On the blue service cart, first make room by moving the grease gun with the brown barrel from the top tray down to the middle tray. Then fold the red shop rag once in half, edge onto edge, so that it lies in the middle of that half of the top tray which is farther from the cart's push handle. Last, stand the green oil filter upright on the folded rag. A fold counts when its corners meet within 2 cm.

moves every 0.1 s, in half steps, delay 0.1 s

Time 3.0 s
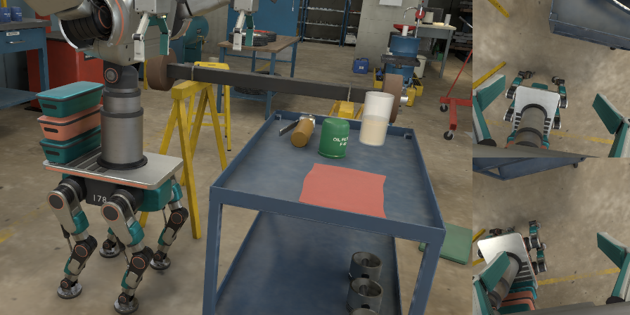C520 R447547570500600500473500404144e369469542 L510545641500600500473500404144e512488725

hold
R500506500e501498506 L500506500
R502518500500500502500e504496518 L502520500500500502500e504508500
R502534500e506504526 L504538500e512522499
R504552500500500504500e508518525 L506558499500500504500e520536498
R504566500502500504500e512556497 L504572500e530552497
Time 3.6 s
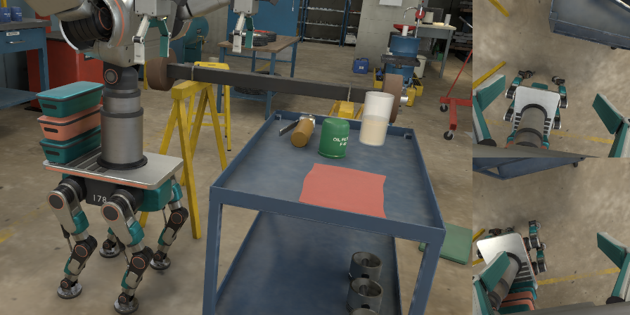C520 R447550569499600500473500404144e369468544 L510547641499600500473500404144e513490725

R508580497503500506500e528592459 L502576500e534558497
R512586495503500510500e545598448 L502568498500500502500e536558497
R516592495503500516500e564586454 L502560498e536556495
R518594494504500520500e574568469 L502556500e535558493
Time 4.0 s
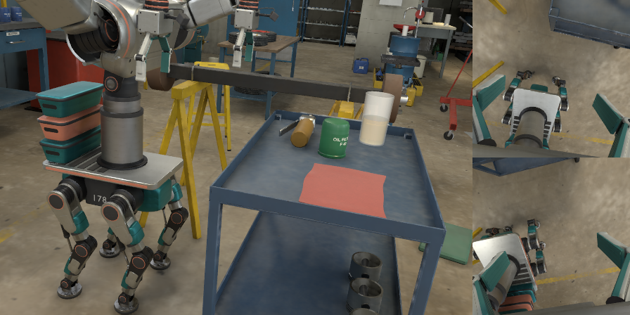C520 R449562569496600501473500404144e373480540 L511559641498600500474500404144e518499725

R518602496506500524500e584562472 L500558502e538560495
R516604495506500524500e586560476 L500556500e537560493
R514608495508500523500e588560476 L500556498e535558493
R512600497506500522500e580558479 L498550500e533552493
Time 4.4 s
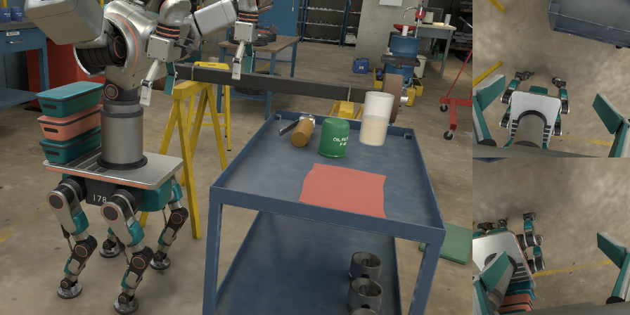C520 R451578568484599504473500404144e386491535 L511569641497600500473500404144e525508724

R510598499506500524500e580560479 L498546502e532550493
R506598499506500524500e580566479 L496544500e531550491
R504590500506500522500e571568482 L496538500500500498500e527548491
R502570500505500516500e549560487 L496526500500500496500e521536492
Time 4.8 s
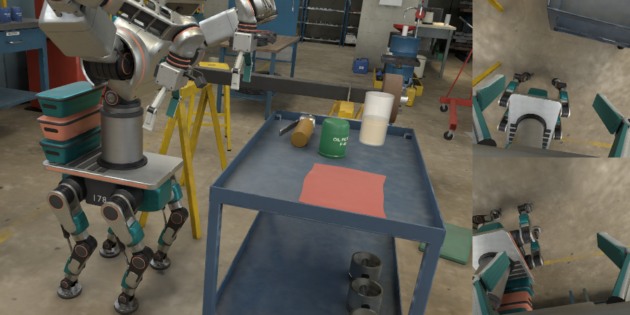C520 R453594568471595508473500404144e400500532 L511577641497600500473499404144e530517723

R500540500503500510500e528538493 L494508503e508514497
Re512516497 L494498503500500496500
hold
L500502500
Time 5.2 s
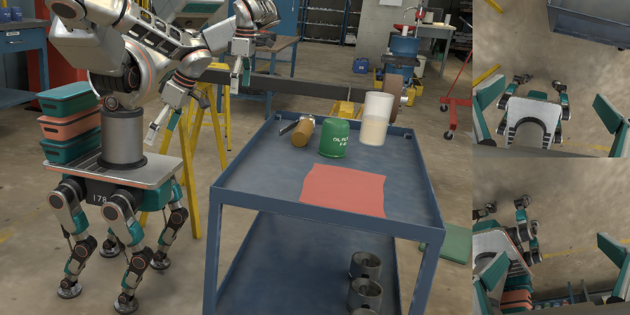C520 R453603568464593510473500404144e406508530 L510579641500600500473500404144e532521722

hold
R502504500
hold
R502502500502502498500
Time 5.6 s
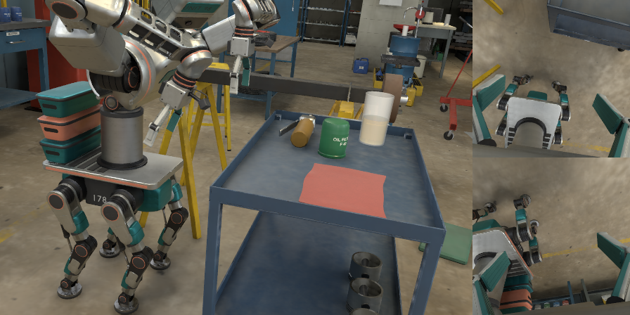C520 R453603568464593510473500404144e407508530 L510579641500600500473500404144e532520722

R504506500504506496500
R508510497507510491500
R512516497511516487500
R518520496514520483497
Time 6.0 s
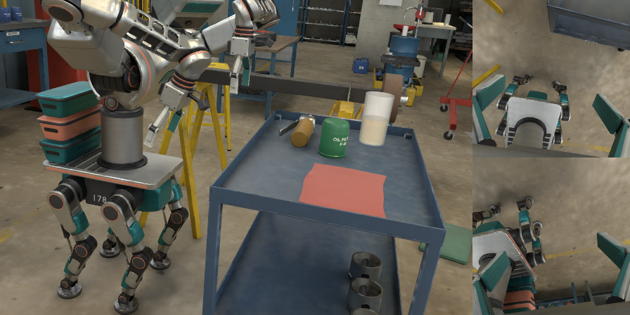C520 R454604568467594513470503405144e405510529 L510579641500600500473500404144e532520722

R522524498518526478500
R528526501522528476497
R533526505526530474500
R537524509528530473500
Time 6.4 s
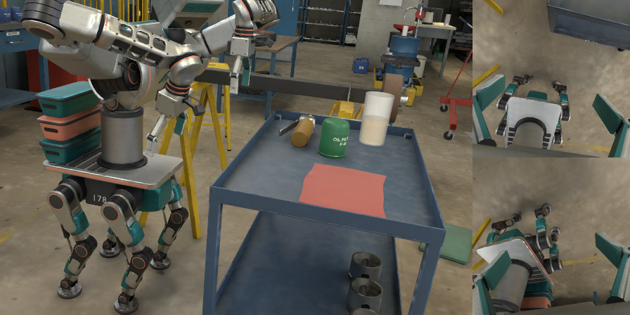C520 R458608567481594527458517411140e395520524 L510580641500600500473500404144e532520722

R539522512530530475500
R542520516530530475496
R546518520532530477500
R551514526534528479500
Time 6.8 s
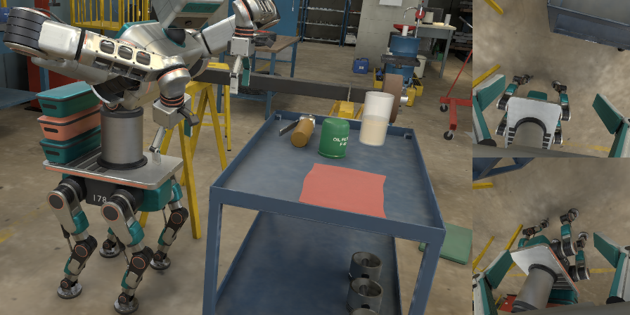C520 R464612570501590545448538424136e385531521 L510580641500600500473500404144e532520722

R557508533538526478500
R562504543540522480495
R569496552541520482500
R578490563543516486495
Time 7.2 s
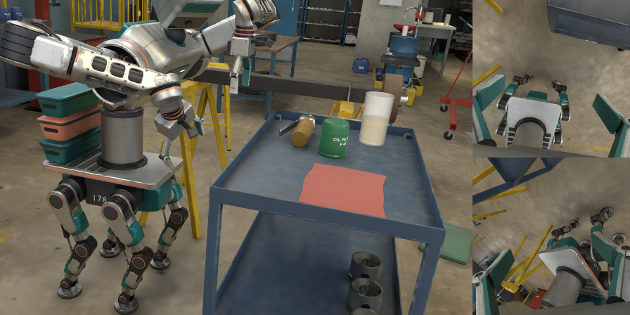C520 R473613575518577561444559442131e382538520 L510580641500600500473500404144e532520722

R587480574545514492500
R594470582548510496495
R600460587546506500500
R606450589545504506495
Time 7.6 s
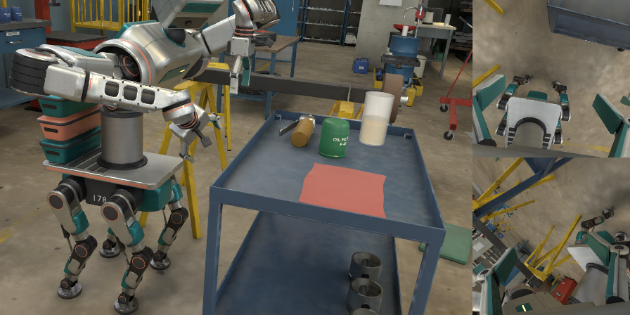C520 R487610587526558577443573463121e390552513 L510580641500600500473500404144e532520722

R608444589539502512500e631670482
R612440580536504519495e644652499
R613434572528506524500
R614434560523510530496
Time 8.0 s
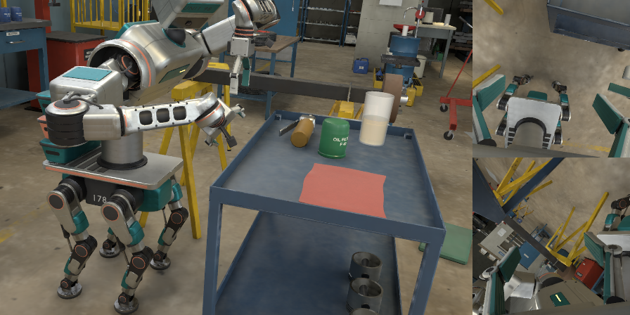C520 R505601601523542588437575481111e409579510 L510580641500600500473500404144e532520722

R612434544517516537500
R609438526510520541500
R599444511504524542500
R592450498500526542500
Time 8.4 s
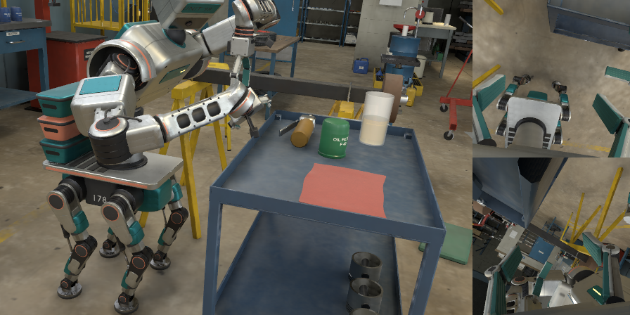C520 R523591608522538590422562492107e433589513 L510580641500600500473500404144e532520722

R583456488496528543500
R579462481494530541500
R574464475494530541500
R570468474492530539500
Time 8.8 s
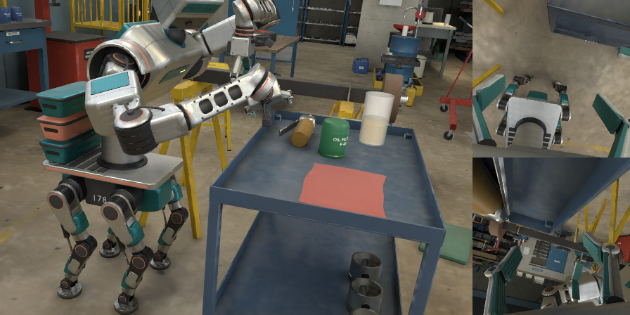C520 R537583606524546585409541504107e448583516 L510580641500600500473500404144e532520722

R566470470492530539500
R563474468490530539500
R563476466490532539500
R561480466489530537500
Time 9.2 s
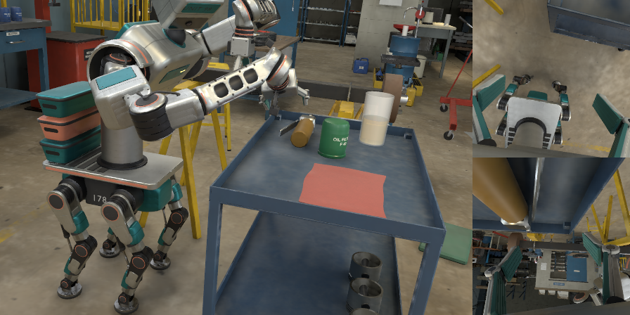C520 R547579601526555579404521518107e457574518 L510580641500600500473500404144e532520722

R555486467491530533500
R550492471490526527500
R542500478492520521500
R533504485495514514500
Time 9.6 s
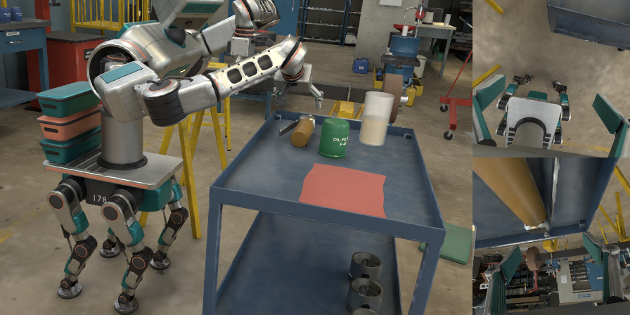C520 R556576596527564572405504532107e464566522 L510580641500600500473500404144e532520722

hold
hold
hold
hold
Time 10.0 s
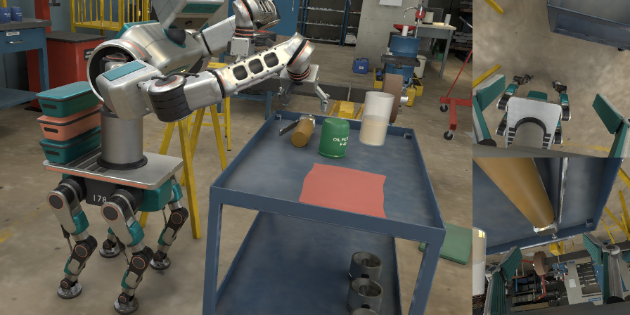C520 R560577595527567570407500536107e467564524 L510580641500600500473500404144e532521722

R502524502500500500497
R504548504500500500495
R507576507500502500500
R509588507500502500496
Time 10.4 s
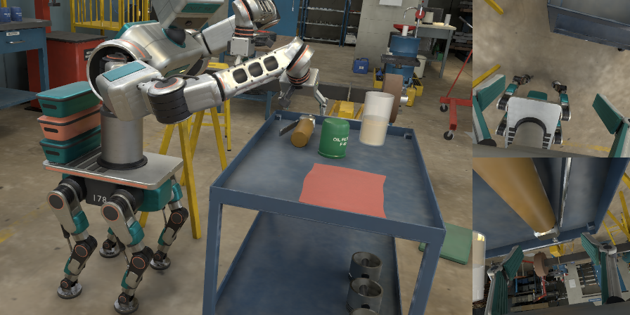C520 R560581595527567569407500536102e467565524 L510580641500600500473500404144e532520722

R505584506
R502570504
R502544500
hold
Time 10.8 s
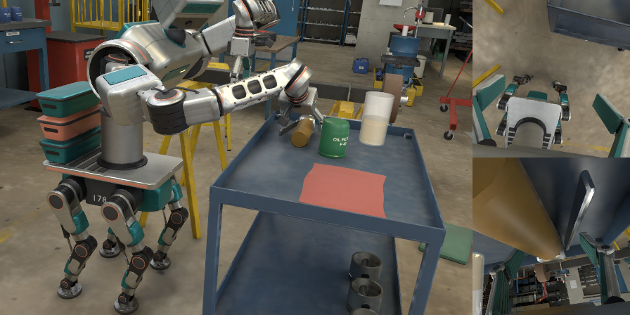C520 R561594596527567569407500537098e466572524 L510580641500600500473500404144e532521722

R500508500
R500502500500500500460
hold
hold
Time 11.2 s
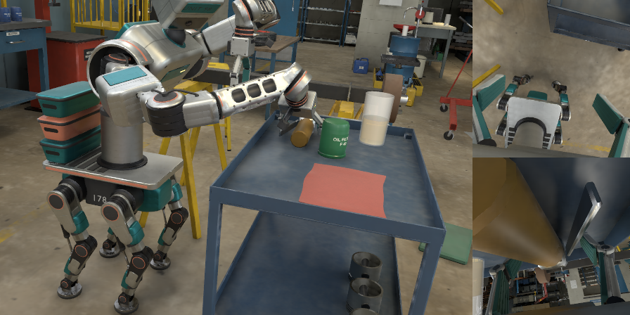C520 R561596596528567569407500537096e466573523 L510580641500600500473500404144e532520722

hold
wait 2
R500496500
R500482500
R500464500
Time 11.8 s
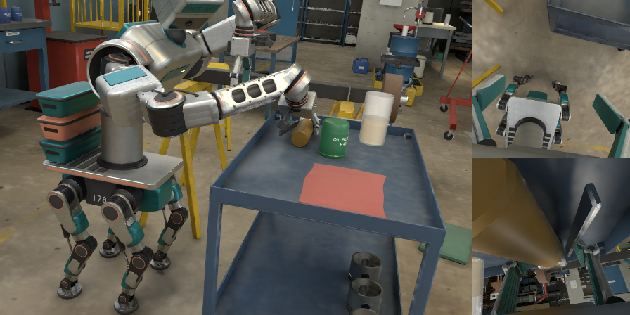C520 R561596596528567569407500537069e466573523 L510580641500600500473500404144e532521722

R500440500
R498424500
R498428500
R498444498496500500500
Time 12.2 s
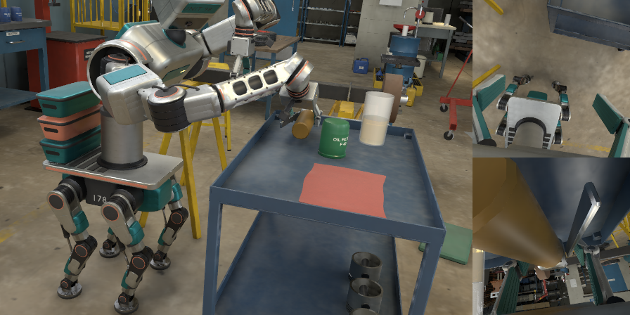C520 R561588596528566570407500537069e467570524 L510579641500600500473500404144e532520722

R500464498
hold
hold
hold
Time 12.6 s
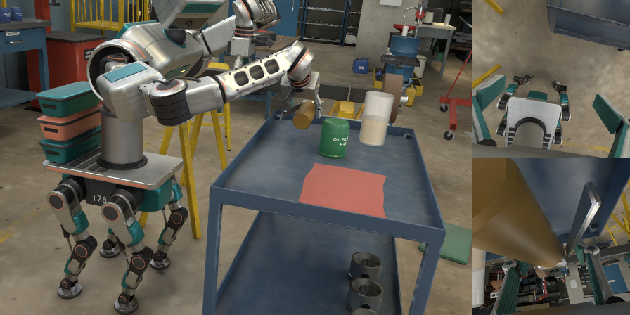C520 R561582596527567569407500537069e468566524 L510580641500600500473500404144e532520722

hold
hold
R478490504
R457486508500500498500
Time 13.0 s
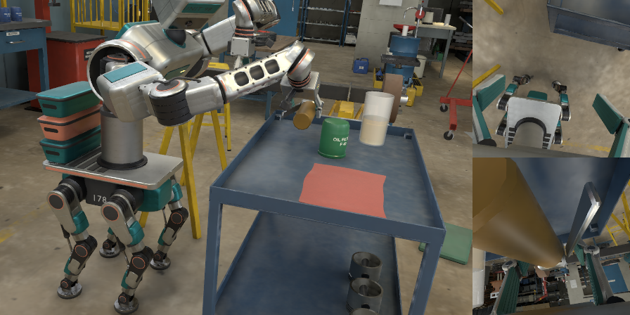C520 R561582596527567569407500537069e468566524 L510580641500600500473500404144e532520722

R424480509500500496500
R400478505502500496500
R375484499501498494500
R361490493503496494500
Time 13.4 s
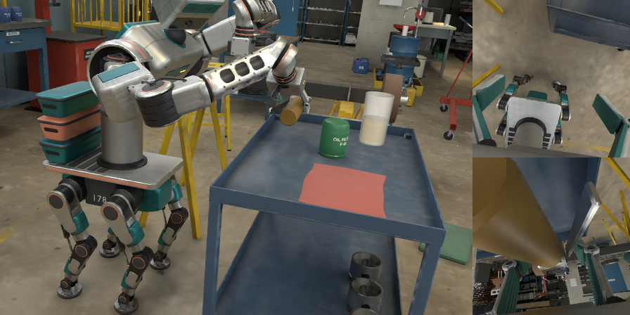C520 R549580597529566569407502538069e460566520 L510580641500600500473500404144e532520722

R352502487505496491500
R352512483505496491500
R356532485503498492500
R365552490501498494500
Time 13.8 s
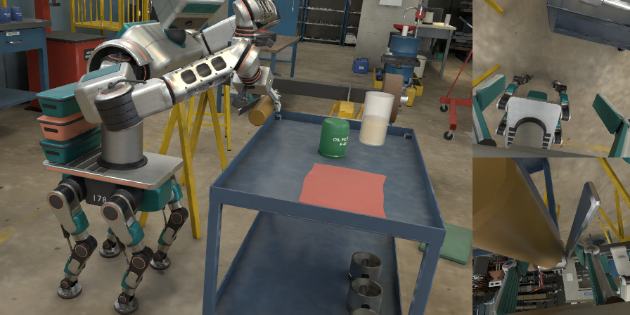C520 R526580595532562572407506537069e439568511 L510580641500600500473500404144e532521722

R388582502500502498500
R417606512498506502500
R451628516497512506500
R481638514495516509500
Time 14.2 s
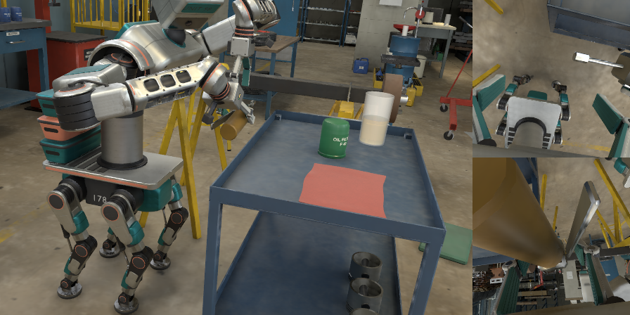C520 R509594596535561571408507539069e415569508 L510580641500600500473500404144e532521722

R506640499497522506500
R523640484498526504500
R537636468500528502500e498522502
R547634464500528498500e510528503
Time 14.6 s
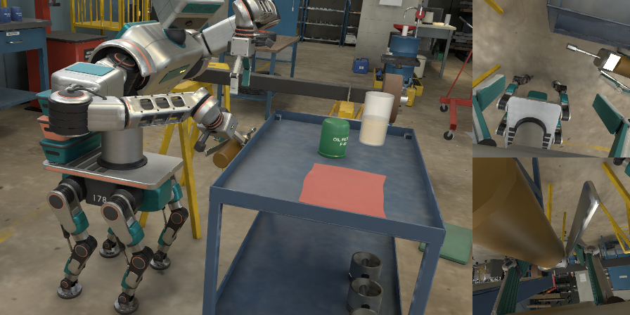C520 R510617596541562567413504550069e411573509 L510580641500600500473500404144e532521722

R557630465500524498500e528538503
R564630472500520496500e545550506
R572628479500516498500e559560509
R579624485498514498500e570568516
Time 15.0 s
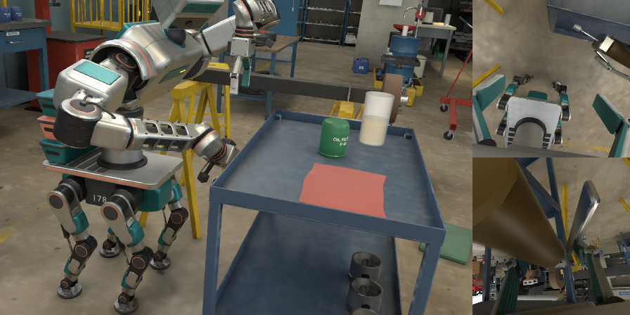C520 R519639591550560562420504560069e414579509 L510580641500600500473500404144e532521722

R587618488e578572521
R595612487496510500500e585572528
R609596484496508504500e595566533
R620578477495508507500e602558539
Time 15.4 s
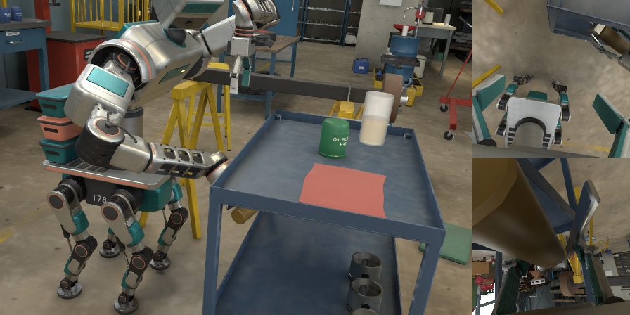C520 R534659589554560559424504565069e426590512 L510580641500600500473500404144e532520722

R632552470493506511500e608546542
R635536464493506511500e611534546
R621532463493506511500e601528549
R601538467495504509500e587528548
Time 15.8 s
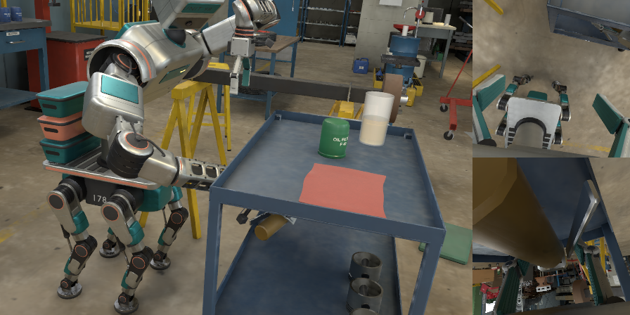C520 R554669585552564556425502567069e443600519 L510580641500600500473500404144e532520722

R568544476e560528541
R539548486e539528533
R519544492e520524522
R508536497498502500500e512518517
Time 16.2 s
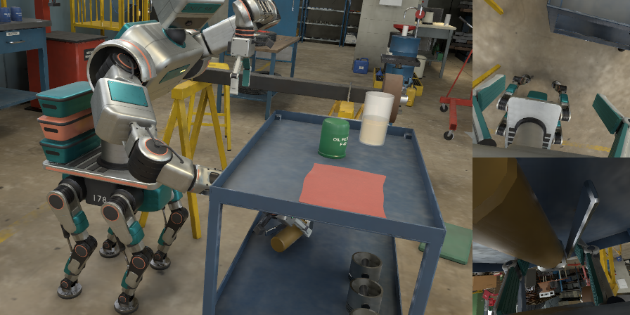C520 R565677581550567555426500567069e454605526 L510580641500600500473500404144e532520722

R504522498e507510509
R500512500e504504504
Re502500500
hold
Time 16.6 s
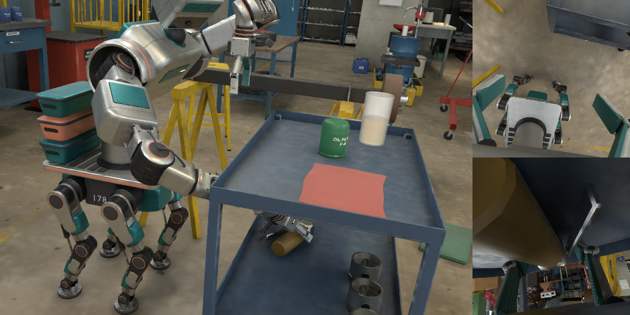C520 R566681581551567554427500568069e455608529 L510580641500600500473500404144e532520722

hold
R498496500
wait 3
R502500500500500500530
hold
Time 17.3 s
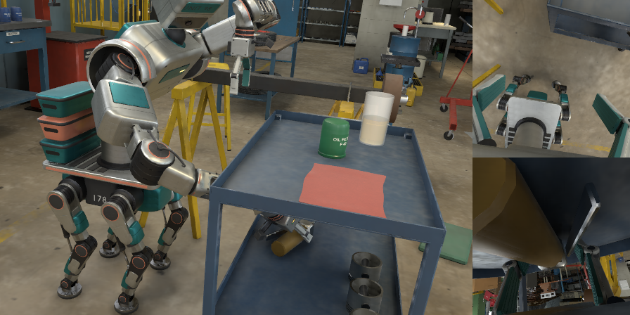C520 R565681581551567554427500568069e455607528 L510580641500600500473500404144e532520722

hold
hold
R500500498
R496486496
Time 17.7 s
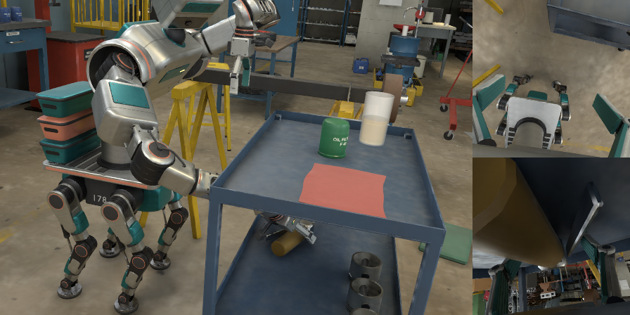C520 R565681581550567555427500568100e455608529 L510580641500600500473500404144e532520722

R487468491500500498500
R468450485495496494500
R444438477491492489500
R415440472484486481500
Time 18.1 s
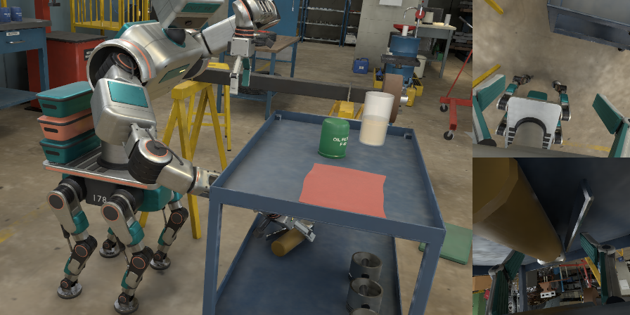C520 R564678580551567554426501568100e453605526 L510580641500600500473500404144e532520722

R393450470478480476495
R379458473474476474500
R375456475468474475487
R377444477466472479500
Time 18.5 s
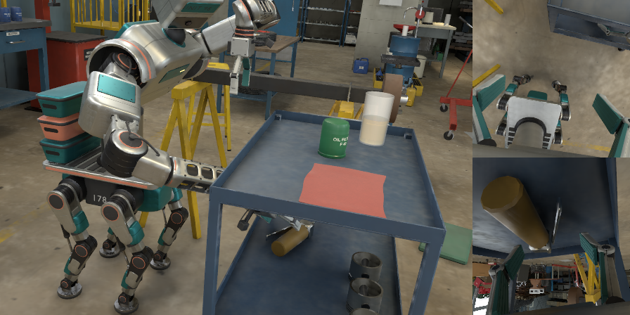C520 R548669576554567551422517560095e437598517 L510580641500600500473500404144e532521722

R382432479462472483492
R390416478461472488500
R396406477459472490492
R403396473459474492500
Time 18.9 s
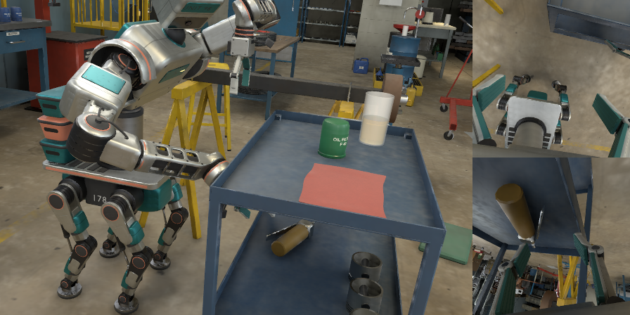C520 R529659572555571545417537542079e419586511 L510580641500600500473500404144e532520722

R409390470459474494491
R414384464457472494500
R420380459457472494492
R428378454459470494500
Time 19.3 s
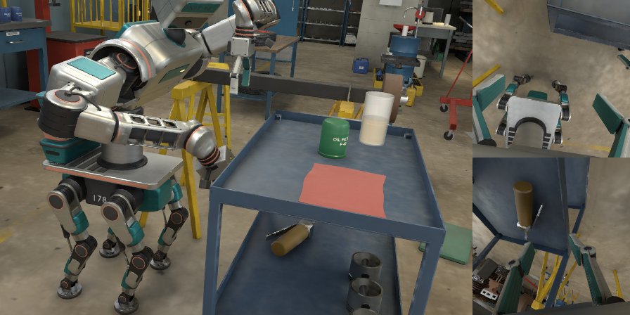C520 R514641567553577535415549520062e404572509 L510580641500600500473500404144e532520722

R435378450459470494492
R445378445461470493500e426456521
R454378440461470493497
R468378435461470492500
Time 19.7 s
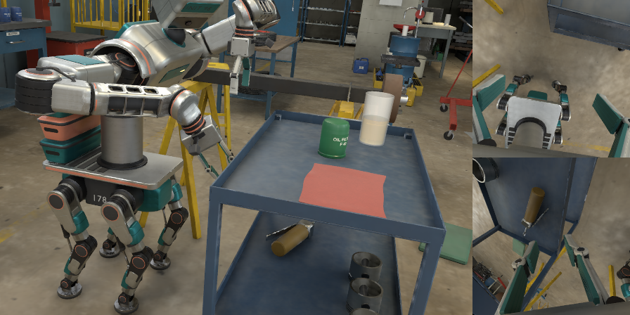C520 R502622559551582525416554494047e390561512 L510580641500600500473500404144e532520722

R480378430461468492500
R497382426461468492500
R517384424463468491500
R539390422463468489500
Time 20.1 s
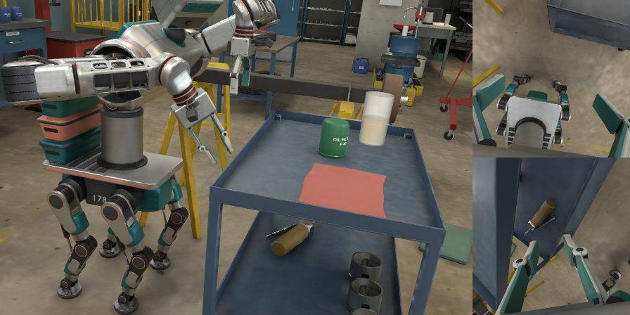C520 R498603548552584515422554468044e384558515 L510580641500600500473500404144e532520722

R559396420463470489500
R577406421461470488500
R593414421461472488500
R603428422459474488500
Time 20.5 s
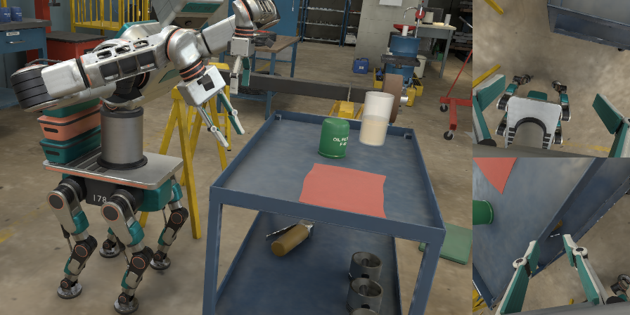C520 R506585536555583507433549445044e394561511 L510580641500600500473500404144e532520722

R608438424459474490500e621522485
R608450426457476490500
R606460428455476490500
R604470430455476490500
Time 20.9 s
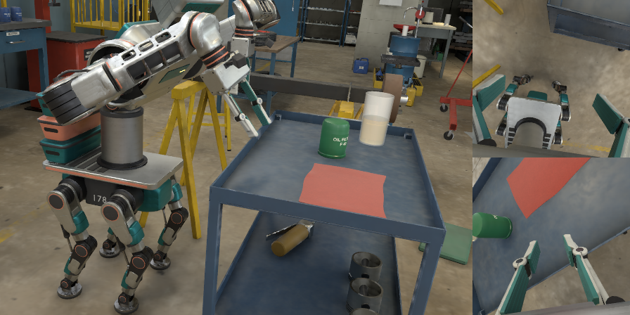C520 R522575523559581498446538425044e413565508 L510580641500600500473500404144e532521722

R602478430455478488500
R602486430455478488500
R602492432455478490500
R601498437459480492500
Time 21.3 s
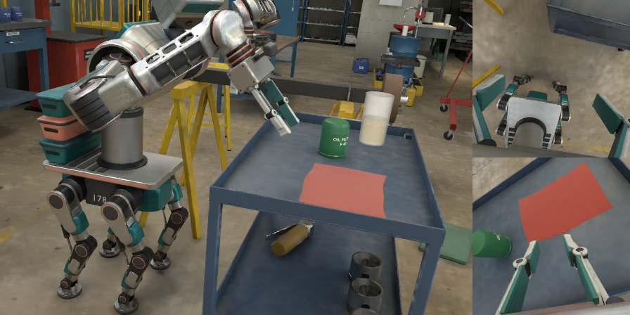C520 R539570512564576487458521411044e428568509 L510580641500600500473500404144e532520722

R597504443465484491500
R584510454473490492500
R567512468483494493500
R545512482
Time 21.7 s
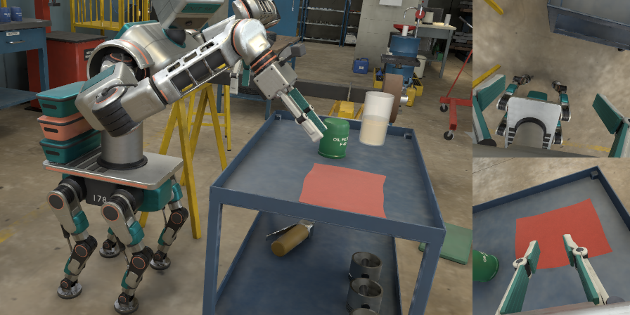C520 R554570503569570480469504405044e439571512 L510580641500600500473500404144e532520722

hold
R510504497498500498500
hold
R502500500
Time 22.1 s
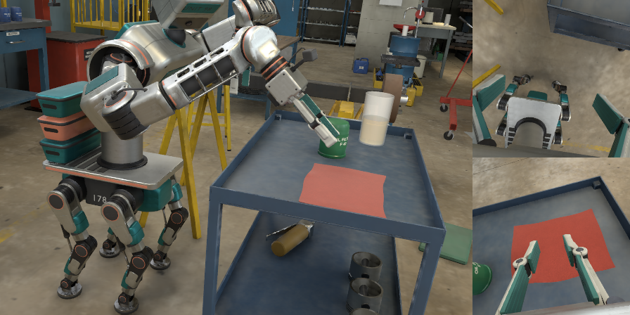C520 R560572500570568478470501405044e443572513 L510580641500600500473500404144e532520722

hold
R504504500500500502500
R512520497501500506500
R523542492503500512500
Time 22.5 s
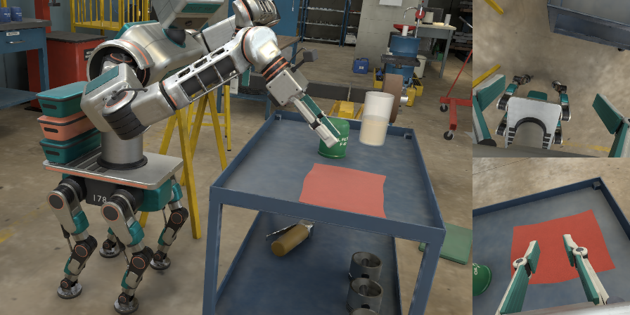C520 R560572500570568478470500405044e443572513 L510580641500600500473500404144e532521722

R537566489506500518500
R547582486508500523500
R547590486508500523500
R541588488506500520500
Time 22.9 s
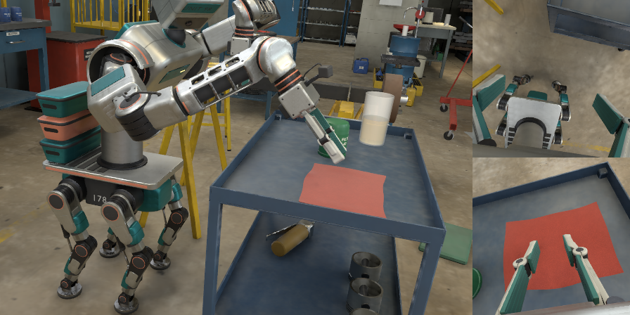C520 R566582498562576481470501405044e450574515 L510580641500600500473500404144e532521722

R527578489503502514500
R516562495
R506538497
hold
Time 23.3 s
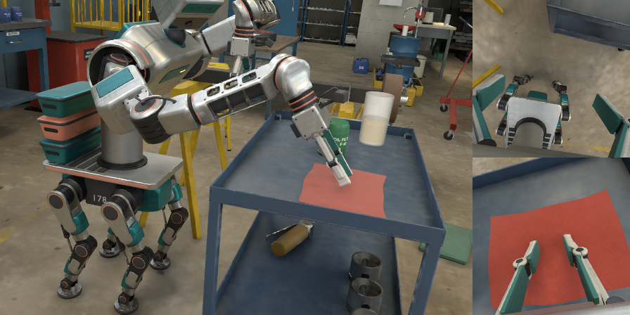C520 R571595497556581482470500405044e458576519 L510580641500600500473500404144e532520722

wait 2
R500500500
R500502500
hold
R500502500
hold
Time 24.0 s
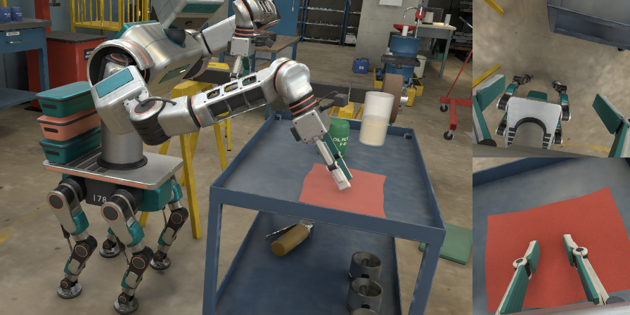C520 R571596497556581482469500405044e457577519 L510580641500600500473500404144e532521722

R500502500
R500502500
R500504500
R500504500500500500460
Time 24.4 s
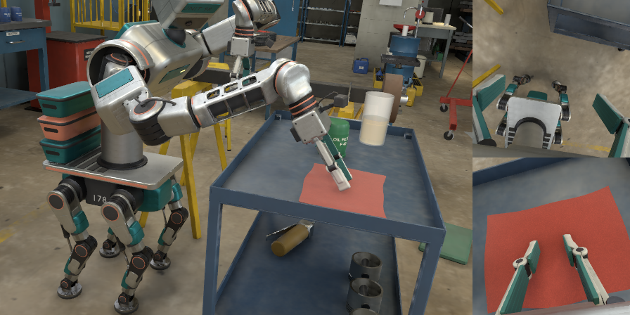C520 R571596497556581482469500405044e457577519 L510580641500600500473500404144e532521722

R500502500500500500460
R500502500500500500460
R500504500500500502461
hold
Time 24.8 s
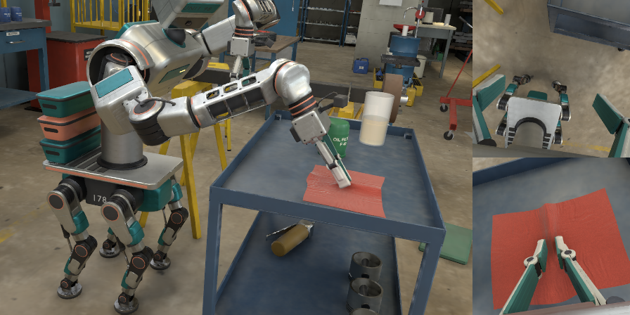C520 R571597497556581482469500405004e457577519 L510580641500600500473500404144e532521722

R500502500
hold
hold
R500504500
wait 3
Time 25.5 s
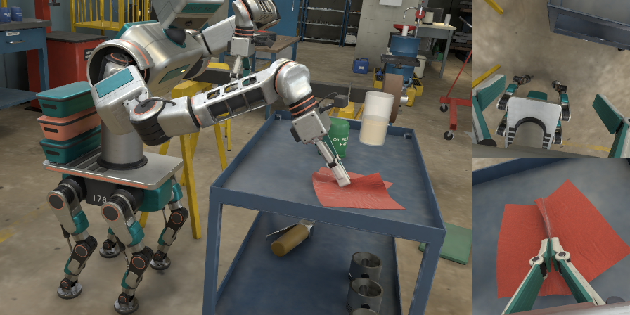C520 R571597497556581482469500405002e457577519 L510580641500600500473500404144e532521722

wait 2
R494496480
R488486459
R480474432
R474462418
R472454412500500498500
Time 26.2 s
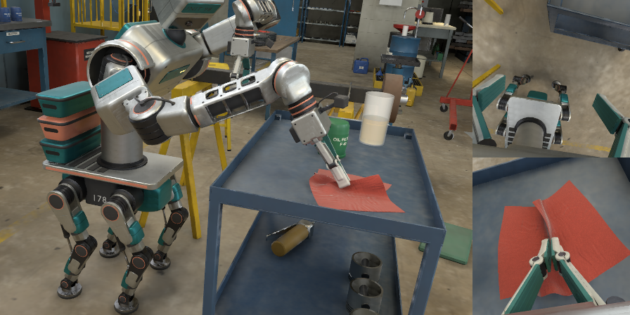C520 R569595492556581482470500405002e457576519 L510580641500600500473500404144e532521722

R472452412
R472452412
R472448414
R475438424
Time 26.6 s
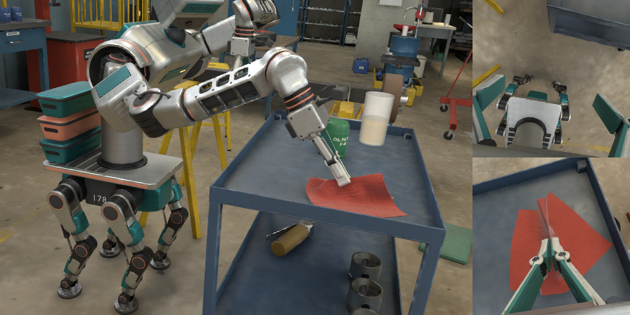C520 R565588478556581483470501405002e458571519 L510580641500600500473500404144e532520722

R480432438
R486430459
R494432478
R497440492
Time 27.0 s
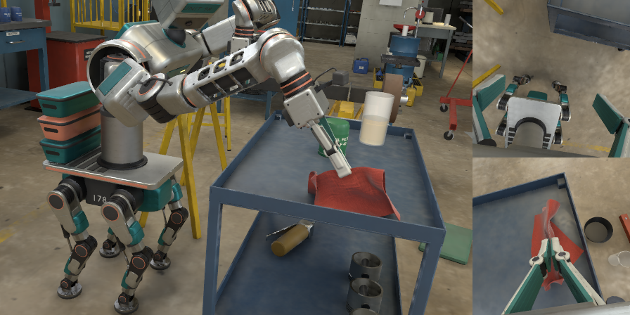C520 R561577467556581483470501405002e462562521 L510580641500600500473500404144e532520722

R500450498
R500468500
hold
hold
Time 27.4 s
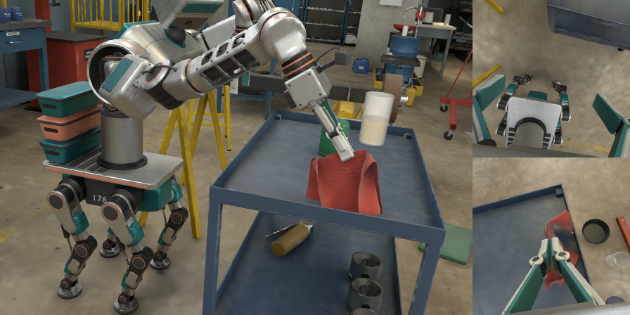C520 R561569466556581482470501405002e465554524 L510580641500600500473500404144e532520722

hold
hold
hold
hold
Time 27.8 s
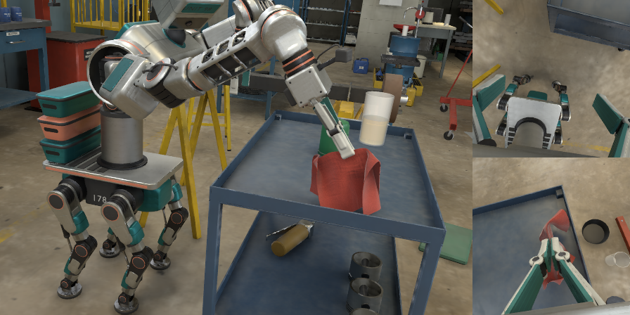C520 R561568466556581482470500405002e465554524 L510580641500600500473500404144e532521722

hold
hold
hold
hold
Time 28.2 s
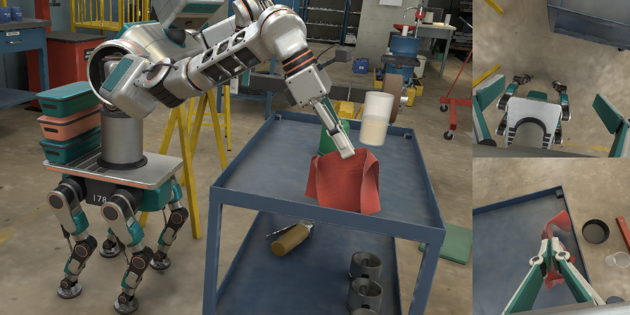C520 R561568466556581482470500405002e465554524 L510580641500600500473500404144e532520722

hold
hold
hold
hold
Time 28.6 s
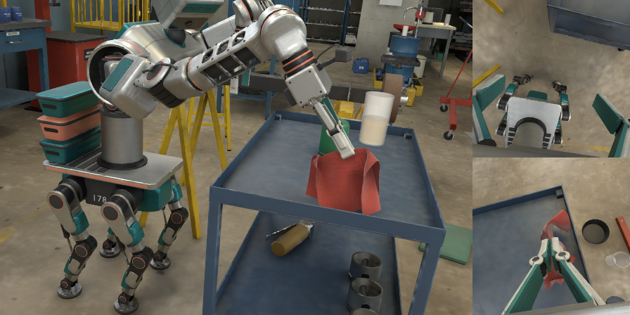C520 R561568466556581482470500405002e465554524 L510580641500600500473500404144e532520722

hold
hold
hold
hold
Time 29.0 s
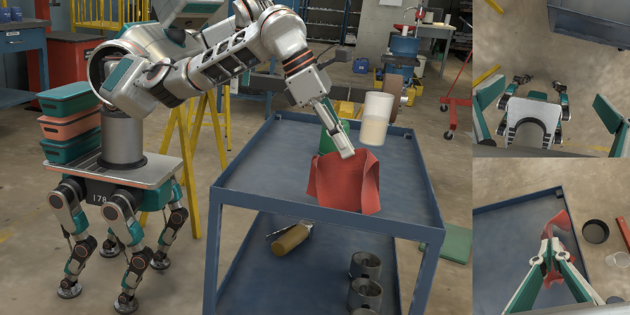C520 R561568466556581482469500405002e465554524 L510580641500600500473500404144e532520722

hold
hold
hold
hold
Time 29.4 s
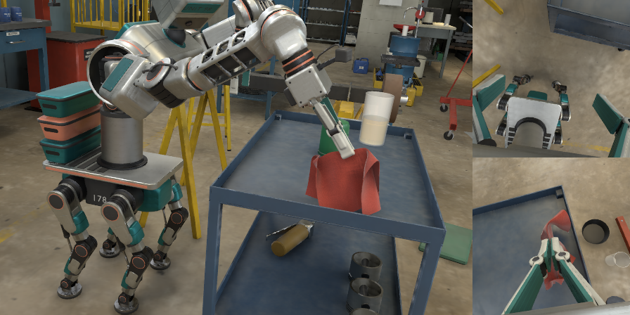C520 R561568466556581482469500405002e465554524 L510580641500600500473500404144e532520722

hold
R506504520
R514508541
R520514562e483536486
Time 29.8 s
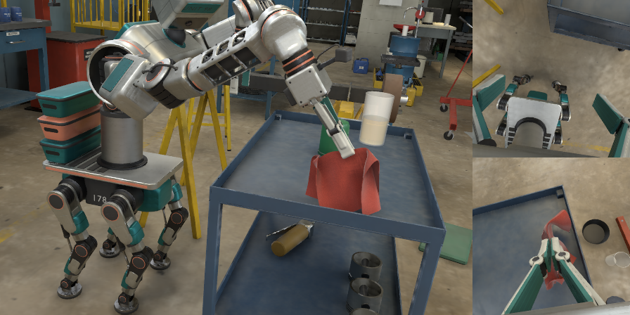C520 R561568467556581482469500405002e465554524 L510580641500600500473500404144e532520722

R525516574
R523520580
R524526582
R525534578
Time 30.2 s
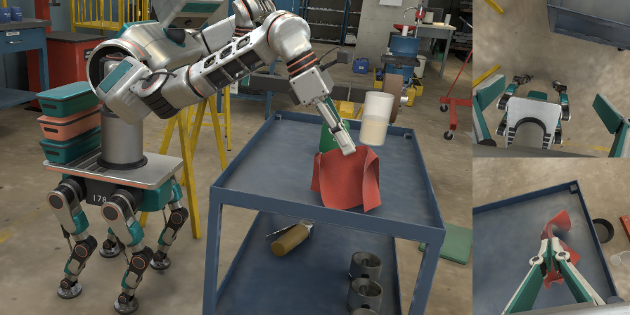C520 R565571479556580481469500405002e463560522 L510579641500600500473500404144e532520722

R523540574
R522546570
R520552566
R520560562
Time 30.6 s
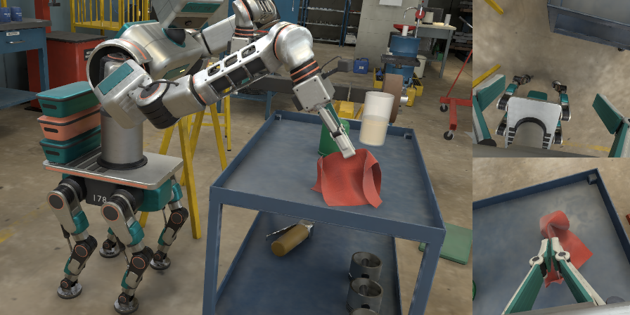C520 R569577491556581482469500405002e462566521 L510580641500600500473500404144e532520722

R519562558
R517566553
R516566549
R514562541
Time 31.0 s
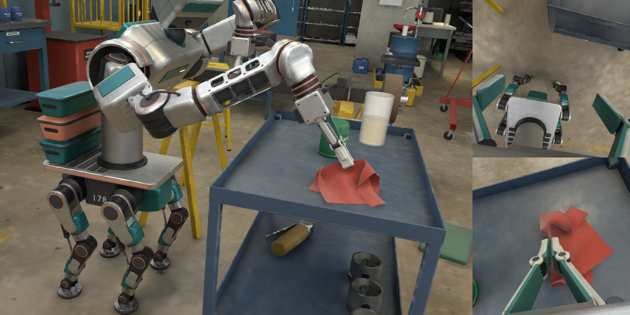C520 R572587500556581482469500405002e461573520 L510580641500600500473500404144e532520722

R511552531
R506534520
hold
hold
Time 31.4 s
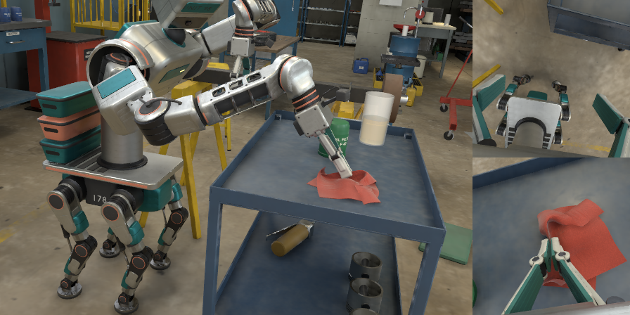C520 R574595505556581482469500405002e460577521 L510580641500600500473500404144e532520722

hold
hold
R509494509500506500500
R518490518500514500500
R529488528500520500500
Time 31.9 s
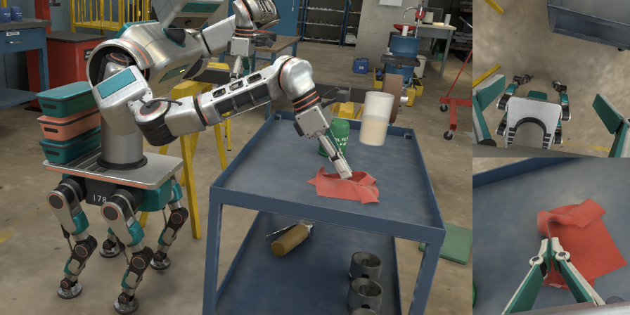C520 R574595506556581482468500405002e460578521 L510580641500600500473500404144e532520722

R531490531500522500500
R531496533500522500500
R531500533500522500500
R529504533500522500500
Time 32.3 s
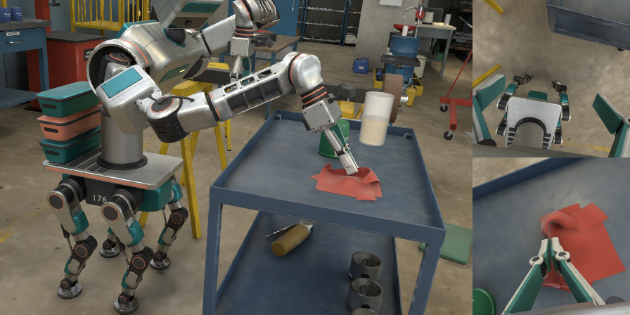C520 R579594511553581475457501410002e466576524 L510580641500600500473500404144e532520722

R525508530500520500500
R516508521
R509504511
hold
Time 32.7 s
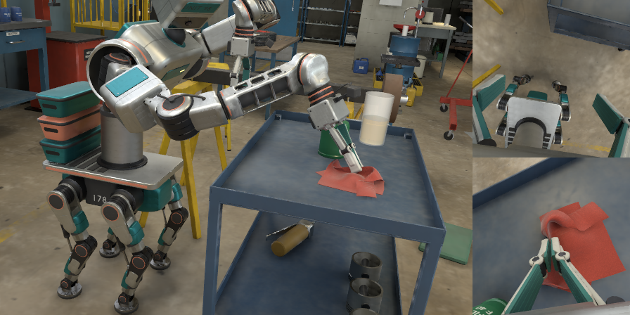C520 R583595515551581470448500414002e472576528 L510580641500600500473500404144e532520722

hold
hold
R497500492500508500500
R492500483500516500500
R485498471500528500500e502486500
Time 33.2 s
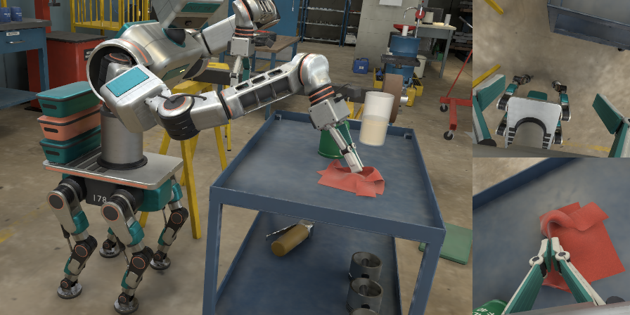C520 R583595515550581469446501416002e473576529 L510580641500600500473500404144e532520722

R481498464500536500500
R478498460500542500500
R476498458500544502500
R476498458500546500500
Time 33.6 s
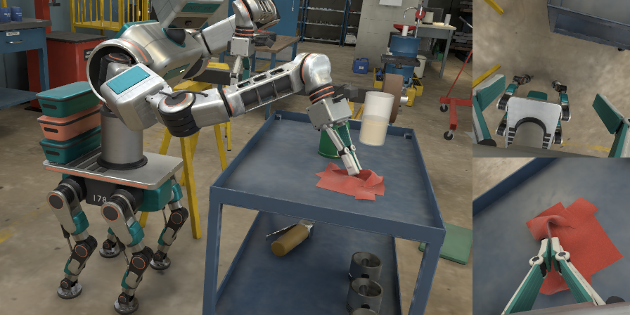C520 R580595509543581460431501428002e473574529 L510580641500600500473500404144e532520722

R476500458500548500500
R476502460498548500500
R479502464500546500500
R481502468500544500500
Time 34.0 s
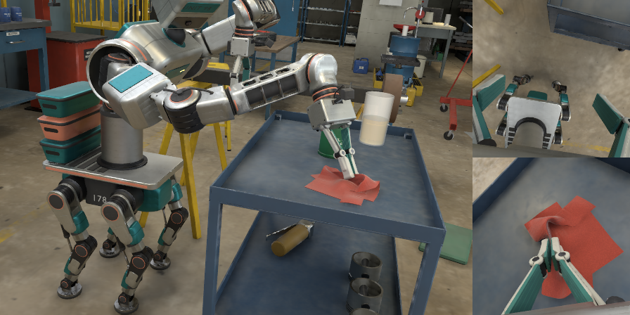C520 R576595502531581450415501448002e476572531 L510580641500600500473500404144e532520722

R481502472500540500500
R484502477500532500500
R488502483498524502500
hold
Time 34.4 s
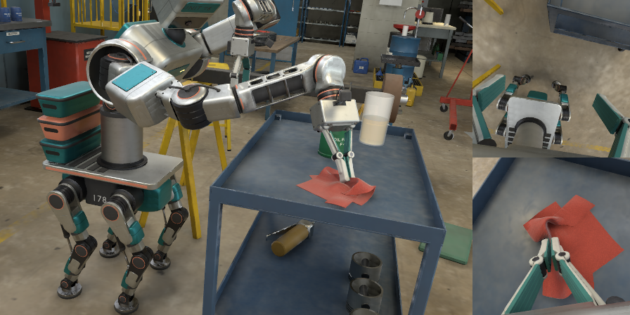C520 R573595498520581445405501467002e480570535 L510580641500600500473500404144e532520722

hold
R498500498500502500500
hold
hold
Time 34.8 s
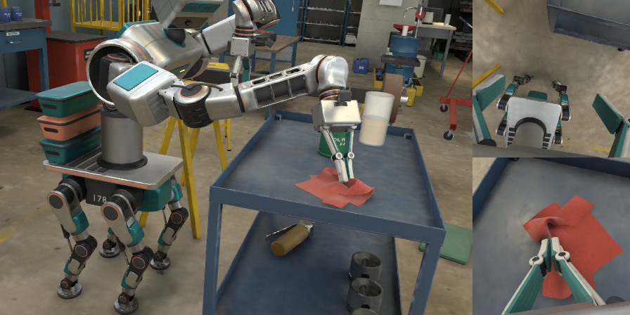C520 R572595497517581444404500471002e482569536 L510580641500600500473500404144e532520722

hold
R504490502500494500500
R508478503500488500500
R512466505500482500500
R515464507500478500500
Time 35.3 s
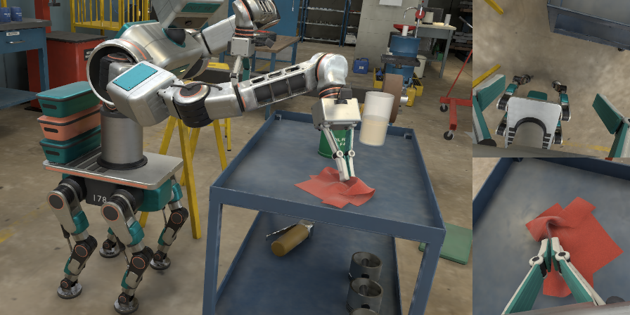C520 R573593497519581444405500468002e481569536 L510580641500600500473500404144e532520722

R519464508500476500500
R521468508500474500500
R519472508500476500500
R517478509500480498500
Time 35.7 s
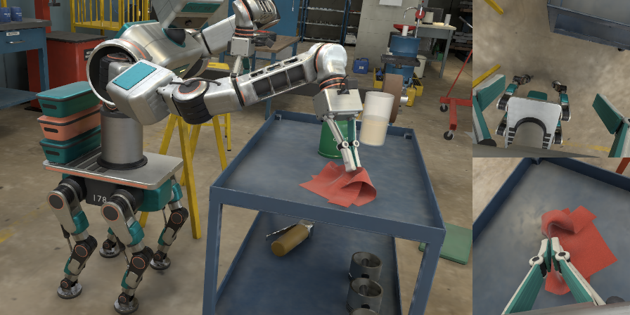C520 R576587498526581448410500455002e481567536 L510580641500600500473500404144e532520722

hold
hold
hold
hold
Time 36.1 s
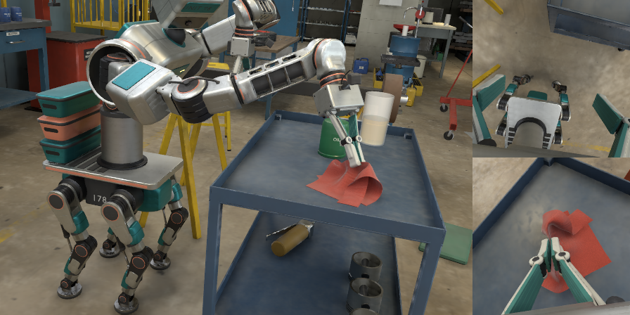C520 R578585499530581449414501449002e480566535 L510580641500600500473500404144e532520722

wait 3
R500502500
R491516495
R483532491
R474544484e467522469
R470546481e463524467
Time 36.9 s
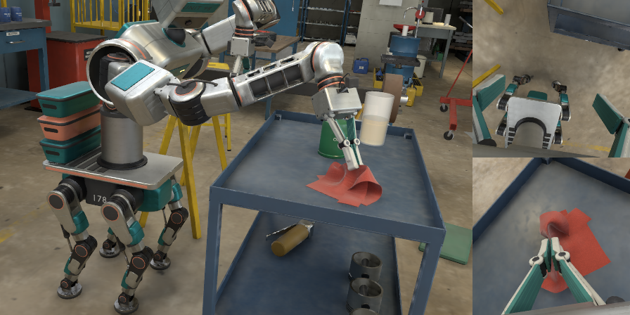C520 R576588499530581449414500449002e479567534 L510580641500600500473500404144e532520722

R462534477
R455524474
R451514472
R455510474
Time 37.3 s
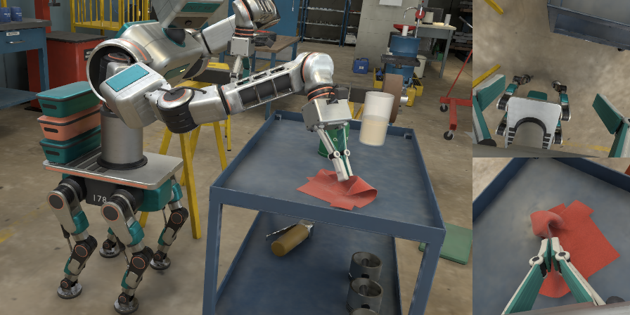C520 R570594495531580449414501449002e472571528 L510580641500600500473500404144e532520722

R468506483
hold
R494502497500500502500
hold
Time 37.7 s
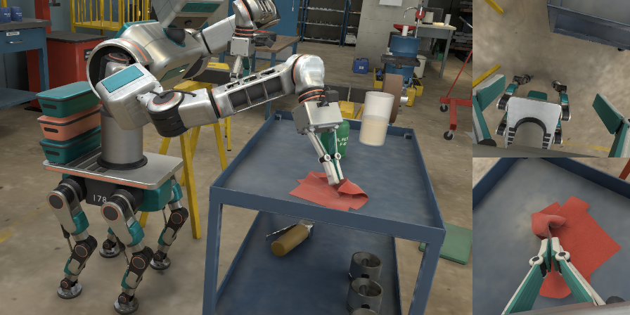C520 R565595492530581449414501449002e467573524 L510580641500600500473500404144e532520722

hold
hold
R500502500
R500506500
hold
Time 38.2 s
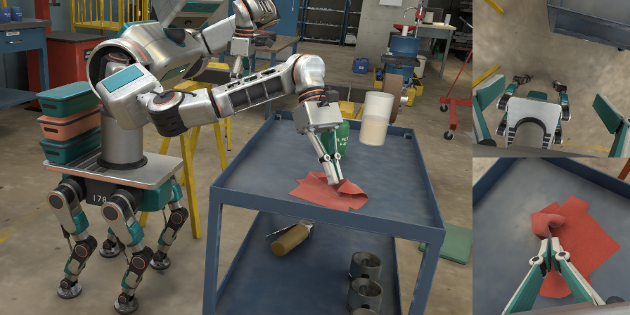C520 R565595492530581449414500449002e467573524 L510580641500600500473500404144e532520722

hold
R502502502
R507502505
R513502511
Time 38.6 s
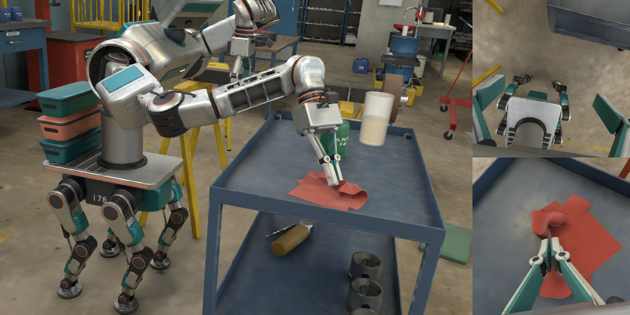C520 R565595492530581449414500449002e467573524 L510580641500600500473500404144e532520722

R519502514
R524500518
R526500520
R526502522
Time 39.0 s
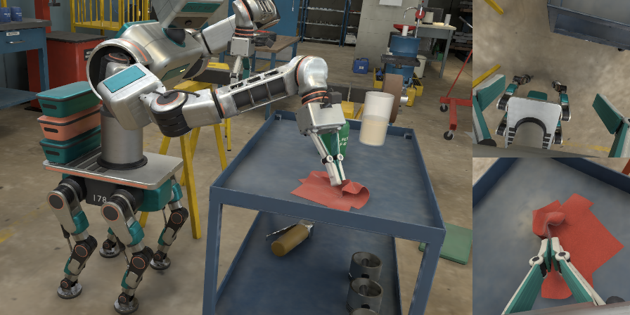C520 R567596494530581449414500449002e469573526 L510580641500600500473500404144e532520722

R526504520
R526504522
R524502518
R522502518
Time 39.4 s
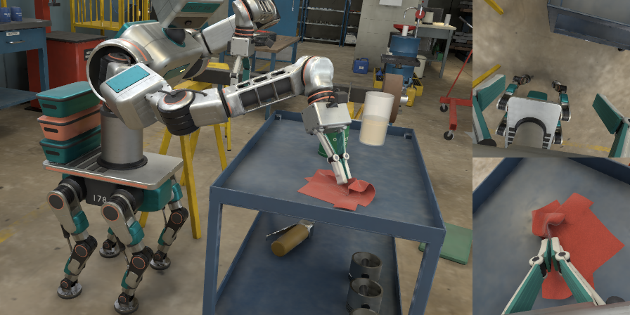C520 R572596497530581449414500449002e473572529 L510580641500600500473500404144e532520722

R517502514
R513502509
hold
hold
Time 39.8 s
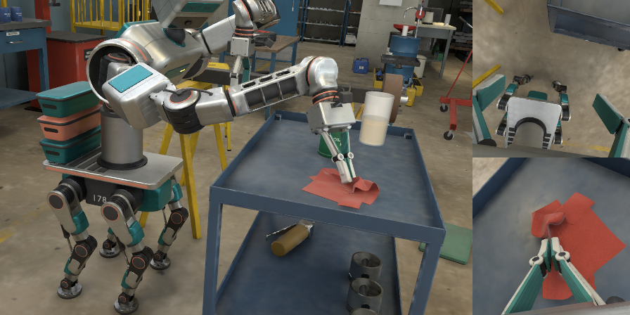C520 R575596500530581449414500449002e476572531 L510580641500600500473500404144e532520722

hold
hold
R500496500500500500522
R500492502500500500535
R500484502
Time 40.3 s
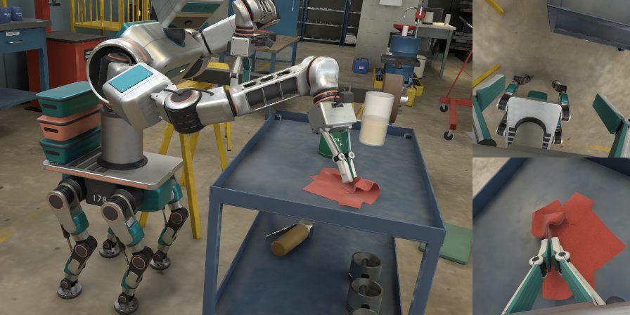C520 R575596500530581449414500449004e476572532 L510580641500600500473500404144e532520722

R498476502
R496462504
R491452511500502500500
R480442524500504500500
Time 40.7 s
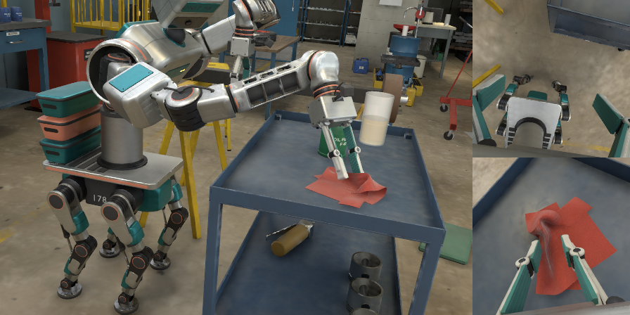C520 R575592501530581449414500449037e477571532 L510580641500600500473500404144e532520722

R467442537
R448454551500506500500
R433474558500506502500
R425490563500508502500
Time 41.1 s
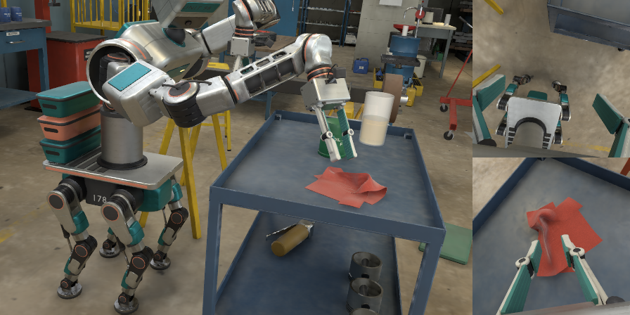C520 R569583507529581449413501451037e476568531 L510580641500600500473500404144e532520722

R427498559
R438502550502506502500
R453502538
R470504525502504502500
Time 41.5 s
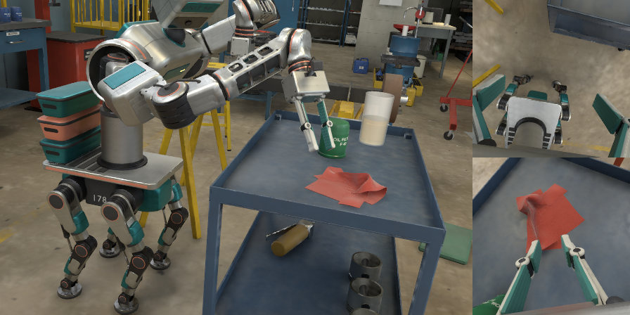C520 R558582516528580447411501454037e470568526 L510580641500600500473500404144e532520722

hold
hold
hold
hold
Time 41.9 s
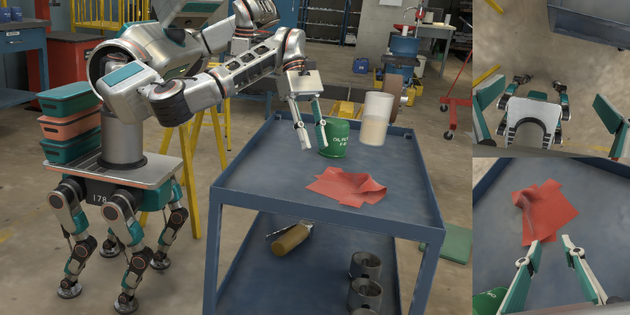C520 R555582518527581448411500455037e467567524 L510580641500600500473500404144e532520722

hold
R508504495506504501497
R515508489512506505495
R526512480519510506500
R532516473525514508497
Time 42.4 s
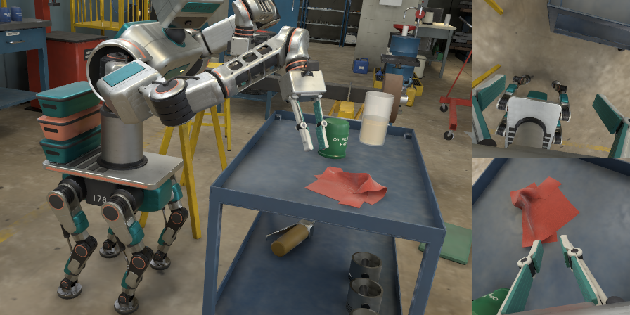C520 R557583517524583450410501457032e469566525 L510580641500600500473500404144e532520722

R535520471527516508500
R537526470529516507500
R532534475525514506500
R526544480521512506500
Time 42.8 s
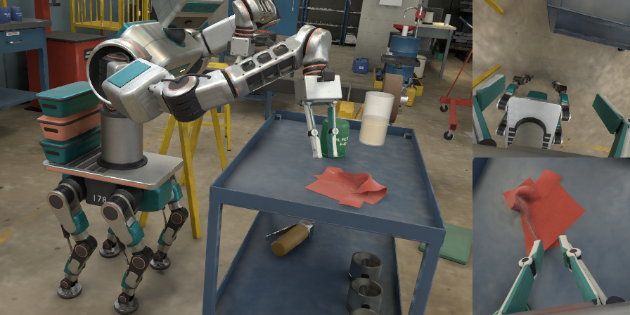C520 R562586512516591462406502466029e475564531 L510580641500600500473500404144e532520722

R517548486
R509546493506504501500
R504532498
hold
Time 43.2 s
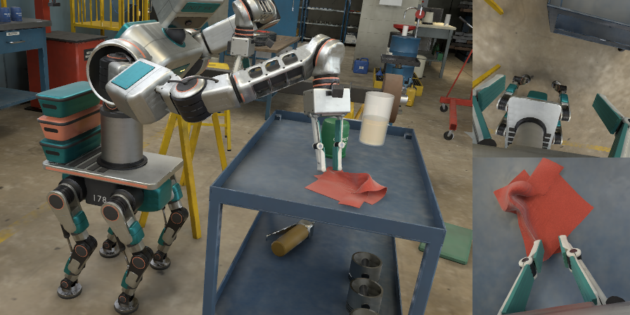C520 R565594510512594468405502470029e480565535 L510580641500600500473500404144e532520722

hold
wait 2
R500502500
R500506500
R500510500
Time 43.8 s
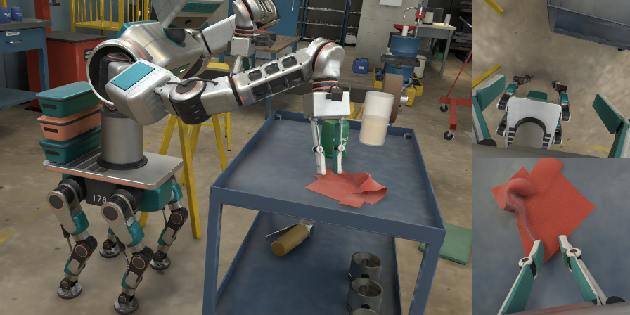C520 R565595510513594468405503470029e479566534 L510580641500600500473500404144e532520722

R500512500
R500510500500500500497
R500508500
hold
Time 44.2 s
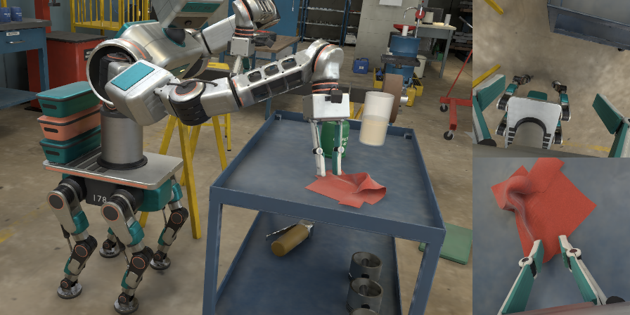C520 R565596510513594468405503470029e479567534 L510580641500600500473500404144e532520722

hold
hold
R500510498
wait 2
R500508500500500500509
R502508500500500502500
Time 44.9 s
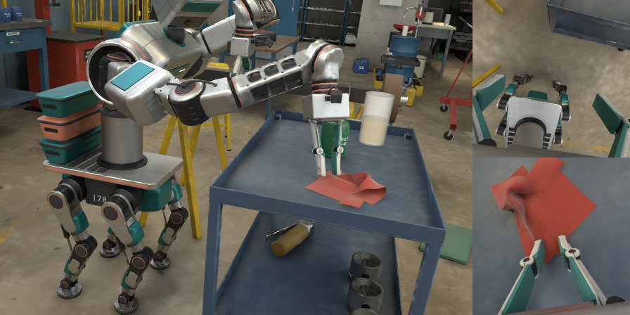C520 R565596510513594468405503470026e479567534 L510580641500600500473500404144e532520722

R506508499500500504516
R508508501
R510506501500500502506
R510508503
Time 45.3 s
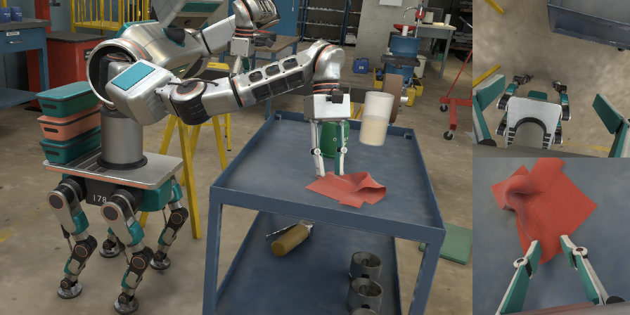C520 R566596511512594468405502470041e480567535 L510580641500600500473500404144e532520722

R512506503500500502507
R512508503
R512506503500500500507
R510508503500500500500
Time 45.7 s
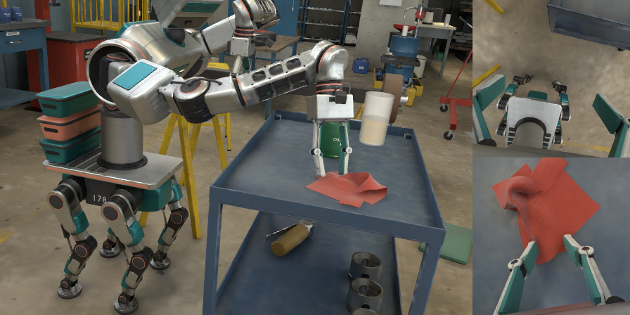C520 R567597511511594468405501470054e482566537 L510580641500600500473500404144e532520722

R510508503500500500506
R512508503
R512508503
hold
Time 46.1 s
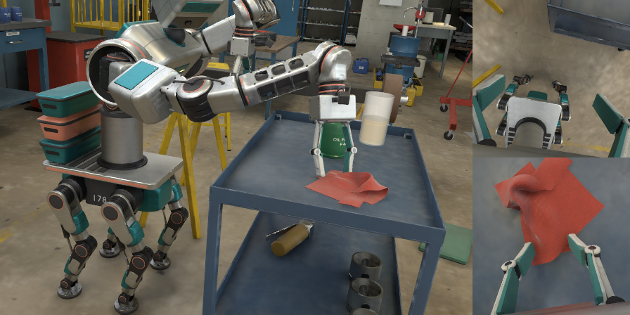C520 R569597512511594468405501470068e483566538 L510580641500600500473500404144e532520722

hold
hold
hold
R502490500
R502470500
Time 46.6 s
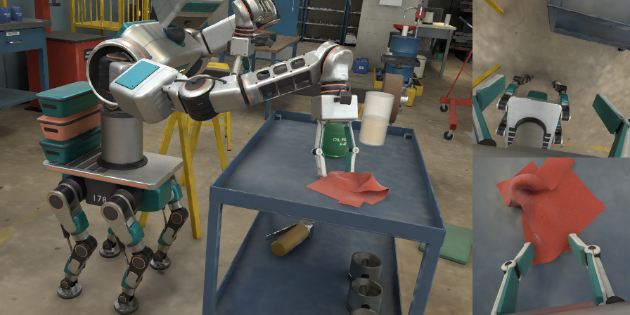C520 R570597512511594468405501470069e484565539 L510580641500600500473500404144e532520722

R502444500
R502426504498496498503
R508428519489490493500
R517444535481482490509
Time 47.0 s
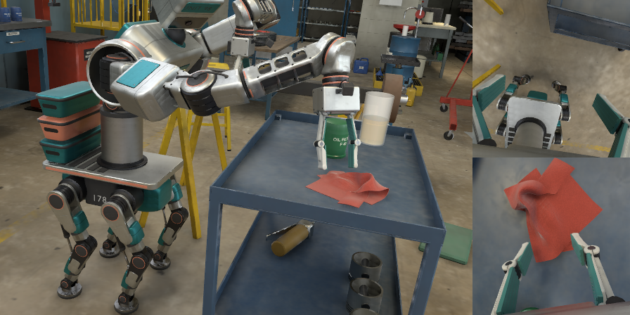C520 R570590512511594468405501470070e486561541 L510579641500600500473500404144e532520722

R520454548474476484500
R521456558472472482506
R516458565472470480500
R513464571472470480507
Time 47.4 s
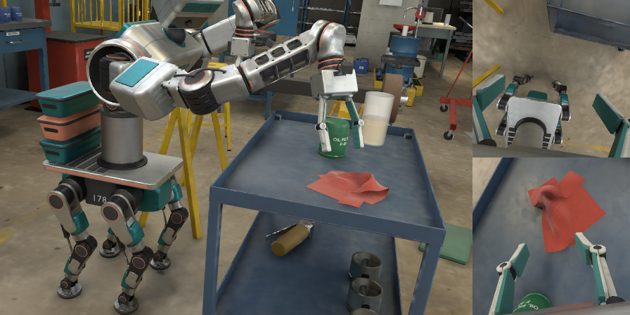C520 R573581518522588459409504459085e484561539 L510580641500600500473500404144e532520722

R509470574472472478500
R507472576472472478506
R503474576472472478500
R499474576472472478500
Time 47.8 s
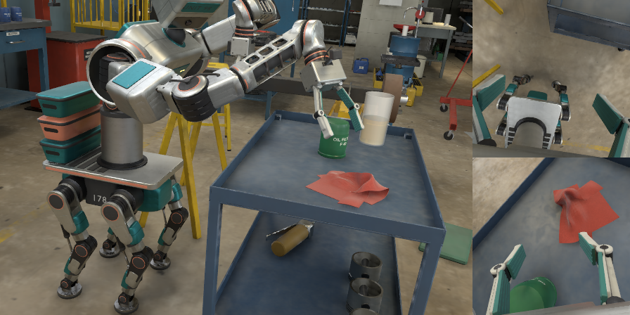C520 R575575530540577450418506443098e480565535 L510580641500600500473500404144e532520722

R498478570472472478500
R496476567472472476500
R497474558472472478500
R497474555474472478503
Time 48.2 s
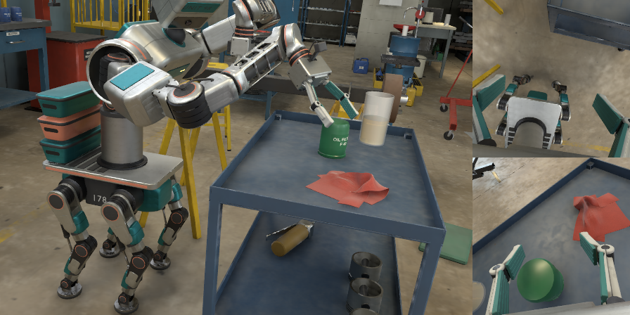C520 R575571542557562446428505430098e477569532 L510580641500600500473500404144e532520722

R498476548476472480503
R498484542478476484503
R499496538483480488500
R501506534489486491500
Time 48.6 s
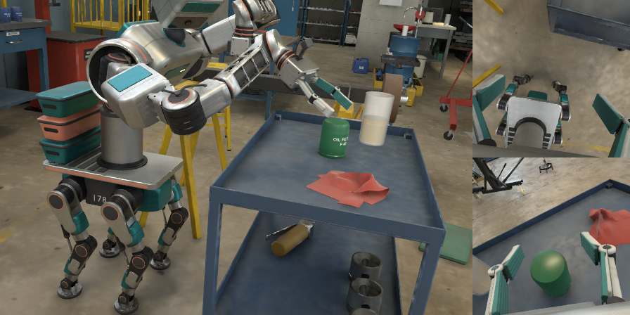C520 R574567550572547449441502420101e474573530 L510580641500600500473500404144e532520722

R500510524
R501506514498496498500
hold
hold
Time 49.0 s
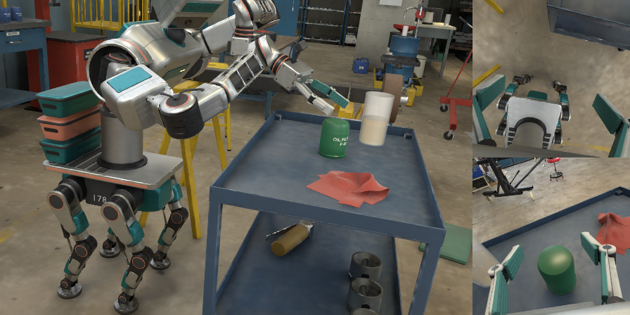C520 R574567554576542451446501416101e473575529 L510580641500600500473500404144e532520722

hold
hold
hold
R508522495
R515544491e491516495
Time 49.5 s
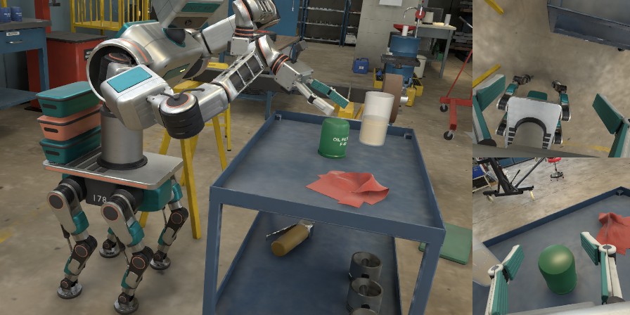C520 R574567555576542451446500416101e473575529 L510580641500600500473500404144e532520722

R525574484e488528495
R526586482500500500494e486534495
R521582486e488536495
R513570493e488532497
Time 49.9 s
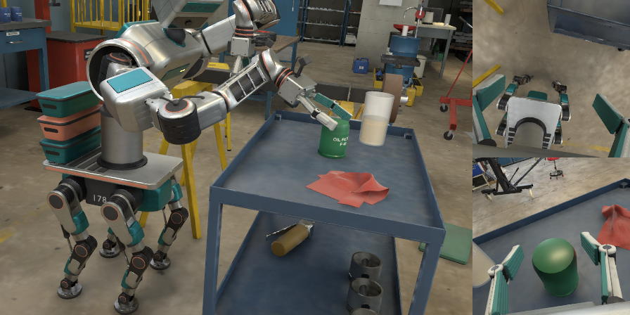C520 R578578553576542451446500416097e472579529 L510580641500600500473500404144e532520722

R506546495e492520497
R502524498
R500506500
R500504500500500500475
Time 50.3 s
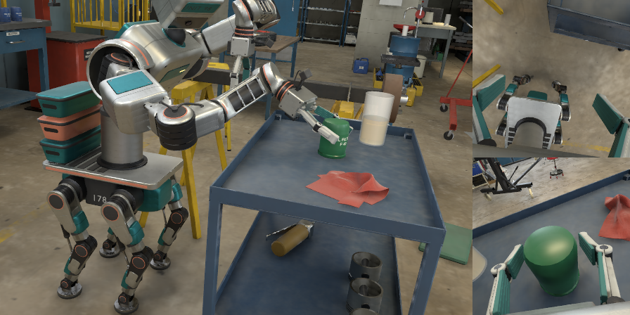C520 R579586552576542451446500416095e470583528 L510580641500600500473500404144e532520722

hold
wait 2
R500496500
R500478500500500500494
R500456500
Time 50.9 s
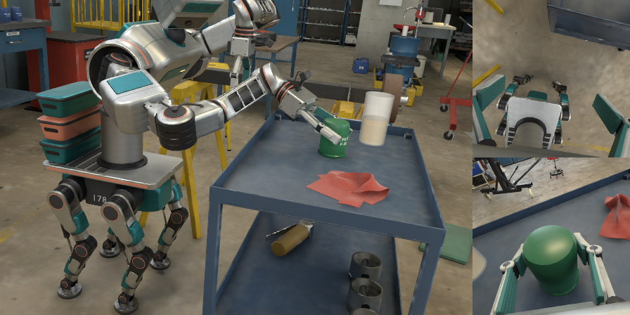C520 R579586552576542451446500416075e470583528 L510580641500600500473500404144e532520722

R500440500
R498440502
R498460500
hold
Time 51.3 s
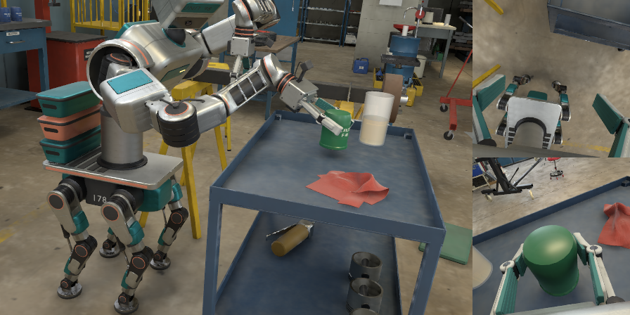C520 R579579552576542451446500416075e472580529 L510579641500600500473500404144e532520722

R500490500
hold
hold
hold
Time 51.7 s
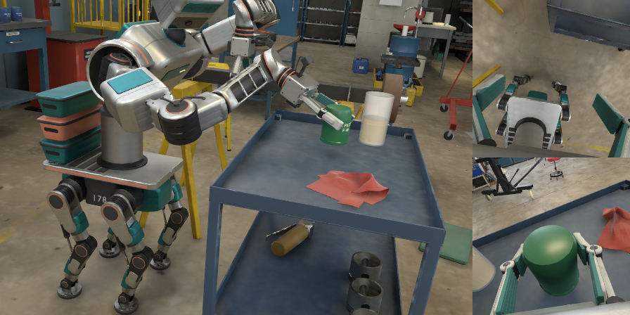C520 R579576552576542451446500416075e473579529 L510580641500600500473500404144e532520722

R520500498500498500500
R540498494500496500500e513490509
R567498490500494500500e522486516
R587498486500492500500e528484524
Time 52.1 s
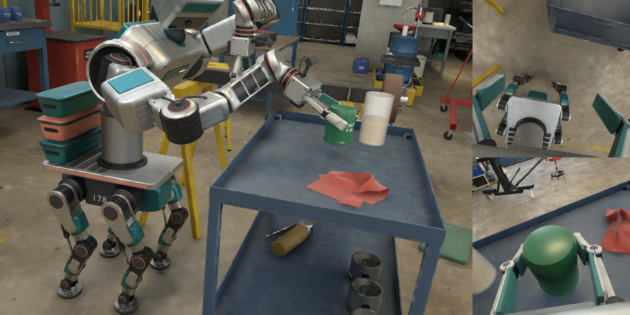C520 R583576551577542452447500415075e473579530 L510580641500600500473500404144e532520722

R607498482500490500500e537484531
R621496481500488500500e546482540
R627498478500488498500e551480548
R625502479500488498500e551480552
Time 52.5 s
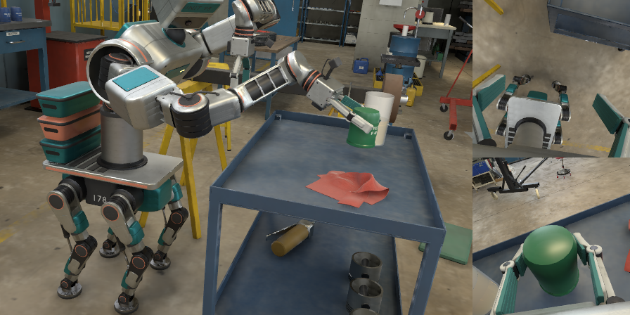C520 R600576548579543456451500413075e479576535 L510580641500600500473500404144e532520722

R607512482500490498500e543486548
R581528489498490498500e532496537
R551542491
R526546496
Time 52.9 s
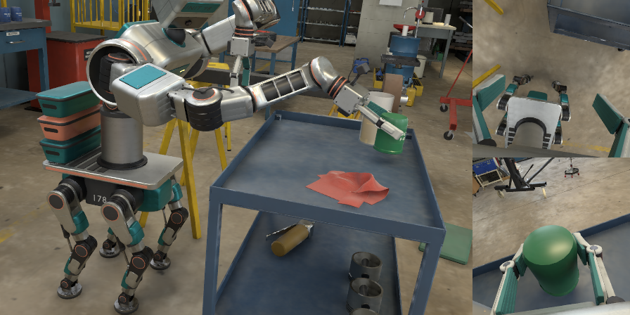C520 R617579546581542460456500410075e487573543 L510580641500600500473500404144e532520722

R508540499
R500532502
hold
hold
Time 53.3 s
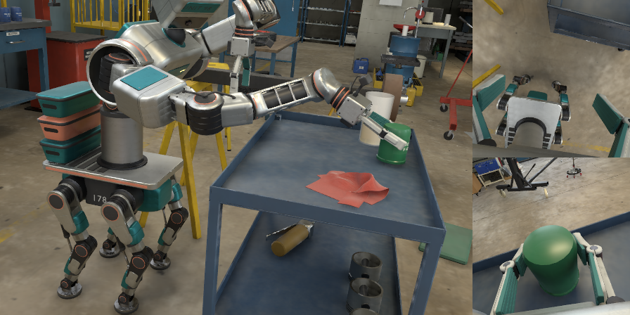C520 R619585545582542461457500410075e488576544 L510580641500600500473500404144e532520722

R500502500
hold
R500500500
hold
R500500500500500500525
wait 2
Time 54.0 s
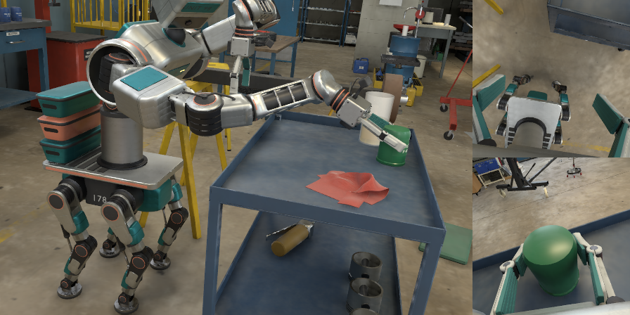C520 R619586545582542461457500410075e487577544 L510580641500600500473500404144e532520722

hold
hold
hold
R490494505
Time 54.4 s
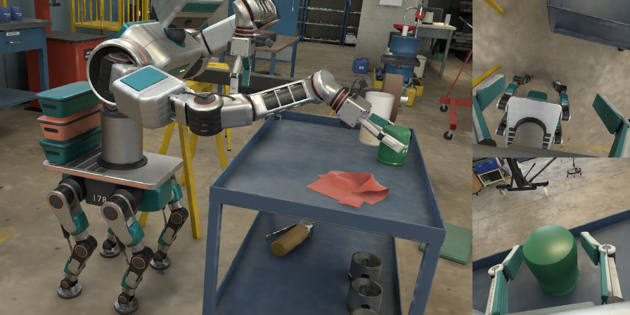C520 R619586545582542461457500410100e487577544 L510580641500600500473500404144e532520722

R475482512
R454468522
R434454530e475492468
R418448526500496502496e462486453
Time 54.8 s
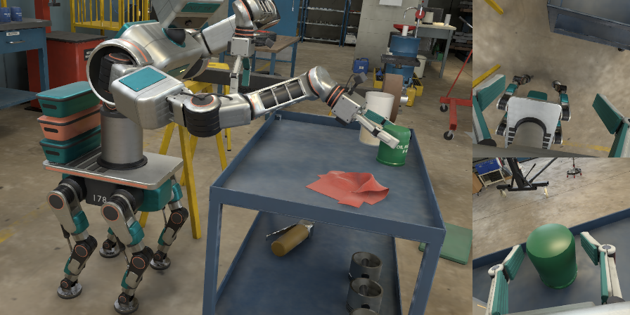C520 R614583548582542461457500410100e486577542 L510580641500600500473500404144e532520722

R404446509501488506500e442480437
R401458477501478512488e421480423
R413476444499470516500e404480416
R424492419500462520493
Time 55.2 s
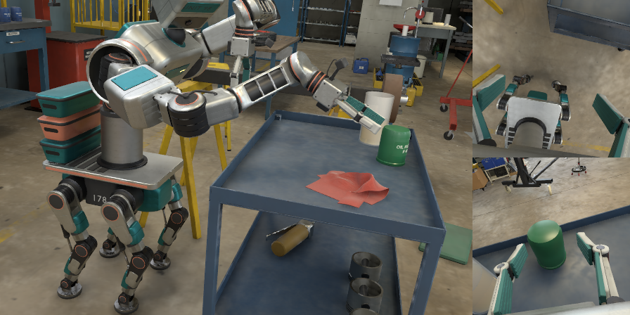C520 R600575548583544467463499407088e478575533 L510580641500600500473500404144e532520722

R433504406500458520500
R435504402500456520493
R435502402500456520500
R435500402500458520492
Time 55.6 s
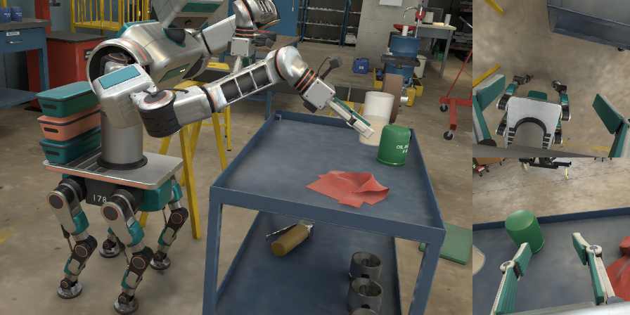C520 R589576534583554485486495401075e461573521 L510580641500600500473500404144e532520723

R437502401500458520500
R437502401500456520493
R435504402500456520500
R435504402500456520493
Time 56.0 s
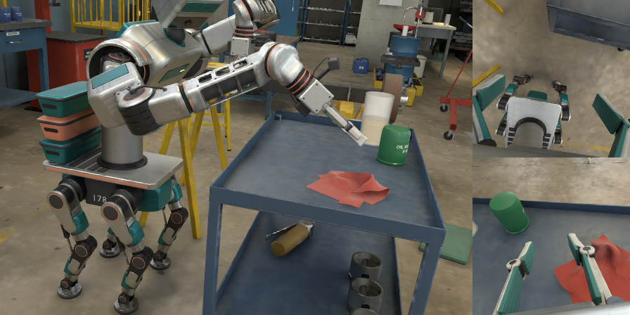C520 R578576517578563504510495401060e451570516 L510580641500600500473500404144e532520722

R435504402500456520500
R437508403498458520493
R439512409498460520500
R447526421498464518497
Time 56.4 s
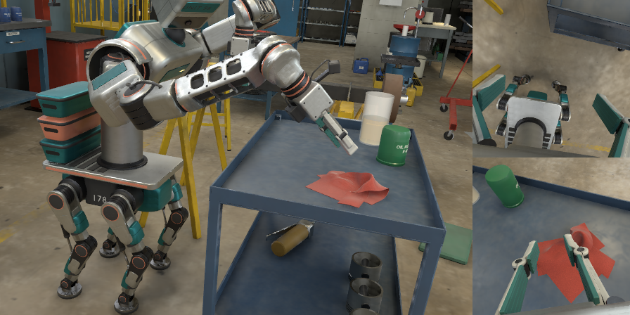C520 R568577501567571522534497406046e453567516 L510580641500600500473500404144e532520722

R456546438499472514500
R470564457499480510500
R484572475
R493570489
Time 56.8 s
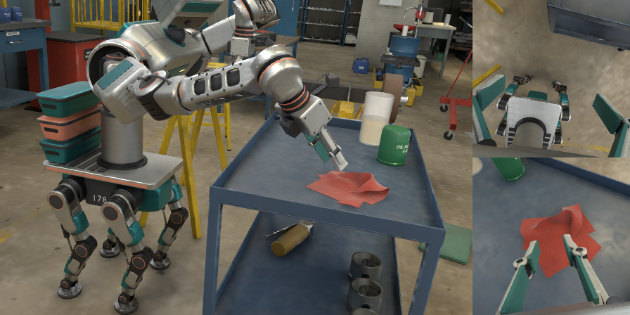C520 R561584491557576532549500413043e461561520 L510580641500600500473500404144e532520722

R500562496
R500548498
R500530500
hold
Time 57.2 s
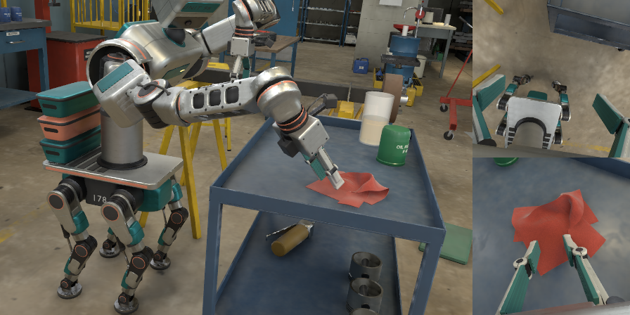C520 R561594490556576532549500413043e460566520 L510580641500600500473500404144e532520722

hold
hold
hold
R500506500
R500508500
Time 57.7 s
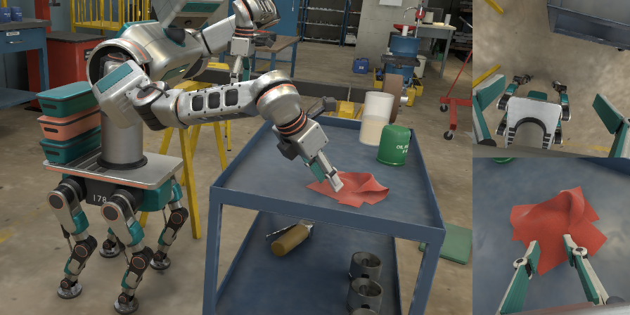C520 R560595490556576532549500413043e459567520 L510580641500600500473500404144e532520722

R500508500
hold
hold
R500502500
R499504510500504502500
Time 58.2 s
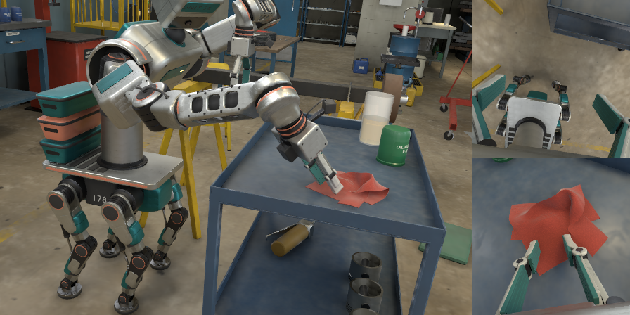C520 R560596490556576532549500413043e459568519 L510580641500600500473500404144e532520722

R496504522498510502500
R494506541498518504500
R491506557498526504500
R490506571499532506500
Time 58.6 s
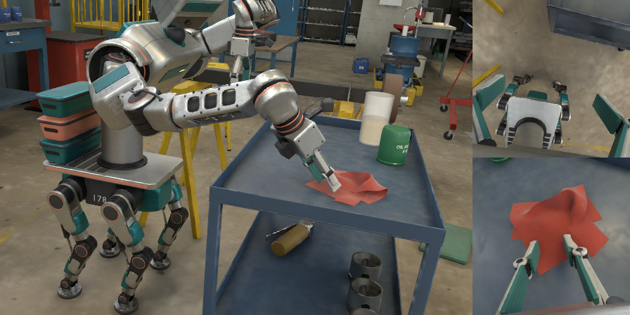C520 R560596494557577527544499410043e454571517 L510580641500600500473500404144e532520722

R491506581499534508500
R492506585501536508500
R492508587501536508500
R492508585501538508500
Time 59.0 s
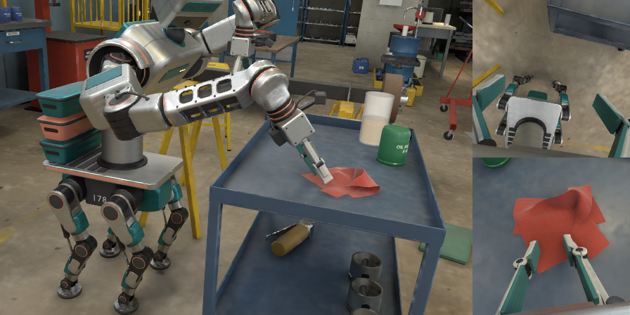C520 R559596506559580514525499403043e443573513 L510580641500600500473500404144e532520722

R492506587501538508500
R494506585503538510500
R496506585503538510500
R498506585503538510500
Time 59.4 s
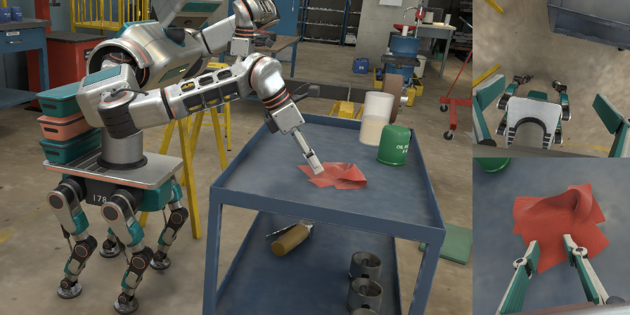C520 R557596520557582501504499400043e440573512 L510580641500600500473500404144e532520722

R498506587503538510500
R498504587505538510500
R500504586505538510500
R500502584505540510500
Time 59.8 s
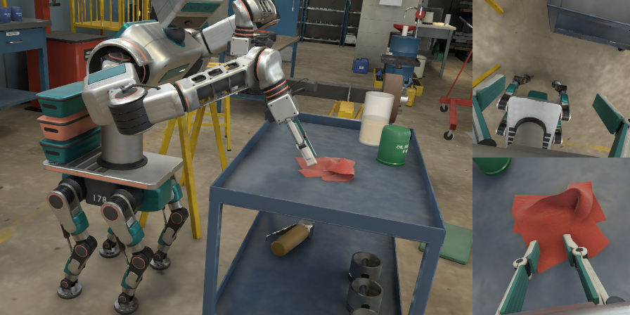C520 R556596533553584490482499402043e446570514 L510580641500600500473500404144e532520722

R502502586505540510500
R502500586505542508500
R502500586505542508500
R502498586505542508500
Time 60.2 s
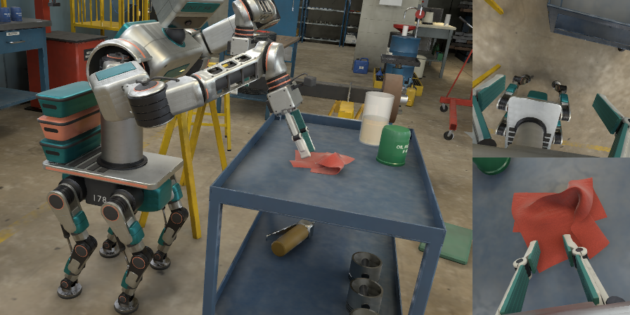C520 R556596547546587481461500408043e456566518 L510580641500600500473500404144e532520722

R502498584505542508500
R504496584505542508500
R504494584505542508500
R504494584507542507500
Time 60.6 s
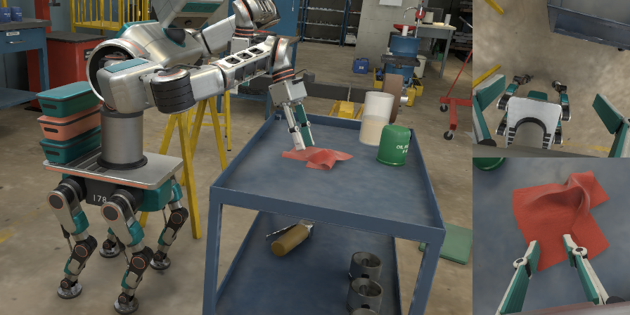C520 R557596561537589473440500420043e468559525 L510580641500600500473500404144e532520722

R503494582507542507500
R503496580507542505500
R505494574507540505500
R504494562506534503500
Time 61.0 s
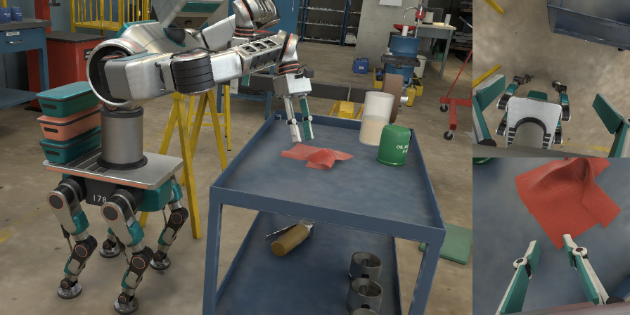C520 R557595574526591469423500436043e479549536 L510580641500600500473500404144e532520722

R502494548504526504500
R501496536504518502500
R500500526502514502500
R501500516
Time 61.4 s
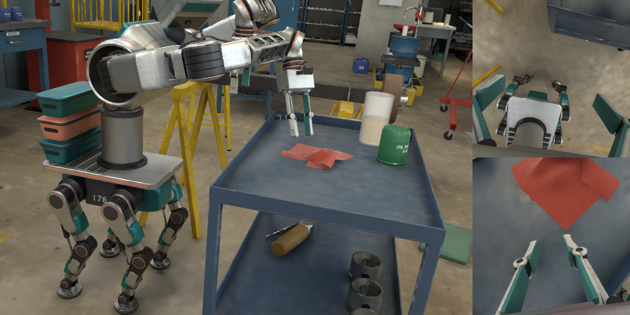C520 R558594582520592467415500448043e485543544 L510580641500600500473500404144e532520722

hold
hold
hold
R499482494502492500500
R501464488502484500500
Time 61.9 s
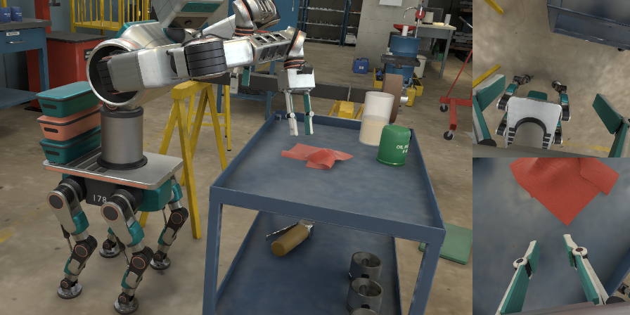C520 R558594584519593467413500450043e486541546 L510580641500600500473500404144e532520722

R504448480502474500500
R506444475500466500500
R509450469500460500500
R511458465500456500500
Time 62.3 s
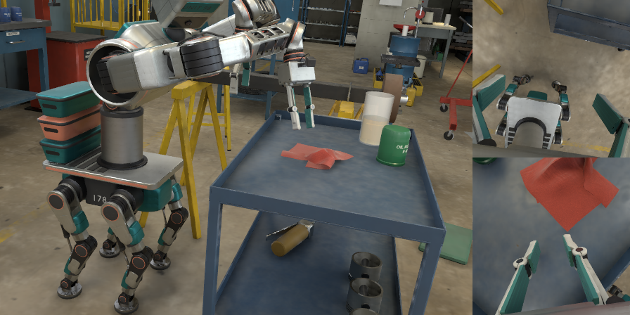C520 R558587581522593470420500441043e483540543 L510579641500600500473500404144e532520722

R513468463500454500500e481536466
R513476463500452500500
R513484463500452500500
R515488463500452500500
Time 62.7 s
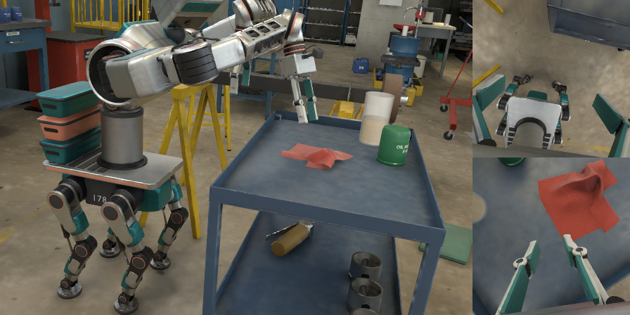C520 R560581576529593477437501422043e480545538 L510580641500600500473500404144e532520722

R515490463500452500500
R515492465500452500500
R513496463500452500500
R513498465500452500500
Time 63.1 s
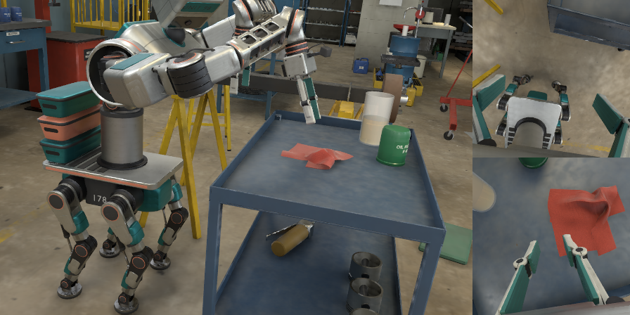C520 R563579569534593486460501408043e477551534 L510580641500600500473500404144e532520722

R513498465500454500500
R513498467500454500500
R513500467498452500500
R513500467498452500500e502532498
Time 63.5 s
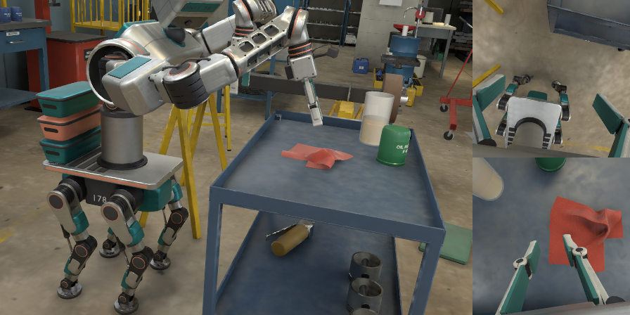C520 R565579564536593496486501401043e475557531 L510580641500600500473500404144e532520722

R513502467498452500500
R511504469500452500500
R511504469500452500500
R511504471500452500500
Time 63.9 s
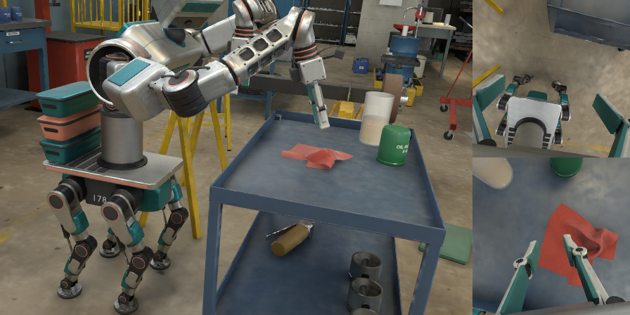C520 R567579558535593505513500401043e476562531 L510580641500600500473500404144e532520722

R511504471498452500500
R511506471498452500500
R511506469498454500500
R511506469500454500500
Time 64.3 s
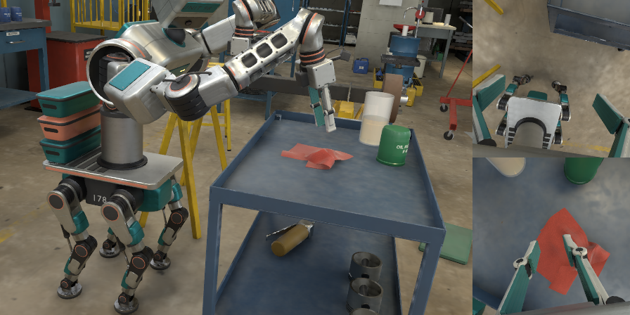C520 R568579554532594514539500408043e477564532 L510580641500600500473500404144e532520722

R511506471500454500500
R511506471498454500500
R510506475498458500500
R508506477498464500500
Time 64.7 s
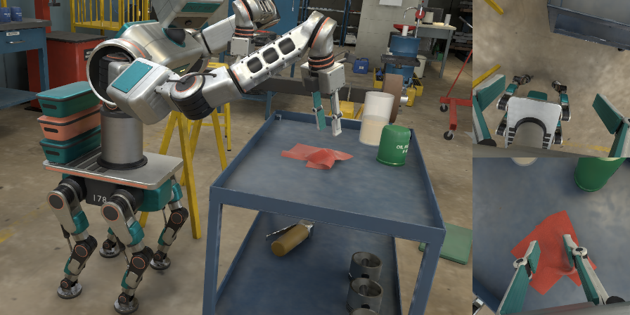C520 R570580549527594523562501422043e481563535 L510580641500600500473500404144e532520722

R507506483498472500500
R505504486500478500500
hold
hold
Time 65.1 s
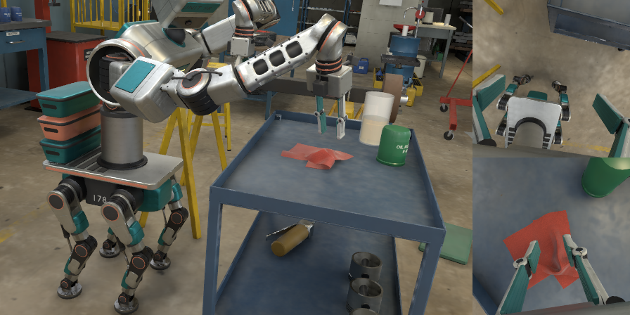C520 R571581545522594527575501434043e484561539 L510580641500600500473500404144e532520722

hold
hold
hold
R500518500498500498500
R502536500
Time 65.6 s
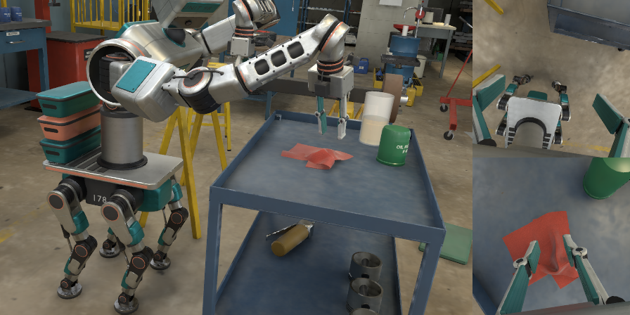C520 R572581545522594527577501436043e484560540 L510580641500600500473500404144e532520722

R502552500
R502558500
R502554500498500500500
R502548502
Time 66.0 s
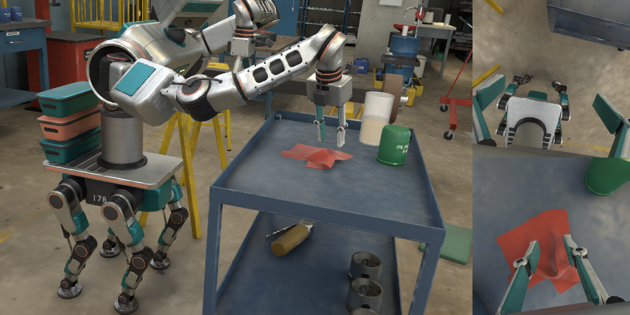C520 R572588545522594526577500436043e483566538 L510580641500600500473500404144e532520722

R502534502
hold
hold
R498502500500500500490
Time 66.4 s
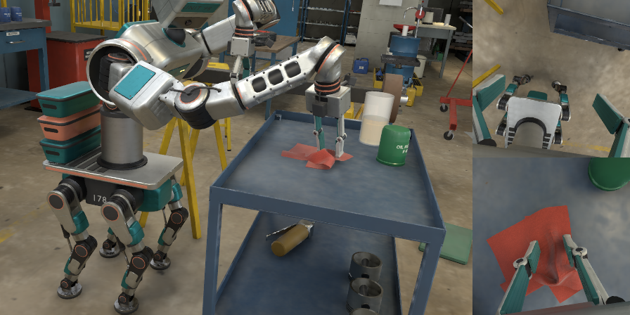C520 R572594545522594526577499436043e483570537 L510580641500600500473500404144e532520722

R500500500500500500490
R500500498500500500490
R500500500500500500490
R500500500500500500490
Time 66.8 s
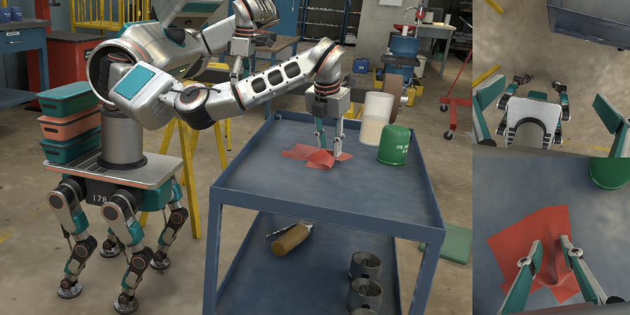C520 R572595545522594526577499436033e482571537 L510580641500600500473500404144e532520722

R500500500500500500490
R500500500500500500477
R500500500
hold
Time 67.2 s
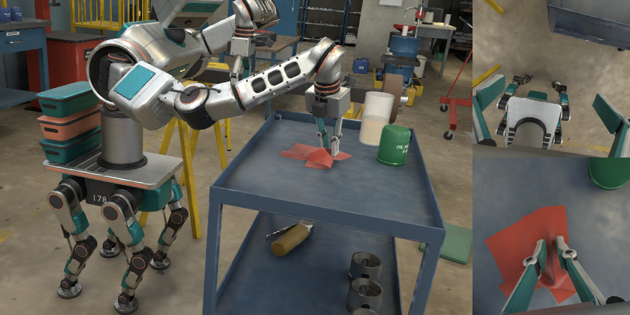C520 R572595545522594526577499436009e482570537 L510580641500600500473500404144e532520722

hold
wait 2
R497500512500506500500 L511496485498506496500e503508492
R496500526500512500500e495516494 L523490470493510491500e505512484
R492500543500522500500 L539484448489518485500e502510476
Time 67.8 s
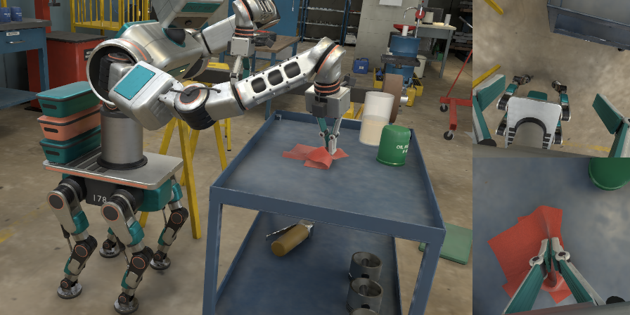C520 R572595545523594526577499436002e482571537 L510580641500600500473500404144e532520722

R491500555500528500500 L552480433484524479500
R488500565502532500500 L563478418482528476500
R484500572502534502500 L568478409479532472500
R483502574502536502500 L573484403479534470500
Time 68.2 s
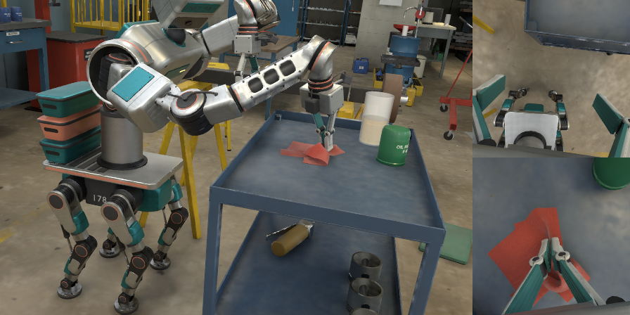C520 R571594553526594521567498426002e480574535 L518577631509599492462496408144e531521718

R483502574502538502500 L577492401477534470500
R482502572502536500500 L579500396477534470500
R484498566502534500500 L581508394475534470500
R487494551502528500500 L584518390477534468500
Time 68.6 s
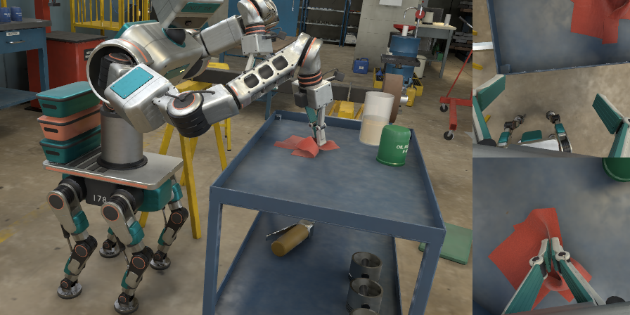C520 R568595565530594516550499413002e478575533 L530575615522595478444493417144e530522712

R493484535502520502500 L586528388475534468500
R503472512 L586534386477534470500
R509464493 L584538388477534470500
R514464481500502500500 L577536397478530474500
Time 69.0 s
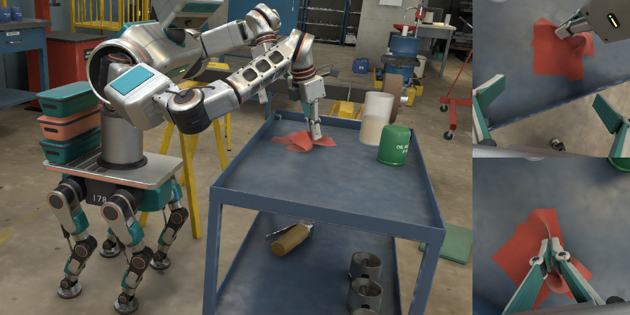C520 R566593572532594513538499408002e478572533 L544578597531587462429495430144e532529706

R514468477 L568532409480526476500
L552524429484520481500
R505488491 L539518446489516485500
L523512468491510491500
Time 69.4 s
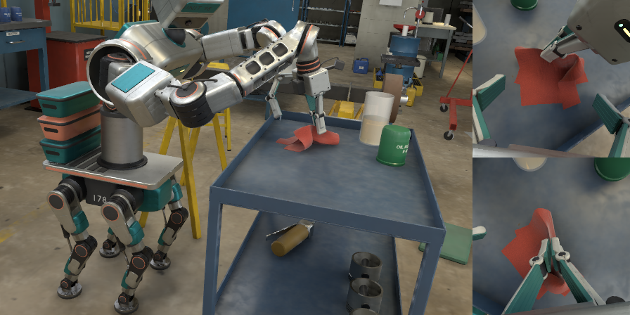C520 R569587569532594512537500407002e480568534 L555583582535578448418498443144e533539700

hold
hold
L502500498
hold
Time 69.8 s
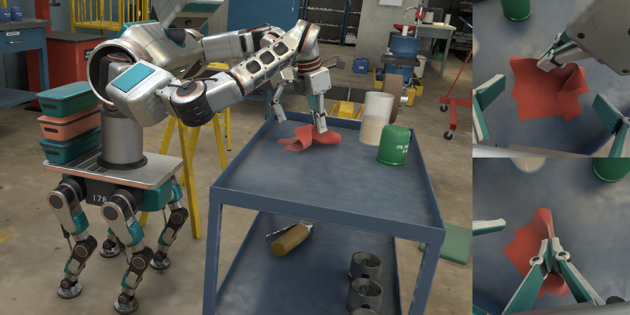C520 R569587568532594512537499407002e480568534 L558585578536575444416500446144e533542699

hold
R500502502504506502500 L500504504500498500500
R500500504508512501500 L503508508502496500500
R503500506514518503500 L505512512502494500500
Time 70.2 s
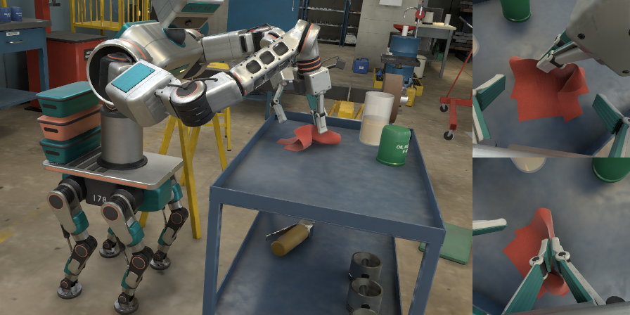C520 R569587568532594512537500407002e480568535 L558585578536574444416500446144e533542699

R503500506518524504500 L505514514502492502500
R503500508522528504500e498506498 L505512514
R503500508523530506500e498508498 L505512512502494502500
R503498510522530504500 L505510510502494500500
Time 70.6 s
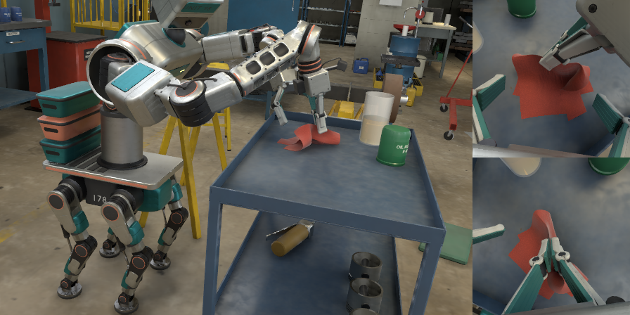C520 R569587569532593517526509404002e479568534 L559587580537575446418500443144e534542700

R503500508520526504500 L503510508502494500500
R503500506516522503500 L503506506
R500498504512516503500
hold
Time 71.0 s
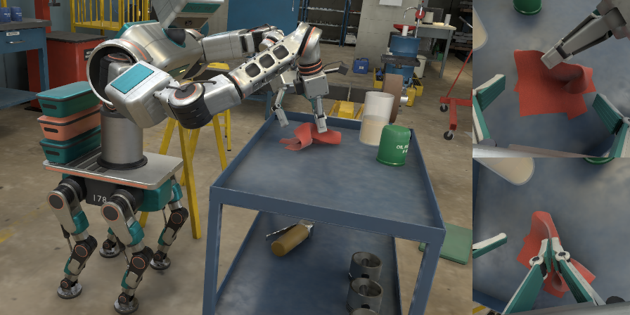C520 R570587571533592523510521403002e479569534 L560589581539576447420500441144e534542700

R500500502
L500502500
hold
R500500500
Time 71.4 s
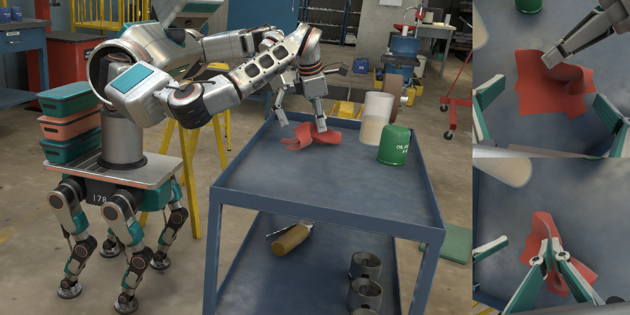C520 R570587571533591524506524403002e478569533 L560589582539576448420500440144e534542700

hold
R502502502500498500500 L500502502500498502500
R503500506500492500500 L501504506500494502500
R503500512500482500500 L503506510502488502500
R506500518500474500500 L503508514504484504500
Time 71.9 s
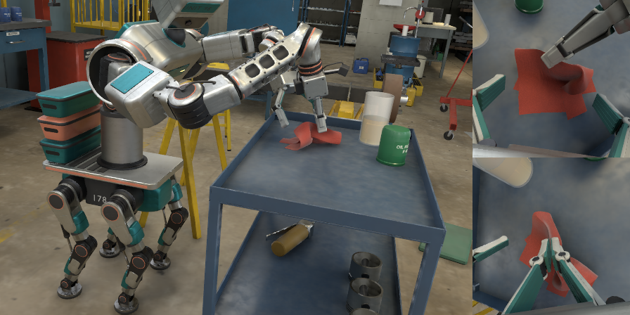C520 R570587571533591525507524403002e479569534 L560589582539576448420500440144e534542700

R506500522500468500500 L503508514504482504500
R509500527500462500500 L505508514504482504500
R509502529500460500500 L505508514504482504500
R509502529500458500500 L505508512504486502500
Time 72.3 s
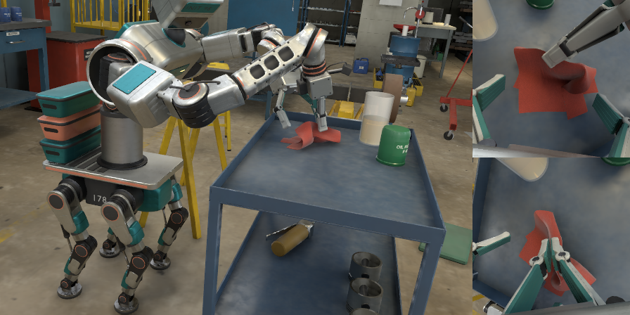C520 R571587575528591530523524406002e482569536 L560590584542578453426500433144e533541699

R509502527500462500500 L503506508502490502500
R506500524500466500500
R506500520500472500500
R503500514500478498500
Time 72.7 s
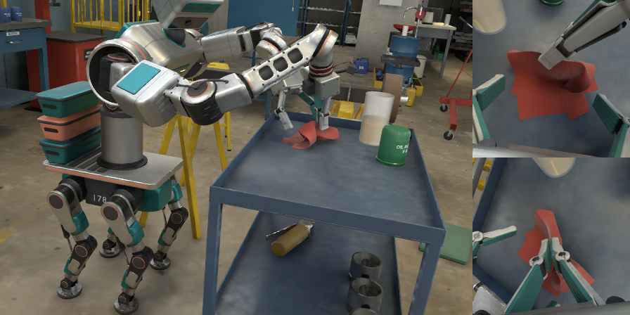C520 R572587579520591535543524413002e486568541 L561591586544579457431500428144e532540698

R503500510500486498500
R501500506500492500500
hold
hold
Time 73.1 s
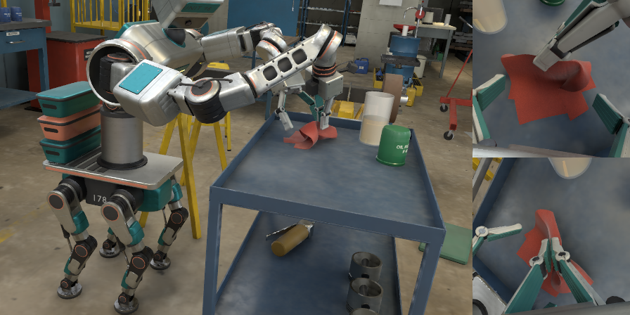C520 R573587581517591537552524418002e488568544 L561591586544579458431500428144e532540698

hold
R502500498500506500500
R504500496498512498500
R505500493498522498500
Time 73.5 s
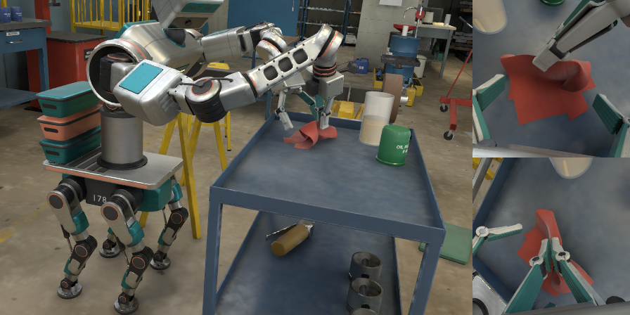C520 R573587581517591537551524417002e488567544 L561591586544579458431500428144e532540698

R507500493498528498500
R509502491498536500500
R511502491498540500500
R511502489498542498500
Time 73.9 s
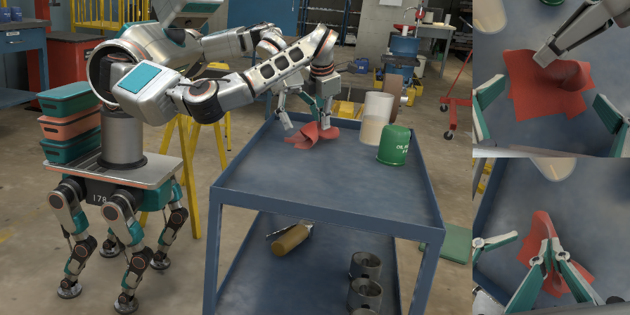C520 R574587580523592532537522410002e487568542 L561591586544579457431500428144e532540698

R511500489498542498500
R509500491498538498500
R509500493498532498500
R505500493498524498500
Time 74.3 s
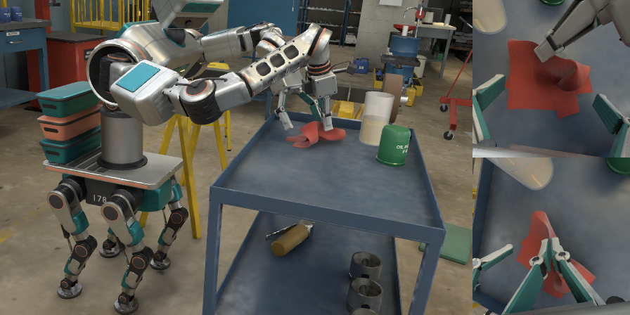C520 R576588578531592525516521403002e485568540 L561591586544579457431500428144e532540698

R504500496500518500500
R502500496
hold
R502502500500502500500
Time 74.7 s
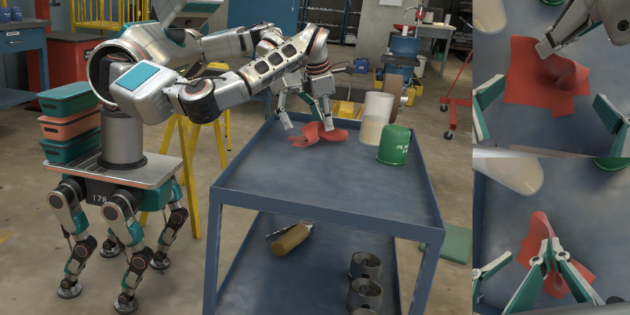C520 R576587577533592521507520402002e484567539 L561591586544579457431500428144e532540698

hold
hold
R500500500
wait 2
L510508499500498500500
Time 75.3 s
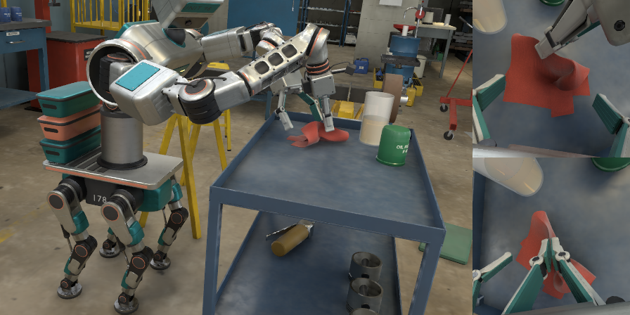C520 R576588577533592521506520402002e484567539 L561591586544579458431500428144e532540698

L526518496500496498500
L538528495498494498500
L542532494498494498500
L534534495
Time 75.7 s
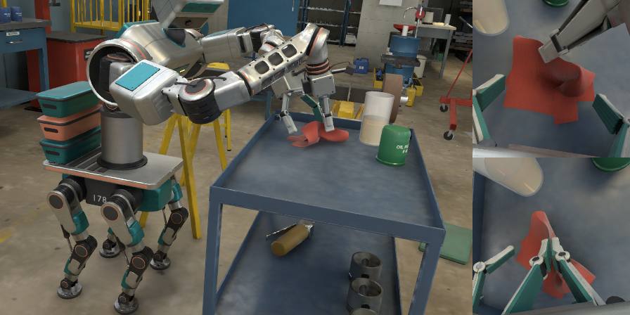C520 R576588577533592521506520402002e484567539 L565594585546578458433500426144e532541697

L522532494
L511524493
L504516496
L502506498
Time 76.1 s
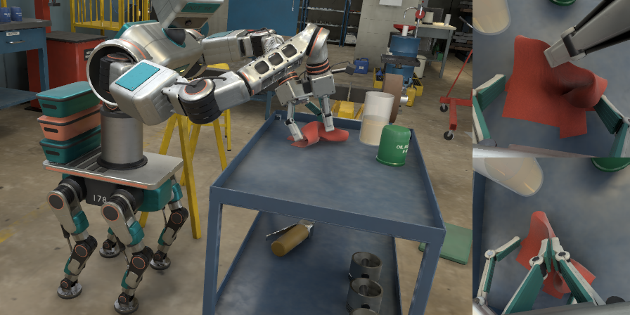C520 R576588577533592521506520402002e484567539 L568599584546578458434500425144e532545695

hold
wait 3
L500502500
L500506500
L500512500
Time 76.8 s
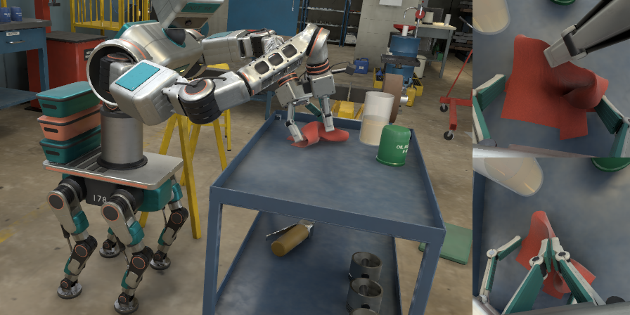C520 R576588577533592521506520402002e484567539 L568600584547578458434500425144e532546695

L500516500
L500520500
hold
L500518500
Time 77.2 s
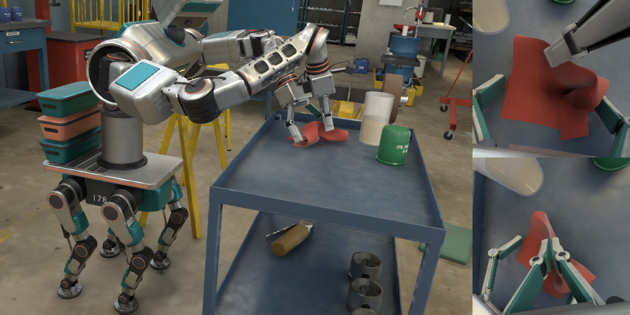C520 R576587578533592521506520402002e484567539 L568600584547577458433500425144e532546695

L500516500
hold
hold
hold
R504498498500494500500
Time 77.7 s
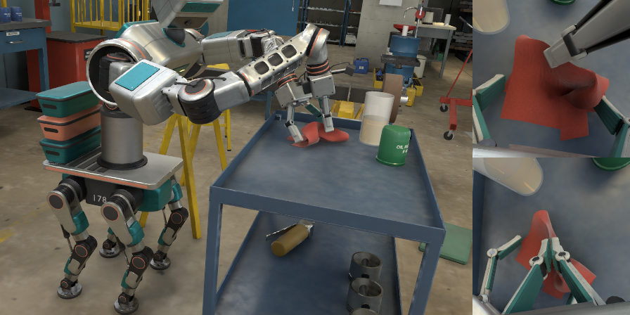C520 R576588578533592521506520402002e484568539 L569600584547578458433500425144e532546695

R507498493500486500500 L500514500
R511498491498478500500 L500512500
R515498487498470498500
R519498484498464498500
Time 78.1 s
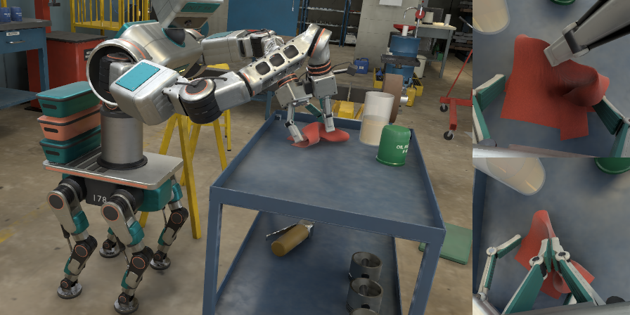C520 R577588577532592523512520403002e485567540 L569600584547578458433500425144e532546695

R520500482498460498500
R522502480496456498500
R522502480496456498500
R522502480496456498500
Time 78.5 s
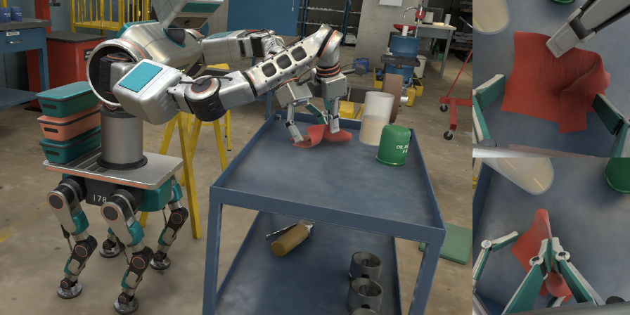C520 R580588574527592528533519407002e489566544 L569600584547578458433500425144e532546695

R520502482498458498500
R518500482498462498500
R515502485498468498500
R513500489496476498500 L500514500
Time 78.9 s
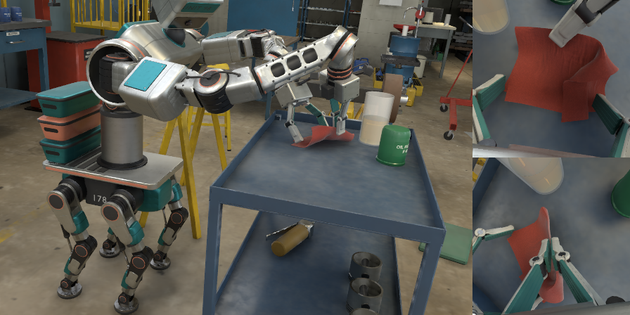C520 R583588571520592533554518418002e494562552 L568600584547578458433500425144e532546695

R509502491498482500500
R506502495498490500500
hold
hold
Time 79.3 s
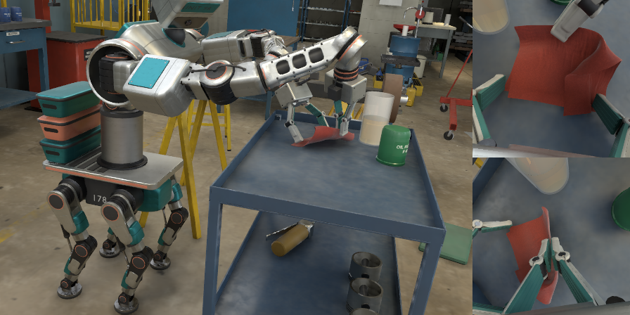C520 R585588570516593534563517425002e496558557 L569600584547578458433500425144e532546695

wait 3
R502502498
hold
hold
R502502500
hold
hold
R504514496496496496500
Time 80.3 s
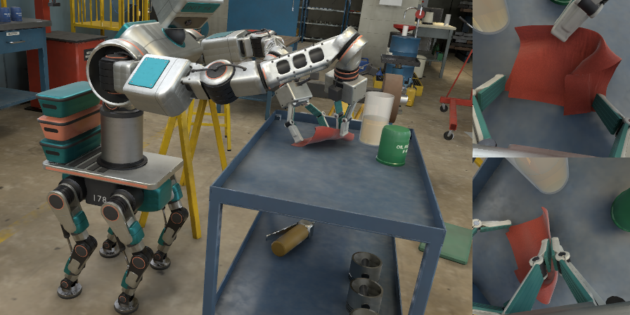C520 R585588570516593534564517425002e497558558 L569600584547578458433500425144e532546695

R505524493489492495500
R507534493485490493500
R507534493483490491500 L500516500
R506532495485492491500
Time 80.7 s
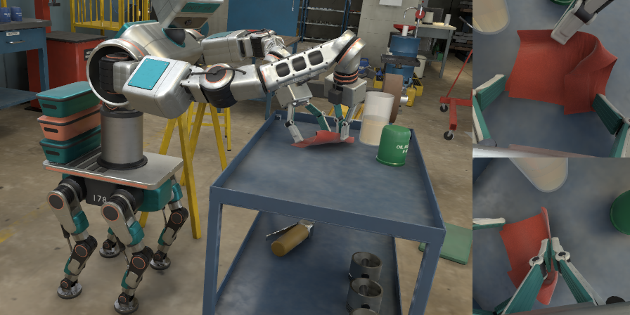C520 R585591569517594530567511427002e496560557 L569600584547578458433500425144e532546695

R502530496487492493500 L500514500
R502520496491496495500
hold
L500516500
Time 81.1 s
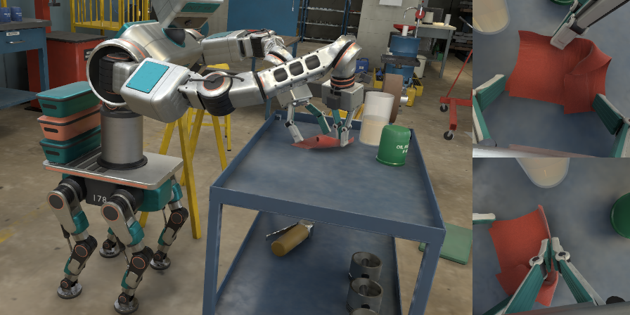C520 R586596568520595524570503429002e495565554 L569600584547578458433500425144e532546695

hold
hold
R502504500500506500500 L500514500
R500504498500512500500
R500504498500520500500 L500516500
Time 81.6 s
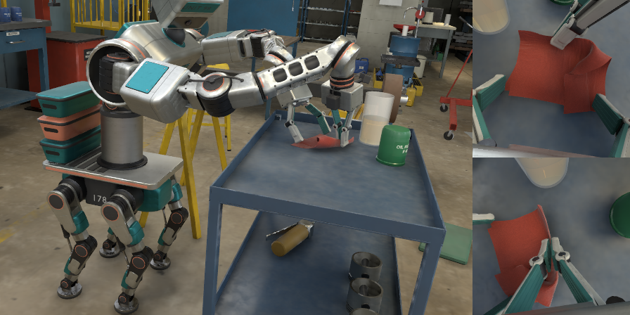C520 R586596568521595523569503428002e495566553 L569600584547578458433500425144e532546695

R500502498500524500500
R500502500500526500500
R500504500500526500500
R500504498500522500500
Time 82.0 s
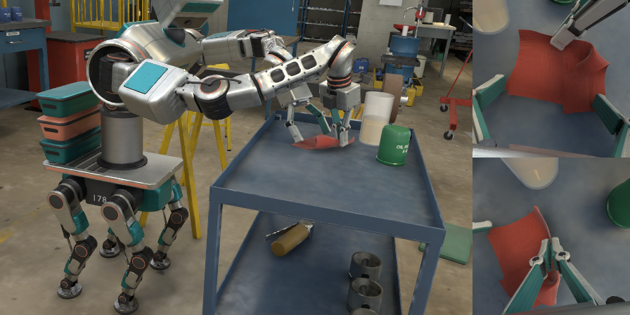C520 R586596568524595520559502419002e493567551 L569600584547578458433500425144e532546695

R500504498500518500500
R502502498
hold
hold
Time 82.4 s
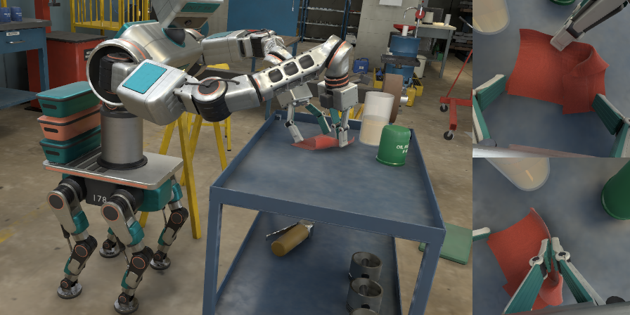C520 R585596568526595518551503414002e492568549 L569600584547577458433500425144e532546695

hold
L498514502
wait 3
L498498496502498502500
L498484496502498502490
L504472504502498500490
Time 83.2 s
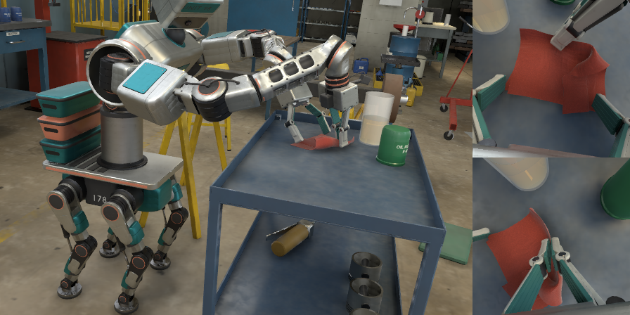C520 R585596568526595518551503414002e492568549 L568600584547578458433500425144e532546695

L511464515500500500490
L518470524500502500460
R500504502 L519480528500502500460
L521490528500502500460
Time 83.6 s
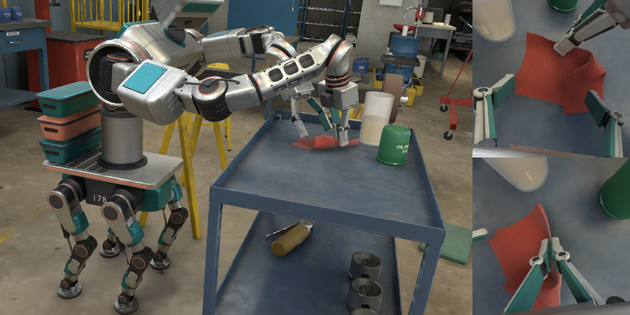C520 R585595568526595518551502414002e492568549 L570595586547578458433500425109e532543697

L518494526500502500460
L514504521500502500469
L507514511
L502522504
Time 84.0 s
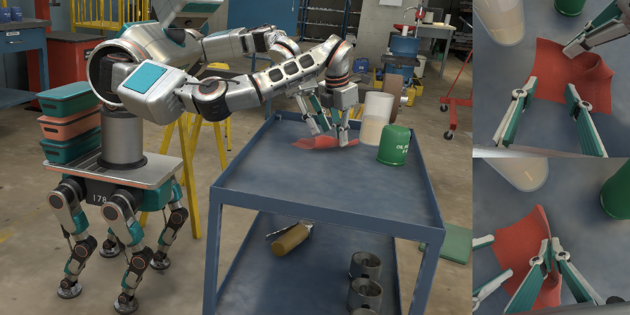C520 R586595568526595518551502414002e492568549 L573593590547578458433500426051e534542701

L502524502
L502522500
L500522500
hold
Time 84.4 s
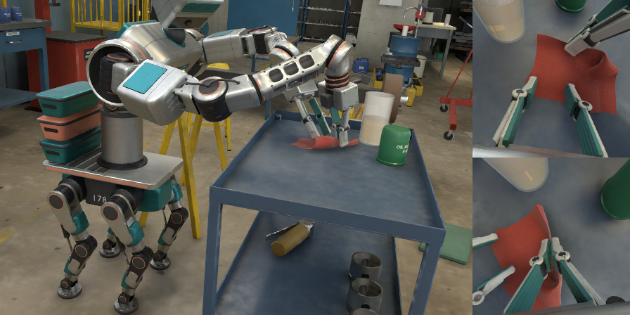C520 R586595568526595518551502414002e492568549 L573596590547577457432500426051e535543702

L500518500502500502500
hold
hold
hold
R502500498500500502523 L500516502504500502497
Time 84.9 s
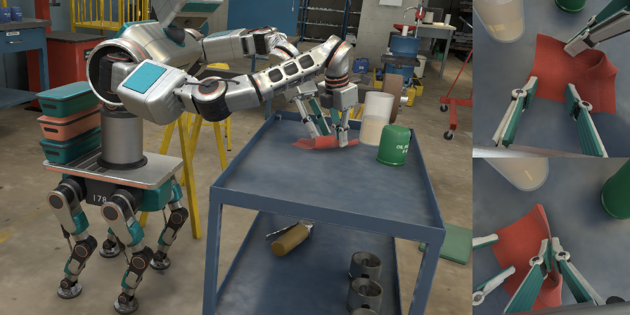C520 R585596568526595518551502414002e492568549 L573596590546577457432500427051e535544702

R502498498500500500540 L500516502504500502509
R500498498494498501540
R498496496484496501540
R487496489474492504529
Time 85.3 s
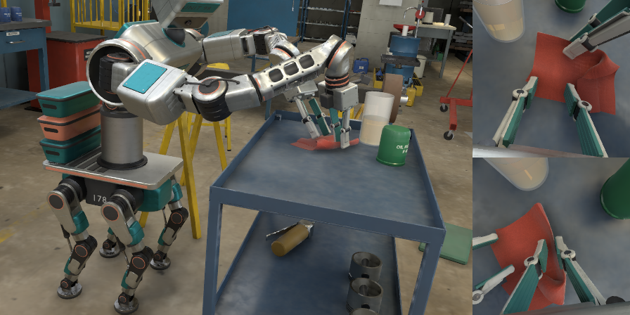C520 R585596568525595517551502414028e492568549 L573596590546577457432499427050e535544702

R476494484464490505500
R469496473465490507500
R471498467467490509500
R476500458473494509500
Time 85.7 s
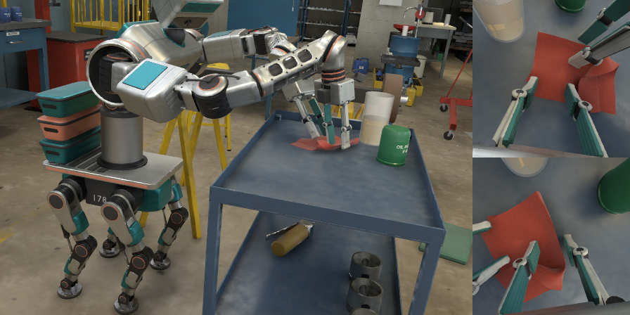C520 R581595565522598501556488418045e492566549 L573596590546577457432499427050e535544702

R482500453481496508500
R485500449487498507500
R489500449490500505500
R493500446
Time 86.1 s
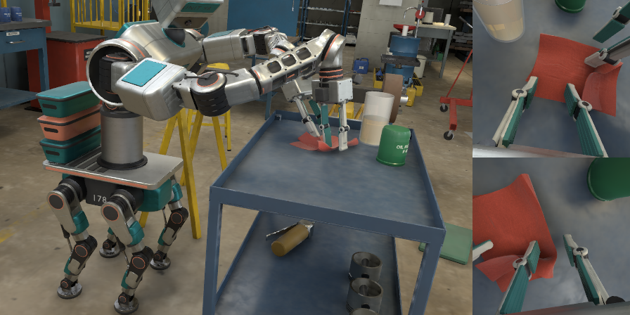C520 R578595558518598490558481421045e491564548 L573596590546577457432499427050e535544702

R495500446496500498500
R495500444498500496500
R497500444499500494500e484516479
R497500444499500494500
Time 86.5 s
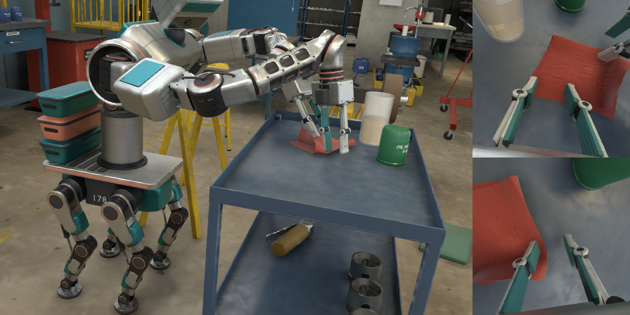C520 R577594550519597488558479421046e489564545 L573596590546577457432499427050e535544702

R499498442499500494500
R495488446499498494500
R494476456499498494500
R491454489504498496500 L500514502
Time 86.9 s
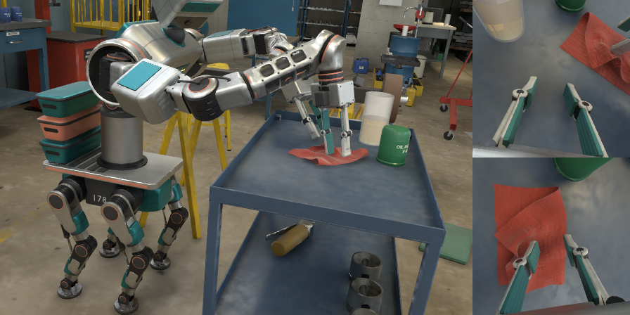C520 R577593542522597489558478421045e487566542 L573596590546577457432500427050e535544702

R487436513504498500500
R488436541506500501500
R490450561506500503500
R492470567
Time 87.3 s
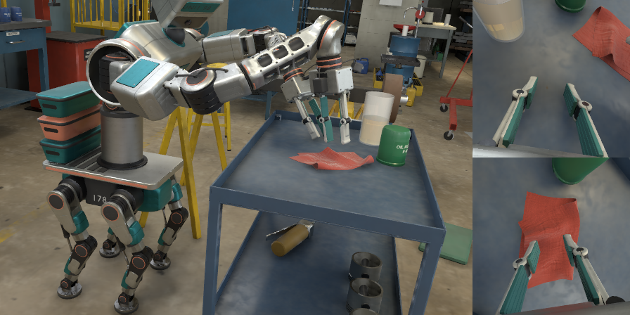C520 R575584544523597492558480421045e486561541 L573596590546577457432500427050e535544702

R495484557
R497494536
R499500516502500502500
hold
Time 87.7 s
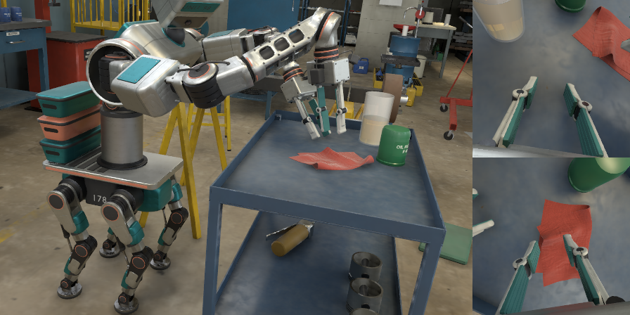C520 R574581553522597493558481421045e487558543 L573596590546577457432500427050e535544702

hold
hold
R498502500500506498500 L500494502
R492502497502512496500 L496472504
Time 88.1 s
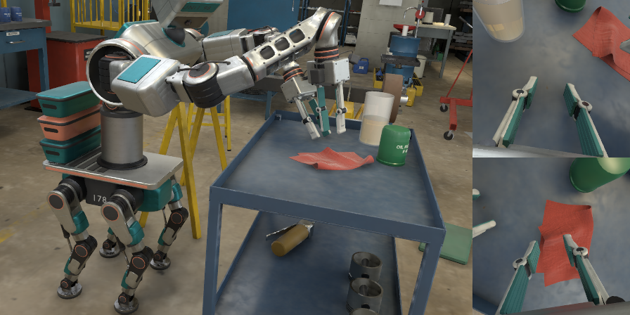C520 R574581553522597494558482421045e487558543 L573596590546577457432500427050e535544702

R486502495503522494500 L489444513504502502500
R479498492505530489500 L476418522504506502500
R475500492507538487500 L456418542507512505500
R473508490507542487500 L439432560509518509500
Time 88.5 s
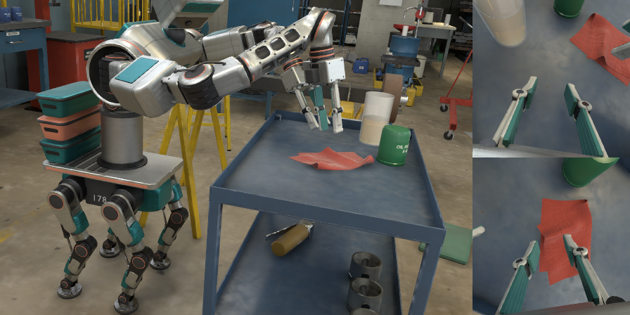C520 R571580552526596492547481414045e484558539 L571587592545579458431501428050e534539703

R473510488509544487500 L428446573511522511500e510458569
R471506491509544485500 L423450577513522513500e509464574
R469502489509546485500 L426456573513520511500
R469504489509546485500 L436466564511518511500
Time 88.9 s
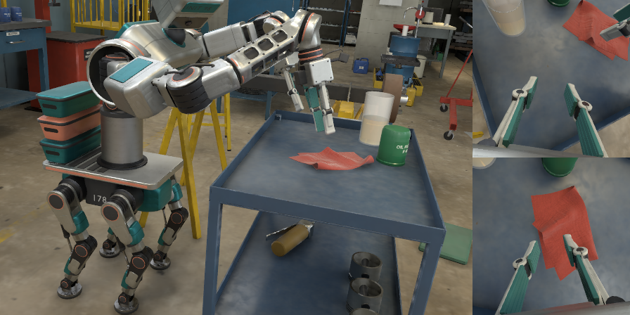C520 R567581550532594489523482404045e478559533 L560577603536583458423501436050e535531714

R471508489509546485500 L450476549509514509500
R471506489507546485500 L463484537507510507500
R469508491507546485500 L476490522
R469508489507546485500 L487494511504504502500
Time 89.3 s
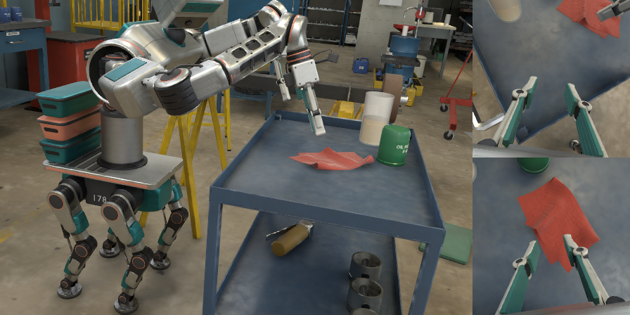C520 R562581549536592484496485401045e471560527 L552573611529586459419500442050e535527722

R469510489509546485500 L496500504502502502500
R467514487509546485500 L500502500
R467518487509546485500
R465522487507544485500
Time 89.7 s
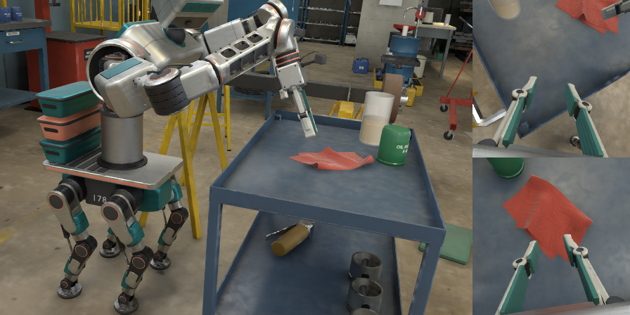C520 R557583547540589478469490405045e465559523 L551573612528587459418500443050e535526722

R467528487507542487500e472512482
R469532489507536487500
R475530490505530491500
R481522494503522494500
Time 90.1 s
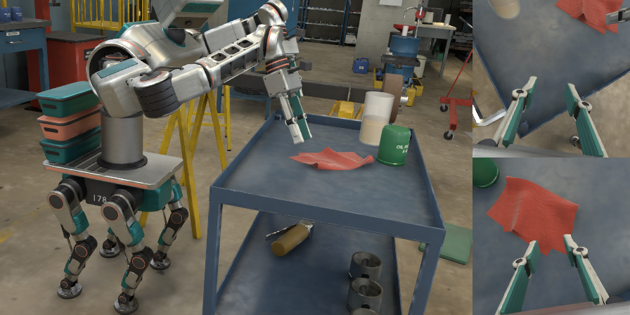C520 R551587545541587472448497415045e460561520 L551573612528587460418500443050e535527722

R488514497502514496500
hold
hold
hold
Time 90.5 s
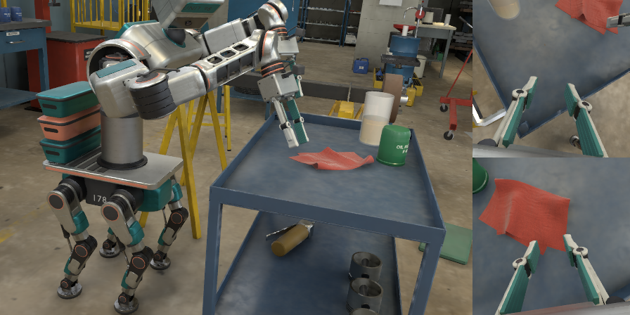C520 R549589544541586470441500419045e457562518 L551573612528587459418500443050e535526722

hold
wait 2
R500514500502502502500
R500526502502506502500
R502536502
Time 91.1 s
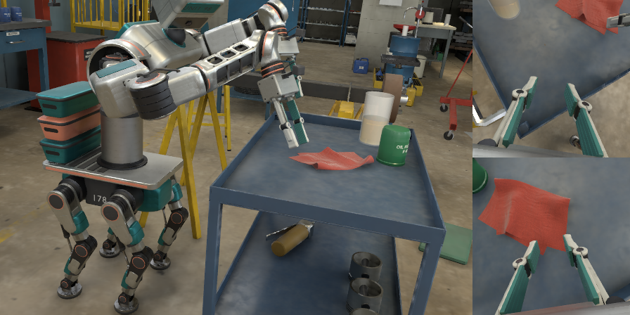C520 R549590544541586470441500419045e457562518 L551573612528587459418500443050e535527722

R502536502502506500500
R500526502500504500500
hold
R500506500500502500500
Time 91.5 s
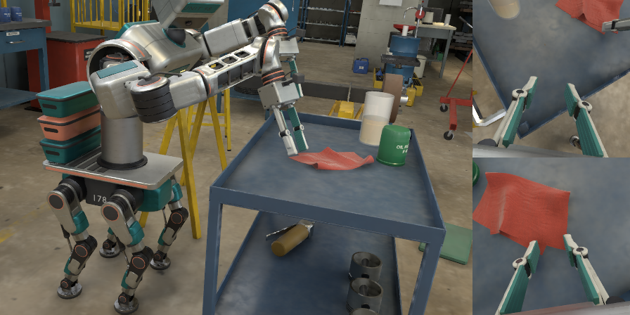C520 R549595544539587469438500421045e458564518 L551573612528587460418500443050e535527722

hold
hold
R500500500
hold
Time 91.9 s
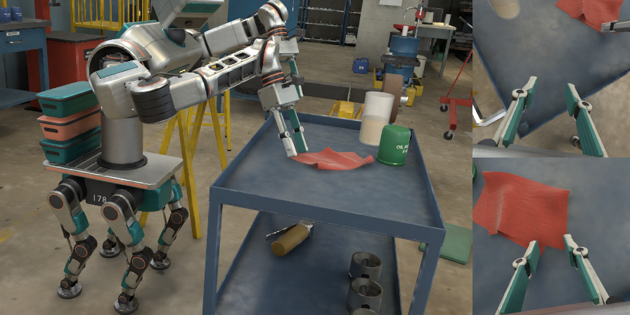C520 R549596544539587469438500422045e458564519 L551573612528587459418500443050e535527722

hold
R500498502
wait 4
R498502500
R498504500
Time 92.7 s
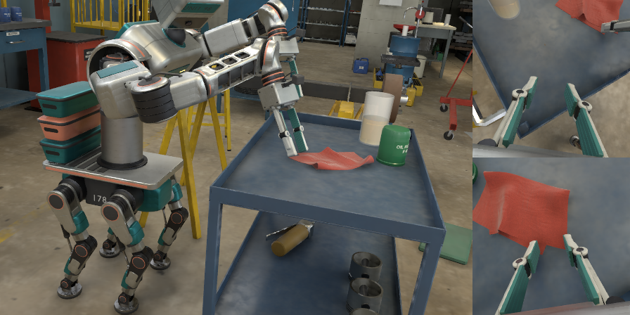C520 R549596545539587469438500422045e458564519 L551573612528587460418500443050e535527722

R500508498
R500510498
R500510500
R500512500
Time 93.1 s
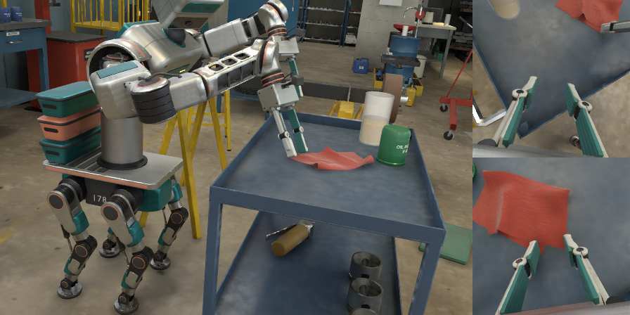C520 R549596545539587469438500422045e458564519 L551573612528587459418500443050e535527722

hold
R500510500
R502510502500500502490
R504510504500500502490
R507508507500500502490
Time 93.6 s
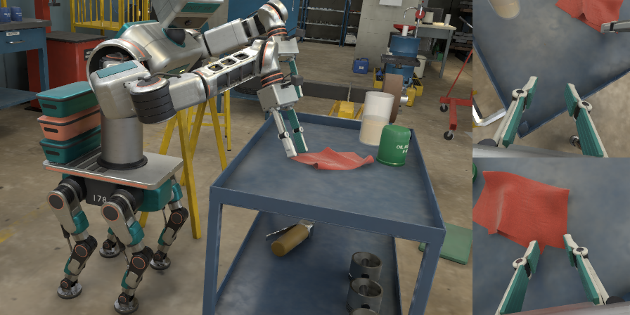C520 R549596545540586469438500422045e458564518 L551573612528587459418500443050e535527722

R509508509500500502490
R509508511500500502490
R509508511500500502490
R509508511500500502490
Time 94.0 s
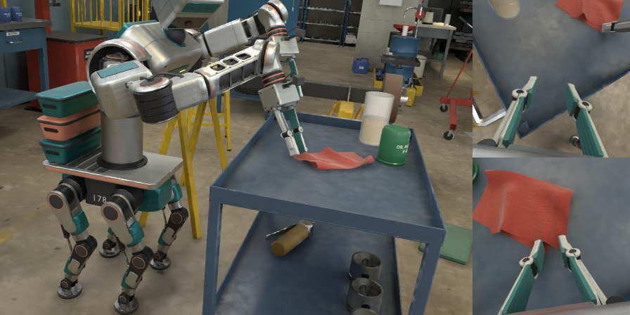C520 R550596546539586469438500422025e459564519 L551573612528587460418500443050e535527722

R511508511500500502490
R509508511500500500493
hold
hold
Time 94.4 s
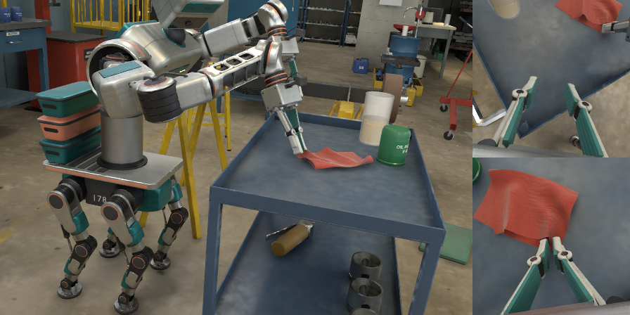C520 R552597548539587469437500422006e461564520 L551573612528587459418500443050e535527722

hold
R500500500
R502488502502500502512
R512462503502508502500
R523436508500518500525
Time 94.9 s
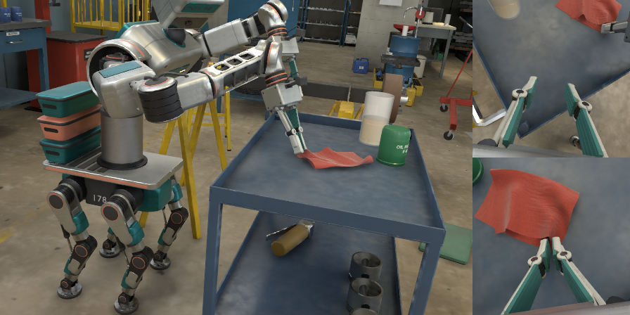C520 R552597548539587469437500422006e462564521 L551573612528587460418500443050e535527722

R537440515500530500500
R546464518500540500514
R552488519500546500500
R554496519500548500515
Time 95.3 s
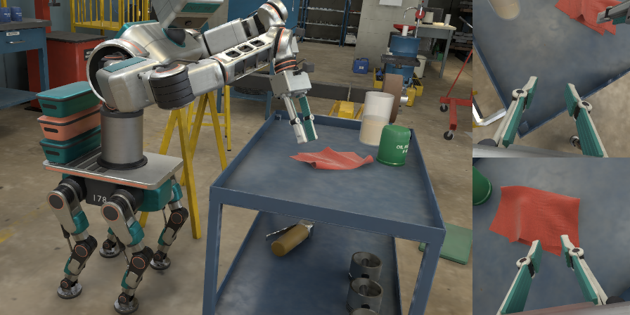C520 R557588550534587464427500431043e469556526 L550572612528587459418500443050e535526722

R554496521498546500500
R550496522498544500510
R546500520498540500500
R540500516500536498504
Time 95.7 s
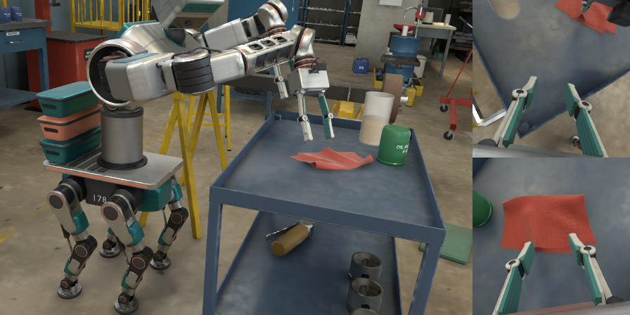C520 R566587553523587457412499453066e481549538 L550572612528587459418500443050e535526722

R531500513500528498500
R523498508500520498500
R512500505
hold
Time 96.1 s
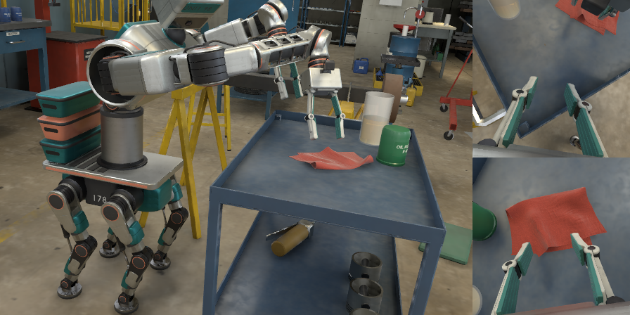C520 R571587555515587453405500469070e488545548 L551573612528587460418500443050e535526722

hold
hold
hold
R500502500
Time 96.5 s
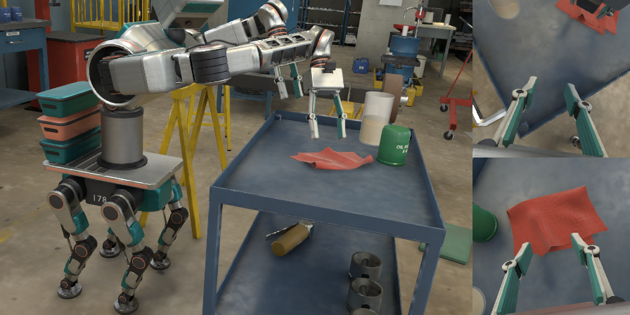C520 R572587556514587453404500471070e489545549 L551573612528587459418500443050e535526722

R500504500
R502504500
hold
hold
hold
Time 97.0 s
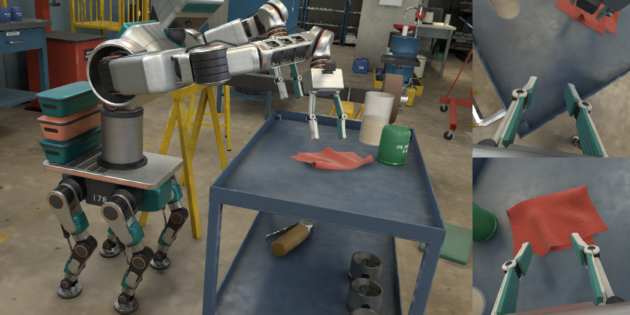C520 R572587556514587453404500471070e489546549 L551573612528587459418500443050e535527722

hold
R500502498502494502496
R500502498504488502490
R501504494506478503500
R503504494508472503489
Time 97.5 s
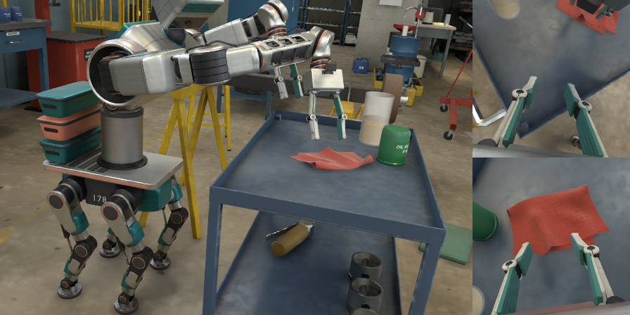C520 R572588556515587454405499468063e489546548 L551573612528587459418500443050e535527722

R503506492511466505500
R503508494513462507494
R503510492513462507500
R503514494511466505497e488536477
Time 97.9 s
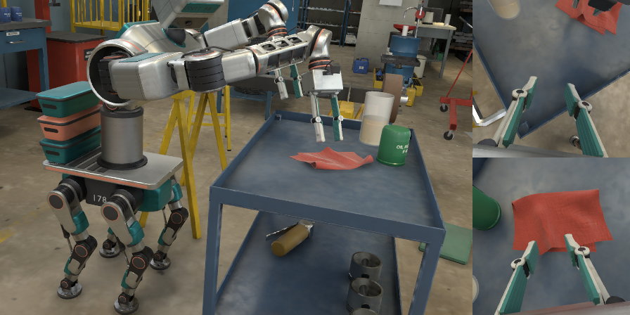C520 R573588555520590462412499453046e486550544 L551573612528587459418500443050e535527722

R503516494509472505500
R502522496509478505500
R502526496507484505500
R502532498506490503500
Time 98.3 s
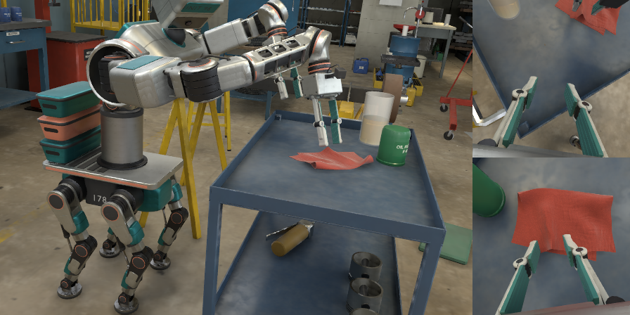C520 R573591554523593471422500438043e485555541 L551573612528587459418500443050e535526722

R502526498504494502500
hold
R500504500
R500500500500500500460
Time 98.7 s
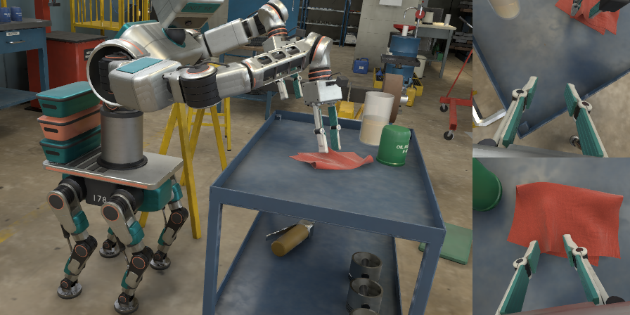C520 R574595553523594474425500434043e484558539 L551573612528587460418500443050e535527722

R500500500500500500460
R500502500500500500460
R500500500500500500468
hold
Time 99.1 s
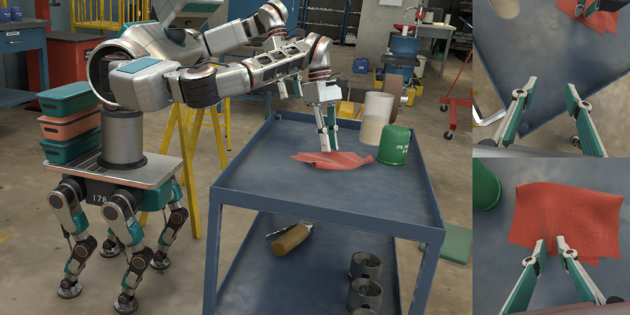C520 R574595553523594474425500434007e484558539 L551573612528587460418500443050e535526722

hold
hold
R502490498500506500500
R501480494500512500500
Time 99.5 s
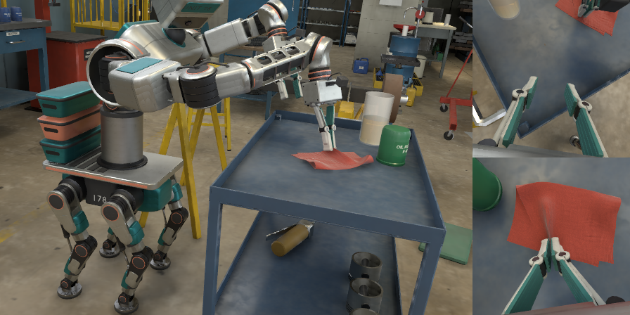C520 R574595553523594474425500434002e484558539 L551573612528587460418500443050e535526722

R503468488500518500500
R505464486500522500500
R505466486502528498500
R507466485503530494500
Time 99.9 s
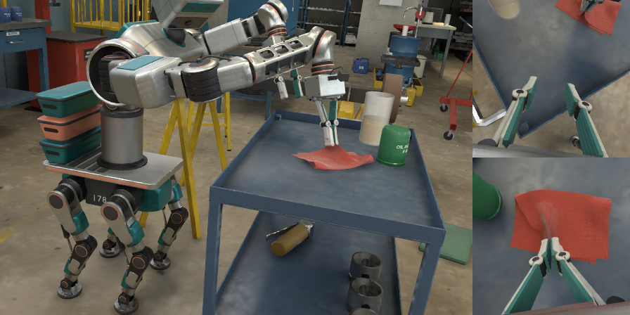C520 R574590551520594473419500442002e485555541 L551573612528587459418500443050e535526722

R505470488503530492500
R505474488503528492500
R503480490503524494500
R503486492504518496500
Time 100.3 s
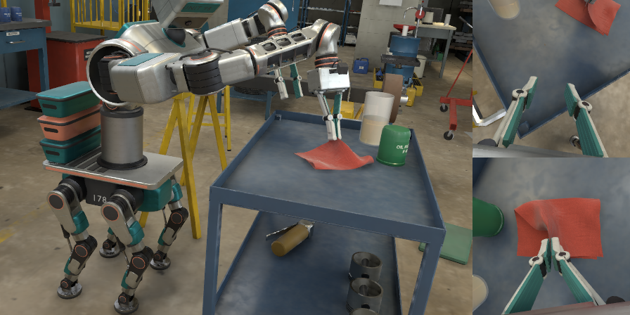C520 R575586549519594471410505456002e486550543 L551573612528587460418500443050e535526722

R502490496502512496500
hold
hold
R500500498500500500500
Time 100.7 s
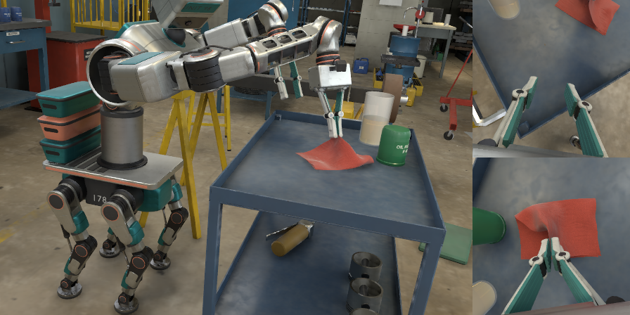C520 R575584549519594471408507462002e486549544 L551573612528587459418500443050e535526722

hold
hold
hold
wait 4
R505508508502498496500
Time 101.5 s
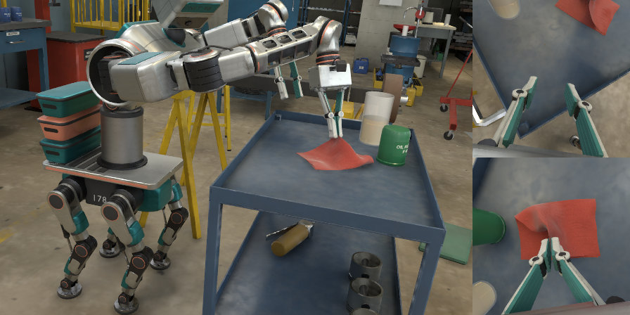C520 R575584548519594471408507462002e486549544 L551573612528587460418500443050e535526722

R509514513505494489500
R512522519509490483500
R514526521508488481500
R514528523509488483500
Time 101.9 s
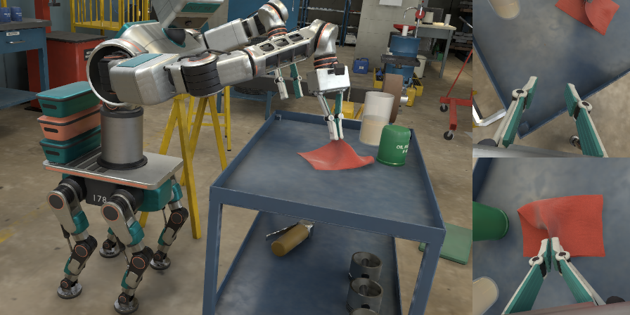C520 R577586550525593474410513459002e485551542 L551573612528587459418500443050e535527722

R514528523505488488500
R512528519504488496500
R507524515498488502500
R503524512495490511500
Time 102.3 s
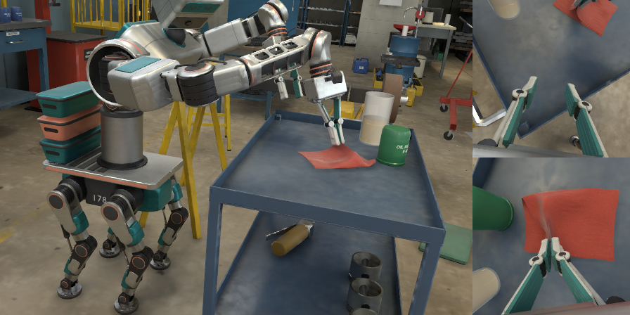C520 R579591554532592479414520454002e483557538 L551573612528587459418500443050e535527722

R501520510491492515500
R499518506490494517500
R498514504491496515500
R498508502493498511500
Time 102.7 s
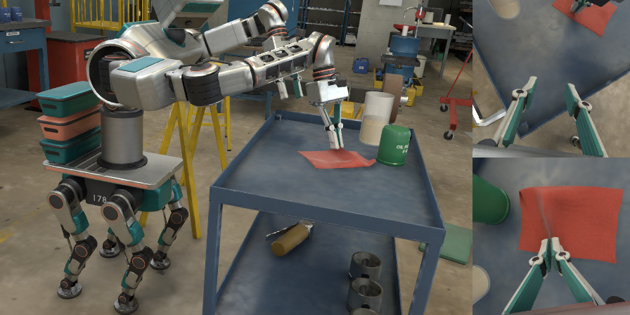C520 R579594555526593476414511449002e486557541 L551573612528587460418500443050e535526722

hold
hold
hold
R500494498504498496500
R498486498505498489500
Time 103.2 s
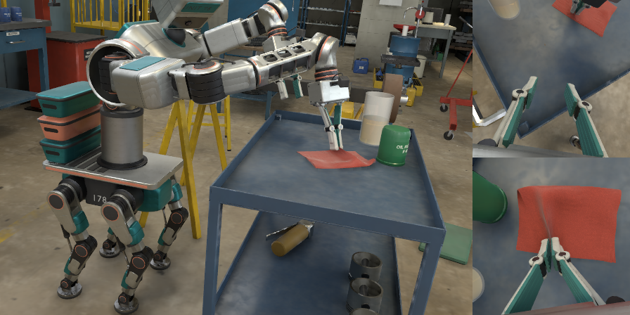C520 R579595556523594474414507449002e487556544 L551573612528587460418500443050e535526722

R497476494509500485500
R497472494510500483500
R498470496512500483500
R498470496512500481500
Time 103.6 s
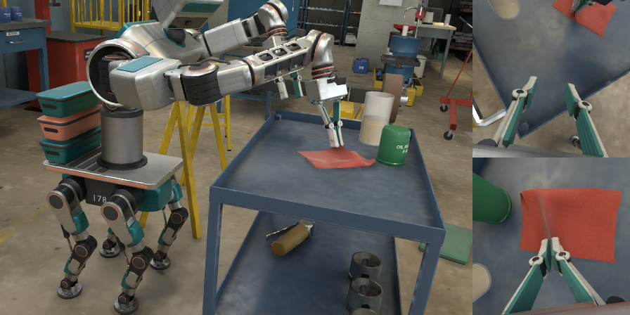C520 R578592555529593478415514449002e484557540 L551573612528587459418500443050e535526722

R498472496510500483500
R498476496509500487500
R500486498505500491500
hold
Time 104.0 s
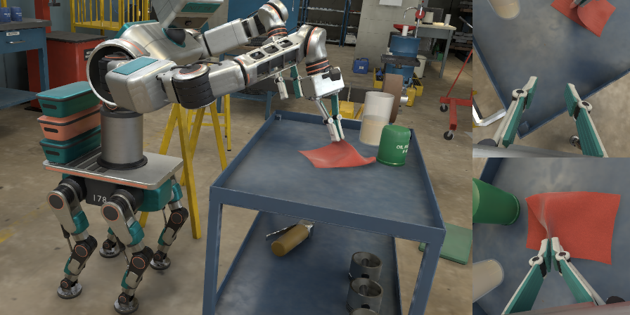C520 R578587554538591483417526450002e480557535 L551573612528587459418500443050e535527722

R500498500
hold
hold
hold
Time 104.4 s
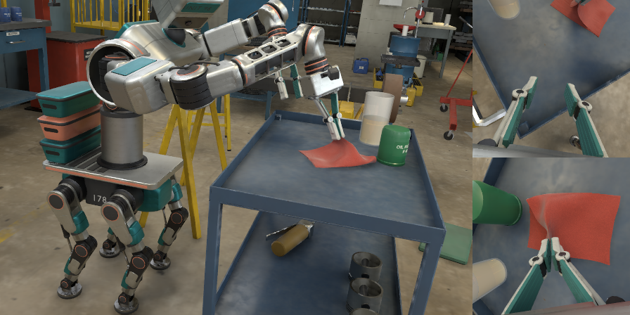C520 R578587554540590484418528450002e479558534 L551573612528587459418500443050e535527722

R500500498506498501500 L502502498498496502500
R502500498512494503500 L505502493494492505500
R502500496523490506500 L509504487491488509497
R502500496529486509500 L510506481487484513500
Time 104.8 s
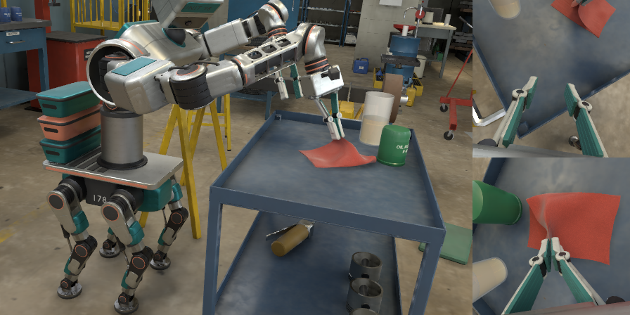C520 R578586554540591487418528450002e479558534 L551573612528587459419499442050e535527722

R501500494533484511500 L514508477484478518500
R501498494537484511500 L516510472480474522500
R502498496535486509500 L517510468478470524500
R502498496531486509500 L519510466476470524496
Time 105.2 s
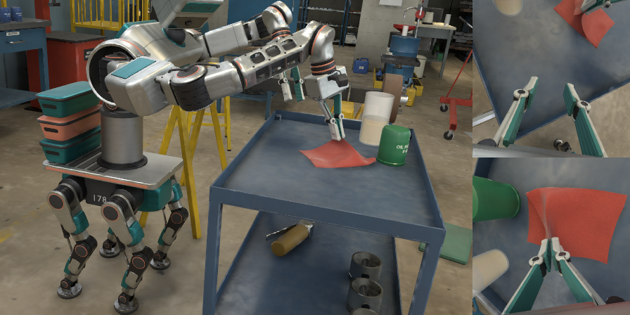C520 R578586553534594506420532449002e480559535 L553574609525586455426487434047e537531721

R502498498525490506500 L521510466476468524500
R502498498518492504500 L521510466476468524500
L521510466476468526500
L519512464476468526496
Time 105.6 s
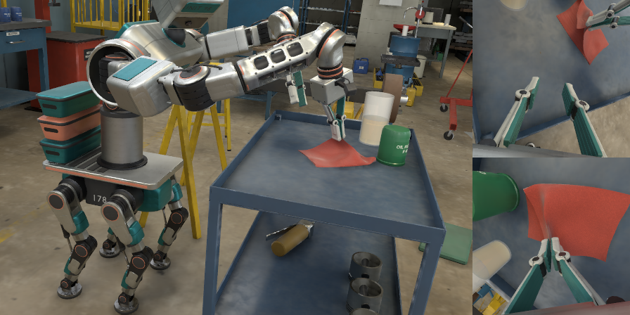C520 R578586553530593523422537449002e481559537 L556576603522583448442468425043e539537720

R500502500 L521512466474468524500
L521512466474468524500
L521512466474468524500
L521510466476466526496
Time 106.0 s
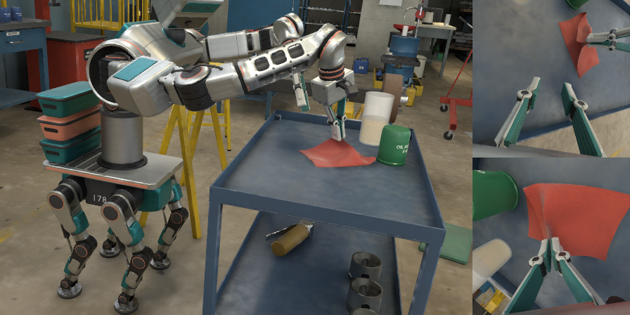C520 R578586553529592525423538449002e482559537 L559577597520578441462451422039e541544718

L521510466476466526500
L521510466476468524500
L521510466474468524500
L521512464474468524496
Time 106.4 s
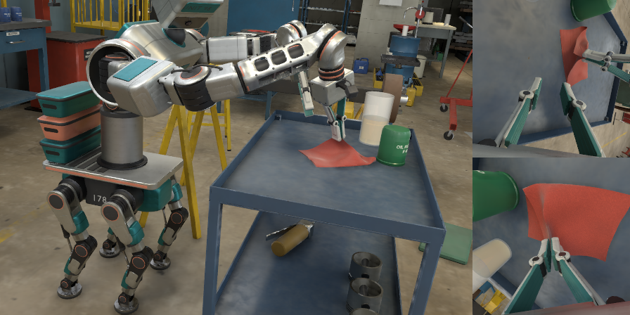C520 R578586553529592525422538449002e482559537 L563579592521573435485437424035e542551716

R500500500 L521512464474468526500
L521510464476468524500
L521510466476468524500
L521510468476466524497
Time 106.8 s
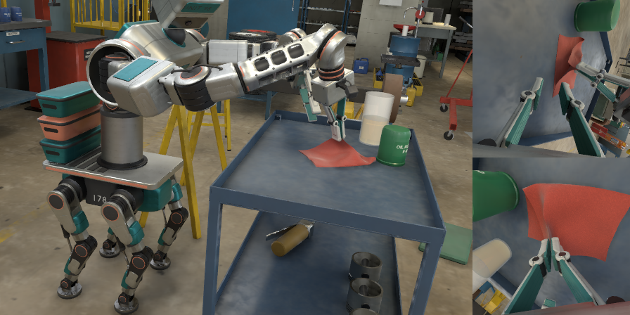C520 R578586553529592525422538449002e482559537 L566581586523567429508426433031e542557714

L521510466474466524500
L521510466474466524500
L521510466474468524500
L521510466476468526496
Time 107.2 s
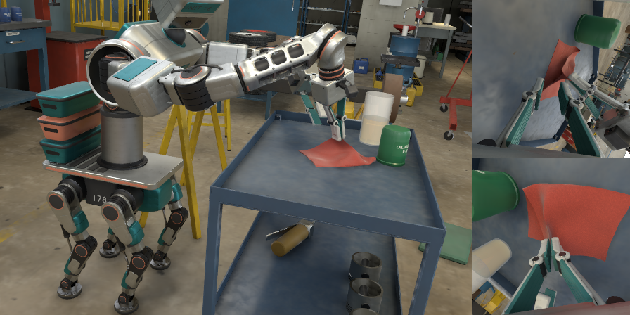C520 R578586553529592525422538449002e482559537 L570583581528560425530421447028e541564711

L521510468476468526500
L521512468476468524500
L517510470478472520500
L516508474482476518500
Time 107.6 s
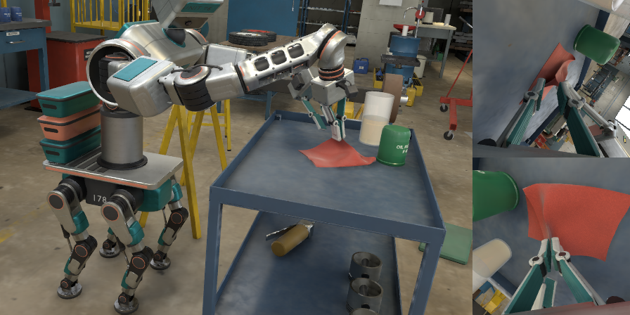C520 R578586553529592525422538449002e482559537 L573584575533555423550421465024e540569706

L512504481485482513500
L509504487491486511497
L507502491493490507500
L505502493494492505500
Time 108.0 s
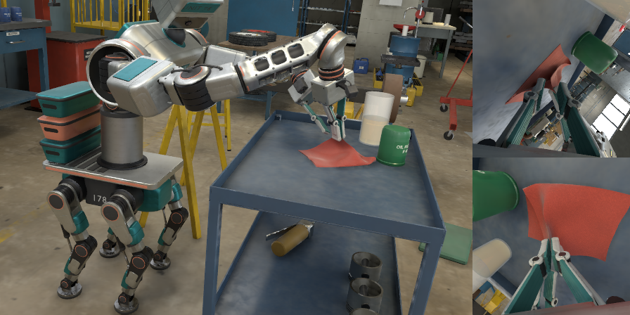C520 R578586553529592525423538449002e482559537 L575585572537551422560423478023e538573703

hold
hold
hold
hold
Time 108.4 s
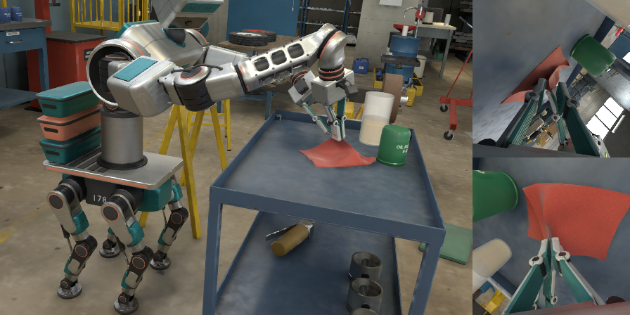C520 R578586553529592525422538449002e482559537 L576586571539550423562424483021e538574702

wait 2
L503506492
L509512485
L512516479
L514518479
L514516477
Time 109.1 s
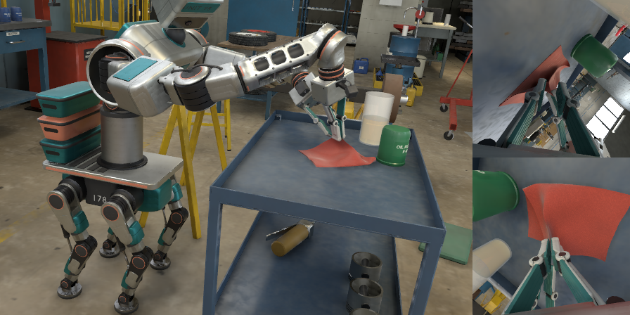C520 R578586553529592525422538449002e482559537 L577587569539550423563424482021e537575700

L514516477
L514516477
L514516477
L514516479
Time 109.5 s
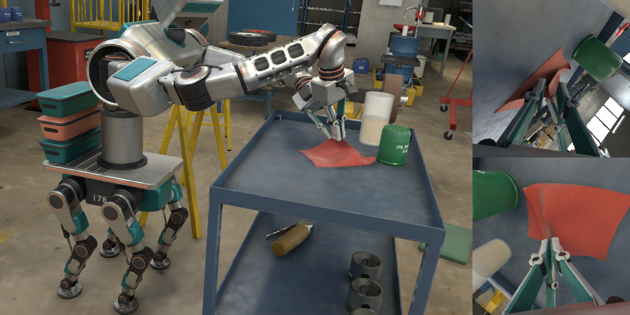C520 R578586553529592525422538449002e482559537 L579590565539550423563424482021e535575696

L512516479
L509512485
hold
hold
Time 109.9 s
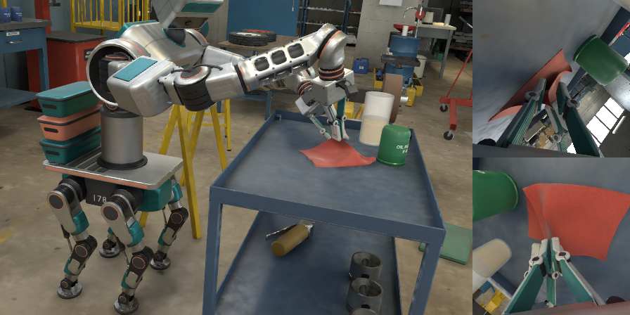C520 R578586553529592525422538449002e482559537 L581592562539550423563424482021e532576692

L502500500500500500479
hold
hold
hold
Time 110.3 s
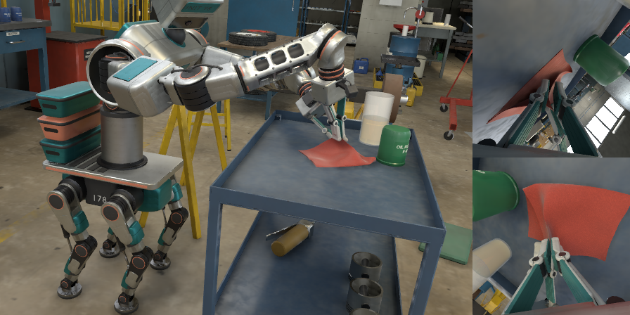C520 R578586553529592525423538449002e482559537 L582593561539550423562424482002e532576691

hold
hold
R500500500500498502511
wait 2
R500500500500500500500
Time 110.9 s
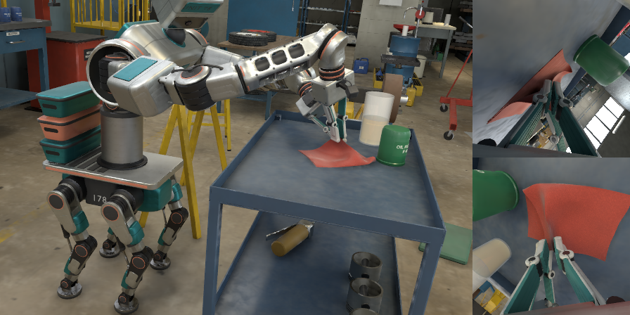C520 R578586553528593525423537449014e482558537 L582593561539550423562424482002e532576691

R496490496500502500514 L504500502502500496500
R487474487498502500500 L511502505503504492500
R480464480494504501516 L519504506505506488500
R482464474486510503500 L523504510507508483500
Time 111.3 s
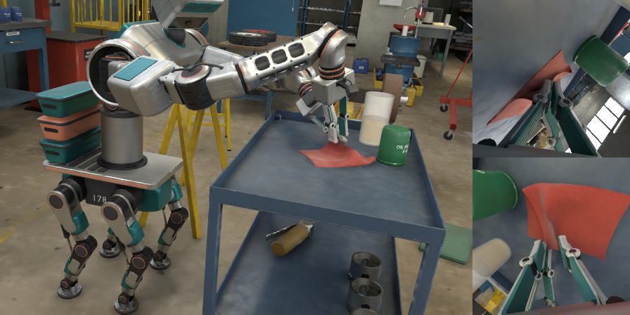C520 R578585552528593525422537449028e482558537 L582593562539550423561423482002e532575691

R485474471477516508515 L527506510509510483500
R493482470469522511500 L527508510508510481500
R497490472463524513514 L527506510508510481500
R499494472461526514500 L527506510508510481500
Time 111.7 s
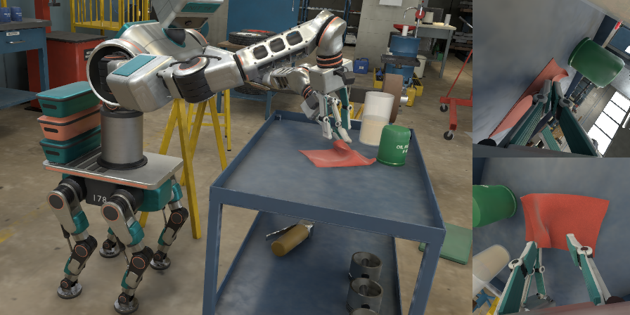C520 R575580548527596513418530452055e481553537 L586594563540549423553419475002e533575692

R502498474461528514512 L527506510508510481500
R501500472461528514500 L529506511510510483500
R504500474463526511509 L527506510508510481500
R504500478467522511500 L527504512508510481500
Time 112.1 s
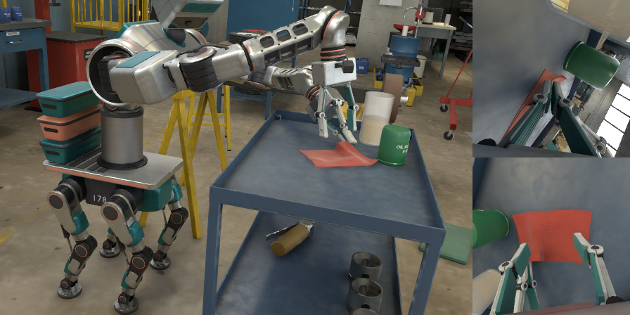C520 R575579543519597489409513460078e485547543 L591595565541549423543415469002e533574693

R502498482473520509504 L525506510509508483500
R501500486479516508500 L523506508507508485500
R501498490484510505500 L517504507507506487500
L510502503
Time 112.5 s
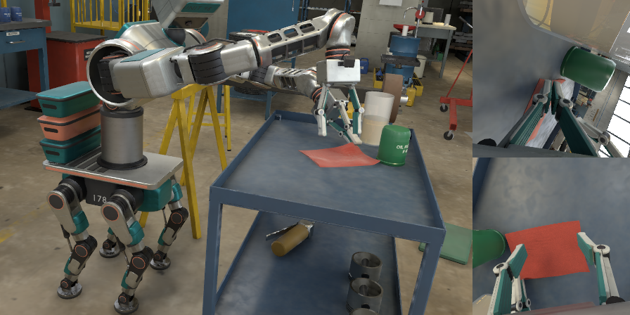C520 R576580540511595471405502470090e489545549 L595595566541549423532413463002e533574693

hold
hold
hold
hold
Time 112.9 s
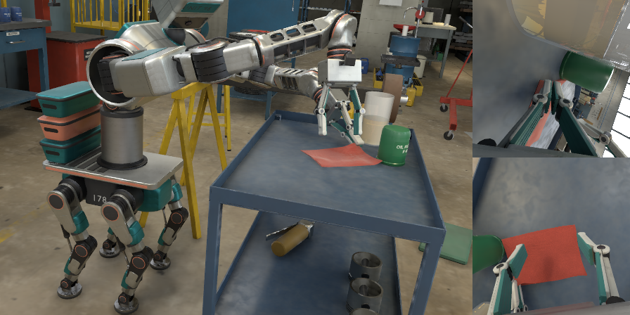C520 R576579539509594467404500472090e490544551 L596596567542549423529413461002e533573693

L504496500
L506492497500500500511
hold
hold
hold
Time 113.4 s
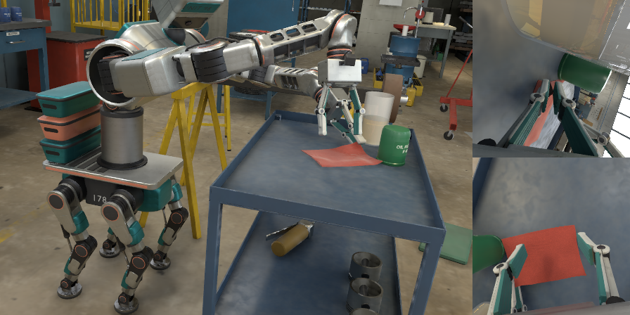C520 R576579539510594467404500472090e490544551 L597595567542549423529413461013e533573692

L500498502
L495494511
L488486521
L483480532
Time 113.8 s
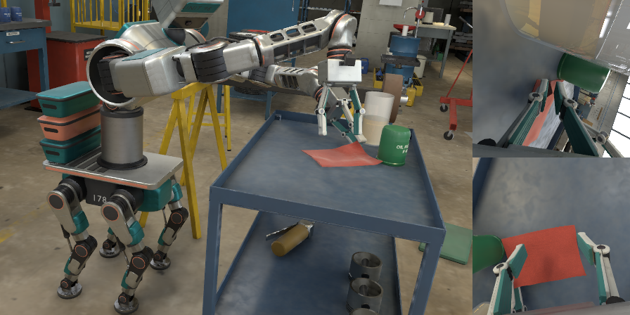C520 R576579539510594467404500472090e490544551 L596594567542548423529413461013e533573693

L479476538500500502505e527504554
L470468551
L461460562501500506513
L451450579503500506500
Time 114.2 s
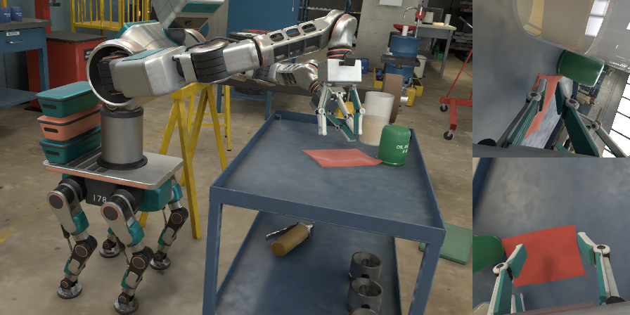C520 R576579539509594467404500472090e490544551 L593590574542549423529413461022e537573701

R500500500 L442440590503500508508
R504514502496500498500 L436438596503498510500
R512530503490500497503 L437438600503498510508
R518540504486500495500 L437438600503498510500
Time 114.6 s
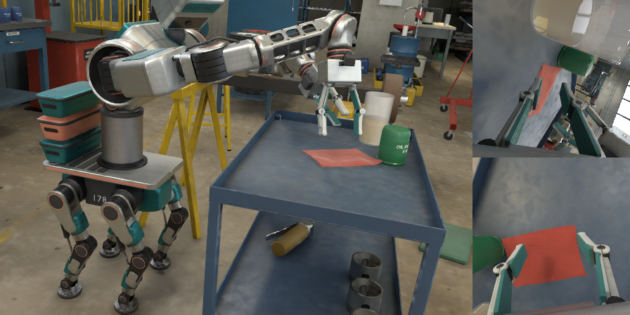C520 R576580539510594467404500472090e490544551 L584580588541551424533414461038e543569716

R520542504486498495505 L437436598505500510506
R520542504486498495500 L440440592505500510500
R518542504486498495500 L447446581505500510503
R518542504486498495500 L460460564
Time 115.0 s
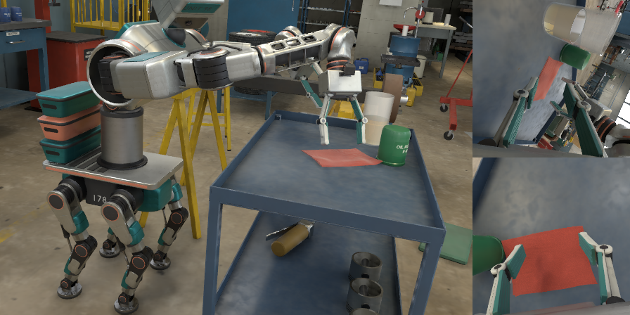C520 R579587540512590459404500471095e491548551 L574571603539554425537417459050e546562731

R518540504486498495500 L470470547503500506500
R514526503 L482482526
R508514501 L491490513
hold
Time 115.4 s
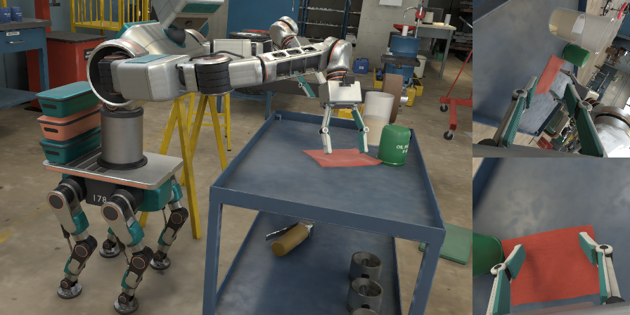C520 R582593540515587453404500470095e492552551 L569566611538556426540418459050e546558739

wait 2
L500500500
R500504500
R500508498
R502514498
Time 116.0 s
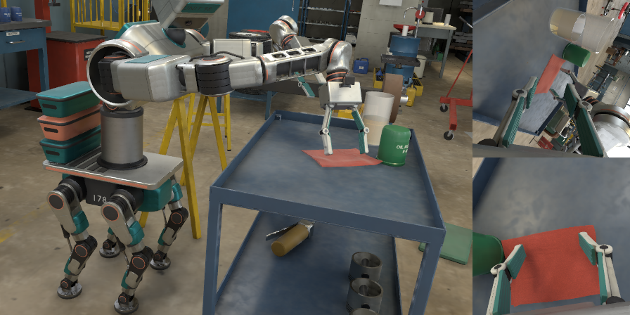C520 R582593541515587453405500470095e492553551 L569566611537556426540418458050e546558739

R502518496
R502516498
R502510498
hold
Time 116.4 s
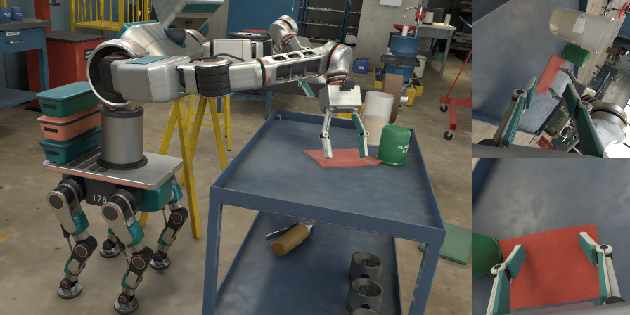C520 R582595540515587453405500470095e492554551 L569566611537556426540418458050e546558739

hold
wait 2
R500504500
R500506500
R500508500
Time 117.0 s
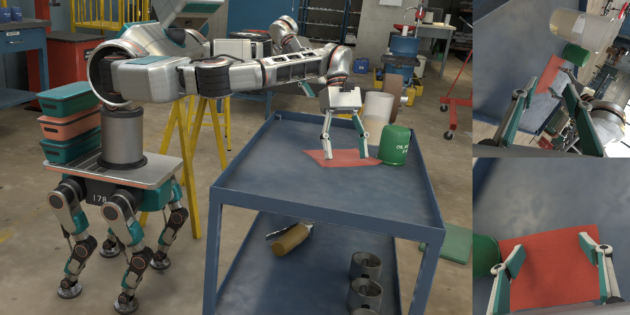C520 R583596540515587453405500470095e492554551 L569566611537556426540418458050e546558739

R500506500
R500506500
hold
hold
hold
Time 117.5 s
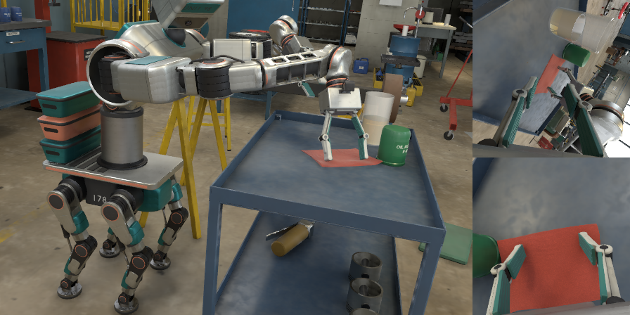C520 R583597540515587452405500470095e492555551 L569566611537556426540418458050e546558739

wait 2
R497504490
R493504470500500500500
R487504449
R484504431
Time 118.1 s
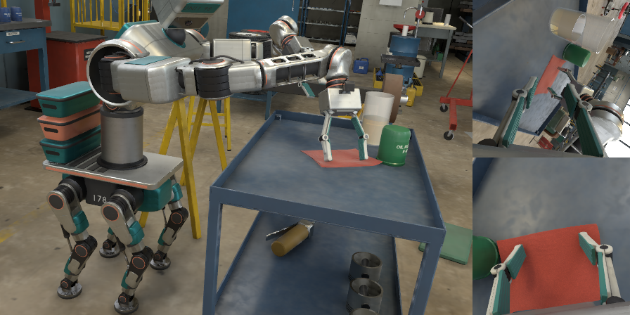C520 R582597538515587452405500470095e492555550 L569566611537556426540418458050e546558739

R481504423
R481504419
R479504420
R478504418
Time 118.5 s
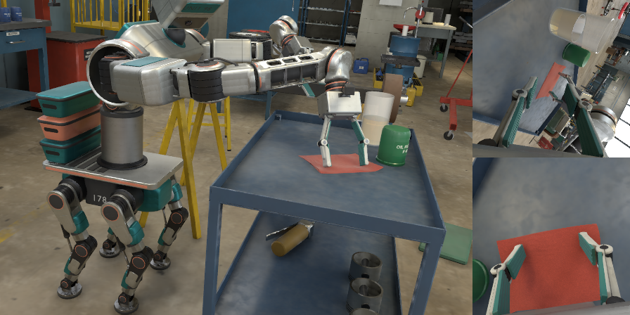C520 R579597527515587452405500470095e488556545 L569566611537556426540418458050e546558739

R478504418
R480504417
R480504417
R481504419
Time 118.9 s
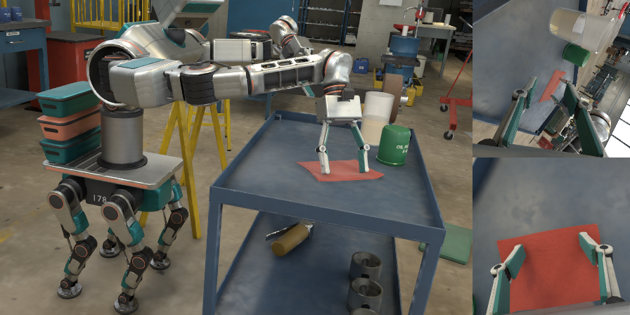C520 R576597514514587452405500470095e484557540 L569566611537556426540418458050e546558739

R479504420
R479504420
R479504420
R478506418
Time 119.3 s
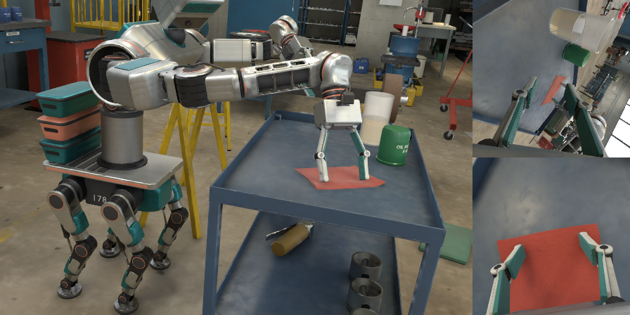C520 R573597502514587453405500470095e481558536 L569566611537556426540418458050e546558739

R481506425
R484506435
R490504453
R493504470
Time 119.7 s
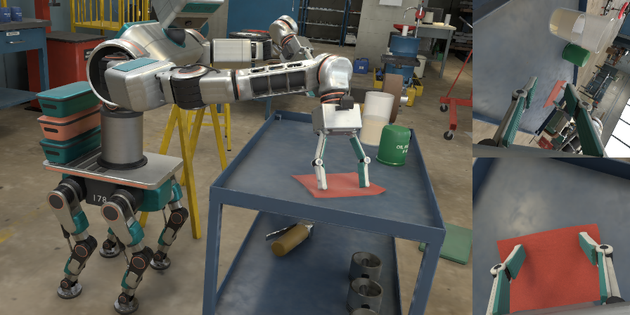C520 R570597491514587453405499470095e479558534 L569566611537556426540418458050e546558739

hold
hold
hold
hold
R500500498
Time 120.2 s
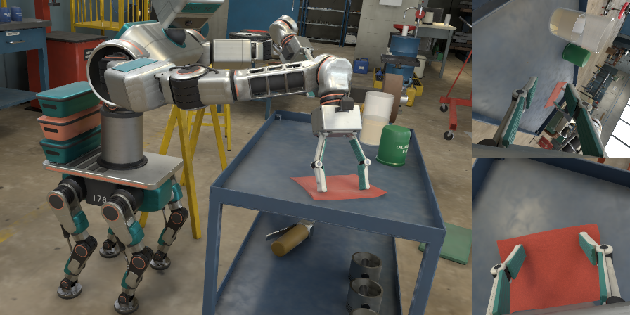C520 R569597488515587452405500470095e479558534 L569566611537556426540418458050e546558739

R500494498
R500480498
R500466500
R500446500
R503438506498498498503
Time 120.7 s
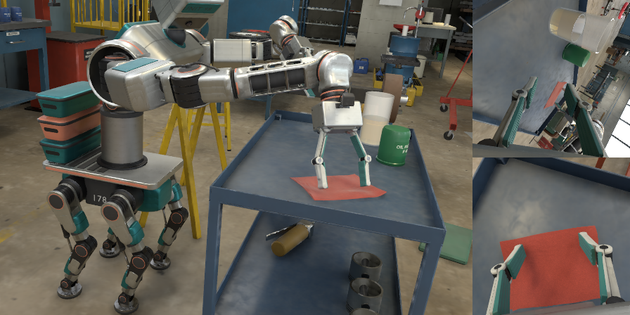C520 R569593488515587452405500470095e479557534 L569565611537556426540418458050e546558739

R518442526496492496503
R539454557489484491500
R560462585485476487500e500492502
R571464600480472484500
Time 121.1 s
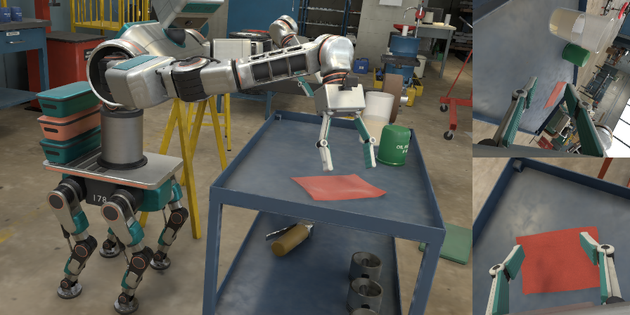C520 R573584493520585450406501465098e480553536 L569565611537556426540418458050e546558739

R578466605478470482500
R580466611478468482500
R582470611476468482500
R582468611474468482500
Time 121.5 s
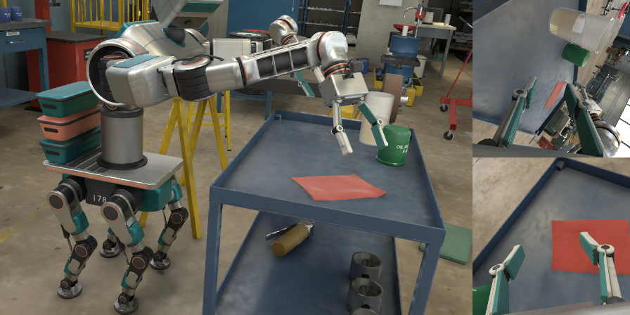C520 R585579510536576445414505450098e481553537 L569566611537556426540418458050e545558739

R582462609472470482500e527496532
R582458609472470482500e532492537
R580456607474472484500e534488543
R578456603477472486500e534490547
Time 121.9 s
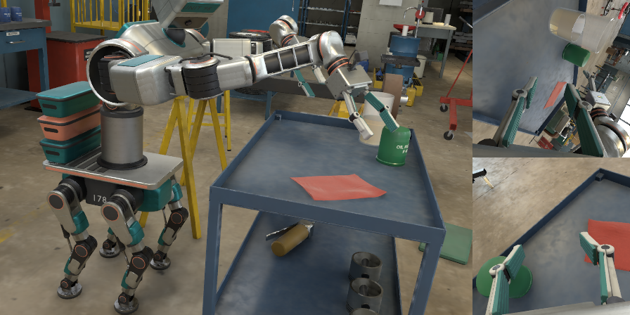C520 R598573528552563442424504435098e485553542 L569566611537556426540418458050e545558739

R573460596479476488503e535492551
R564470587483480488500e530494547
R553488570487486491500
R539504551491490495500
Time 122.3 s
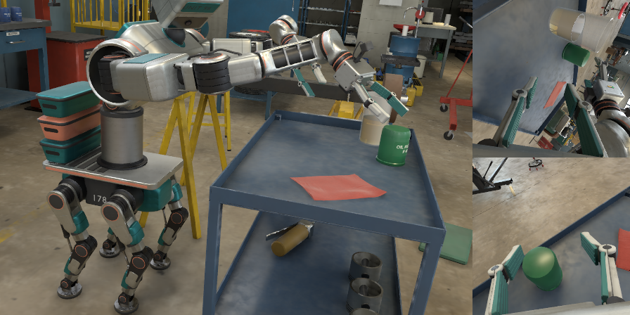C520 R610566543564552443433501426101e491551550 L569565611538556426540418458050e545558739

R523508530
R511504513498496498500
hold
hold
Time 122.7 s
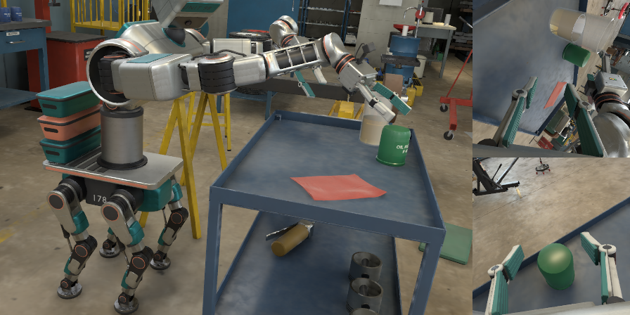C520 R614567548566550444436499424101e494552554 L569566611537556426540418458050e545558739

hold
R504516498
R509532493
R515554489
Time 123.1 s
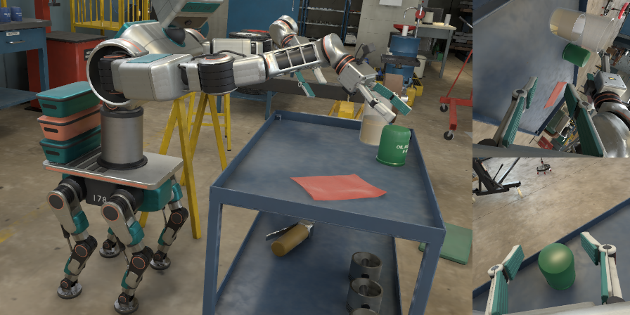C520 R614568548567549444436500423101e494552554 L569566611537556426540418458050e545558739

R521568486500500500497
R519574486500500500497
R517570488500500500494
R509562491e502524498
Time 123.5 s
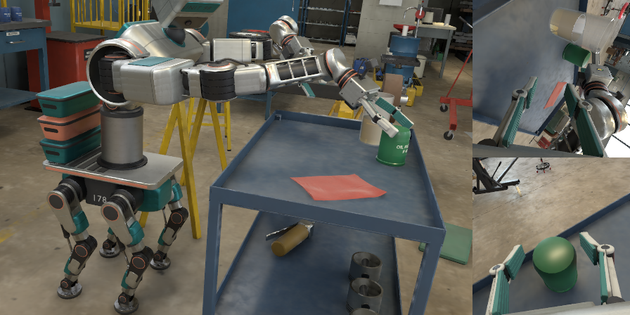C520 R617578546566550444436500423096e495557555 L569566611537556426540418458050e545558739

R506550495
R502532498
hold
hold
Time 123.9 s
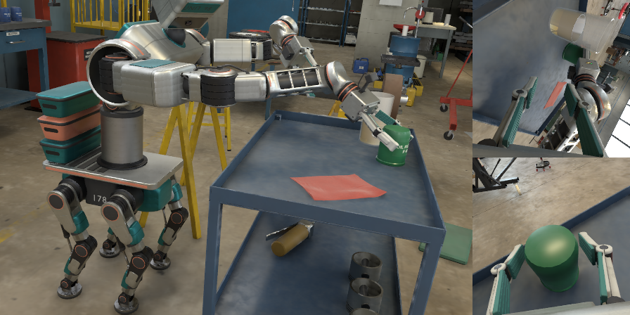C520 R618586545566550444436500423095e495561555 L569566611537556426540418458050e545558739

R500502498500500500475
hold
hold
hold
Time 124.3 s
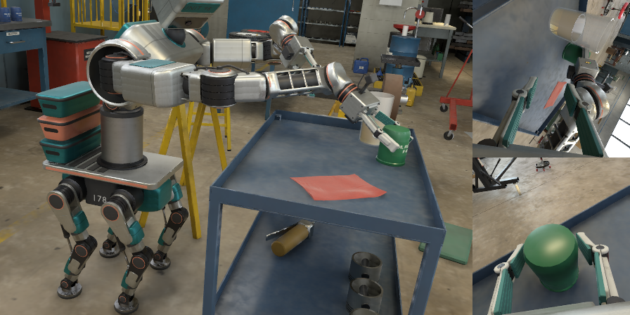C520 R618586545566550444436500423078e495561554 L569566611537556426540418458050e545558739

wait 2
R500496502500500500493
R500476502
R500456502500500500504
R500440500
R498440500
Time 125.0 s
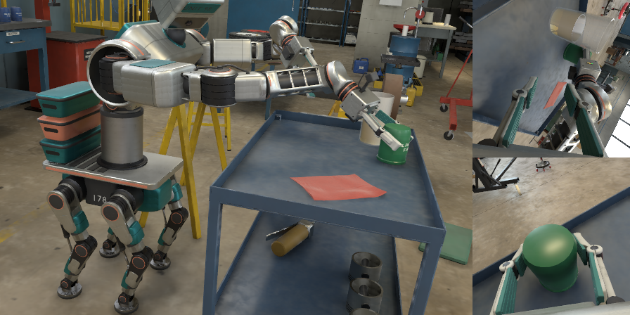C520 R618584545567550444436500423076e495560555 L569566611537556426540418458050e546558739

R498460502
hold
R500492500
hold
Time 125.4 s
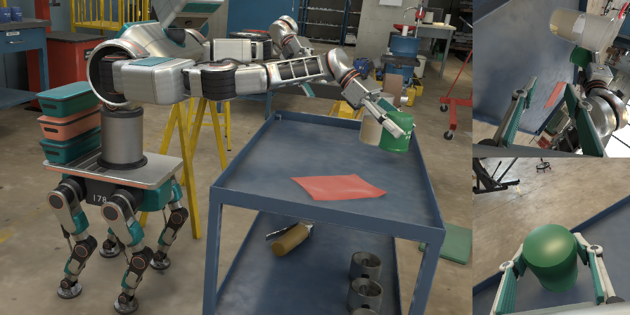C520 R618577545566550444436500423076e495557556 L569566611537556426540418458050e545558739

hold
hold
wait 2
R485500487
R469498471
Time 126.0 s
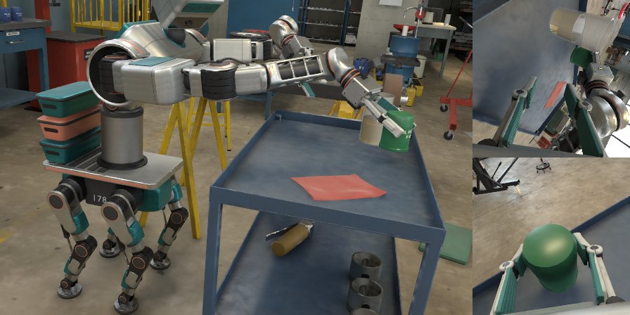C520 R618576545567550444436500423076e495557556 L569566611537556426540418458050e545558739

R449498444e455500430
R433496428e440498413
R418496413e423500403
R407498402e410504398
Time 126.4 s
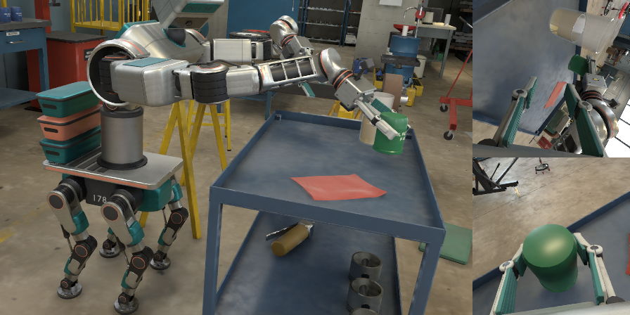C520 R610576537567549444436500423076e490557547 L569566611537556426540418458050e546558739

R400498395e403506400
R398498393e397508407
R398498393e394508415
R398496393e391506424
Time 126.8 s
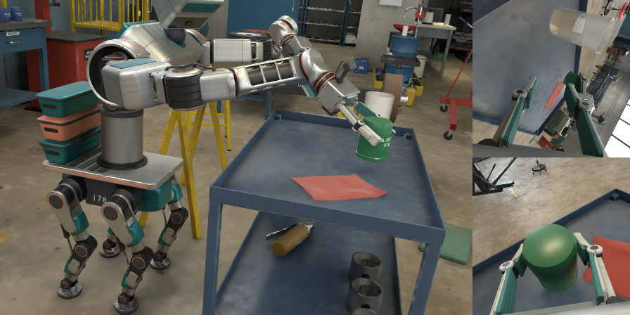C520 R595576520567549444436500423076e475558530 L569566611537556426540418458050e545558739

R396496393e389506432
R400500395e390508440
R409512406e399512451
R424524421
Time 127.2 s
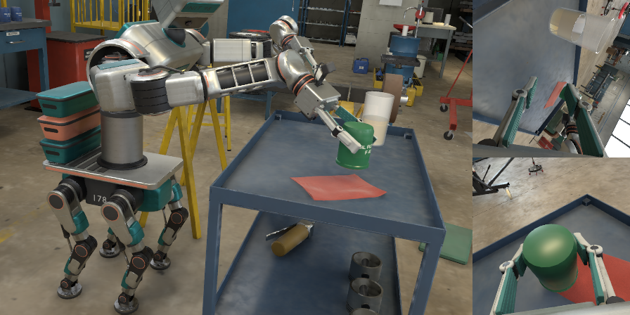C520 R578576503567550444436500423076e457559518 L569566611537556426540418458050e545558739

R451538450
R474546474
R491544493
R498538498
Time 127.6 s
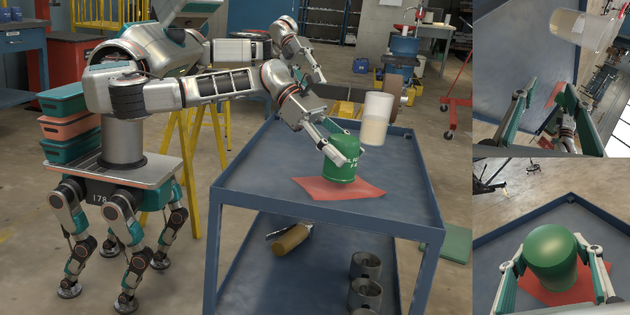C520 R570582494567550444436500423076e445562513 L569566611537556426540418458050e545558739

R500520500
hold
R500502500
hold
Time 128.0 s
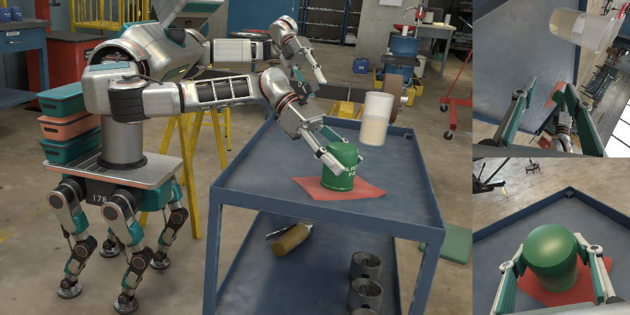C520 R570586494566550444436500423076e445564513 L569566611537556426540418458050e545558739

hold
hold
R500502500500500500529
hold
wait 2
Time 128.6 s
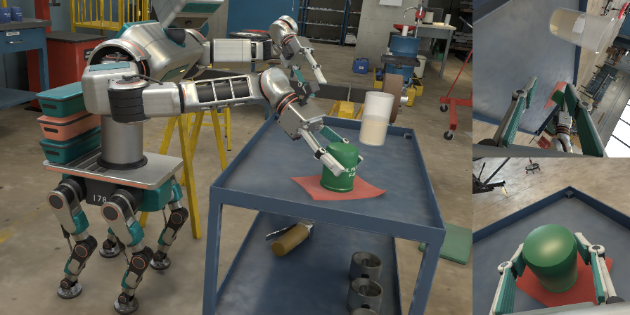C520 R570586494567550444436500423090e445564513 L569566611537556426540418458050e545558739

hold
hold
R498496502
R491478507
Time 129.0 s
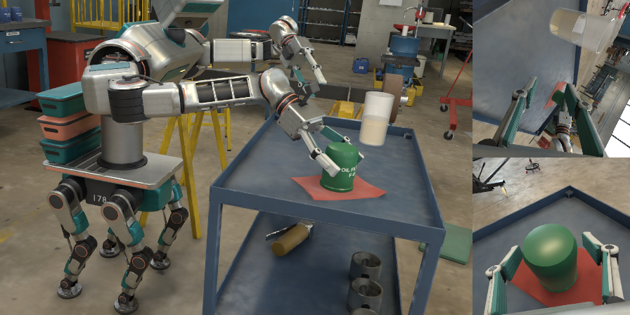C520 R570586494566550444436500423105e445564513 L569566611537556426540418458050e545558739

R481454516
R470426525
R459404534e480464496
R450390543e482456498
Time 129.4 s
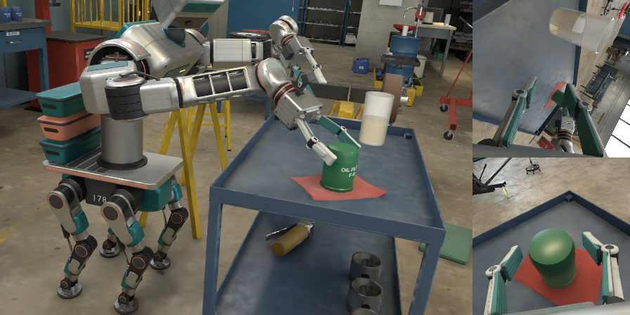C520 R567579497567550444436500423105e444563513 L569566611537556426540418458050e545558739

R444384547e480454498
R444390547
R450404543
R459422534
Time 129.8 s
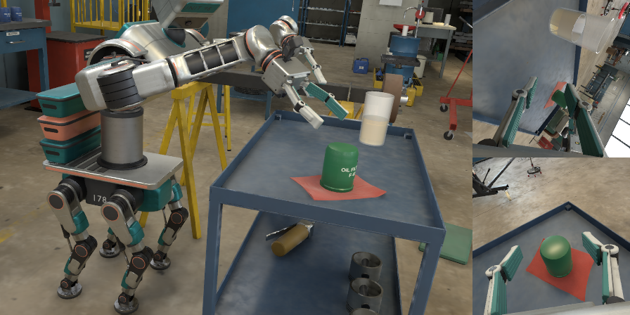C520 R558561504567549444436500423105e440556512 L569566611537556426540418458050e545558739

R470440525
R483464516
hold
R498494502
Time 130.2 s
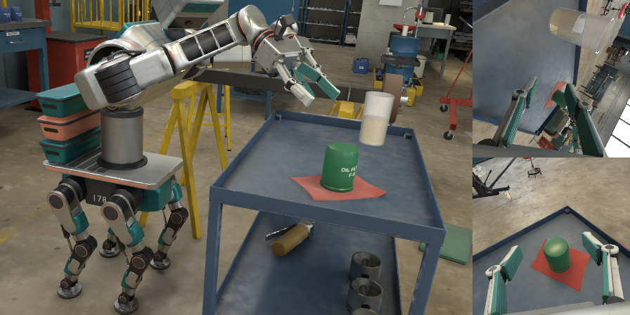C520 R554551508567550444436500423105e439552513 L569566611537556426540418458050e546558739

hold
hold
hold
hold
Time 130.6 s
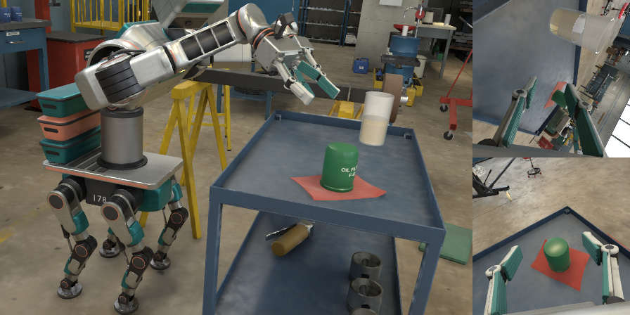C520 R553551508566550444436500423105e439552513 L569566611537556426540418458050e546558739

hold
hold
hold
hold
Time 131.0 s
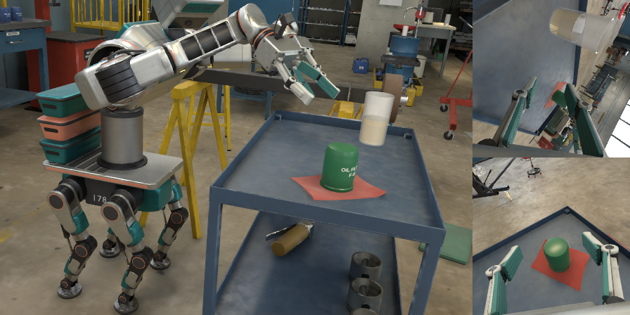C520 R553551508566550444436500423105e439552513 L569566611537556426540418458050e546558739

hold
hold
hold
hold
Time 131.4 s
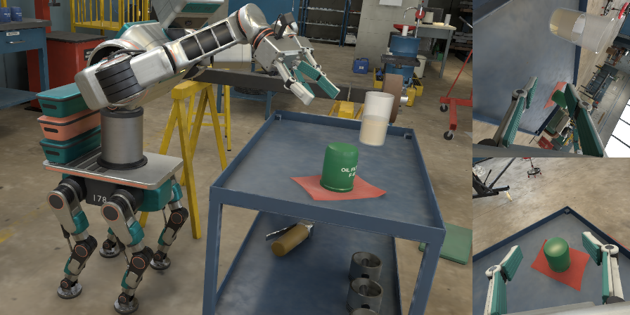C520 R553551508566550444436500423105e439552513 L569566611537556426540418458050e546558739

done
